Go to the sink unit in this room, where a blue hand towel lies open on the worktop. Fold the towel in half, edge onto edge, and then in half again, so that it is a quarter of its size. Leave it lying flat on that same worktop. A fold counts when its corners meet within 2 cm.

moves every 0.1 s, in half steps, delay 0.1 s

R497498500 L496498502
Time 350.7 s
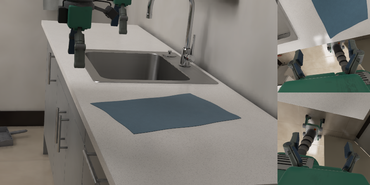C517 R468569518500600500524500403116e443501438 L489564610500600500524500403116e405493610

B505501501
B518502505
B534504509
R506500508 B544505511
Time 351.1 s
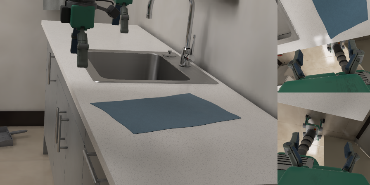C517 R471569519501600500525500403116e446502439 L492564612501600501525500403116e408493611

L508504506 B543505510
B533504508
B516502504
hold
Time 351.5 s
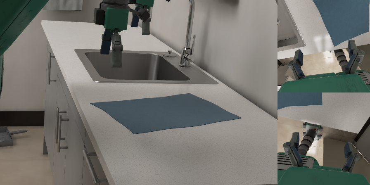C517 R489570529499600500527500404116e464501448 L507565622499600500527500404116e421494618

hold
L497496497
hold
hold
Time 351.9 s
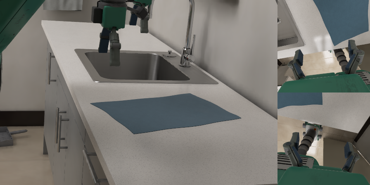C517 R487569528500600500528500404116e465501448 L505564621500600500527500404116e421493618

hold
hold
R516502516500488500460 L498504499500508500460
R539508532500474500460 L504510495500518500460
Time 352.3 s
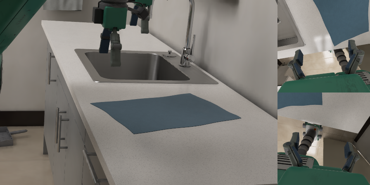C517 R487569529500600500528500404116e465501448 L505564621500600500527500404116e422493618

R560514550500460500460 L508518494500528500460
R574518558500452500460e561536561 L511522493500534500500
R577522564500444500474e565544566 L509526492500540500460
R578524562501440498500e560548568 L508528491498542499466
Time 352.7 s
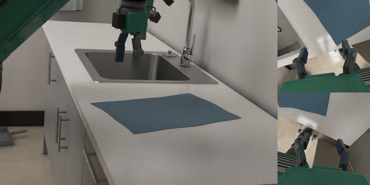C517 R501573539499600500555500416075e474506457 L507569620500600501506501400081e424495620

R575524560501440498500e553548567 L508528491498542499500
R572524557500440497500e549550566 L505528491500542500500
R566524555501438496500 L506530492500542500500
R562526551503438497500 L506530492500542500500
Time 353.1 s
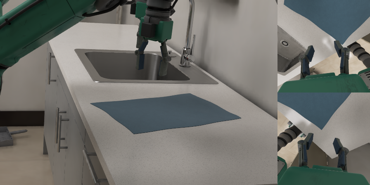C517 R517578551499600499585500447060e485515470 L510575618500600500476500403060e427498623

R557526547501438498500 L505532491498542499500
R555526543501440498500 L505532491498542499500
R551528539501440498500e525554554 L505534494500542500500
R548528537501438498500e522554552 L505534494501542498500
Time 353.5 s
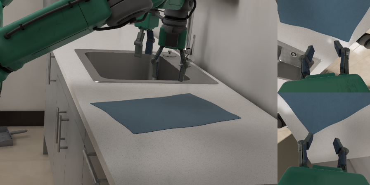C517 R529584560499600500599501488060e491525482 L511583616500600500448500414060e430500626

R542530534501438498500e518552551 L504534493501542498500
R535528529500440497500e512546549 L502534494498540499500
R528526523500446497500 L501532496500536500500
R522522518501454498500 L500526497500532500500
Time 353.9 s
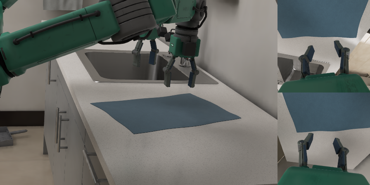C517 R538591567499600499595501531060e495534492 L513590615500600500426500433060e434504630

R515516513501464498500 L498520496500526500500
R509512508501474498500 L497514497498518499500
R505504504501486498500 L497506497500510500500
L498500499
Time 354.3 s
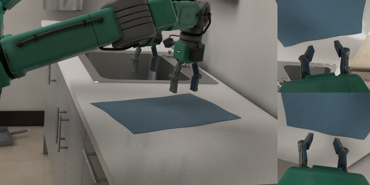C517 R541595569500600500585500552060e496539497 L513595615500600500415500447060e436507632

hold
hold
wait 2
R495496496 L497496497
R495494496 L494494498
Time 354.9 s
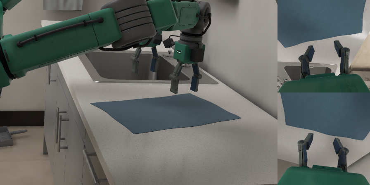C517 R541595570500600500585500553060e496539497 L513595615500600500415500447060e436507632

hold
hold
hold
R506518505 L509518505
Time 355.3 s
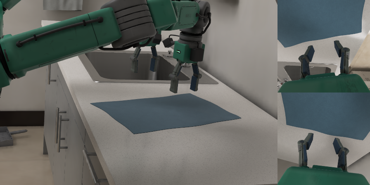C517 R541595569500600500585500553060e496539497 L513595614500600500415500447060e436507632

R514540511 L517540511
R518564515 L521564515
R517570514e509554530 L520570514
R511568509e509554523 L511568509
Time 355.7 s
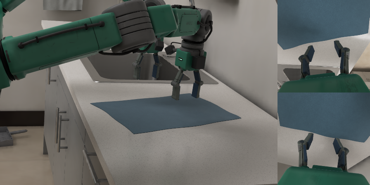C517 R544602571500600500585500553060e496544500 L516602616499600500415500447060e440511632

R506560505 L506560505500500497500
R502550501 L503548503
R500538500 L499538502
R497524497 L497524500
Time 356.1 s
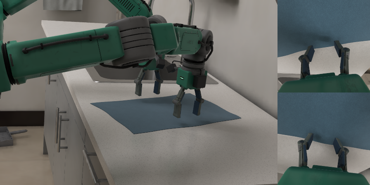C517 R546616573500600500585500553060e498552503 L518616618500600500415500447060e445518633

R497512497 L498514499
R497504497
hold
hold
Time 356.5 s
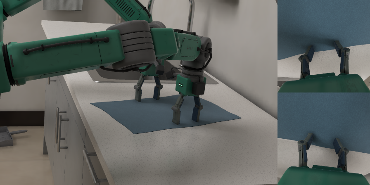C517 R546620573500600500585500553060e498553503 L518620618500600500415500447060e447520633

hold
R497500497 L498500499
R497502497
R498504499
R498506499 L498502499
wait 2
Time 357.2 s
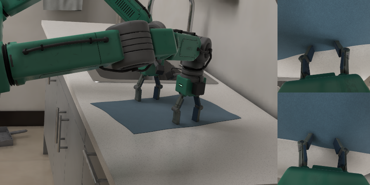C517 R546620573500600500585500553060e498554503 L518620618500600500415500447060e447520633

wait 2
R498506499500500500490 L498504499500500500490
R497506500500500500490 L500502497500500500490
R497506500500500500490 L500502497500500500490
hold
R498508499500500500490 L498504499500500500490
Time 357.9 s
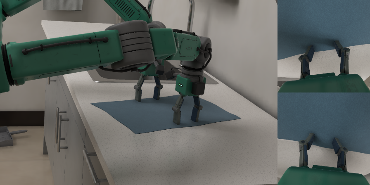C517 R546620573500600500585500553051e498554504 L518620618500600500415500447057e447520633

R498506499500500500490 L498504499500500500490
R498506499500500500490 L498504499500500500490
R498506499500500500490 L498504499500500500490
R497508500500500500490 L497504500500500500490
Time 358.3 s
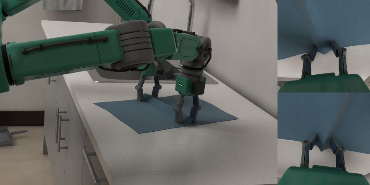C517 R546619573500600500585500553035e498554504 L518619618500600500415500447041e447520633

R497506500500500500490 L497502500500500500490
R498506499500500500490 L499502502502500501490
R498506499500500500490 L500502500502500501490
R497506497500500500492 L498502499500500500490
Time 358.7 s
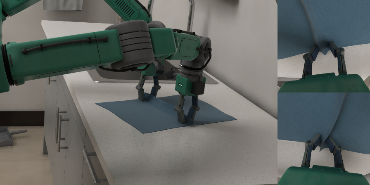C517 R546620573500600500585500552015e498554504 L518619618500600500415500447031e447520633

R497506497500500500494 L498502499500500500490
R498504499 L497502500500500500490
L497502500500500500494
L497502500500500500494
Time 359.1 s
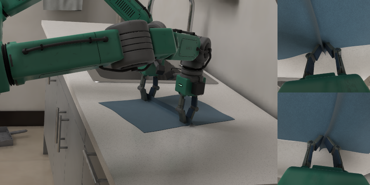C517 R546620573500600500585500552005e498554504 L518620618500600500415500447011e447520633

L498502499
hold
hold
R497486497 L497484500500500500490
R500466497 L499462502
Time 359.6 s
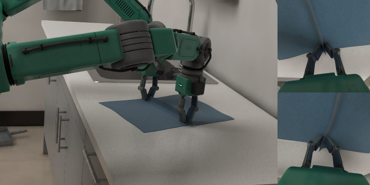C517 R546620573500600500585500552005e498554504 L518620618500600500415500447004e447520633

R503438500501500498500 L505434504501500498500
R507418504504500495500 L511418506504502495500
R516406508509502486495 L521408512509502486500
R524406512512504479500e491464495 L530408517512504479500
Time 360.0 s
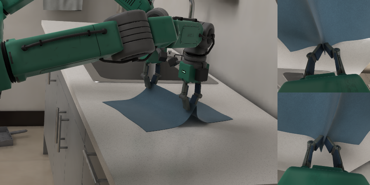C517 R548607574502600501585497552004e497548504 L520607619502600501415503448004e444515633

R528408513516504474500 L536408519517504473500
R533412514517504470500 L539410519520504470500
R533416514520506467500 L537414518518504468500
R530418514520504467500 L534418518518504468500
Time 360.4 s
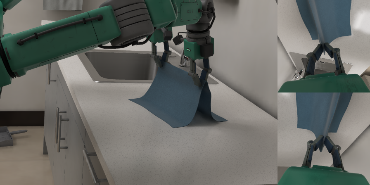C517 R554589577521597512584476548004e495539501 L528589623522597512416525452004e437507628

R524424512517504470500 L532426518517504470500
R521432509513502475500e493480489 L527432514516504474500
R515444507511502480500 L518444510511502480500
R512456505509502486500 L512456507507502485500
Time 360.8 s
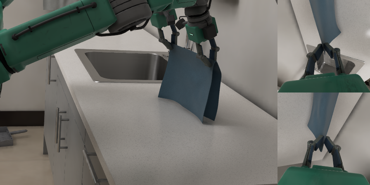C517 R560575580540589521578455543004e492531497 L535574627540589522422546458004e432501624

R504474501 L506474502
L502488501
hold
hold
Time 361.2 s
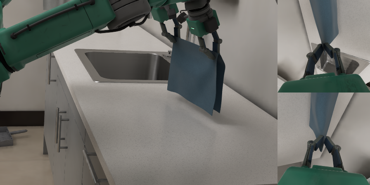C517 R561570580544587523577450541004e491529496 L536570627544587523423550460004e430499622

hold
hold
hold
hold
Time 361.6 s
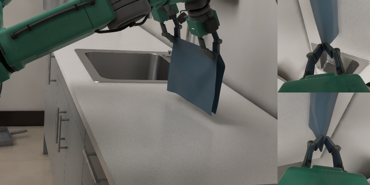C517 R561571580544587523577450541004e491529496 L536570627544587523423550460004e430499622

Le509512520
L496498499e511518543
Le514522558
Le516526562
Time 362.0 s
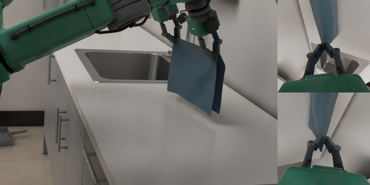C517 R561571580544587523577450541004e491529496 L536570627544587523423550460004e430500626

Le519532562
Le520538561
Le520540558
R497498497500500497500 Le521542553
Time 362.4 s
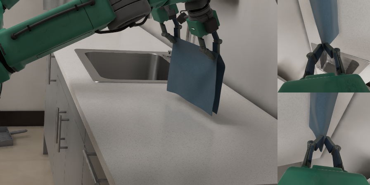C517 R561571580544587523577450541004e491529496 L536570627544587523423550460004e432505639

R487504494502500494500 L487504494503500497500e508524535
R473512486504500493500 L473514486505500491500e493500515
R459522474506500489500 L456524474507500488500
R449534468509500486500 L446532468509500486500
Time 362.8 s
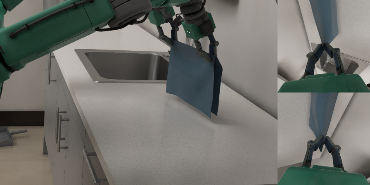C517 R558573579547585524575447540004e491527492 L533573626548584525425554460004e432509647

R443544466510500485500e497482441 L443542466507500485500
R440548466507500485500e495486449 L441548467507500485500
R441550467507500485500 L441552467509500486500
R441552467507500485500 L440552469509500486500e496482458
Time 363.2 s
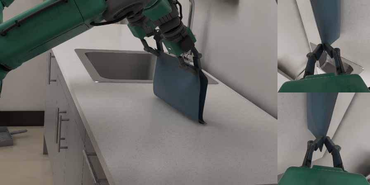C517 R546582573557577529568436536004e490522479 L521582620556577529432563464004e426502643

R441552467507500488500 L442550470507498485500e503488459
R443552468507500488500 L442552470507498485500e510494456
R442552470509500486500 L442552470509500486500e517500454
R443554468507500485500 L442552470509500486500
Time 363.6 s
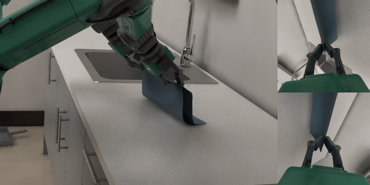C517 R535594566564569534561428533004e488519473 L510593613564569534439572468004e425498634

R442552470507500485500e519532487 L442550470507500485500
R440550469507500485500e523540491 L440550469507498485500
R442544470508500484500 L442546470508498484500
R445540470508500484500 L445540470508500484500
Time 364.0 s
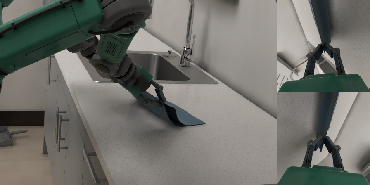C517 R523604560570560538553420529004e491525469 L498604607571560537447580472004e429500624

R449534474507502488500 L449534474506500489500
R455524479504502493500 L455526479505500494500
R466516485501500496500 L464518483
R473512488 L472512490
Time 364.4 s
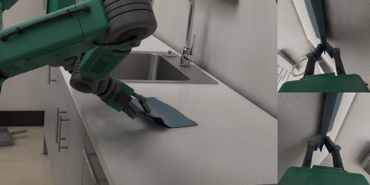C517 R513611555575553540547415525004e495531470 L488611601575553540453585476004e436504613

R484504494 L484504494
hold
hold
hold
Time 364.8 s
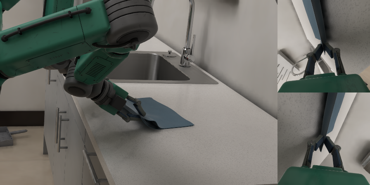C517 R510613553575553540547415525004e495532470 L486612600575553540453585476004e437505610

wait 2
R499498504 L497498503
hold
L497498503498500499500
hold
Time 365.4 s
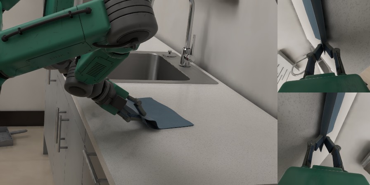C517 R511613554575553540547415525004e496532471 L486612600575553540453585476004e437505611

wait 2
R496496499500500500536 L497498500500500500536
L494498501
R494496501 L493498499
R494498501 L493496499
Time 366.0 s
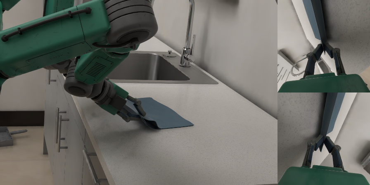C517 R510613554575553540547415525004e495532470 L486612600575553539453585475004e437505611

R491498498497500503500 L494496498499500502500
R490498497496500507500 L490498497496500507500
R485496496493500515500 L484498494493500515500
R481496492487500523500 L479496493488498521500
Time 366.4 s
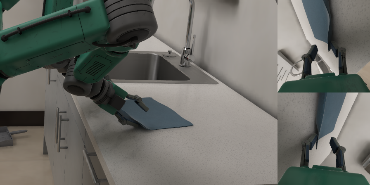C517 R509613553574555539549417526040e495531470 L485612600574555539451583474040e436505611

R473490488484500528500e480466481 L473492488484500528500e474480559
R467484486483502533500e475462477 L472486487483500533500
R471470489489506532500 L484470494488506534500
R476456491494512532500 L503458503494512532500
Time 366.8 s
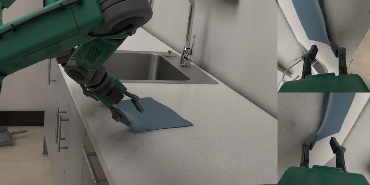C517 R505612551562572533563430533040e491525467 L480611597562571533437570467040e431500621

R472454493503524534500 L528454513502526533500
R468462494510536535540 L546462520509536533540
R472470500510542535540 L561468524512544533540e508524569
R479474506510544535540 L569474523512546533540e526540566
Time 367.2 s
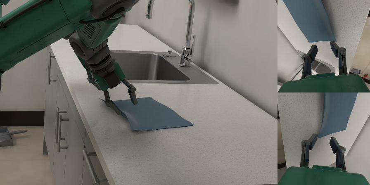C517 R499604549548584525582447520040e486518462 L485603599548584525418553479040e423497634

R484478516509546533540 L577478523510546532540e538552557
R489482522507548532540 L581482518509548530540e547560544
R493486533504548529522 L584486512506550531540e554566532
R497490541503548528500 L581488505504550529520e561568517
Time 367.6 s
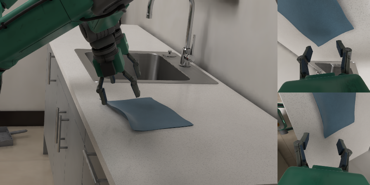C517 R496599551534592518594468488080e485517464 L501599603534592518406533511080e430506646

R502492551503548528500 L578492497503550528500e563570503
R508494556501548527500 L573494490500550526500e564570488
R514496558498550527500 L565498484498552524500e560570477
R516496560497550526500 L558496480497552523500e555566468
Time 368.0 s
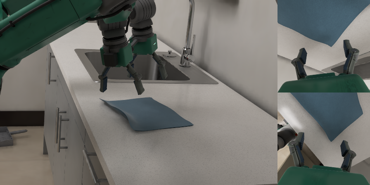C517 R497598561520598510589487455100e488518475 L517598603518598510411512544100e442520647

R515498557494550523500 L548496477495552522500e552566462
R515498551493548521500 L538496477493550521500
R511498543496546515500 L528498479494546513500
R504498532498540509500e500516544 L519498480496542507500
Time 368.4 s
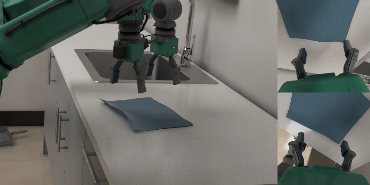C517 R501598573504600502569498427100e489523490 L528598599503600502431501573100e452533640

R498496522499532502500e499510530 L511496483499534502500
R496496515500524500500 L506496487500524500500
R496496507500514500500 L502496491501514498500
hold
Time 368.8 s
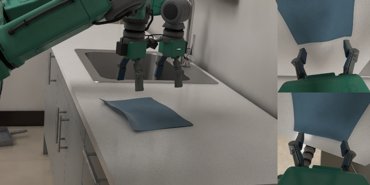C517 R501598579500600500549500413100e488524497 L532598596500600500451500587100e456537635

hold
hold
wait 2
R497498497 L497496497
hold
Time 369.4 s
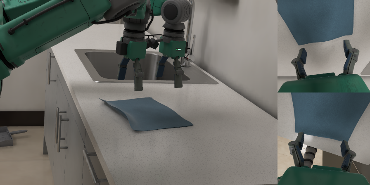C517 R501598579500600500547500412100e488524498 L532598595500600500453500588100e456537634

hold
hold
R495518496 L495520496
R494542495 L494544495
R489564491 L494564495
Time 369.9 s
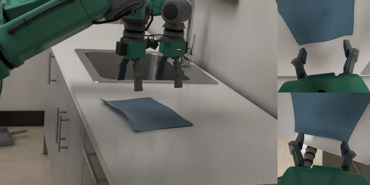C517 R501599579500600500547500412100e488524497 L532599595500600500453500588100e456537634

R485568490e516530503 L494566498
R480564489e516528503 L494564498
R480556489e513524503 L494556498
R482544490e509518505 L497544497
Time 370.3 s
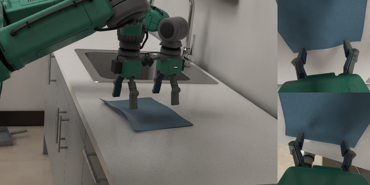C517 R499613577500600499547500412100e491529498 L531613594500600500453500588100e458543635

R485534493e507518504 L496534499
R489522494 L498520499
R493512496 L498510499
L498502499
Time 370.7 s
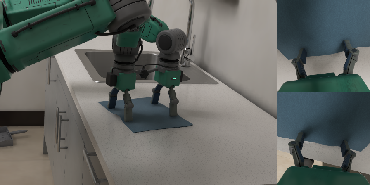C517 R496621576500600500547500412100e492531499 L531621594500600500453500588100e459546636

R495506496500500500500
hold
hold
hold
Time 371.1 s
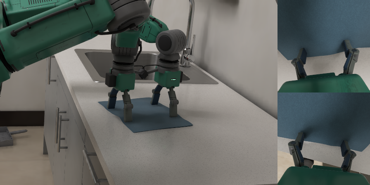C517 R496621576501600500547500412100e492530498 L531621594500600500453500588100e459547636

R497506497499500502490 L497502500500500500490
R497506497499500502490 L496504499500500500490
R497506497499500502490 L496504499500500500490
L497504497500500500490
L498506499499500502490
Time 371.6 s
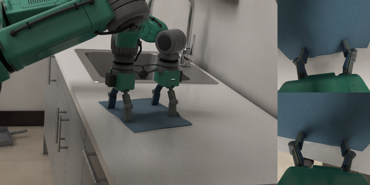C517 R496621576501600500547500412100e492531499 L530620594501600500453500588091e459546636

R498510499499500502490 L498506499499500502490
R498510499499500502490 L498506499499500502490
R498510499499500502490 L498508499500500500490
R498510496499500502490 L498508499500500500490
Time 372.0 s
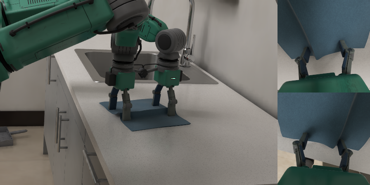C517 R496620576501600500547500412083e491530499 L530620594501600500453500588082e459546636

R498510496499500502490 L498508499500502500490
R498510496499500502490 L497508500499502502490
R498510499499500502490 L497508500499500502490
R498508499499500502490 L497508500499500502490
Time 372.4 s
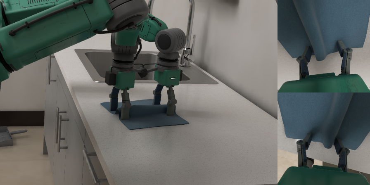C517 R496620576501600501547500412066e491530498 L530620594501600500454500589073e459546636

R497510497499500502490 L498510499500500500490
R498508496499500502490 L498508499500500500490
R498510496499500502490 L498510499499500502490
R498510499499500502490 L498508499499500502490
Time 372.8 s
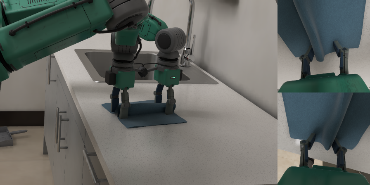C517 R496620576501600501547500411048e491530498 L530619594501600500453500588055e459546636

R498508499499500502490 L498510499500500500490
R498508499499500502490 L498510499500500500490
R498508496499500502490 L497510500499500502490
R497508497499500502490 L499508502499500502490
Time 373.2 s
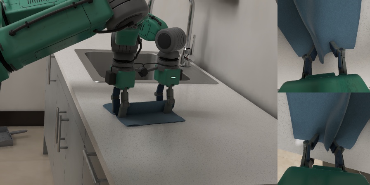C517 R496619576501600500546500411029e491530498 L530619594501600500453500588036e459546635

R498508499499500502490 L499508502500500500490
R498508499499500502490 L499508502500500500490
R497508497499500502493 L499508502500500500490
R498508496499500502493 L498508499500500500491
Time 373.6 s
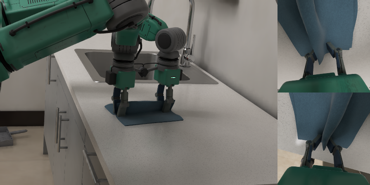C517 R496620576501600500546500411014e491530499 L530619594501600500453500588017e459546636

R498508496499500502494 L498506499500502500494
R498510496499498502494 L498506499500502500494
R498510496497498500494 L498508499499500502495
R498508496497500500500 L498508499499500502495
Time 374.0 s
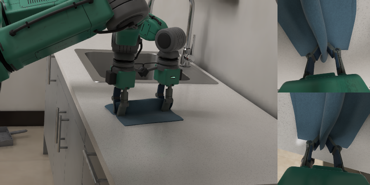C517 R496619576500600501546501411011e491530498 L530619594501600500454500589009e459545636

L500508497500500500495
L500508497500500500500
hold
hold
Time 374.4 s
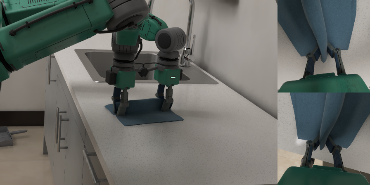C517 R496619576500600501546500411011e491530498 L530619594501600501453500588009e459546635

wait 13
R497490495 L500488500
R498468493498496499500 L500468503500498500500
R506446487498482499495 L498444512498482499500
R517432483496466499500e502490473 L495430525497466497500
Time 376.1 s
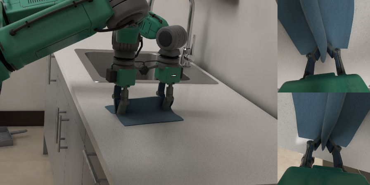C517 R496617576501600500547500412006e490528498 L530617594500600500453500588006e458544635

R531430479493452496500e503496477 L493428536494452495500
R542440480489444491500e501498486 L494438539489444491500
R550450484487442487500 L494448542486440486500
R554458488486444483490 L494456539486442483500
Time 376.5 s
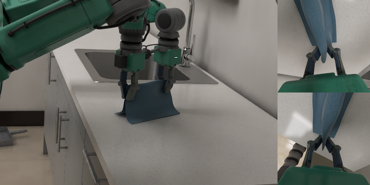C517 R503604572504600497571495430005e490526493 L530604600504600497429505570006e453536642

R556464492485444477500 L493464536487444479500e461466551
R559470494488444474500 L492468532489444475500e459464544
R562476500489444473500 L491474529490444474500
R564480501492446472500e503504497 L491478526493444474500
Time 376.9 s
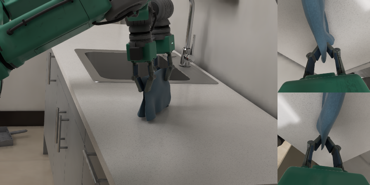C517 R514597571520598493591478464004e489523493 L529597607521597492410522536006e444527652

R563482505496446471500e506506489 L489480522496444473500
R563486508499444470500e508508481 L488484518499444473500
R564488511500444472500e511510478 L485486511502444473500
R561490511503446474500e514514473 L485488509503444474500
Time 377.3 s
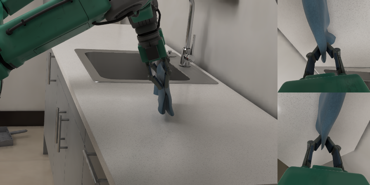C517 R527594573540592501592460501004e489523491 L527594612540592500408540499006e436516652

R554492513505450478500e516518472 L486490504505448478500
R544494513505456481500e517522473 L486494501506456484500
R535496511506466487500 L486496499506466489500
R525496508505474491500 L488496498505474491500
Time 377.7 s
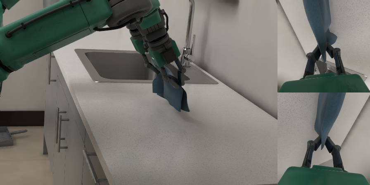C517 R538593576550585519579447530004e492526486 L524593613551584519422554470006e432505638

R513496503502484494500 L492498501504484495500
hold
R501496498
hold
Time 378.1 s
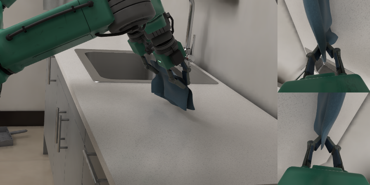C517 R541593577550582527572443539004e493528483 L523593612551581527428558462006e432502631

hold
hold
R486506489502502494500 L482504493504500495500e499498489
R470514480506502487500 L466514485506500489500e492488465
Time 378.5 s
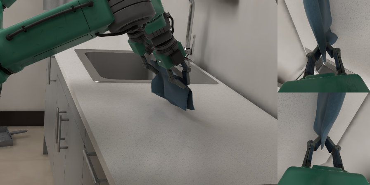C517 R541593578551582527572442539004e493528483 L523593612552581527428558462006e432502631

R453526469508500481500 L448526475510500482500e488480433
R443532463511500478500 L437534469512500479500e489482413
R437544461512502476500 L430544465513500477500e494492410
R435548459512502476500e511522480 L430548465513498477500e511510439
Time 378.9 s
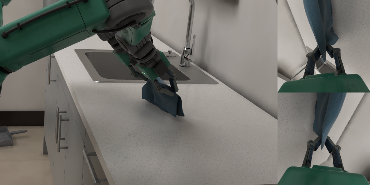C517 R531599572561572533564431534004e492525478 L513599607561572532436569466006e428498619

R435548462512502476500e517532486 L432546467512498476500e530524467
R438544465511500478500e521538494 L435542469511500478500e542534483
R446534468511502480500 L441536474511500480500e545538490
R454524475510502482500 L448528478510500485500e542540493
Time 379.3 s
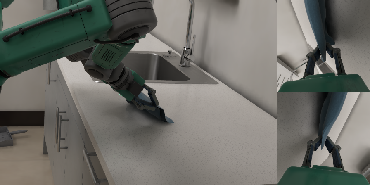C517 R518609565571559538552419528004e495530475 L500609600572559537448581472006e432501609

R465516479 L459518484506500489500e531532500
R474510484 L469510490e523520506
R485504490 L483504496e514512509
L490500500502498501500
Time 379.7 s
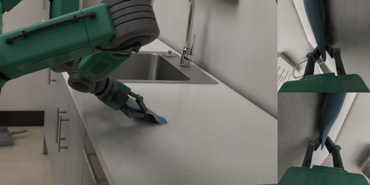C517 R511613561575553540547415525004e497535476 L493612596576553539454585475006e438507608

L495498503
hold
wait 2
R500496497501502498535 L495498503500500500534
R498498496 L493498502
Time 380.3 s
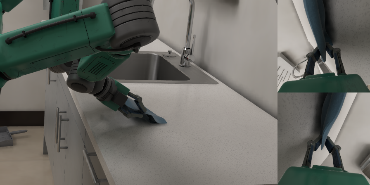C517 R511613561575553540547415525004e497535476 L493613596575553540453585475006e439507609

R497498497 L492498501
R497498497
R493496496497500503500 L491496498499500504500
R488496495494500508500 L488496495496500507500
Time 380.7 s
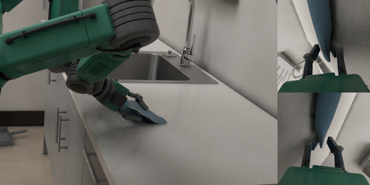C517 R511613561575553540547415524035e497535476 L492613596575553539453585475039e439507609

R476496491493500515500 L478496489493500515500
R463496485489500522500 L464498483488500521500
R452492476484500528500 L452492476484500528500
R448484475482500532500 L446486474483500533500
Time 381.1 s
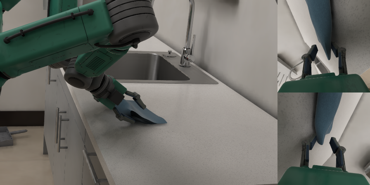C517 R507613558569562537555422529040e495532474 L488613594569562537445579471040e436505612

R458472478483500530500 L457472483484500531500e467476561
R476458482484500528500 L470458493484500528500e466478573
R488446480483500530500 L475446505483500530500e459480588
R492436475483500533500e472470449 L470438511482500532500e456488601
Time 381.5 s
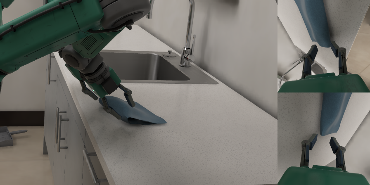C517 R499608553555579529569438537040e490523468 L480608590554579529430562463040e429499624

R498432465482500534500e478484442 L467434522480500533500e454502612
R505434460482500534500e485496446 L467436530482500534500e459514612
R510442459483500530500e490502455 L471444535484500531500e465520598
R513452462487500525500e495508465 L472454537487500525500e469524581
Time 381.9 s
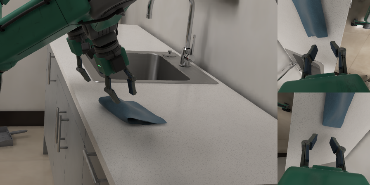C517 R499595547535592518581461543040e485518457 L474595593535592518419539457040e419498645

R512462466489500520500e498508475 L476464532492500519500e476520561
R510472472491500514500e500508484 L481472526494500513500
R506484484 L490482515496500507500
R501492493497500503500 L495492506499498504500
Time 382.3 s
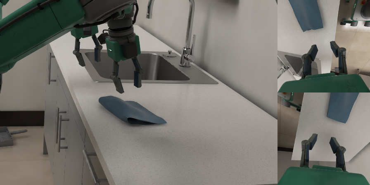C517 R501588540521597511586477546040e484519451 L469587600521597511414524455040e413502659

R498496499 L497498500
hold
hold
hold
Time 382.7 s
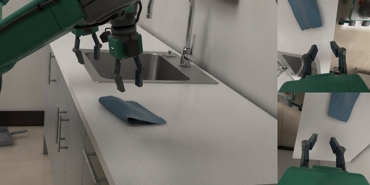C517 R502587539519598510586478546040e484519450 L469587601519598510414522454040e413502659

hold
R499498502 L500498500
hold
hold
hold
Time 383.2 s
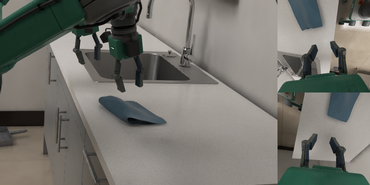C517 R502587539519598510586478546040e484519451 L469587601519598510414522454040e413502659

R495502519502514501540 L510502503499500502500
R491510539503528503540 L525510508499498504500
R490518562506542505540 L541518513498496506500
R490522569508550506540e510492579 L547522515498494506500
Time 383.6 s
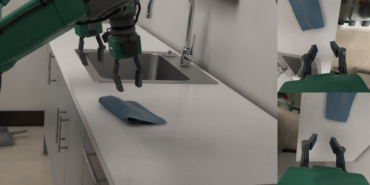C517 R501589544519598509592479534047e484518455 L473589601517598510414520453040e415503659

R488522571508554506540e509496580 L545524514498494506500
R486524567509556505537e506498580 L541524513499496507500
R489524561509556505500 L539524512499496507500
R490524556509554508500 L538524511498494506500
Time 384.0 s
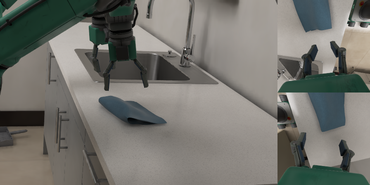C517 R499594559518598507598482495104e485516472 L482594604511599509415514450040e423508658

R492526550509554508500 L535526508498494506500
R492528548509554505500e500508560 L530528507496494507500
R492528540509554505500 L528528507498496509500
R492528538508554506500 L523528506499496507500e534534500
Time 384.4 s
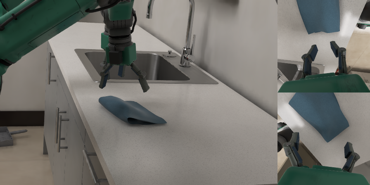C517 R498600569516599506590488457116e485516485 L490600606505600507416508446040e430513657

R493528530509554508500 L522528505499494507500
R493530528509554508500 L519528502498494506500
R495526522509548505500e499512533 L514526501498496506500
R496522515506542505500e501512527 L510522500499496504500
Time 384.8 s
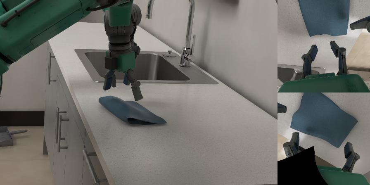C517 R497607576513599506567496426116e484517495 L495607608499600506418503443040e436519656

R497516510506532502500e500510518 L506518499499496504500
R496512505504524501500 L504512498
R497506500502512501500
R498500499502504501500 L498498499500500500500
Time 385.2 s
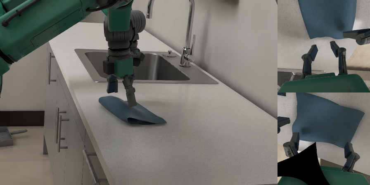C517 R497611578513599506550499413116e483518499 L496611608496600506419500441040e439523656

hold
hold
R497496497
hold
R498496496 L498498496
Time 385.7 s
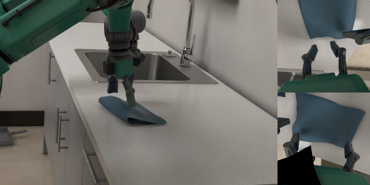C517 R496611579512599507549500413116e483518499 L496611608496600505419500441040e439523656

R497496495
L498496496
hold
hold
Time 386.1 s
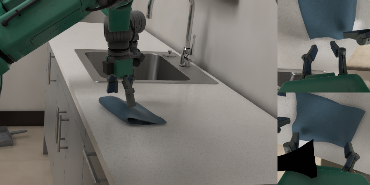C517 R496611578512599507549500413116e483518499 L496611608496600506419500441040e439523656

hold
R497508497 L494508498500500500460
R495518496 L490518497
R494526495 L491524495
R492524494 L498524496
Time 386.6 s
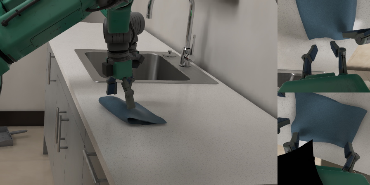C517 R496613578512599507549500413116e483518500 L495613608496600505419500441040e439523656

R491522492 L500520497
R491518492 L500516497
R492516494 L498512496
R492516494 L499510494
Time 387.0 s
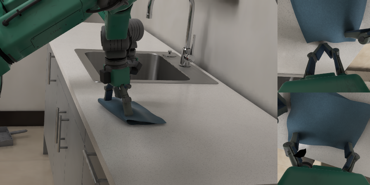C517 R495618577512599507549500413116e483519501 L495617607496600505419500441000e441525655

R492514494e507512504 L502506494
R492510494e509512502 L504502493
R494506495 L502502494
R495506496 L499502494
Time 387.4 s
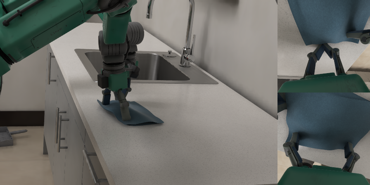C517 R493621576512599507549500413116e484520502 L496620607496600505419500441000e442526654

hold
L500502497
hold
hold
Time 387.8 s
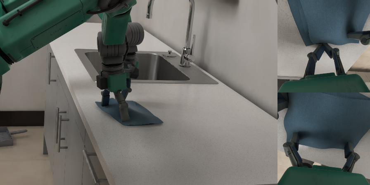C517 R493622576512599507549500413116e484520502 L496620606496600505419500441000e442526654

R500502497
R500504497 L500500500
L503500503
L506502505
L509500505
L511500506
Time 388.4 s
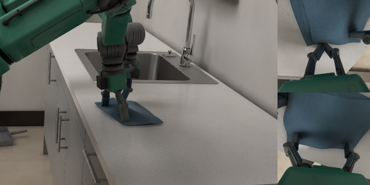C517 R493622576513599507550500413116e484520502 L497620607496600505419500441000e443526654

L511502509
L511500509
L509500508
L509502508e507514504
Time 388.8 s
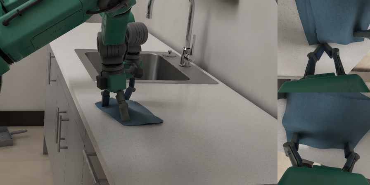C517 R493622576513599506549499413116e484520502 L499620609496600505419500441000e443527654

L508500506e507514504
L506500505e506512502
hold
hold
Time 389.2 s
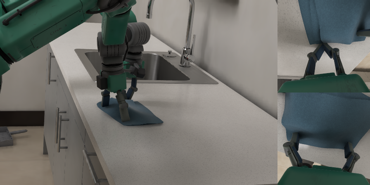C517 R493622576513599506549499413116e484520502 L501620610496600505419500442000e443528655

hold
R497498497 L497500497
R497494497 L494500495
R501492498502502501500 L494500495
R504490501502506501500
R506490502502508501500
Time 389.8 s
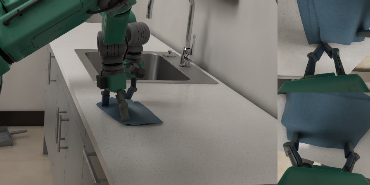C517 R493621576512599506549500413116e484520502 L500620609496600505419500441000e443528655

R506490502502510501500
R507490504503510500500
R507488504501510498500
R506486502500508500500
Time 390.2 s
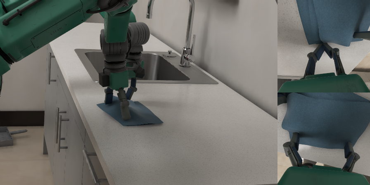C517 R495620577512599507543501410116e484520502 L500620609496600505419500441000e443528655

R504482501502508501500
R504476501502506501500
R503470500500506500500
R501466498e500496490
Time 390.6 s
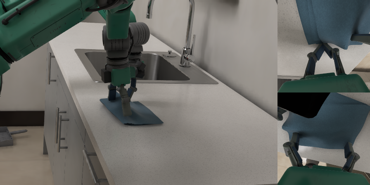C517 R496617578512599507538502407116e483518502 L500620609496600505419500441000e443528655

R501466498
R500478497
R498490499
hold
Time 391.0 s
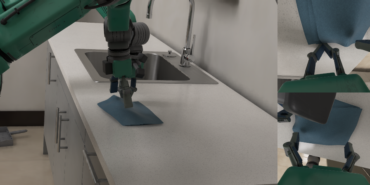C517 R496611578512599506536501407116e482517500 L500620609496600505419500441000e443528655

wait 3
R500498497
R500500497
hold
R500498497
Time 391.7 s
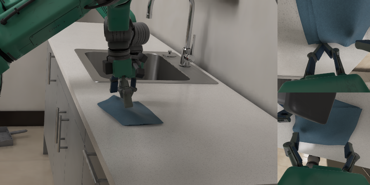C517 R496611578512599506536501407116e482517500 L500620609496600505419500441000e443528655

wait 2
L497496497
L497490497
L496482502
L493474505500500500540
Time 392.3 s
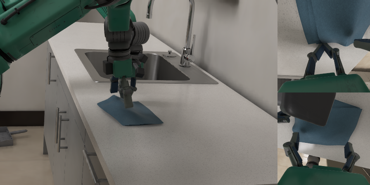C517 R497611578512599506536501407116e482517500 L500619609496600505419500441000e443528655

L494462508500500500540
L495454506500500500540
L498448506500500500540
L499452504500500500540
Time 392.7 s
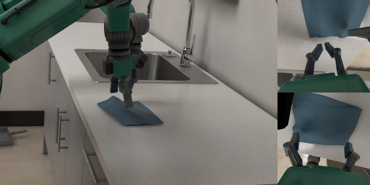C517 R497611578512599506536501407116e482517500 L499612611496600505419500441021e440524656

L500460503502500501536e495496503
L500474500
L500488500
L498494499
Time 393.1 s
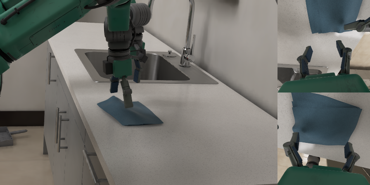C517 R497611578512599506536501407116e482517500 L499605612496600506419500441070e438522657

hold
hold
L494512492498510499514
L492528488498520499500
L493538486498528499500
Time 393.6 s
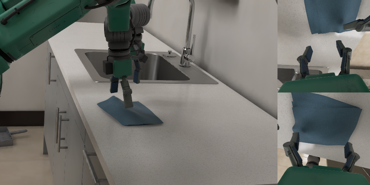C517 R496611578512599506536501407116e482517500 L499607611496600505416500445070e438522657

L499538489498532499500
L502538488498530499500
L500536490498526499500
L499528492
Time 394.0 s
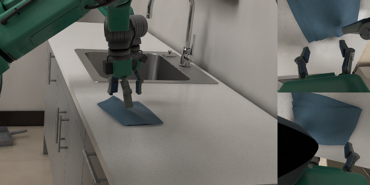C517 R497611578512599506536501407116e482517500 L499615609498600505407500464084e440526657

L499522492501506498500
L502512491
L503506490e511514496
L502500491
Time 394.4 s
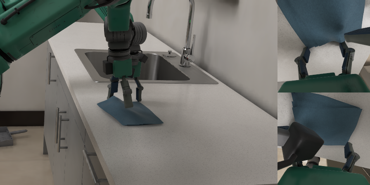C517 R497611578512599506536501407116e482517500 L499620608499600505405500468084e443529656

L499500492
L499500492
L499504494
hold
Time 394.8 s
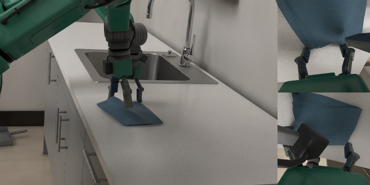C517 R496611578512599506536501407116e482517500 L500620607499600505405500468084e443530656

hold
L498502499500500500495
L497500497
L493500496501498498490
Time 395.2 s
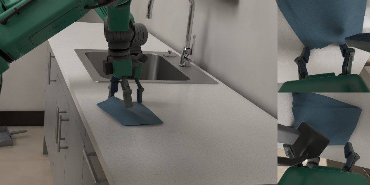C517 R496611578512599506536501407116e482517500 L500620607498600505405500468084e444530656

hold
L491500495500500500490
L493502496500500500494
L493502496501500498490
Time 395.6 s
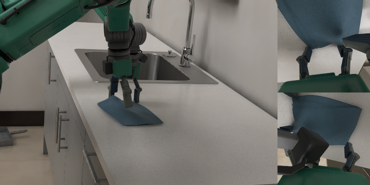C517 R496611578512599506536501407116e482517500 L499620606498600504405500468071e443529656

L491502498501500498496
hold
hold
hold
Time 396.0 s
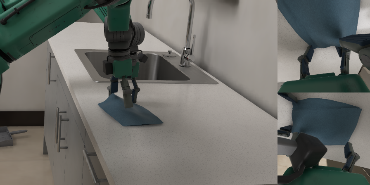C517 R496611578512599506536501407116e482517500 L498620606499600504405500468065e443529656

hold
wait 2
R505494497507500504460
R511492496513500506460
R515492497519498508460
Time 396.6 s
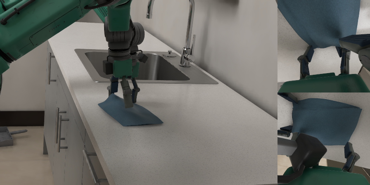C517 R497611578512599508536503407116e483517499 L498620606499600504405501468065e443529656

R513492500522498511500
R511492506528498516460
R510494510532498518460e543550442
R507496514534498518460e543556442
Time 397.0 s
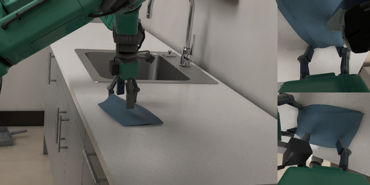C517 R500610579504597523537520409076e488521490 L498620606499600504405501468065e443529656

R504496517536500519460e539560447
R499496520536500519460e535564451
R496498520536498519460e534572453
R493500521536498519464e531578456
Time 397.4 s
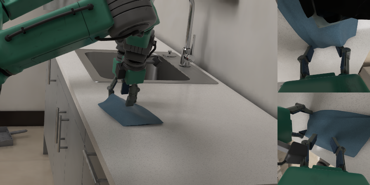C517 R501609582491588546533546418036e495532478 L498620606499600505405501468065e443529656

R493500521536498519500e529584459
R491500521536498519500e527590465
R491498521534498518500e521588468
R490500518531500516500e516586474
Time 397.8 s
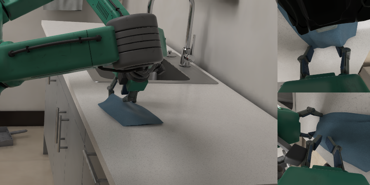C517 R500610587479572566526569433000e501547470 L498620606499600505405501468065e443529656

R491500514528500513500e512584476
R491506508
R493512505507500504500
R489516504
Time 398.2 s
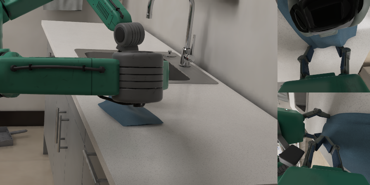C517 R498610590473557578519582447000e503561465 L498620606499600505405501468065e443528656

R489518501
R488518498
R488516498
R488514498
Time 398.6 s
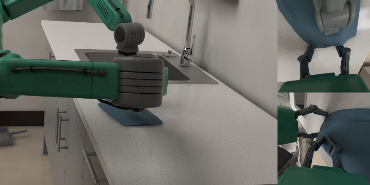C517 R497614590473556578519583447000e503563466 L498620606499600505405501468065e443528656

R491512498
R493510499
R494506498
hold
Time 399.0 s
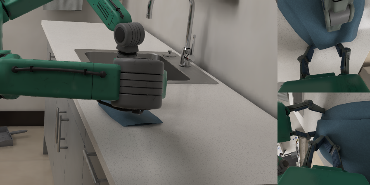C517 R495618590473556578519583447000e504564466 L498620606499600505405501468065e443528656

hold
hold
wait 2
R499498502
R497498503
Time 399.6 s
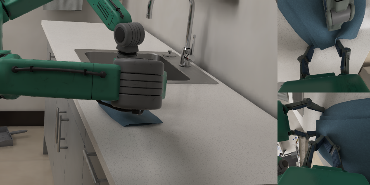C517 R495618590473556578519583447000e504564466 L498620606499600505405501468065e443528656

hold
hold
hold
L497500500
R499502502
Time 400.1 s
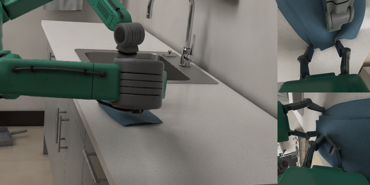C517 R495618590473556578519583447000e504564466 L498620606499600505405501468065e443528656

hold
R498504499 L497500500502500501505
L499500502
L500500503500500500510
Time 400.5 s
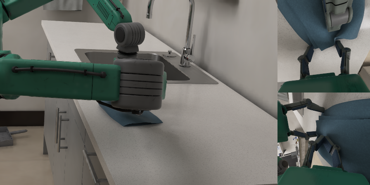C517 R495618590473556578519583448000e504565466 L498620606499600505405500468066e443528656

L503500503
L503500503500500500505
L504500501
L504500501500500500504
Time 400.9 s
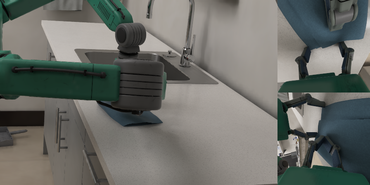C517 R495618590473556578519583448000e504565466 L499620606498600505405500468081e443529656

L504500501
L503500503
hold
hold
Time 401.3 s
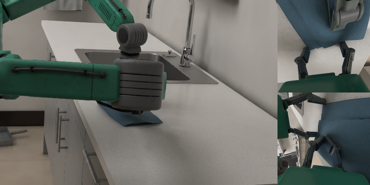C517 R495618590473556579519583448000e504565466 L500620607498600505405500468085e444529656

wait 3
R497496500500500500500
R499490502502500501500
R503486505506500502500
R507486514509500502500
R511490522509500502500
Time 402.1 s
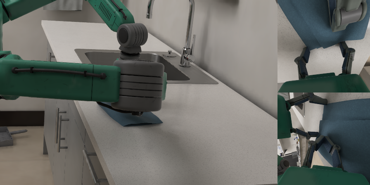C517 R495617591472554579518584449000e504566466 L500620607498600505405500468085e444529656

R511494527510500503500
R510500526507500504500
R508504522506500502500
R503504515
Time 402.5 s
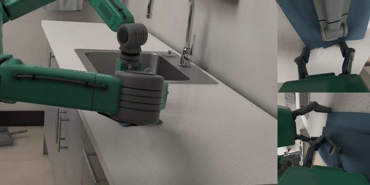C517 R498616595471548582516588454000e504572468 L500620607498600505405500468085e444529656

R499504507
hold
L497500500501500498495
L496498499
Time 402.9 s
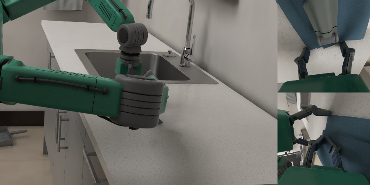C517 R499617598470547583516588456000e504574470 L500620607498600505405500468085e444529656

L494498498500500500490
L494498498500500500490
L493498499500500500488
L493498499
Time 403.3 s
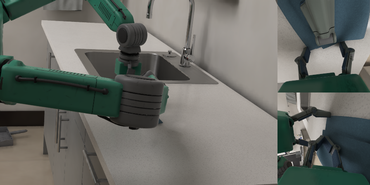C517 R499618598471547583516588456000e504574470 L499620606498600505405500468077e443529656

L493498499501500498495
hold
L493500499500500500496
L493500499500500500500
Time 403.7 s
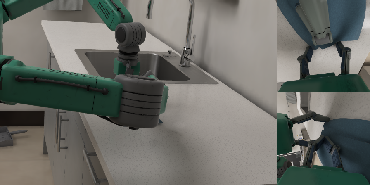C517 R499617598471547583516588456000e504574470 L498620606499600505405500468068e443528656

L493500499
hold
L496500499
hold
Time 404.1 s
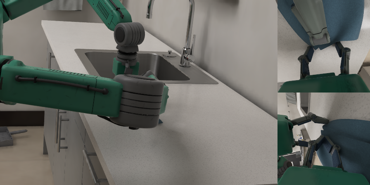C517 R499617598471547583516588456000e504574470 L497620606499600505405500468064e443528656

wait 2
R503486497 L487492513500500500503
R506476492498496496500e499502494 L478486523
R506472492496484486500e501500506 L474480525496492499500
R504478493494470476500 L473480520489480501473
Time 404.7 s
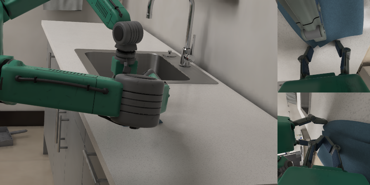C517 R500615597470548583517588455000e504574469 L496619608499600504405500468067e440527658

R505480497492462472500 L474482515481466505500
R507482498490460471500 L476482514473456504500e465514554
R504484501490460471500 L474482510471450504500e462518559
R504488501490462471500 L474480507469448503500
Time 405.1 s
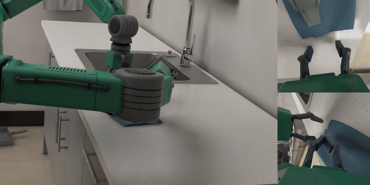C517 R501612596461558572542580458000e504571474 L491615612497600492414493449060e433527667

R505488504490462471500 L475482502469448506500
R506488505490462471500 L476482501469450506500
R505490507490462471500 L477482499469450503500
R505492507490464471500 L477482497469450503500
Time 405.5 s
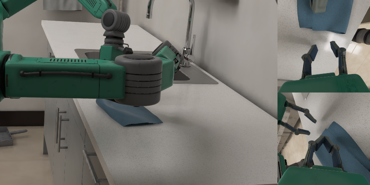C517 R503610597457571556568566468000e504566484 L486612613501595470439477424040e423529678

R504494508491462470500e487482562 L477484494469448506500e452522543
R504494511491462470500e486486564 L479486491469448506500
R503496513490462471500 L482488490471450504500
R501496514490462471500 L483488489469450503500
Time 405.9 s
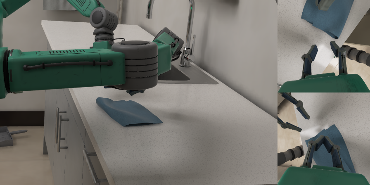C517 R504609599460583539586549486000e502562496 L482610612513587452470457414040e412532687

R497498516491462470500 L485490487469450503500
R496500517491462470500 L487492484471448504500
R493500521491462470500 L490496484471450504500
R492504522490464471500 L493498481471450504500
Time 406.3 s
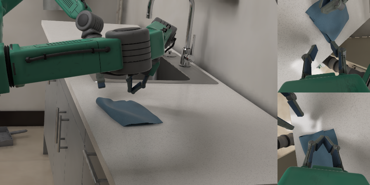C517 R504609603470592524595529508000e497556508 L479608610530576442502439421040e404530691

R491504524490464471500 L495502481471450504500
R490504525490464471500e465496562 L499502479471450504500
R488504524492466472500 L502504481473454504500
R487504523494470476500 L503506484477460502500
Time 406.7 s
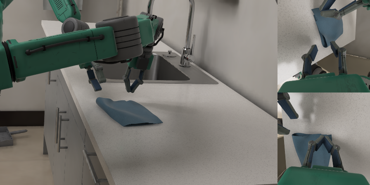C517 R503611608485598510594511532000e491553519 L478609607549565442530425442040e405518682

R488502518496478483500 L505504488482470500500
R489502514497484487500 L503506490487478500500
R494500508499492492500 L502502494494488501500
L501498496497494500500
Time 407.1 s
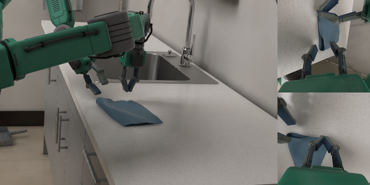C517 R500612613496600505588501548000e486552526 L479611605561558446542418461040e411512673

hold
R498496496500500500500 L497498497500500500500
hold
hold
hold
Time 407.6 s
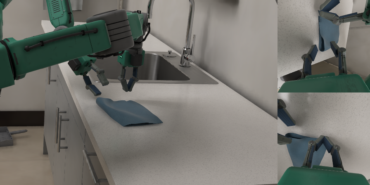C517 R500612613498600504587500549000e486552527 L479611605562557447544418463040e412512672

R497498495 L500496497
hold
hold
hold
R506496489497514500540
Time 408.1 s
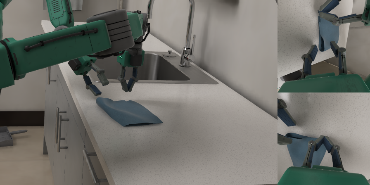C517 R500612613498600504587500549000e486551527 L479611605562557447544418463040e412512672

R514494480494530501540
R519494477492542504540
R520496475490546502540e498508506
R519496477490550502519e498510509
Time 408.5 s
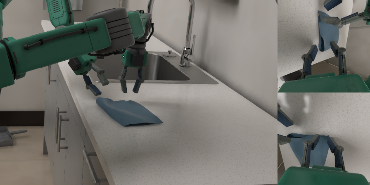C517 R503612610497600501596503529039e486551526 L479611605562557447544418463040e412512672

R516498477490550502500e496508507
R514498480490552502500e493508512
R512498482487550503500
R511498483489550504500
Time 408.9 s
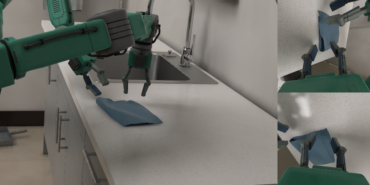C517 R507612606494600495600505492045e486551527 L479611605562557447544418463040e412512672

R508500484490550502500
R507502485489552501500
R506502487489550501500
R505502488490550502500
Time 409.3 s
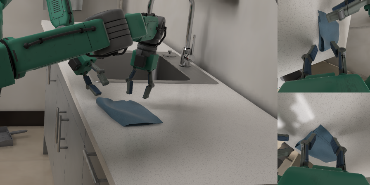C517 R509612603489599490590505456045e485552529 L479611605562557447544418463040e412512672

R503502490490550502500
R502504491490550502500e492528522
R501506493490550502500
R502508491490544502500
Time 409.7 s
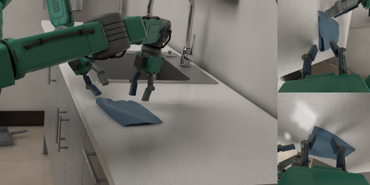C517 R510614602483598488569503427045e483555531 L479611605562557447544418463040e412512672

R501510493493534502500
R498516493497518500500
R498522493
R498518493500502500500
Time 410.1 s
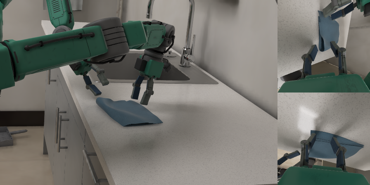C517 R511617602480597487552500415045e483558532 L479611605562557447544418463040e412512672

R498510496
R497502497
hold
R498502496
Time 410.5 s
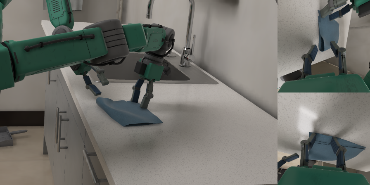C517 R511619601480597487552500414045e483559532 L479611605562557447543418463040e412512672

hold
hold
R494502495
R491502492
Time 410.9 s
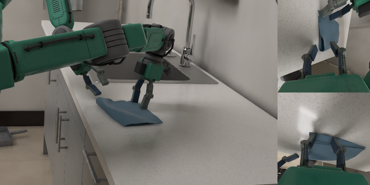C517 R511619601480597487552499414045e483559532 L479611605562557447544418463040e412512672

R486500491
R486500491
R486500491
R489500491
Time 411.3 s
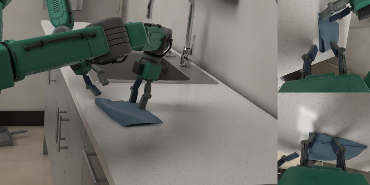C517 R509619600480597487552499414045e485557530 L479611605562557447544418463040e412512672

R491500492
hold
hold
hold
L503502477500512500500
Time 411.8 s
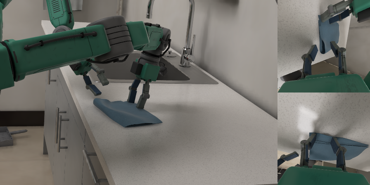C517 R508619600480597487552499414045e486556528 L479611605562557447544418463040e412512672

L509506461500524500500
L511508455500530500500
L512506458500528500500
L510502466500520500500
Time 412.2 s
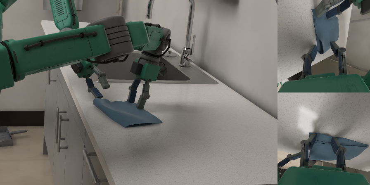C517 R508619600480597487552500414045e486556528 L481612599555557439538418457040e415518676

L507500472
L505500481500504500500
L504502485
L501504493
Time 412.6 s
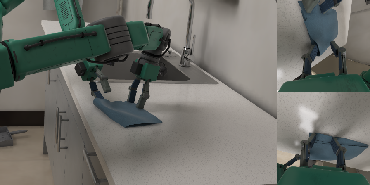C517 R508619600480597487552499414045e486556528 L483613593549557434534418454040e419523677

L499502494
L498500496
hold
L498498499
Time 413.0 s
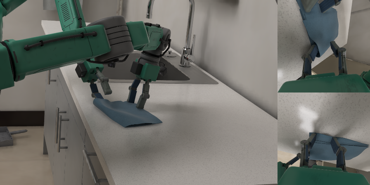C517 R508619600480597487552500414045e486556528 L483614593549557434534418454040e420524677

hold
hold
L500500497
L500502497
L498502496
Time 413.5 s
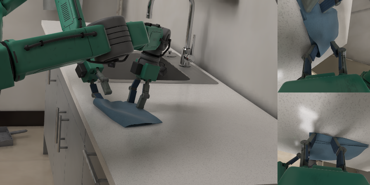C517 R508619600480597487552500414045e486556528 L483614593549557434534418454040e420524677

hold
hold
hold
R497502495500496500500
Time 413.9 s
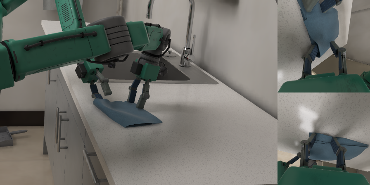C517 R508619600480597487552500414045e486556529 L483615593549557434534418454040e421524677

R494502492
R491500492502494501500
R491500492502494501500
R492500494
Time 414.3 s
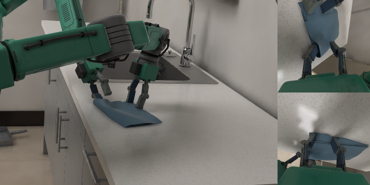C517 R507619599480597487554500416045e486556528 L483615593549557434534418454039e421524677

hold
hold
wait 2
R495502493
R494502492500498500500
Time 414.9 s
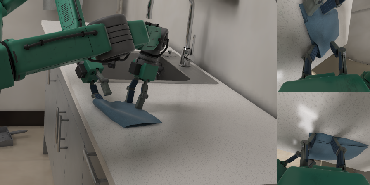C517 R507619599480597486555500416045e486555527 L483615593549557434534418454039e421524677

R491500492
R491500492502496501500
hold
R497500495
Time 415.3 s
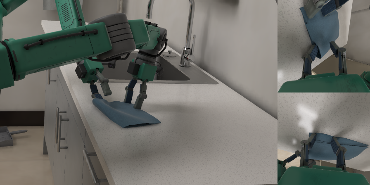C517 R506619598481597486556499417045e487554526 L483615593549557434534418454039e421524677

R498494496
R497486497500500500490
R493478499499498502490
R484476500497496503460e491504514
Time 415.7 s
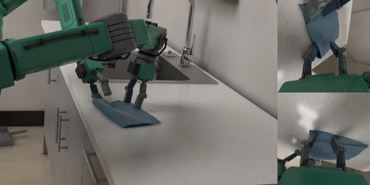C517 R506618598480597486557500418045e487554526 L483615593548557434534418454039e421524677

R476482501496494505460e492510516
R472490500496496507460
R474496500496498507470
R480498499496498505500
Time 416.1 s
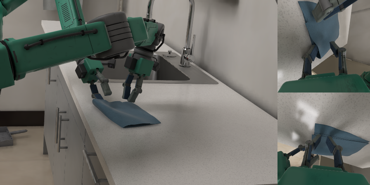C517 R502615599478596483559500419003e486554527 L483615593549557434534418454039e421524677

R487500497
R493498496499500502500
hold
hold
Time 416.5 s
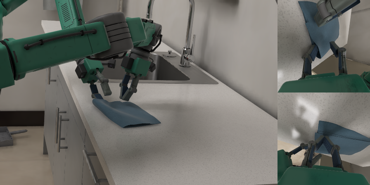C517 R499615599476595481560499420000e485554528 L483615593549557434534418454039e421524677

hold
R496506502497500503500
R494514508496500505500
R492516506
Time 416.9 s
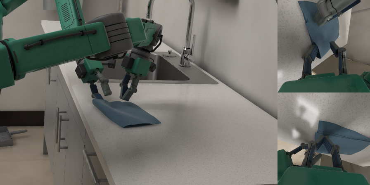C517 R499616599475595481559500420000e485555529 L483615593549557434534418454039e421524677

R494510501499500502500 L498498499
hold
hold
hold
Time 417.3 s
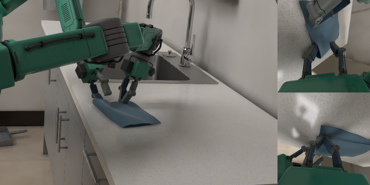C517 R498619601473594479559500420000e483558532 L483615593548557434534418454039e421524677

R501498498503500497500
R504500501504500495500
R506500502504500495500
R506500502504500495500
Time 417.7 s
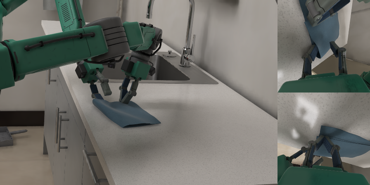C517 R499619601474595481560500420000e484557532 L483615593549557434534418454039e421524677

R504498501
hold
hold
hold
R497492497503500497500
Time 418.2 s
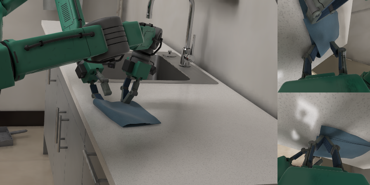C517 R500619602476595482559500420000e483557532 L483615593549557434534418454039e421524677

R498484496504500495540
R508478494504502495540
R519480490504504495540
R529488487504508495540
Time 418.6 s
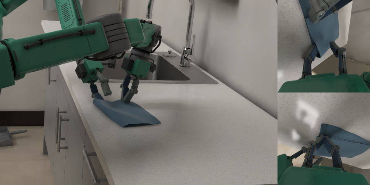C517 R501617602478596483559500419002e484555530 L483615593549557434534418454039e421524677

R533496486504508495522
R529502490503508497500
R519504493503506497500
R508502496
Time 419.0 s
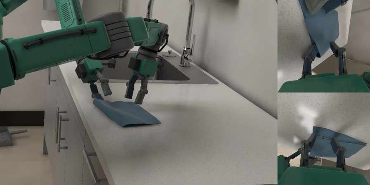C517 R507616600480597487555500416045e486554528 L483615593549557434534418454039e421524677

hold
hold
R498498496
R498500496
R500506497500504500500
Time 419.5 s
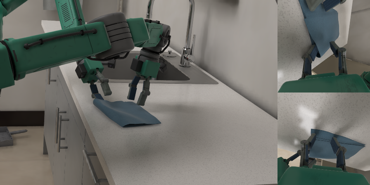C517 R508617600481597488554500416045e486554528 L483615593549557434534418454039e421524677

R501512498499508502500
R500512500
R497508497
R495502496
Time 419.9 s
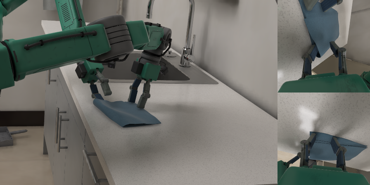C517 R509619600480597488551500414045e486556529 L483615593549557434534418454039e421524677

R492502494
R489502491502498501500
R486502489500496503500e506508492
R483502489500494503500e505506494
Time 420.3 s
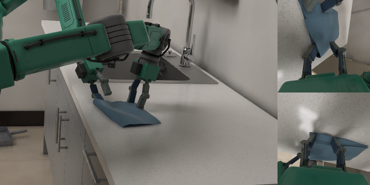C517 R508619600480597487551499414045e486555528 L483615593549557434534418454039e421524677

R483502489500494500500e505502494
R485500490500496500500e504502495
R488500490502496501500
hold
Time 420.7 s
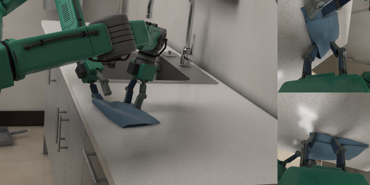C517 R505619598481597486554499416045e488554525 L483615593549557434534418454039e421524677

hold
hold
L497492497497500497500
L494488498494500495500
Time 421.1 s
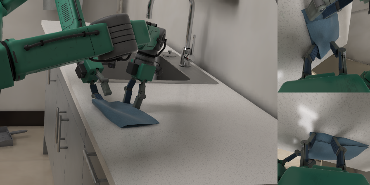C517 R505619598480597487555500417045e488554524 L483615593549557434534418454040e421524677

L494488495492500494500
L493490489492500494500
L497494485492500494500
L500496482492500494500e510516503
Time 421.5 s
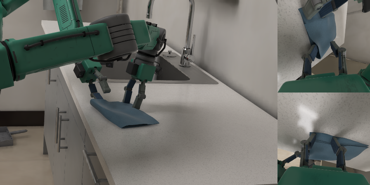C517 R505619598480597487555500417045e488554524 L482613592551552431531414459040e419527680

R497502497 L502496481494500495500e514514499
L504498483495500496500
L505500488
L502504494
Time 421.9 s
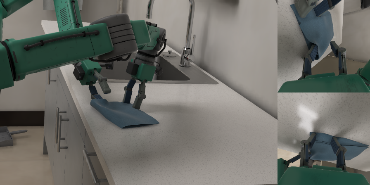C517 R505619598480597487555500416045e488554525 L483613589552547429528412462040e422529679

L501504496
L498504496
L498502496
hold
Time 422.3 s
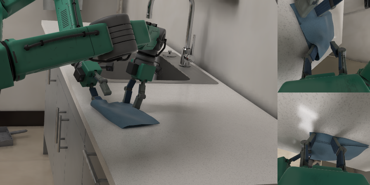C517 R505619598480597487555500416045e488554525 L483614589553547429528412462040e423530679

hold
hold
L496496499
L494490501
L493486502498500499500
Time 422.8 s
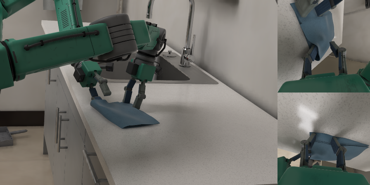C517 R505619598480597487555500416045e488554525 L483614589552547429528412462039e423530679

L492486504497500497500
L493486502495500496500
L496488499
L497492497
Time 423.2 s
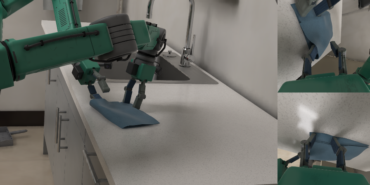C517 R505619598480597487555500416045e488554525 L482612590553545428527411464040e420530682

L498494496
hold
hold
L499496492497500497500
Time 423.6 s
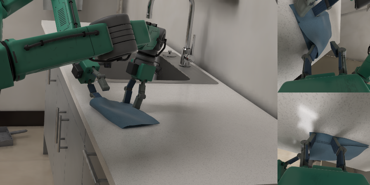C517 R505619598480597487555500416045e488554525 L482611590553544428526410465040e419530682

L500496484
L502498481
L505498481
L506504487
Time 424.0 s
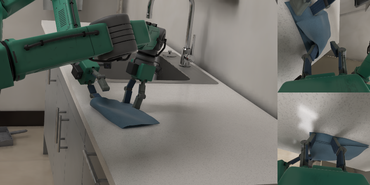C517 R505619598480597486555499416045e488554525 L482611588554543427525410466040e421531681

L504510493
L503512497
L500510497
L498504499
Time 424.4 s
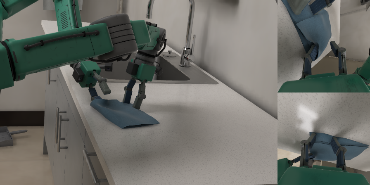C517 R505619598480597487555500416045e488554525 L483613587554543427525409466040e424532679

hold
hold
hold
R497494497
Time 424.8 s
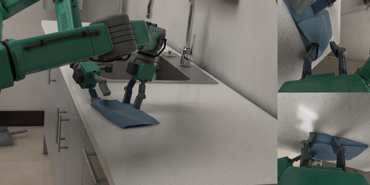C517 R505619598480597487555500416045e488554525 L483614587554542427525409466039e425532679

R498488499500500500490
R497482503499496502490
R495482509499492504460
R493486512498488506460
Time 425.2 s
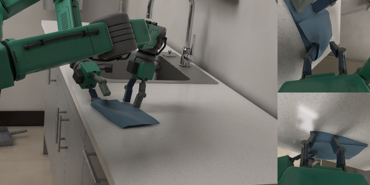C517 R505617598480597486556499417045e487554526 L483614587554542427525409466039e425532679

R494492511497486503460
R492496509497488503477
R492498504497490503500
R494498501
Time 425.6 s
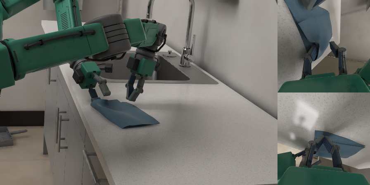C517 R504616601478596482563500422000e483556531 L483614587554542427525409466039e425532679

hold
R498498496500500500500
R498498496
hold
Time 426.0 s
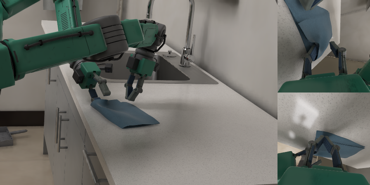C517 R503616602478596481565500424000e482557533 L483614587554542427525409466039e425532679

hold
R480492489497500503500
R466490482496500505500
R464494481496500505500
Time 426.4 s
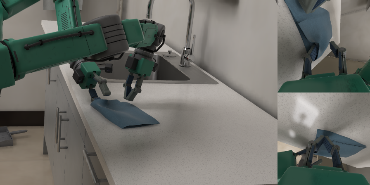C517 R501616601476595480565500424000e483556533 L483614587554542427525409466039e425532679

R472504484496500505500
R484510492
R494512495
R497510497
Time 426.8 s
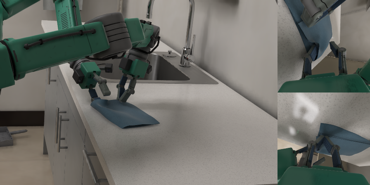C517 R497617599474594478565500424000e485554530 L483614587554542427525409466039e425532679

R500508497
hold
R503500500
R506498502501502498500
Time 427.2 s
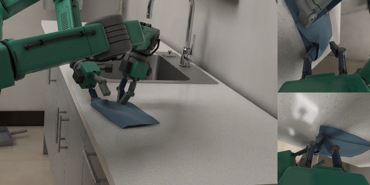C517 R497619599474594478565500424000e485556530 L483614587554542427525409466039e425532679

R511498506503504497500
R511498506504504495500
R509498505504504495500
hold
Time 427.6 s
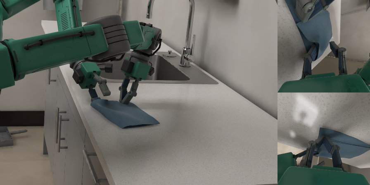C517 R499619600475595480563500422000e484556531 L483614587554542427525409466039e425532679

hold
R498498499
hold
hold
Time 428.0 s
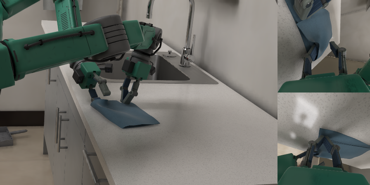C517 R500619601476595481562500422000e483556532 L483614587554542427525409466039e425532679

R498492496501502498500e502508501
R500486497503504497500
R510486500503508497500
R520490504504510495500
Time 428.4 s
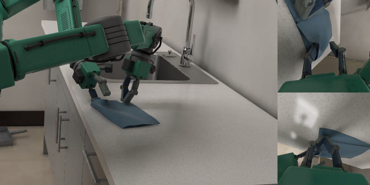C517 R500618601477596482561500421000e484556531 L483614587554542427525409466039e425532679

R520500504504510495500
R516506503504508495500
R508510499
R503510497 L500496497
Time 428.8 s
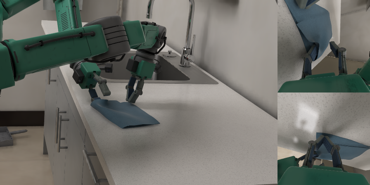C517 R504618603479597485556500417000e484557531 L483614587554542427525409466039e425532679

R498506496 L501496498
L504496501
R498500496 L507496504
L509498505
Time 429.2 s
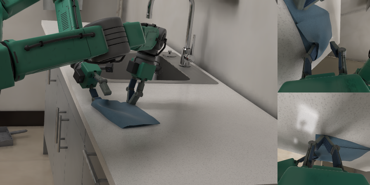C517 R505619603479597486556500417000e484557531 L484614587554543427525410466040e424532680

L509498505
L507498504
hold
hold
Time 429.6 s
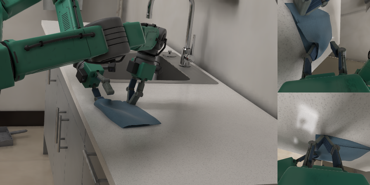C517 R505619603479597486556500417000e484557531 L486614589554543427526410466040e423534681

hold
L503498500
L506498502
L507498504
L506498502
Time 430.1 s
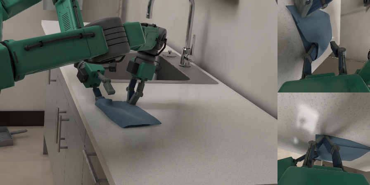C517 R505619603479597486556500417000e484557531 L487614589554542427525409466040e423535682

L506498502
L504498501
L503498500
hold
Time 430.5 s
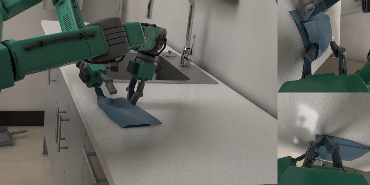C517 R505619603479597486556500417000e484557531 L488614590554542427525409466040e422536683

hold
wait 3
R498500496503502497500
R497502495504502493500
R497502495505500491500 L498498496
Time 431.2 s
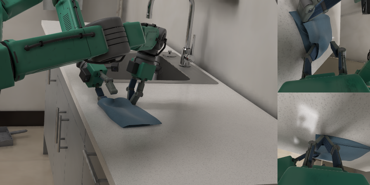C517 R505619603479597486555500417000e484557531 L488614590554542427525409466040e422537683

R497502495506500492500 L495498496
R497502495504500495500 L494498495
L491498492
L489498491
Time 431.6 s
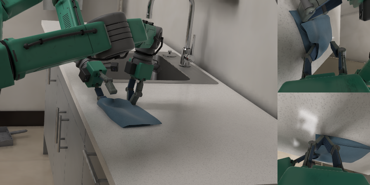C517 R505620602485598490555500416000e486554527 L488614590554542427525409466040e422536683

L486498491
L488498490
L488498490
L489498491
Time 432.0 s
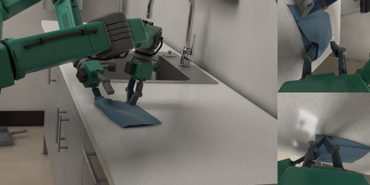C517 R505620602485598490555500416000e486554527 L485614589554542427525409466040e423534682

L491498492
hold
hold
hold
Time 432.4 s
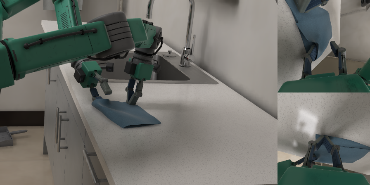C517 R505620602485598490555500416000e486554527 L484614588554542427525409466040e423533681

R497500497497500503500 L498494496
R497500497495500506500 L500490497498500499500
R498500499494500508500 L503490503498496499500
R500500497495500509500 L508492509497492497500
R498500496496500507500 L515494513497486497500
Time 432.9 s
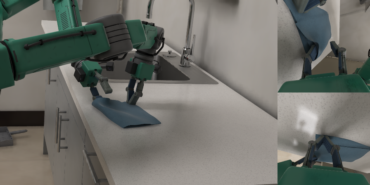C517 R505619602481597487555500416000e485556530 L484613589555542427525409467040e423533681

L520494517497482495500
L523496516497480495500
L523498516497482497500
L523498513498482499500
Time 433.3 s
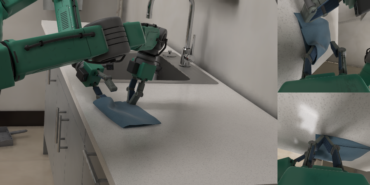C517 R505619602478597486555500416000e484557531 L488612592564538433526408472040e424531679

L521498509500484497500
L515498504e511494486
L509500502500496500500e505500497
hold
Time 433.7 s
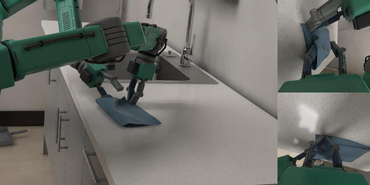C517 R505619602478597486555500416000e484557531 L493612595571537439528407476040e426529676

hold
hold
L498500499
L498502499
L498504499
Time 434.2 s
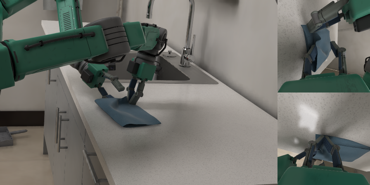C517 R505619602478597486555500416000e484557531 L493613595571537440528407476040e426529676

L500502497
L503500500
L504498501
L509498502
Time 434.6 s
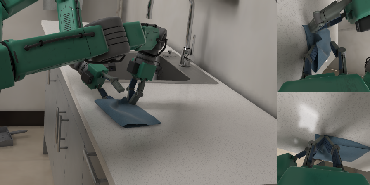C517 R505619602478597486555500416000e484557531 L493614595571537440528407476040e427530676

L510498503
L510498503
L510498503
L510498503
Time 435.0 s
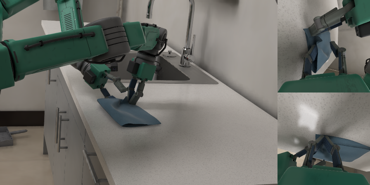C517 R505619602478597486555500416000e484557531 L495614596571537440528407476040e426531677

L510498503
L510498503
L507498504
L504498501
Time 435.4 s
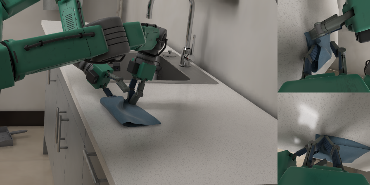C517 R505619602478597486555500416000e484557531 L497614597571537440528407476040e426532678

hold
hold
hold
L501494498
L500490497
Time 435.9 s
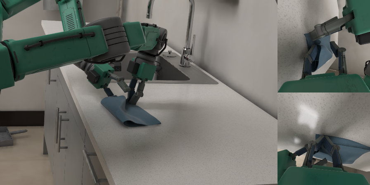C517 R505619602478597486555500416000e484557531 L498614598571537440528407476040e426532678

L495488496
L492490494
L485492490
L482494488
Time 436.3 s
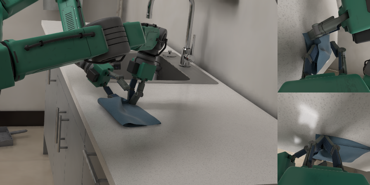C517 R505619602478597486555500416000e484557531 L497612597571537440528407476040e425531678

L480496486
L480498486
L480498486
L486496489
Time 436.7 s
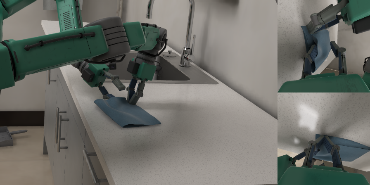C517 R505619602478597486555500416000e484557531 L493612595571537440528407476040e426529677

L491496492
hold
hold
hold
L500502497
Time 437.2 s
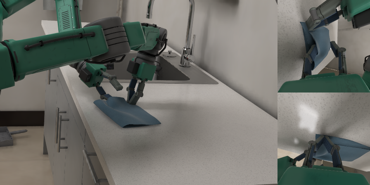C517 R505619602478597486555500416000e484557531 L492612594571537440528407476040e426528676

L501506498
L501506498
L500504497
L494500495
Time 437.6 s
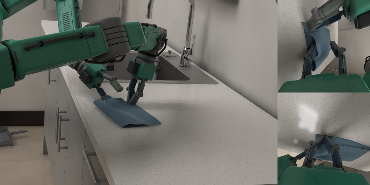C517 R505619602478597486555500416000e484557531 L492613595571537440528407476040e426530676

L491500492
L488498490
L485498490
L483498489
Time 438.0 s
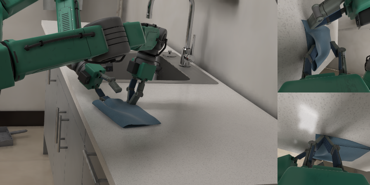C517 R505619602478597486555500416000e484557531 L491614594571537440528407476040e427529675

L482498488
L482498488
L482498488
L483498489
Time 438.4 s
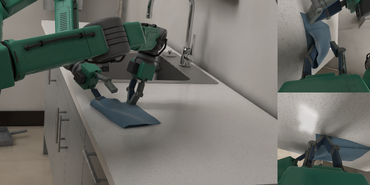C517 R505619602478597486555500416000e484557531 L487614592571537440528407476040e428529674

L488498490
L492498494
hold
hold
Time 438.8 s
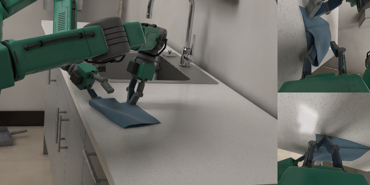C517 R505619602478597486555500416000e484557532 L485614591571537440528407476040e428528673

hold
L498494499
L497492500
L494492508
L487494515
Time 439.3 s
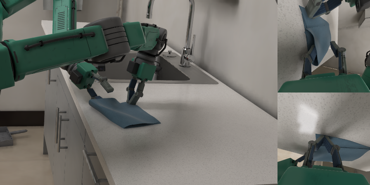C517 R505619602478597486555500416000e484557532 L485613591571537440528407476040e428528674

L481496526e470502527
L477496531502502501500
L476498532505508504500
L476498526508516509500
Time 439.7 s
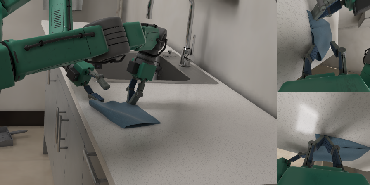C517 R505619602478597486555500416000e484557532 L481613597570538439529407475040e422527678

L474498512511524512500
L474498500514528511500
L479498488515528513500
L484498482515528513500
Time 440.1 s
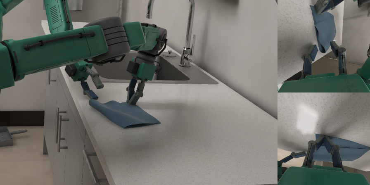C517 R505619602478597486555500416000e484557531 L476613600556548432530412463040e411528686

R498500496 L488498480515528510500
L491498485514524509500
L495498491509514505500
hold
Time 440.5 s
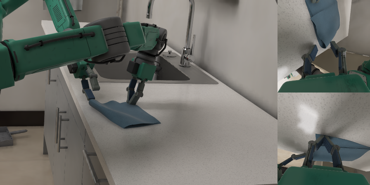C517 R505619603478597486555500416000e484557532 L474613597540558429528419449040e409534690

L498498493500502500500
hold
hold
L499498489511494506500
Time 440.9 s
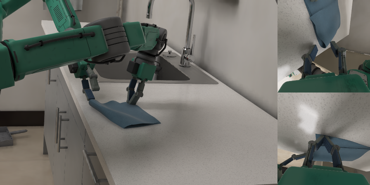C517 R505619603478597486555500416000e484557532 L474613596539559429528419448040e409536691

L501502480520486511500
L505502475526480516500
L506504477526478516500
L509504479524480515500
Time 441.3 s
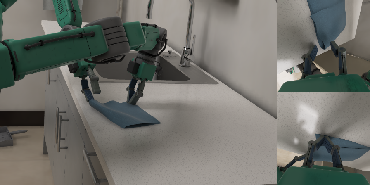C517 R505619602478597486555500416000e484557531 L475614593540570441540429442040e417515672

L509504479520484514500
L510502482512490510500
L507498482
L507498482
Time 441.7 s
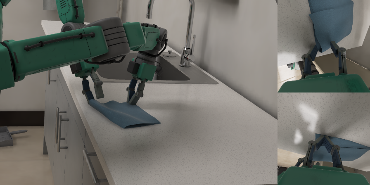C517 R505619602478597486555500416000e484557532 L477615589538580454551440439040e422501648

L508498481
L508498484498500499500
L507496485497502497500
L503496490
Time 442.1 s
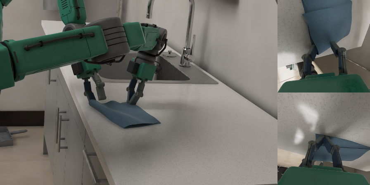C517 R505619602478597486555500416000e483558532 L479615586539579453551439439040e424501644

hold
hold
hold
L502496491495500493500
L504494485489500488500
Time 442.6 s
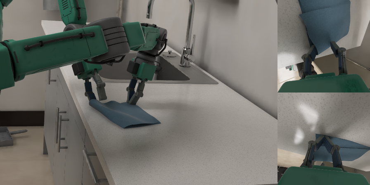C517 R505619602478597486555500416000e483558532 L479615586539579452550438439040e425502645

L504492485480500483500e514522524
L503492490475502480500e514534546
L501492496474504478500e516546562
L500494497474506478500e514556571
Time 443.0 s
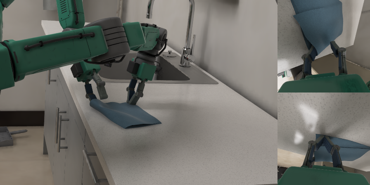C517 R505619602478597486555500416000e484558532 L480614583547568443542426447040e427505648

L500494497474506481500
L498496499477504484500
L498494499486502489500
L498496496494502495500
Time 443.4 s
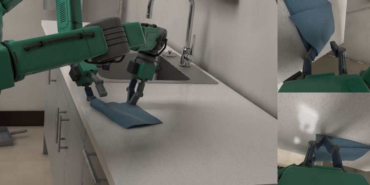C517 R505619602478597486555500416000e484558532 L480613584552550431530413460040e429515661

hold
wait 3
L500498497
L501498496
hold
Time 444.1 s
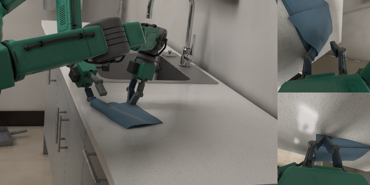C517 R505619603478597486555500416000e484558532 L480613583553547429528412463040e429517663

L498498496
hold
hold
R498496496 L498500499500500500488
R497490495 L497502500500500500474
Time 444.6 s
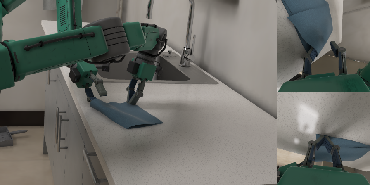C517 R505619603478597486555500416000e484558532 L480613583553547429528412463040e429518663

R498480493 L496502502
R502470488 L495502503500500500460
R507464479 L493502505
R510466469 L493502505
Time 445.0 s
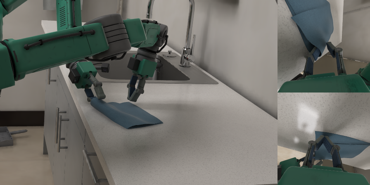C517 R505616601478597486555500416000e484555531 L480614584553547429528411463007e429518664

R512472461501500498500e522484464 L495500503
R513478459503500497500
R510486466
R505490478
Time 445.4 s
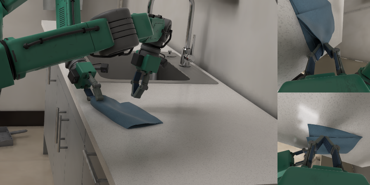C517 R508611594480597487555500416000e488550523 L479615585553547429528412463003e429519665

R500494490
hold
hold
L497498497
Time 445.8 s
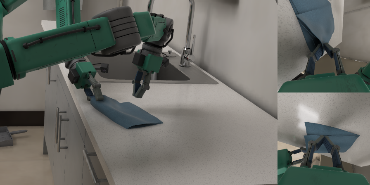C517 R509610593480597487555500416000e489549520 L479615585552547429528412463003e428519665

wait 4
L501492498
L504488501
R498496496 L510486503
L513488506
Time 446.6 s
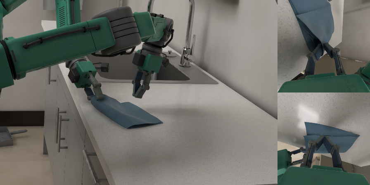C517 R509610593480597487555500416000e489549520 L480614586552547429528412463003e428519666

L519490508
L521492509
L522494511
L521496512
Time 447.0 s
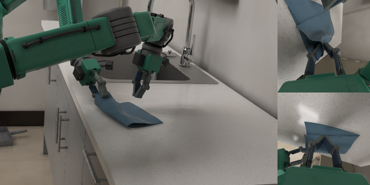C517 R509610593480597487555500416000e489549520 L484613588552547429528412463003e426520669

L518500510
L516502508
L515504507e506514508
L512504505e508514506
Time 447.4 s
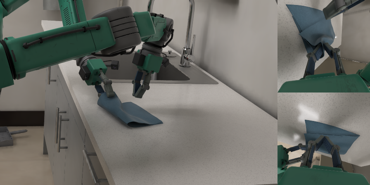C517 R509610593480597487555500416000e489549520 L488613590552547429528412463003e425523673

L507504501e506514505
L506504499e505514507
Le503510505
hold
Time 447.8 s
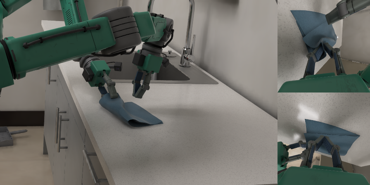C517 R509610593480597487555500416000e489549520 L490614592552547429528412463003e426525673

hold
hold
hold
R503492487 L495490496506500489500
R510486475 L495484496512500479500
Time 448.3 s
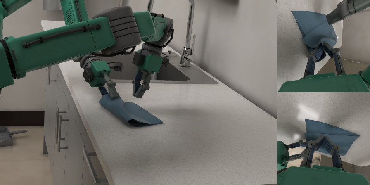C517 R509610593480597487555500416000e489549520 L490614592553547429528411462003e426525673

R518478463 L498478496519500474500
R520474457 L501476496520498473500
R520476457 L506474499520498473500
R519480458e513498472 L507476501520498473500
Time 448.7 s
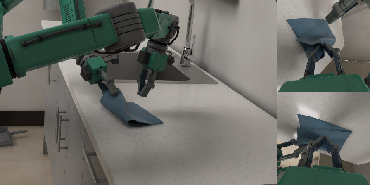C517 R513606586480597487555500416000e492546515 L490610592561545435511413452003e427516663

R515486466 L512480505520498475500
R512492473 L512486505519498477500
R506494484 L511488506514498483500
R502496491 L509490505510498490500
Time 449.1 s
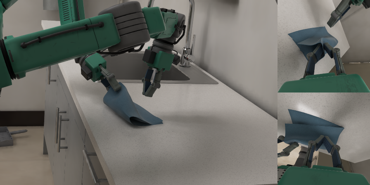C517 R516604579480597487555500416000e494544508 L493607593569542441498420440003e428509653

L506494502507498495500
L503496500
hold
hold
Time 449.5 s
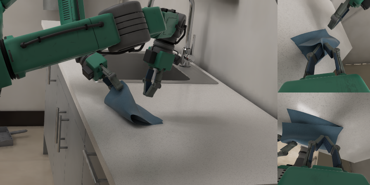C517 R516604579480597487555500416000e494544508 L494607594571542444496422437003e429507649

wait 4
R497498497500508497500 L497498497
R498498496498520496510 L495498496499500502500
R500496497497530495508 L491496492497500503500
R500496497497536495514 L486496491496500507500
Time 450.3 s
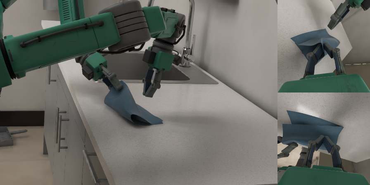C517 R516604579480597487550499413000e494544508 L494607594571542443496422438003e429507650

R497496497497538495500 L482496488495500509500
R497496497497538495513e501500496 L479496485494500511500
R497496500497538495500 L474496484493502512500
R495498503497540495514 L474496484493502515500
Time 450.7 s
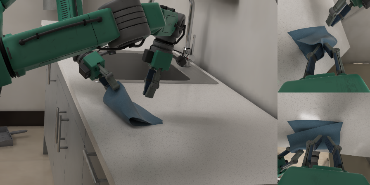C517 R516604579481598490525495403019e494542506 L491606592569544442501420440003e427507651

R488496511498540493500 L474498484493500515500
R482494519498540493510 L474498484493500515500
R480494525495538493500 L474496484493500512500
R477496531497538495506e489502529 L479496488493500512500
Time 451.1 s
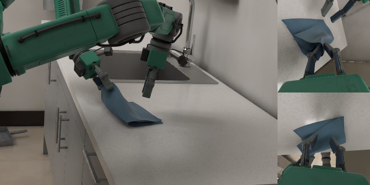C517 R515604582483598493497492400043e493539507 L486607589564548439510417445003e425506653

R472498537497538495500e487504531 L483496489495500509500
R471502535497540495503e486502533 L488498490496502507500
R471506535498540493500e483498533 L492498491
R473510535498538493500e482502534 L495498496499500502500
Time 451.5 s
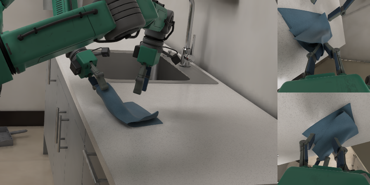C517 R510604589485599494469489405052e490538513 L482606587560550437515416448003e423506656

R475514534497538495500e482506534
R476514529497538495500e483506533
R480516525498540493500e487506528
R483518520498538493500
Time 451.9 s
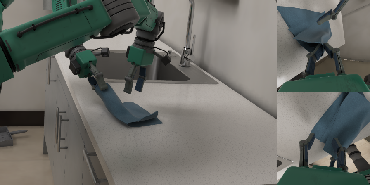C517 R505607597487599495444489418052e486538519 L482606587560550437516416449003e423507656

R487516515497538495500
R488514511497536495500
R492510506497532495500
R493506502498526496500
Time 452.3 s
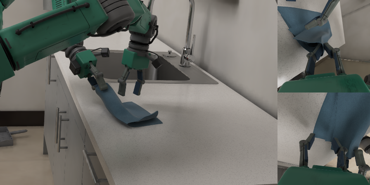C517 R502611601490599496423490437052e483538523 L482606587560550437516416448003e423507656

R497502500498522496500
R498498499500516497500
hold
hold
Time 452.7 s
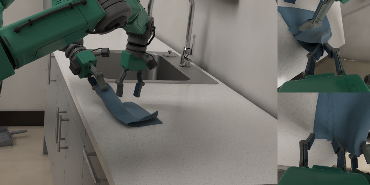C517 R502613602492600495414491450052e481537525 L482606587560550437516416448003e423507656

R498498496500500500500
hold
hold
R499506502501500498493
R500516503503500497500e505518507
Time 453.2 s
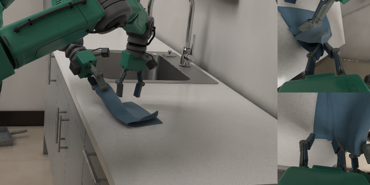C517 R502613602492600496413491451052e481536525 L482606587560550437516416448003e423507656

R500522503e505520507
R498520499501500498500e505518507
R498516496e503516505
R498510496
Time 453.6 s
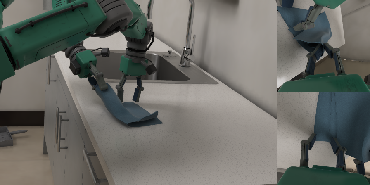C517 R502618602494600496413493451045e482539526 L482606587560550437516416448003e424507656

R500506497
R498504499
R497502497
R497504497
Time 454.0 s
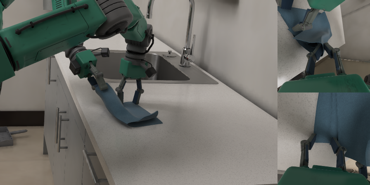C517 R502619602494600497413493451045e483540526 L482606587560550437515416448003e423507656

hold
hold
hold
R497504497501500498500
R495504496503500497494
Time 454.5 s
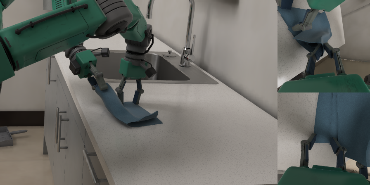C517 R502619602494600497413494451045e482540526 L482606587560550437515416448003e423507656

R498502496
R501502498499500502490
R503502500
R503502500499500502497
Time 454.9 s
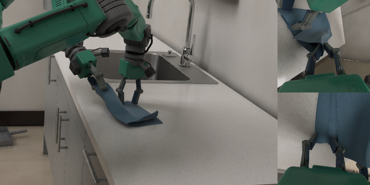C517 R502619603496600498413495451035e482539525 L482606587560550437515416448003e423507656

R503504500
R503504500499500502500
hold
hold
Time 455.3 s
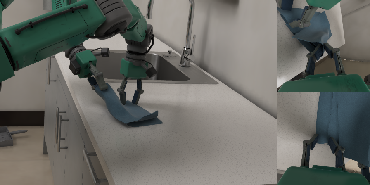C517 R503619603495600497413494451032e482540526 L482606587560550437515416448003e423507656

hold
L501500498
R500502497500500500505 L506502499503500497500
L512502502502500494500
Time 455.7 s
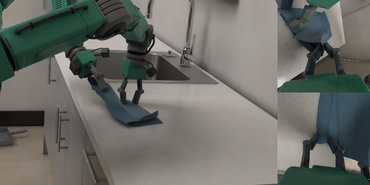C517 R503619603494600497413494451032e482541527 L482607587560549437515416448003e424507656

R500502497501500498500 L515502504504498493500e513502487
L515502507505498491500
R500502497 L513502506505500491500
L510502503505500494500
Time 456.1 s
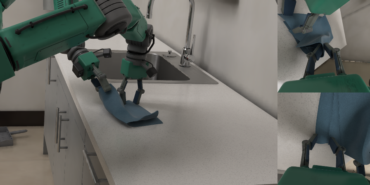C517 R503619603495600497413494451037e482540527 L485608588563548439511417446003e426507653

L506500502504500495500
L501498498
hold
hold
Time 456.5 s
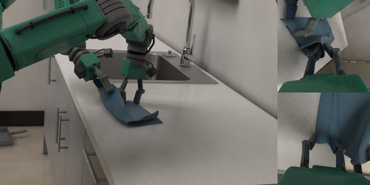C517 R503619603495600497413494451037e482540527 L487608589564547440508417444003e427507652

R500496497
R498492496500498500490
R498490496501500498490
R495490493501500498490
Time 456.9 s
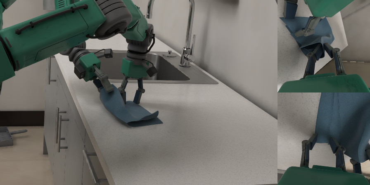C517 R503619603495600497413494451038e482540527 L487608589564547440509417444003e427507652

R492494494
R491496492500500500489
R491498492
R492500494
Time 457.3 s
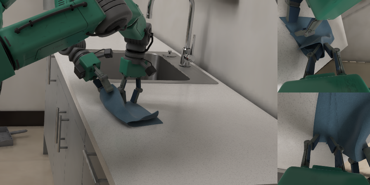C517 R502618603496600497413495451026e482538526 L487608589564547440508417444003e427507652

R495502496
R497504497
R498504496
R498504496
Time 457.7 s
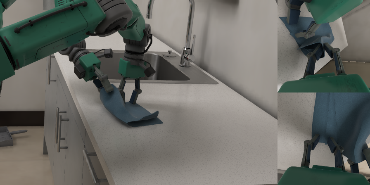C517 R502619602496600497413495451025e482538525 L487608589564547440508417444003e427507652

hold
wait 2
R497504497501500498500
R497504497503500497494
R500504497
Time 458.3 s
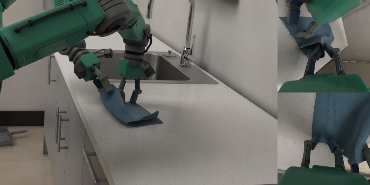C517 R502619602496600498413496451025e482538525 L486608589564547440508417444003e427507652

R503504500500500500490
R504504501
R504504501499500502496
R504504501
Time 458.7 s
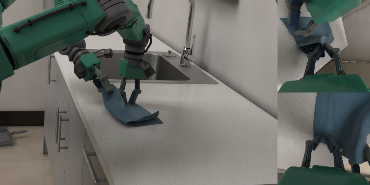C517 R502619603497600498413497451016e482538526 L486608589564547440508417444003e427507652

R504504501499500502500
hold
hold
hold
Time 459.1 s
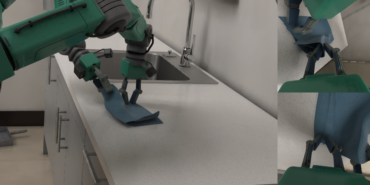C517 R503619603496600497413495451012e482540527 L486608589564547440508417444003e427507652

R500498497 L503498500
R500492497500500500512 L506500499
R501490498500500503500 L507502501
R503490500499500504500 L507502501
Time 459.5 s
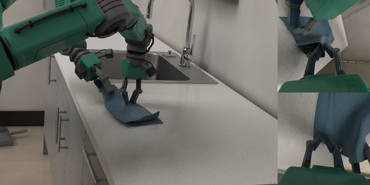C517 R503619603496600497413495451012e482539527 L487609589564547439509417444003e427508652

R507492501 L506500502
R510494503 L504500501
R506498502 L503500500
R501502498 L501500498
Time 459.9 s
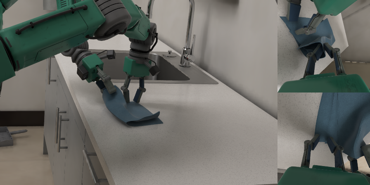C517 R505618604494600496413493451024e482541528 L489609590564547440509417445003e428509653

R498504496e506516502
R498506496
R498506499 L498498496
R498504499
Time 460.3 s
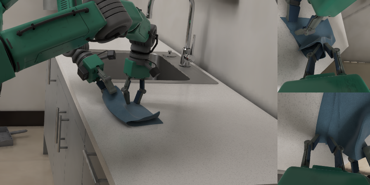C517 R505619604494600497413493451024e482543528 L489610590564547440508417444003e428509653

hold
R497504497
hold
hold
hold
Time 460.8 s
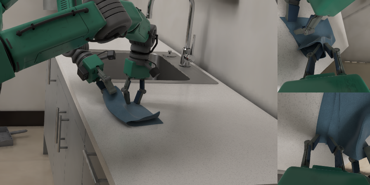C517 R505619604494600497413493451024e482543528 L489610590564547440508417444003e428509653

hold
L498498499
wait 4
R498502496499498502494
R500502497497498503500
R503504500496500505490
R503504500
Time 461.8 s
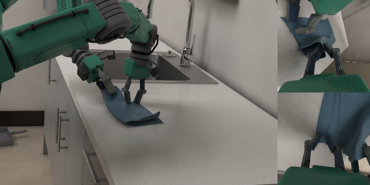C517 R506619604493600496413492451016e482543528 L489610590564547440508417444003e428509654

R503502500498500506497 L498496499
R503502500496500507500
R504502501496500507494
R504502501496500505494 L500498497
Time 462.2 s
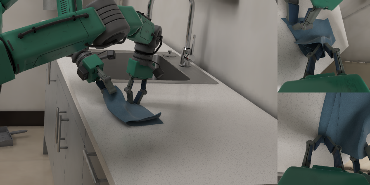C517 R507619605489599493414487451007e482547531 L489610590564547440508417444003e428509654

R504502501497500503495
R504502501
R506502499
R503502500500500500500
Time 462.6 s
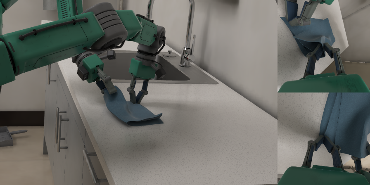C517 R508620606487599492414484452001e480551533 L489610590564547440508417444003e428509654

R500502497
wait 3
R498498496
R498494496
R500490497
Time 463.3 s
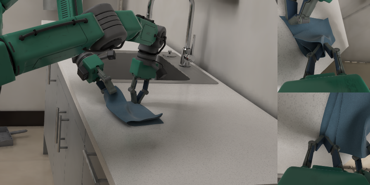C517 R508619606487599492414484451000e480551534 L489610590564547440508417444003e428509654

R500486497500500500514
R501488498503500497500
R501492498505500494500
R503494497504500493500
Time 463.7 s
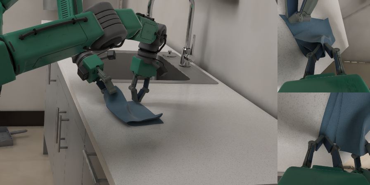C517 R509618607488599493414486451000e480550534 L489610590564547440508417444003e428509654

R501496498
hold
hold
hold
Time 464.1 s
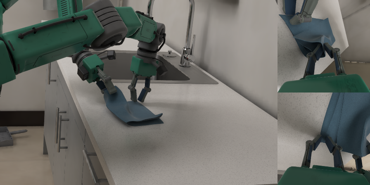C517 R510618607490599494414488451014e480549533 L489610590564547440508417444003e428509654

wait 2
R497498495498500506510 L498500496
R495498493494500511514 L499502494
R494502495495500512500 L501504496
R494502495495500509500e493542518 L500502497
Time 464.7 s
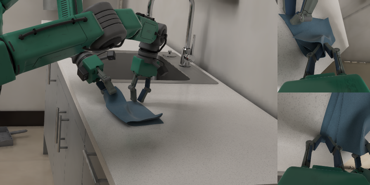C517 R509618607486599492414484451015e479551535 L489610590564547440508417444003e429509653

R494504495e497536513 L498502496
R497504495e498526509 L497502495
R497500495
R494500492 L495500496
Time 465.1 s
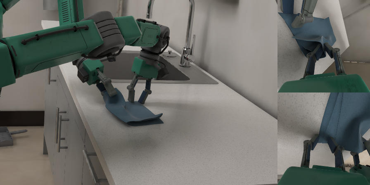C517 R509619607482598490415479452028e479556536 L489611590564547440508417444003e430510653

R492500491
R488500490
R488500490 L497496495
R488500490 L495496496
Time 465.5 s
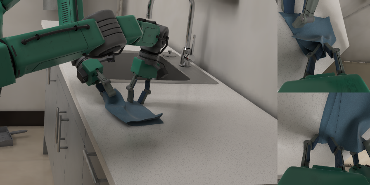C517 R508619606483598490415480452028e480555535 L489612590564547440508417444003e430510653

R489500491
R489500491
hold
hold
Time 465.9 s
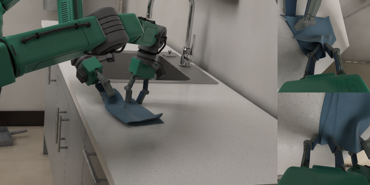C517 R507619605483598490415480452028e482553533 L488612590564547440508417444003e430510652

hold
R497502497500500500496 L497498495
R498502499501500498500 L492498491
R497502497503500497495 L490498490
R494500495504500495500 L489496491
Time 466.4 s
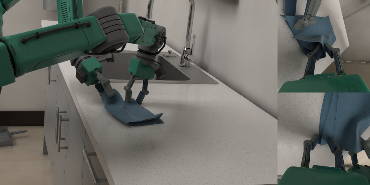C517 R506619605483598490414481452028e482552533 L488612589564547440509417444003e430510652

R491500492 L488496493
R486500491501500498500 L486496491
R486500491 L489498491
R486500491 L491498492
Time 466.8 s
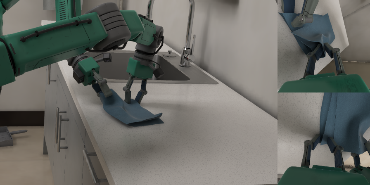C517 R505619604486599492414484452023e483549530 L486612588564547440508417444003e430509651

R489500491 L492498494
R489500491 L494496495
hold
hold
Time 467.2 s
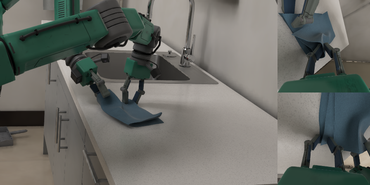C517 R504619603486599492414484452023e483548529 L484612587564547440508417444003e430509650

hold
R497494497 L500498497502500501500
R498486496500500500500 L500496497504498501500
R503470497501500496500 L501492498505498497500
R509456495502500494500 L503488500506500489500
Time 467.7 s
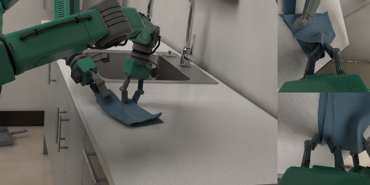C517 R503619603486599492414483452023e483547528 L484612587564548440509418444003e430508649

R518444491505500494500 L507486504507500488500
R526442488506500492500e504478483 L512488505507500488500
R531446481505500491500 L516490506507500488500
R532452480505500491500 L518492507506500489500
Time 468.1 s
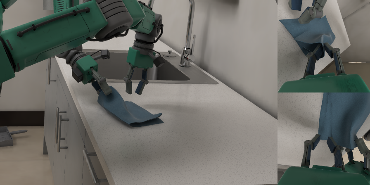C517 R507609602490599495413489451023e483541526 L486610588568546443503420440003e430506646

R532462483505500491500 L521494512
R527470486505500491500 L523496513e504508511
R519482490504500493500 L523498513
R513488490 L522500511
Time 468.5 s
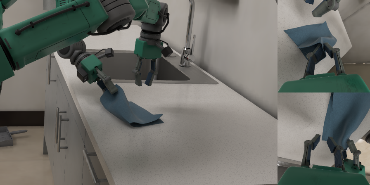C517 R513601599496600498413496451023e484536521 L491609590570544444500422438003e430507646

R505492494501500498500 L518500510
L515500507
R497496497 L507498504
L504498501
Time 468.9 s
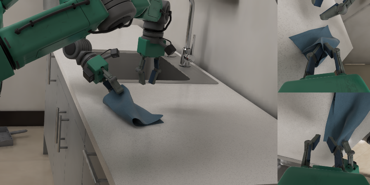C517 R515600598498600499413498451023e484535520 L495609593570544444500422438003e431508648

hold
R498498496
L500496497
hold
L498496496501500498500
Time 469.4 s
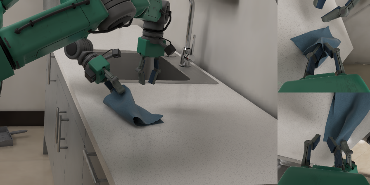C517 R515600598498600499413498451023e484535520 L496610593570544444500422438003e431509649

L498490496509498495500
L500486497517494488500
L503484500523492485500
L506486499523492485500
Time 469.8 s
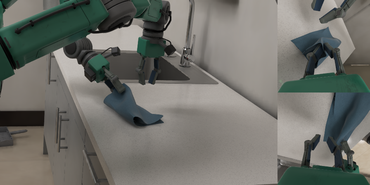C517 R515600598498600499413498451023e484535520 L496608593572545447498425434003e431506643

L509488502520492488500
L509492502515492491500
L507496504509494495500
L504498501507496498500
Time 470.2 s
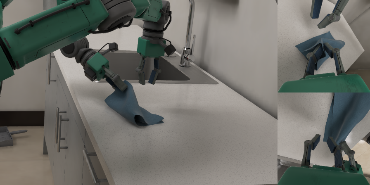C517 R515600598498600499413498451023e484535520 L498606594579545458496435424003e431502631

L503498500504498498500
hold
hold
hold
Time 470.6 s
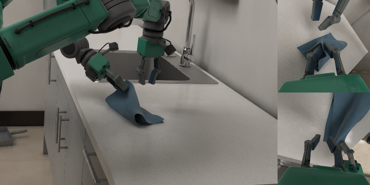C517 R515600598498600499413498451023e484535520 L499607595580545460496438422003e431501628

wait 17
R498494496
R505486494501500498500 L500496500497502503500
R512476492503500497500 L504496501493504505500
R520472488 L509494505491504508500
R523474485 L513494506489504507500
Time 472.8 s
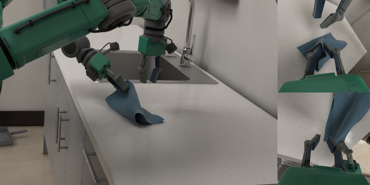C517 R517598598499600500413499451023e484534520 L499607595579546458497436423003e431502631

R523478485 L513494506486506507500
R519480487 L515496507486506507500
R513486490 L512498507488506505500
R508490491 L511498506489506504500
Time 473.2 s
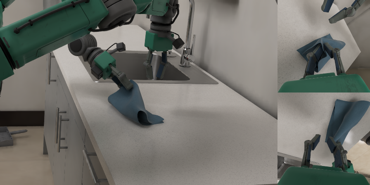C517 R521593595499600500413500451023e484533519 L502606597575546452498429430003e430505642

L506500502490504502500
R501496493 L502500501493502502500
hold
hold
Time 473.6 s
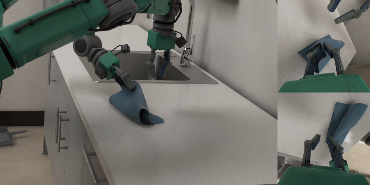C517 R523593595500600500413500451023e484533518 L504607598572544446498424435003e430509651

hold
L500496497
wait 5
L500502497497500503500
L500506497498500506500e507512511
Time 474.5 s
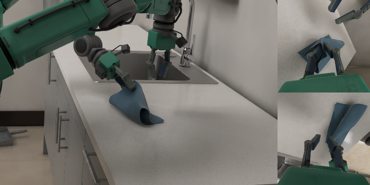C517 R523593594500600500413500451023e484533518 L504607598572544446498424435003e430509651

L501512498495500509500e507518516
L501514498494500511500e506520521
L500514500494500511500e505524525
L500510500494500511500e504520524
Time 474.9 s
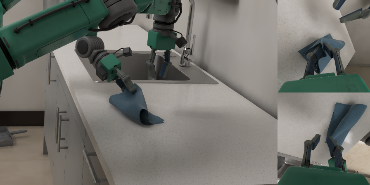C517 R523593594500600500413500451023e484533518 L505609598569546445502422437003e431512654

L498506499495500509500
L500504497
L500502497499500502500
hold
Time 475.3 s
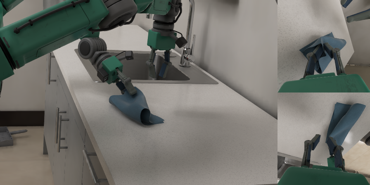C517 R523593594500600500413500451023e484533518 L505612599567548443507420440003e431514657

hold
hold
hold
L492494494
L486492491499500502500
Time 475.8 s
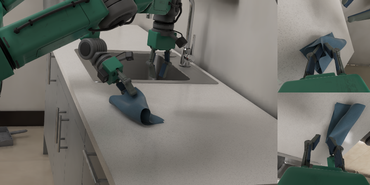C517 R523593594500600500413500451023e484533518 L505612598567548443507420440003e431515657

L482492488
L479494485499500504500
L480496486498500506500
L482496488
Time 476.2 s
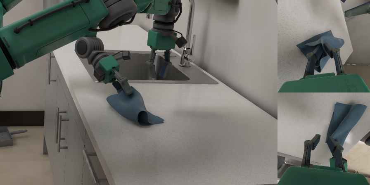C517 R523593594500600500413500451023e484533518 L501611596566549443508420441003e430513656

L485498490497500503500
L488498493497500503500
hold
hold
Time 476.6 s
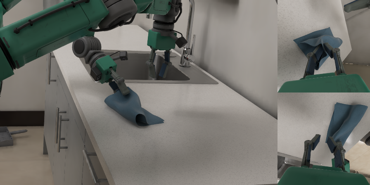C517 R523593594500600500413500451023e484533518 L499611595564550442510419442003e429512656

L498498496
hold
hold
hold
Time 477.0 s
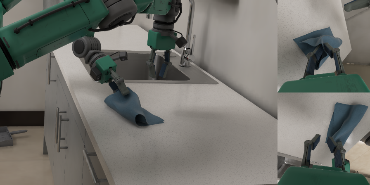C517 R523593594500600500413500451023e484533518 L499611595564550442510419442003e429512656

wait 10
L498498496499504504500
L498502496498508509500
L497504497497514513500
L497506497496516515500e486566582
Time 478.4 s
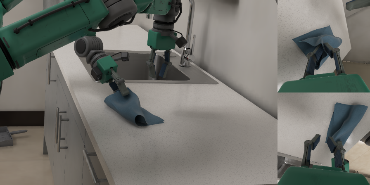C517 R523593594500600500413500451023e484533518 L499612595560552439511419443003e429514660

L498504499494514513500e491560568
L500506500495510512500e497544541
L498504499498508509500
L497504497499506507500e508500494
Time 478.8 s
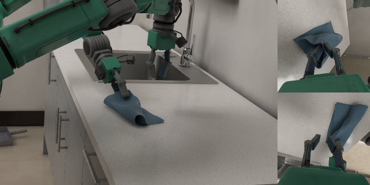C517 R523593595500600500413500451023e484533518 L499613595549555432514418444003e427524672

L497500495499504504500
Le508498491
L497498495
hold
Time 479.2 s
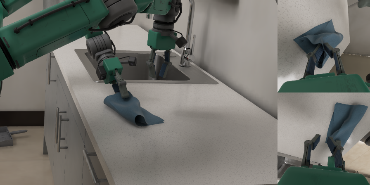C517 R523593594500600500413500451023e484533518 L499614595546556431515418444003e427524671

hold
hold
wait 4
L494498495499502502500
L488498493499502504500
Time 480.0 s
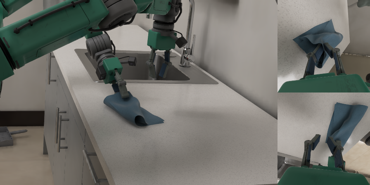C517 R523593594500600500413500451023e484533518 L499614595546555431515418444003e427524672

L482496488496502507500
L480498486495504509500
L482498488495504509500
L483498489496502507500
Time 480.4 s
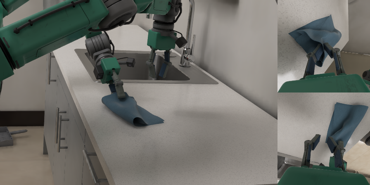C517 R523593594500600500413500451023e484533518 L496614593541556428517418446003e428521668

L485498490498502506500
L488496493
L494496495499502502500
L497498497499500502500
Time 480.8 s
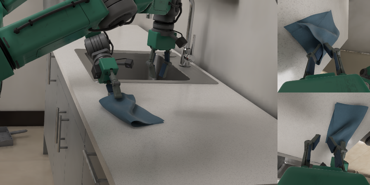C517 R523593594500600500413500451023e484533518 L493614592539556427520417447003e428519665

hold
hold
hold
L498496496
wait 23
L494498498
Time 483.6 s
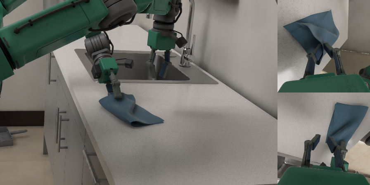C517 R523593594500600500413500451023e484533518 L493614592538556426520417447003e428518665

L492498501499500502500
L489498501
L486498501499500504500
L486498501e499502504
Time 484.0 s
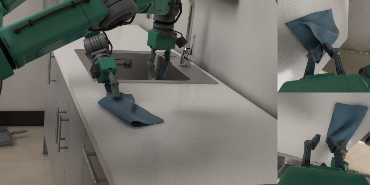C517 R523593594500600500413500451023e484533518 L492614593538556426521417448003e428518665

L489498501499500502500e499500504
L492498501499500502500e502504501
L493498499e503500497
hold
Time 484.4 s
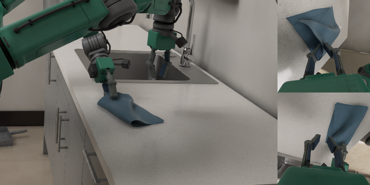C517 R523593594500600500413500451023e484533518 L490614594537556426522417449003e427518666

hold
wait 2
R497498497 L500496497
L501494498500500500513
R494500501 L502492501
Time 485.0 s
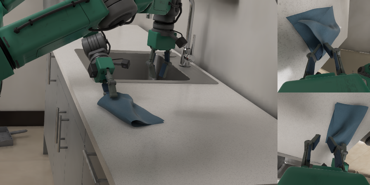C517 R523593595500600500413500451023e484533518 L490614594536556426522417449003e427518666

R493502499 L499490502
R492502501
R492502501e503514505 L498494499
R490504502 L497496500
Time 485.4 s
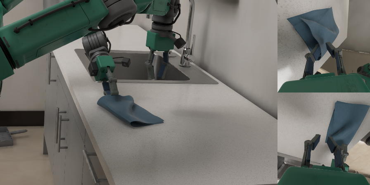C517 R522594595500600500413500451023e484533518 L490613594536556426522417449016e426517665

R490506502 L497496503
R489504504 L494498508
R486504504 L490498515
R487504503 L487500523
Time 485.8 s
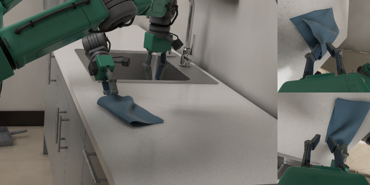C517 R520595597500600500413500451023e484534519 L489613596536556426522417449016e425516665

R489504504 L484502526
R490504502 L483502527
R490504502 L483500530
R492504501 L483496533503500503500e486488501
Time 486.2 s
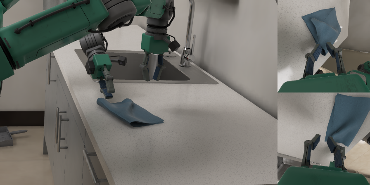C517 R518597598500600500413500451023e484534520 L487614602537556426522417449016e423515667

R492502501 L483492533507500504500
R493500499 L487490525509500505500
L490490515509500505500
R498498496501500498500 L495492506
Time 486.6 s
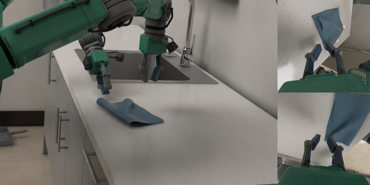C517 R517598599500600500413500451023e484534520 L484613609535560428525420445016e419511666

L497494500503500500500
hold
hold
R502498476502500501483
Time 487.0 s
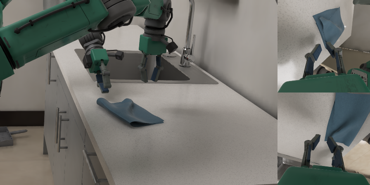C517 R517598599500600500413500451023e484534520 L483612609535561429525421444016e418509664

R507500451505500504500
R514506423509500505500e536490418
R516516412512500507500e540496401
R515534416515500507500e541510404
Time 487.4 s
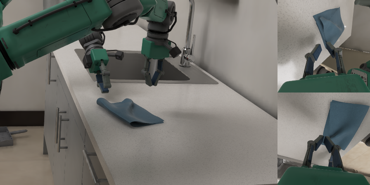C517 R519599588498600504413500451002e488531510 L483612609535561429525421444016e418509664

R512546429515500510500
R507556451514500509500
R504554470511500506500
R500546484507500504500
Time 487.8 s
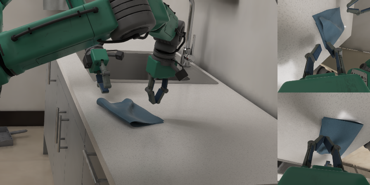C517 R521609575492599515413500451002e495534491 L483612609535561429525421444016e418509664

R499532494505500504500
R498516496503500503500
R498504499
hold
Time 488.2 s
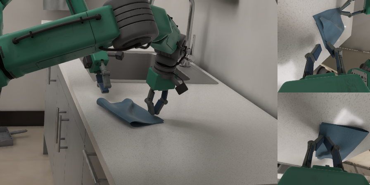C517 R522616574490598518413500451002e497538489 L483612609535561429525421444016e418509664

hold
L509492495507498504484
L520488491514498509500
L533486486521496512500
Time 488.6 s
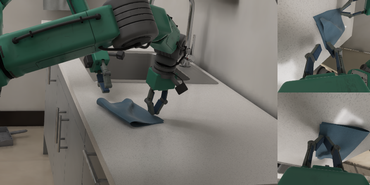C517 R522616575490598518413500451002e497538489 L485612609534564431527423442016e419508662

L538488485527496514500
L541492485528496516500
R498498496 L541496485528496516500e539486371
L540504486528494516500
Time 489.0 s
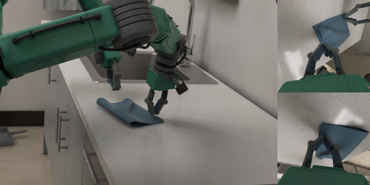C517 R522616574490598518413500451002e497538489 L493610606528578445536438430000e425500638

L539508488527494514500
L533510488524496512500
R498496499 L529510490521498509500
L521510494515498507500
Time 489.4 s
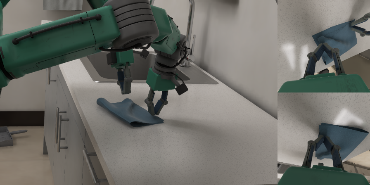C517 R522616574490598518413500451002e497538489 L501612604521590461543456422000e431500614

L515508494511498506500
hold
L500498500503500500500
hold
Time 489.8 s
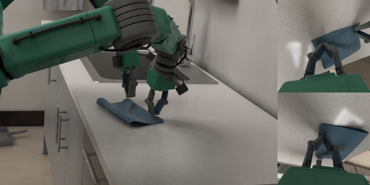C517 R522616574490598518413500451002e497538489 L504614603518593467546463419000e435504604

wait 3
L499498502
L497498503
hold
hold
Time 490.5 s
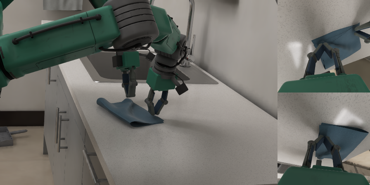C517 R522616574490598518413500451002e497538489 L504614603518593467545463419000e434504604

hold
R496502499 L500502497
R496506499 L502506494
R496510499 L502510494
R498510499e507518501 L500510497e512510510
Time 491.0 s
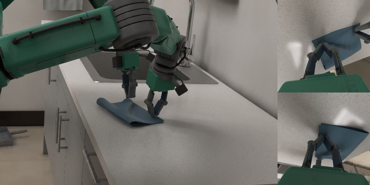C517 R521617574490598518413500451002e497538489 L504615603518593467545463419000e435504604

R497508500 L497510500
R497504500 L496510502
R497502500 L496508502
L496504502
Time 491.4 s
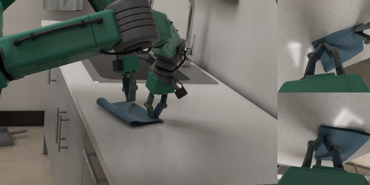C517 R521619574490598518413500451002e498540488 L504618603518593467545463419000e436505606

R497504500
hold
hold
L497500503
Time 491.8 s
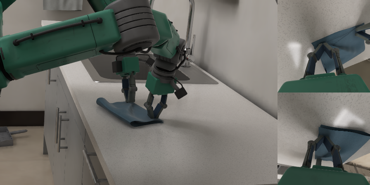C517 R522619574490598518413500451002e498540488 L504618603519593467545463419000e437506606

L496500505
L496498507
L495498509
L495498509
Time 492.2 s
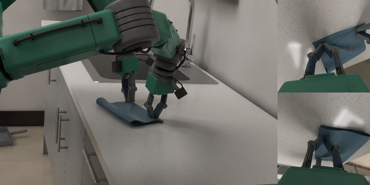C517 R521619574490598518413500451002e498540488 L504618604519593467545463419000e437506607

L494498508
L494498508
L495498506
hold
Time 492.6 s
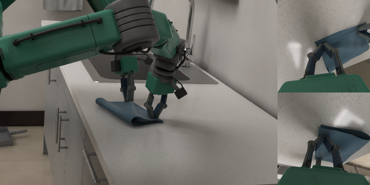C517 R521619574490598518413500451002e498540488 L503618605518593467545463419000e437505607

L499498502
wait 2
L497498503
L496498505
L498498506
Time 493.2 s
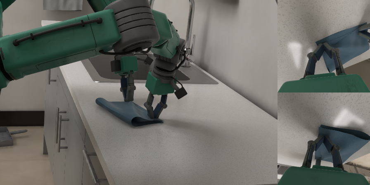C517 R522619574490598518413500451002e498540488 L503618606518593467545463419000e437505608

L498498506
hold
L496496502
R497498500 L497490500
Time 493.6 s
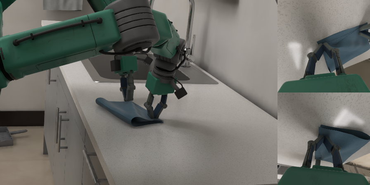C517 R522619574490598518413500451002e498540488 L502618607518593467545463419000e437505608

R498492499 L497484503
R501478496 L499472507
R506464492 L498460512e489488501
R513450485 L500452518e486486504
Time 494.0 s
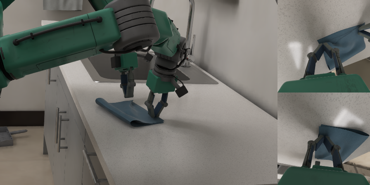C517 R522616574490598518413500451002e497539488 L502615608518593467545463419000e435504608

R521448478 L504450524e488490505
R524454474 L505456525
R523466475 L506466521
R514480483 L504480514
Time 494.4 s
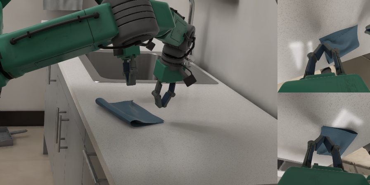C517 R527607569490598518413500451002e497536484 L503606612519593467545463419000e431501608

R504490493
L497498500
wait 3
R497498503
L497498497
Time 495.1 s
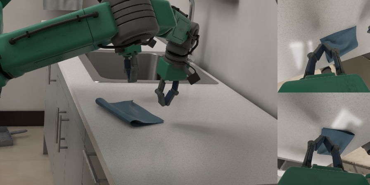C517 R528606568490598518413500451002e496535483 L504604613518593467545463419000e431500608

R497498503
hold
hold
hold
R480496515497500497540 L488498518491500495500
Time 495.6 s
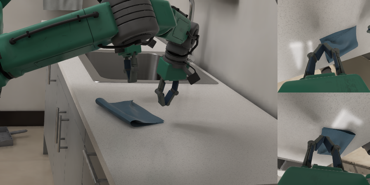C517 R528606568490598518413500451002e496535484 L504604613518593467545463419000e431500608

R460494532494500495540e492492535 L474500538482500490500
R441494552489500494540e485486555 L459502562473500486500e486492605
R431496565485500493540e478484570 L452506574470500483500
R427500567485500493540e475486581 L449510577468500482500
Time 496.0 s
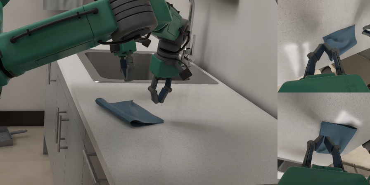C517 R522605573492599514413500451013e495532489 L500605619524588458543452424000e429499621

R429502564486500491540e472490578 L450514573468500482500
R440504554488500493540 L456514562472500484500
R449506543489500494540 L465512552477500487500
R462504531493500496528 L475508536482500490500
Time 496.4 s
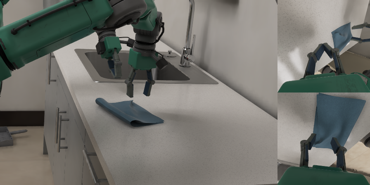C517 R508607587498600504413500451055e489529505 L490608635534572440535431437000e421502650

R472502518497500497500 L481506523488500493500
R484500507 L490502510
R493498499500500500500 L494498501498500499500
R498498496
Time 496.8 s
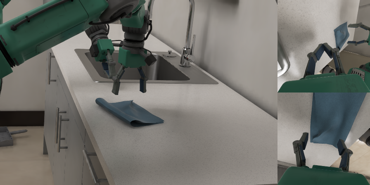C517 R502608592500600500413500451083e485528512 L486610641538564433531423444000e418506661

hold
hold
hold
R487500515
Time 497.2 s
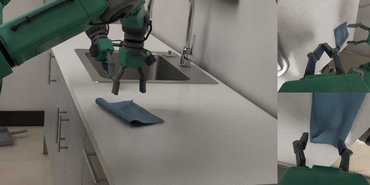C517 R502608592500600500413500451083e485528512 L486610641538564433531423444000e418506661

R475502536e491522539
R465510554
R464518559
R469528550
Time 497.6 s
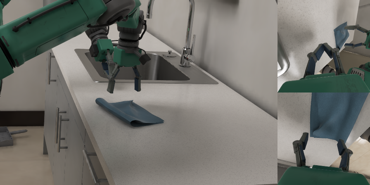C517 R497610601500600499413500451083e483531518 L486610641538564433531423444000e418506661

R476532535
R488530518
R493524505
R498520496
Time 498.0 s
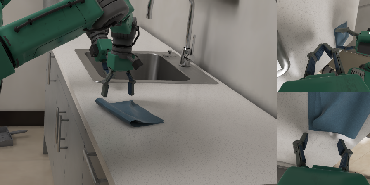C517 R493616608500600499413500451083e480536527 L486610641538564433531423444000e418506661

R502516491e509518502
R503512490e510516498
R503506490e507512498
R503502490
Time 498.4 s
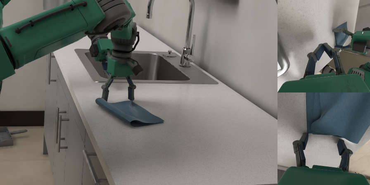C517 R494620607500600500413500451083e481538527 L486610641538564433531423444000e418506661

R502498491
hold
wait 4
R499498494
hold
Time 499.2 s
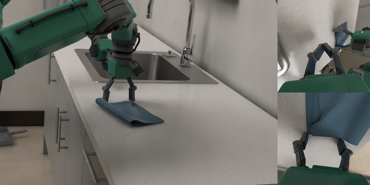C517 R494620606500600500413500451083e482538526 L486610641538564433531423444000e418506661

hold
hold
R497494497
R497490497
R497492495
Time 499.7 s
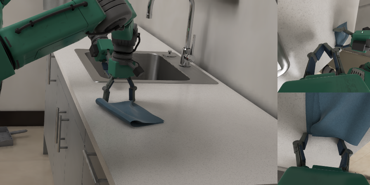C517 R494620605500600500413500451083e482538526 L486610641538564433531423444000e418506661

R496494492
R498498490
R498498490
R498502493
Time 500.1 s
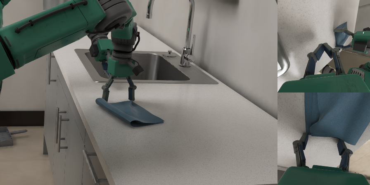C517 R494620605500600500413500451083e482537525 L486610641538564433531423444000e418506661

R498502496
R498504496
R498502496
hold
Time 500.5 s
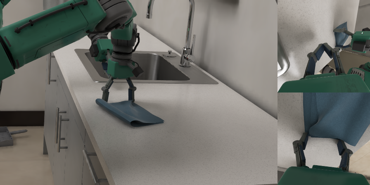C517 R494620604500600500413500451083e482537524 L486610641538564433531423444000e418506661

R500502497
hold
hold
R497504497
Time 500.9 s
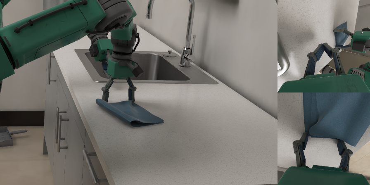C517 R494620604500600500413500451083e482537524 L486610641538564433531423444000e418506661

R498504496500500500493
R500504497
R503502500500500500490
R504502501
R504502501
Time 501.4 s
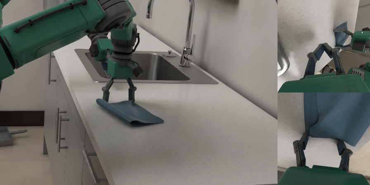C517 R495620604501600500413501451076e482537525 L486610641538564433531423444000e418506661

R501504498500500500497
hold
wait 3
R495504496500500500509 L500496497500500500540
R492504494500500500514
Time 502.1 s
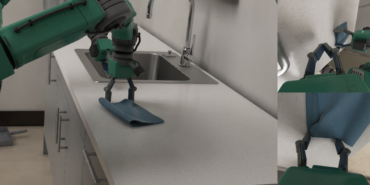C517 R495620605501600500413501451071e482537525 L486610641538564433531423444000e418506661

R491504492
R491502492 L498496496
R495496496 L492498491500498500500
R496494499 L484498482
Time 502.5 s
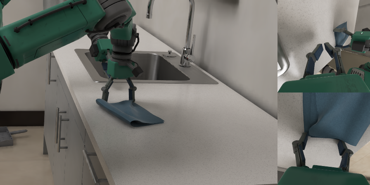C517 R494620604501600500413501451085e482536525 L486610641538564433531423444018e418506661

R492490506 L475496471500496500500
R491488511502500501493 L469496462500496500500e479492506
R496480515502500501495 L466496451498494499500
R510476516500500500465 L468498442498494499500
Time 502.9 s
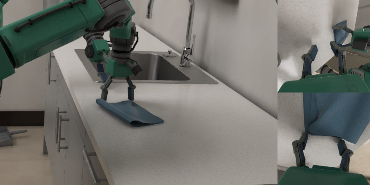C517 R493619605500600500413500451085e481536526 L482610636539564434533423445040e414504661

R536472525e495532527 L471498437498494499500
R558478530500500500460e495552537 L479500438500492500500
R565488528500500500460 L488502436498492499500
R557498519501500498460 L494502435498494499500
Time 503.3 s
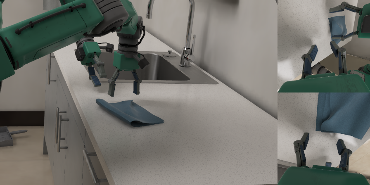C517 R500615611500600500413500451080e480541530 L477610624543563436535422447040e410503663

R539504506503500497464 L501502433498494499500e505524528
R522510495 L506502433498492499500
R513514490501500496500 L512502435498492499500
R508512491503500497500 L516502440500494500500
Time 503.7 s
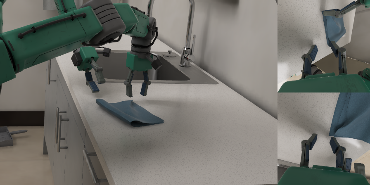C517 R509616613501600500413501451040e479547534 L477612611547562437537422450040e410507669

R502508491 L518502447500496500500
R499502492501500498500 L517502454498496499500
L515502466
L512500476500498497500
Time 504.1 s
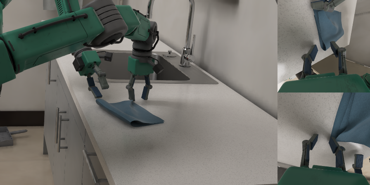C517 R510618612502600501413502451035e480547533 L480613601549562439539421452040e418508663

hold
L499498494
hold
hold
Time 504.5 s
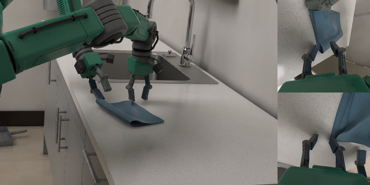C517 R510618612502600501413503451035e480547533 L482613598550561439539421452040e421507659

hold
hold
L499496494
hold
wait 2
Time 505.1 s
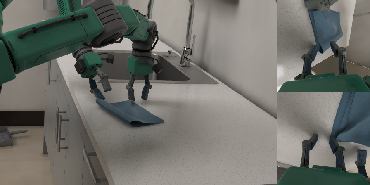C517 R510618612502600501413503451035e480547533 L482613598550561439538421452040e421507659

R500500497 L500498487
R500502497 L502500478
R500504497 L506500474
R500504497 L508498475
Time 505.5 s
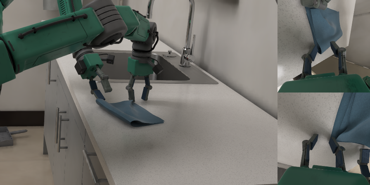C517 R510619613502600501413503451035e480548533 L483613595550561439538421452040e422507656

L507498479
R498502496 L504498485
L502500491
L501502496
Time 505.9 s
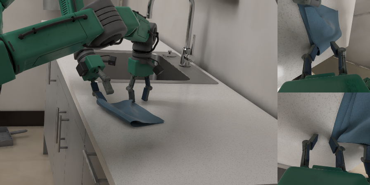C517 R510619613502600501413502451035e480548533 L484613592550561439538421452040e425506652

L500504497
L500502497
hold
hold
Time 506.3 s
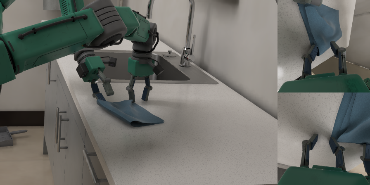C517 R510619613502600501413502451035e480548533 L485614592550561439538421452040e426507652

hold
L500500497
hold
L500500500
L503500503
L506498502
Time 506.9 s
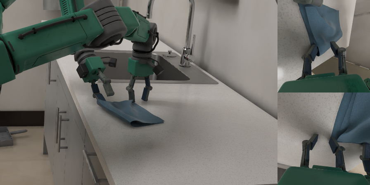C517 R510619613502600501413502451035e480548533 L485615592550561439538421452040e427507652

L506498502
hold
L501498498
L500498497
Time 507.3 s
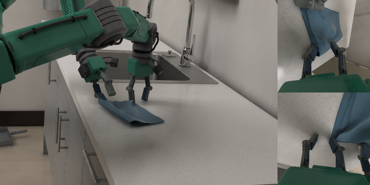C517 R510619613502600501413502451035e480548533 L486615593550561439538421452040e427508653

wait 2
L497498495
L494498492
L492498491
L494498492
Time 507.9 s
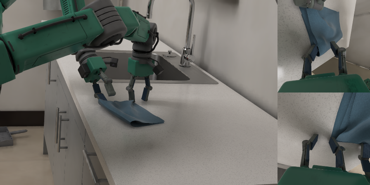C517 R510619613502600501413502451035e480548533 L486615592550561439538421452040e427508653

L497500495
hold
L497502497
hold
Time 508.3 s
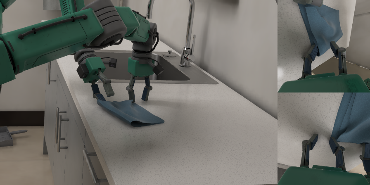C517 R510619613502600501413502451035e480548533 L485615592550561439538421452040e427507652

hold
L500500497
hold
hold
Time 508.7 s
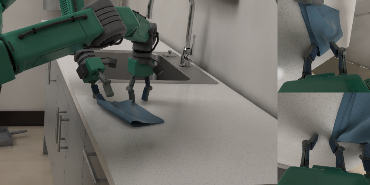C517 R510619613502600501413502451035e480548533 L485615592550561439538421452039e427507652

L501498498
L503498500
L504500501
L506500502
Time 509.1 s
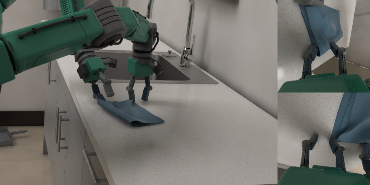C517 R510619613502600501413502451035e480548533 L485615592550561439538421452039e427508652

L506498502
L504498501
L503498500
hold
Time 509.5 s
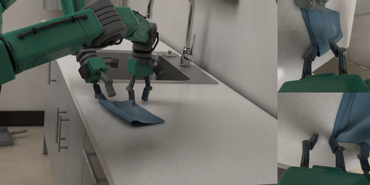C517 R510619613502600501413502451035e480548533 L486615593550561439538421452039e427508654

hold
hold
L500494497
L500492497
L496492492
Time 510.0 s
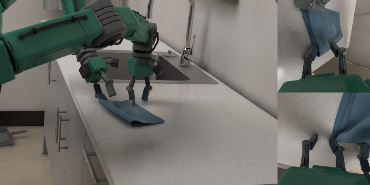C517 R510619613502600501413502451035e480548533 L487615593550561439539421452040e427509654

L492494488
L491496485
L493498484
L497500487
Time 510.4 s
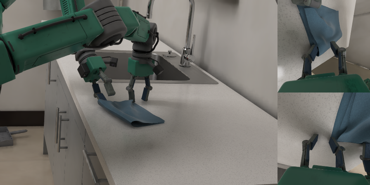C517 R510619613502600501413502451035e480548533 L486614591550561439539421452040e427507652

L499502492
Le509504495
L500502497
L500502497
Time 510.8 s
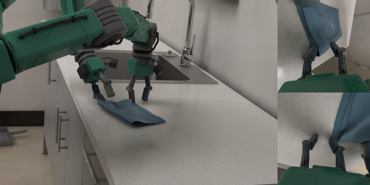C517 R510619613502600501413502451035e480548533 L485615590550561439538421452040e428507650

hold
hold
hold
L501500498
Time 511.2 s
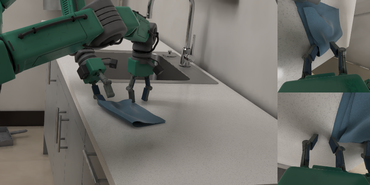C517 R510619612502600501413502451035e480548533 L486615590550561439538421452039e428507649

L503500500
L504500501
L504498501
L504498501
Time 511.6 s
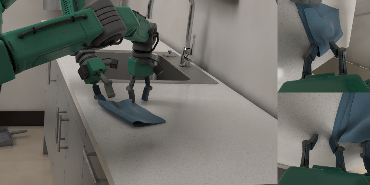C517 R510619612502600501413502451035e480548533 L486615591550561439538421452039e428507650

L504498501
hold
hold
L501498498
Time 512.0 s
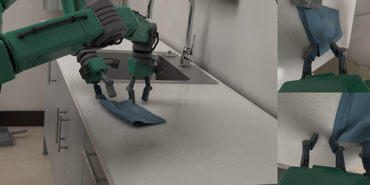C517 R510619612502600501413502451035e480548533 L487615591550561439538421452039e428508651

hold
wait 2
R497498497
R498494499
R501490498
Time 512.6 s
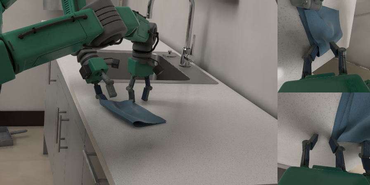C517 R510619612502600501413502451035e480548533 L487615591550561439539421452039e428508651

R506486499
R510484503
R512488505
R507492504
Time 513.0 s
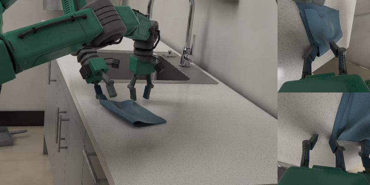C517 R512617613502600501413503451035e479548534 L487615591550561439539421452039e428508651

R501496498
hold
hold
hold
hold
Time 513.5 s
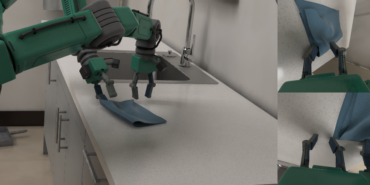C517 R513617614502600501413503451035e478550536 L487615591550561439538421452039e428508651

L500500497
L500500500
L502500501
L503498503
L504498501
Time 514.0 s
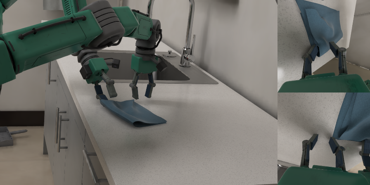C517 R513617614502600501413503451035e478550536 L488615592550561439539421452038e428508652

L504498501
hold
hold
hold
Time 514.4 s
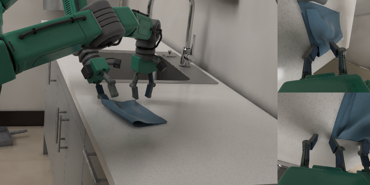C517 R513617614502600501413503451035e478550536 L489615592550561439538421452039e428509653

R502502491 L498500499
R506508487
R507510485
R503508487 L498500496
R501504493 L498500496
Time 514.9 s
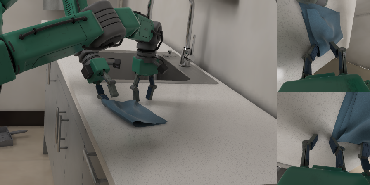C517 R514619613502600501413503451035e479550534 L489615593550561439538421452038e428509653

R498502496
L500500497
hold
hold
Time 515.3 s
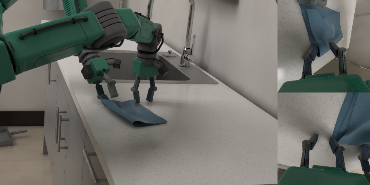C517 R514619612502600501413503451035e480550534 L489616593550561439538421452038e428509653

hold
L500500497
L503500500
L504500501
L504498501
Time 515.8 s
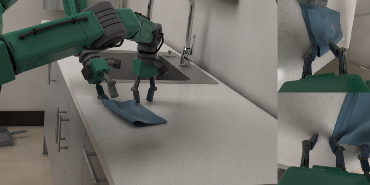C517 R514619612502600501413503451035e480550534 L489616593550561439538421452038e428509653

L504498501
L506498499
L506498499
L506498499
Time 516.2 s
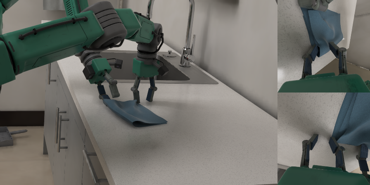C517 R514619612502600501413503451035e480550534 L490616593550561439539421452038e428510655

hold
L501498498
hold
hold
hold
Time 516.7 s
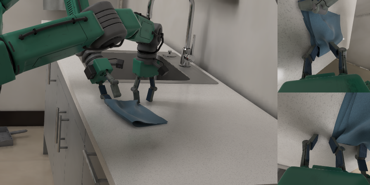C517 R514619612502600501413502451035e480550534 L491616594550561439539421452038e428511655

hold
hold
hold
R498498496
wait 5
R498496499
hold
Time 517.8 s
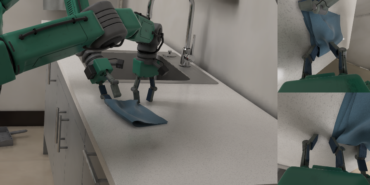C517 R514619612502600501413503451035e480550534 L491616594550561439539421452038e428511655

hold
R498498496
hold
R498496496
R500494497
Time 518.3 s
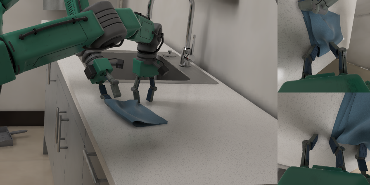C517 R514619612502600501413503451035e480550534 L491616594550561439539421452038e428511655

R500490497
R505484497
R512478492
R522480477
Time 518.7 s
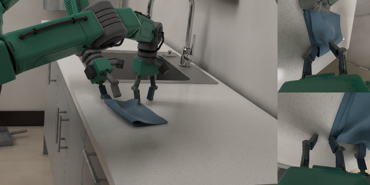C517 R515618612502600501413503451035e480549534 L491616594550561439539421452038e428511655

R528486460e523498472
R528494450
R525500451 L500500497
R518504463
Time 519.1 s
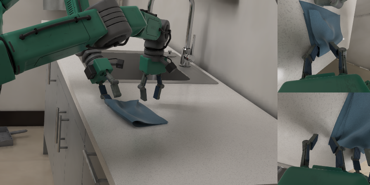C517 R520615606502600501413503451035e484547528 L491616594550561439539421452038e428510655

R510504475
R503502487
hold
hold
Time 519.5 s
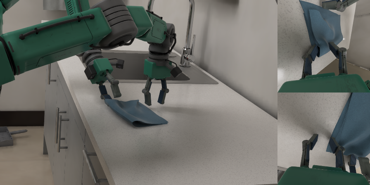C517 R523617601502600501413503451035e486546524 L491616594550561439539421452038e428511655

R497504497
R498510496
R498512496
R497508497
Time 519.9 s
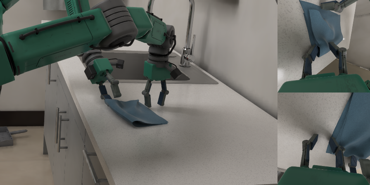C517 R523618600502600501413503451035e486546524 L491616594550561439538421452038e429511655

R497506497
hold
L501498498
L503498500
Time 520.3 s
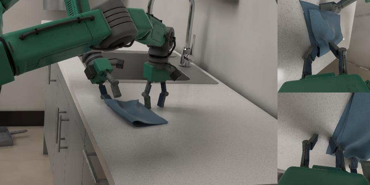C517 R523619600502600501413503451035e487547524 L491616594550561439538421452038e429511655

L504498501
L506498502
L507500501
L507500501
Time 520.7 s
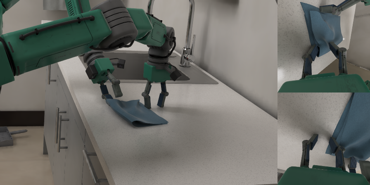C517 R523619600502600501413503451035e487547524 L492616595550561439539421452038e428511657

L506498499
L504498501
hold
L503500500
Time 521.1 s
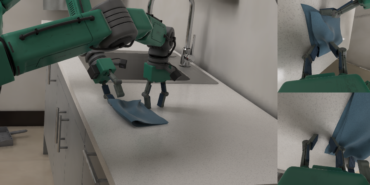C517 R523619600502600501413503451035e487547524 L493616595550561439538421452038e428512658

hold
hold
hold
L495498496
L492498494
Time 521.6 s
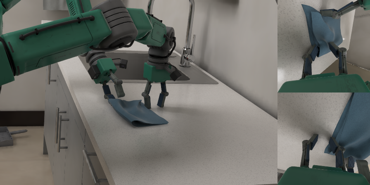C517 R523619600502600501413503451035e487547524 L494616595550561439539421452038e428513659

L489498491
L486496491
L489494494
L491490495
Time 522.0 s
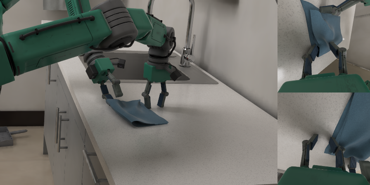C517 R523619600502600501413502451035e487547524 L492615595550561439539421452038e428511657

L492490501
L489490507
L486492514
L482494519
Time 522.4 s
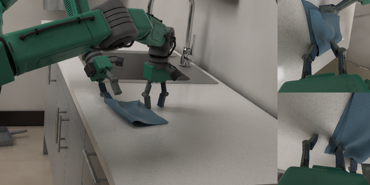C517 R523619600502600501413502451035e487547524 L490614596550561439538421452040e426510658

L478492526
L475490536
R497496497 L468490554502502501500e445516563
R498490499 L465492570502506501460e447496536
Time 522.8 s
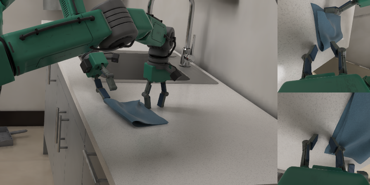C517 R523619600502600501413502451035e487547524 L486613603550561439538421452040e420511666

R500482497 L470492587502510501500e463472495
R501478498 L478490596502512501500e486462467
R501482496 L497492598503514503500e510472459
L518494595505514504500e531490466
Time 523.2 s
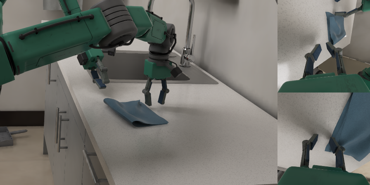C517 R523616601502600501413503451035e486546524 L481611622546562436535421449004e410507668

L536496579505514504500e543508476
L544496560503510503500
L539498540502508501500
L531498525
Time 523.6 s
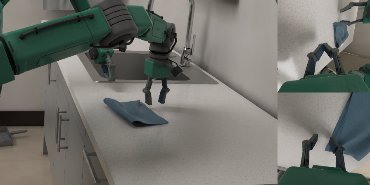C517 R524616601502600501413503451035e486546524 L488611637539564434533423445000e416507663

L518498510
L506496502
hold
hold
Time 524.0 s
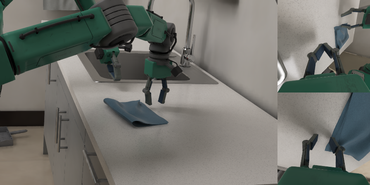C517 R524616601502600501413503451035e486546524 L491611640538564433532423444000e420508662

hold
Re507524501 L500496497500502500500
Re515538494
Re518546494
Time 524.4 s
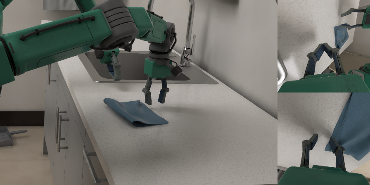C517 R523616601502600501413503451035e487546523 L491611640538564433531423444000e420508662

Re515548497
Re513550500
Re510548500
R497498497500500500496e506546505 L497496495500498500536
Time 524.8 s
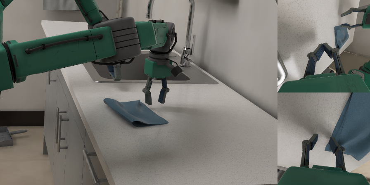C517 R524616601502600501413503451035e491555521 L491611640537564433531423444000e420509662

R492498501497500503500e494532516 L483498480500494500500
R483496504496500507500e484510528 L469498462498490499500
R474494510494498511500e474504541 L461498437498486499500
R469492513493500512500e469510550 L465498419500482497500
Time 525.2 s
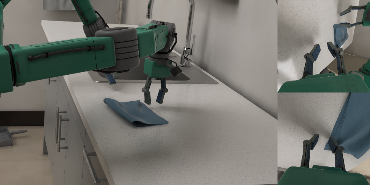C517 R522616602499600499413499451031e491560522 L488611635541563434534423446035e417507663

R467492514491500514500 L480500408500480497500e476512535
R470492511493500515500 L497502407498482499500e489534548
R474494510493500512500 L510502415498484499500e505548551
R478496508494500511500 L517502426497488500500e524540525
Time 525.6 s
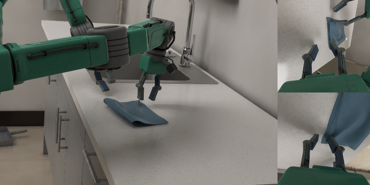C517 R516615605489599494414487451031e485561531 L485612617550562440540422452036e411509669

R481494505495500509500 L521502434497490500500e549508473
R483496499498500506500 L524504439498490499500e562482432
R487498494499500504500e485518518 L526502444e558482426
R489506494e489522514 L525504451e546494445
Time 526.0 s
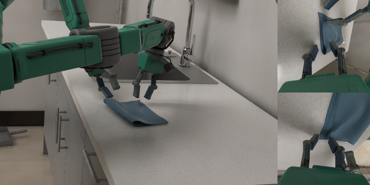C517 R513615607483598490415481452031e480563537 L489613604554562443543421456036e419510665

R491512495 L521504463e536504462
R494510498 L516502472e528506476
R495508496 L509500479e519506487
R495508496 L503502487e512508495
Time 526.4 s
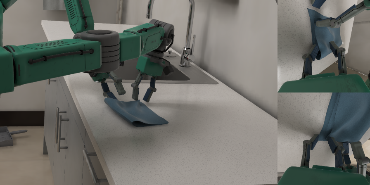C517 R512617607482598490415480452031e479566538 L494614597555562443543421456036e427509654

R497506495 L499504494e510508500
R497504495 L500504497e507508504
Le506508505
R497500495 L498502499
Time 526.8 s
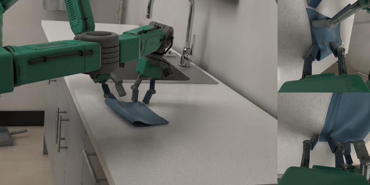C517 R512619607482598490415480452031e479567538 L494615596555561443543421456035e429509653

L498502499
hold
hold
hold
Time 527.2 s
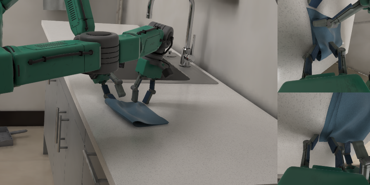C517 R512619607483598490415480452031e479567538 L494616596555561443543421456035e429509653

R495498493500500500497
R494498492499500502500
R491498492
R491498492497500503497
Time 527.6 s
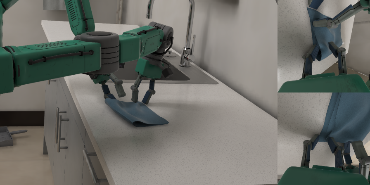C517 R512619607482598490415479452028e480567538 L494616596555561443543421456035e429509653

R491498492
R491498492499500502500
R491498492500500503497
R491498492499500504500
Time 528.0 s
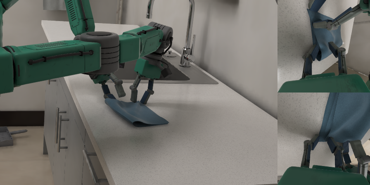C517 R511619607481597489415478452023e480567538 L494616596555561443543421456035e429509652

R492498494
R492498494499500502500
R494498492
R494498492
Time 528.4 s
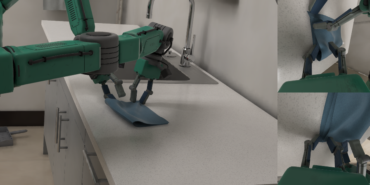C517 R510619606479597488415476452023e479567538 L494616596555561443543421456034e429509652

hold
hold
hold
R495498493499500502497
R491498492497500503494
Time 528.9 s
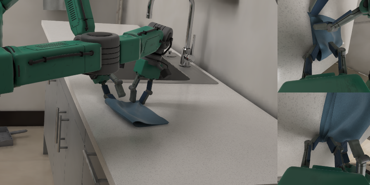C517 R510619606479597488416476452023e480567538 L494616596555561443543421456034e429509653

R489500491497500503500
R490500490499500504500
hold
R496498492
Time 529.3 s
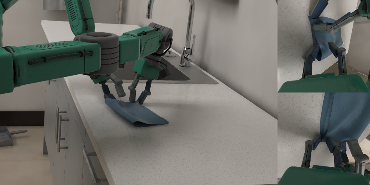C517 R509619606477596487416473453017e479567538 L494616596555561443543421456034e429509653

hold
hold
hold
hold
R500494497501500498504
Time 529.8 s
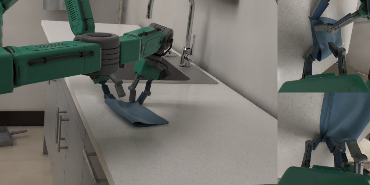C517 R509619605476596487416473453017e480568538 L494616596555561443543421456034e429509653

R503490500501500496506
R507486501505500491500
R517484498507500485513
R537484489512500479500e534494466
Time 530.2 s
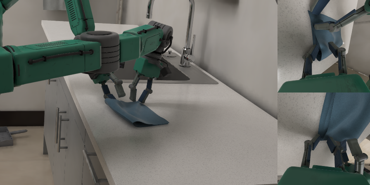C517 R510617606480597489415477452028e480566538 L494616597555561443543421456034e429509653

R554490485515500476505 Le503506505
R559498473516500474500
R549504466516500474500
R527500473511500483500
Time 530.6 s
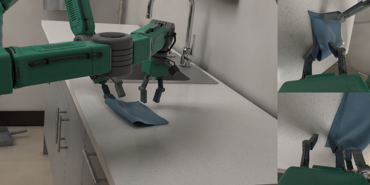C517 R521616603497600498413497451035e488565527 L494616597555561443543421456034e429509652

hold
R498496499
hold
R496496499499500502480
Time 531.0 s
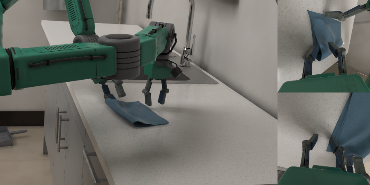C517 R523617601502600501413503451035e493564520 L494616596555561443543421456034e429509652

R477492512501500508500
R459488528506498518500
R447490536508496528500
R448496535507496532500
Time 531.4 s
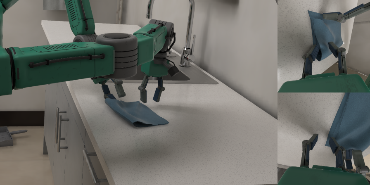C517 R518615605494600503413496450032e491564523 L494616597555561443543421456034e429509653

R460504527507498532500
R473510517505498528500
R485514506505498522500
R488512498504498517500
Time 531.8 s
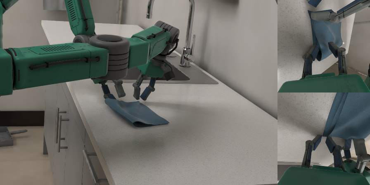C517 R511617610473596507417480448015e486568531 L494616597555561443543421456034e429509653

R491506492502498510500
R488498490499500507500
R483498489496500505500
R483498489497498503500
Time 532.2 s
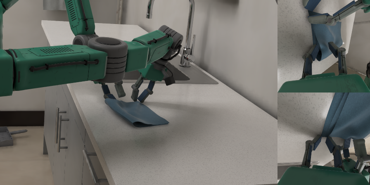C517 R510618610465594508419474447015e484570532 L494616597555561443543421456034e429509652

R486498489497498503500
R486498489
R486498489
R488498490
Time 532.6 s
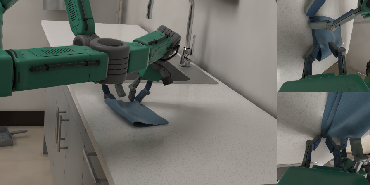C517 R507618609464593506420472447015e486570531 L494616597555561443543421456034e429509652

Re502510501
hold
hold
hold
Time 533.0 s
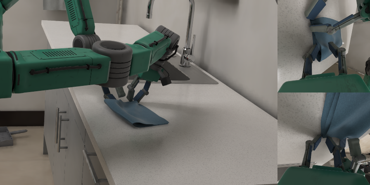C517 R506618608464593506420472447015e487571528 L494616597555561443543421456034e429510653

R503494500
R506490502
R512484502499500494500
R517482498499502486506
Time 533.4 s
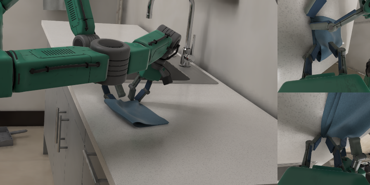C517 R508617609464593506420472447015e486571530 L494616597555561443543421456034e429509653

R524482494498502477500 L498498496
R530486486497502472512
R535492477497502469500
R539498472497504469516
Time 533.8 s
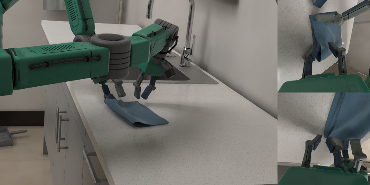C517 R513615608480598504416485448023e487567529 L494616597555561443543421456034e429509652

R537502471496504473500e516498477
R536504472496502476503 Le506506505
R529506475498502483500
R521504478497502487500
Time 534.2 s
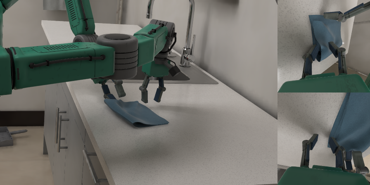C517 R521616603498600502413499450035e491565522 L494616596555561443543421456034e429509652

R511500486
R502498494500500497500
hold
hold
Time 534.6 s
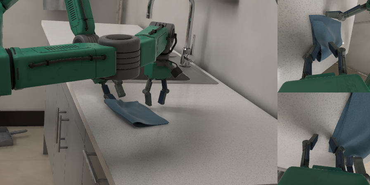C517 R523617601502600501413502451035e492564520 L494616596555561443543421456034e429509652

L498494499
L496488502
L492488509
L488488518
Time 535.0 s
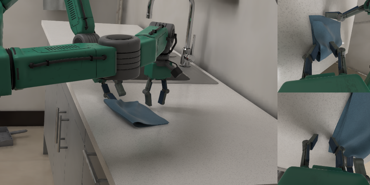C517 R524617600502600501413502451035e493564520 L494615597555561443543421456036e428509653

L484488531
L481486539501504498500
L482488537500508500500
L485488534502510501500e452550593
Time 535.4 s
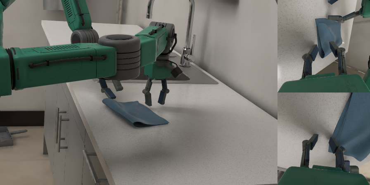C517 R523617600502600501413503451035e493564520 L491613604554561443542421455036e422510662

L492490535502510501500e464530559
L491488536503510500500
L492490550503514500500
L495488571503518503500e514448433
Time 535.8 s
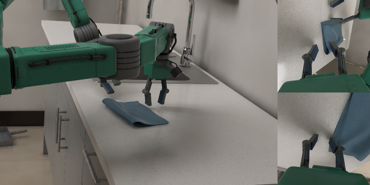C517 R523617601502600501413502451035e493564520 L489611613550562439539421452036e413514674

L501488584503518503500
L504490586503516503500
L507492576502514501500
L507494563502510501500e520510498
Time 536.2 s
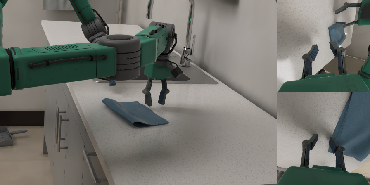C517 R523617600502600501413502451035e493564519 L490609630542564435534423446036e415507664

L507494548502506501500e515512504
L506494534502504501500
L502496517
hold
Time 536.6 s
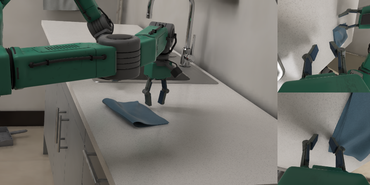C517 R523617601502600501413502451035e493564520 L491609640538564433532423444036e417508664

hold
R497496497 L500496497
R497492497 L500492497
R499474494 L500474497
R503450487500500500511 L497450497500500500511
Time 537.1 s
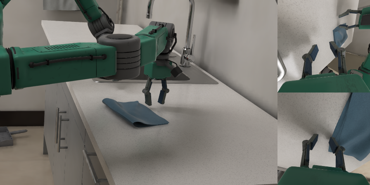C517 R523616601502600501413502451035e493564520 L491608640538564433532423444036e417508664

R510428472 L493430499e477470478
R520422454500500500537 L490422502501502498537e471468479
R528428438 L489430507e473474483
R536440426500500500540 L489442507500500500540
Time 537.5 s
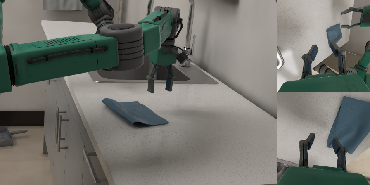C517 R527602595502600501413503451066e494557516 L490595641538564433531423444047e412501659

R542454418e520486444 L488456508499500502535
R543462416500500500515 L487466510500500500521
R542472415 L485476511
R540476417 L485480509e499496492
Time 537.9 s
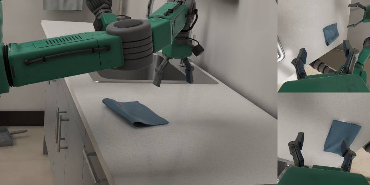C517 R535594578503600501413503451100e498553502 L488587643538564434532424444100e407497656

R536482426 L485486509e506496487
R531488437 L489490507e510498488
R524492452 L492492504e509500495
R517494464 L495494503e507502501
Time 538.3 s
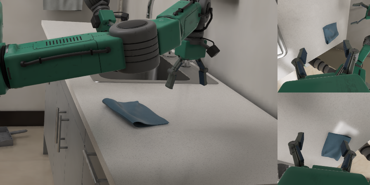C517 R543591564503600501413503451100e501551490 L486585645538564433532423444100e405495653

R508496478 L494496501e506504502
hold
hold
hold
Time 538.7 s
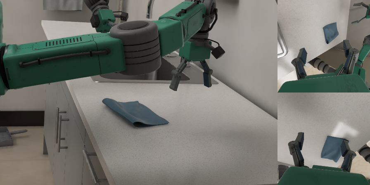C517 R545591561503600501413503451100e501551487 L485584646538564433532423444100e405495653

hold
hold
hold
hold
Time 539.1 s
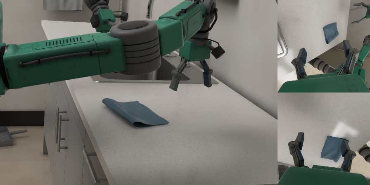C517 R545591561503600501413503451100e501551487 L485584646538564433532423444100e405495653

hold
hold
hold
hold
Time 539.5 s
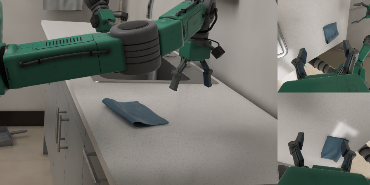C517 R545591561503600501413503451100e501551487 L485584646538564433532423444100e405495653

done
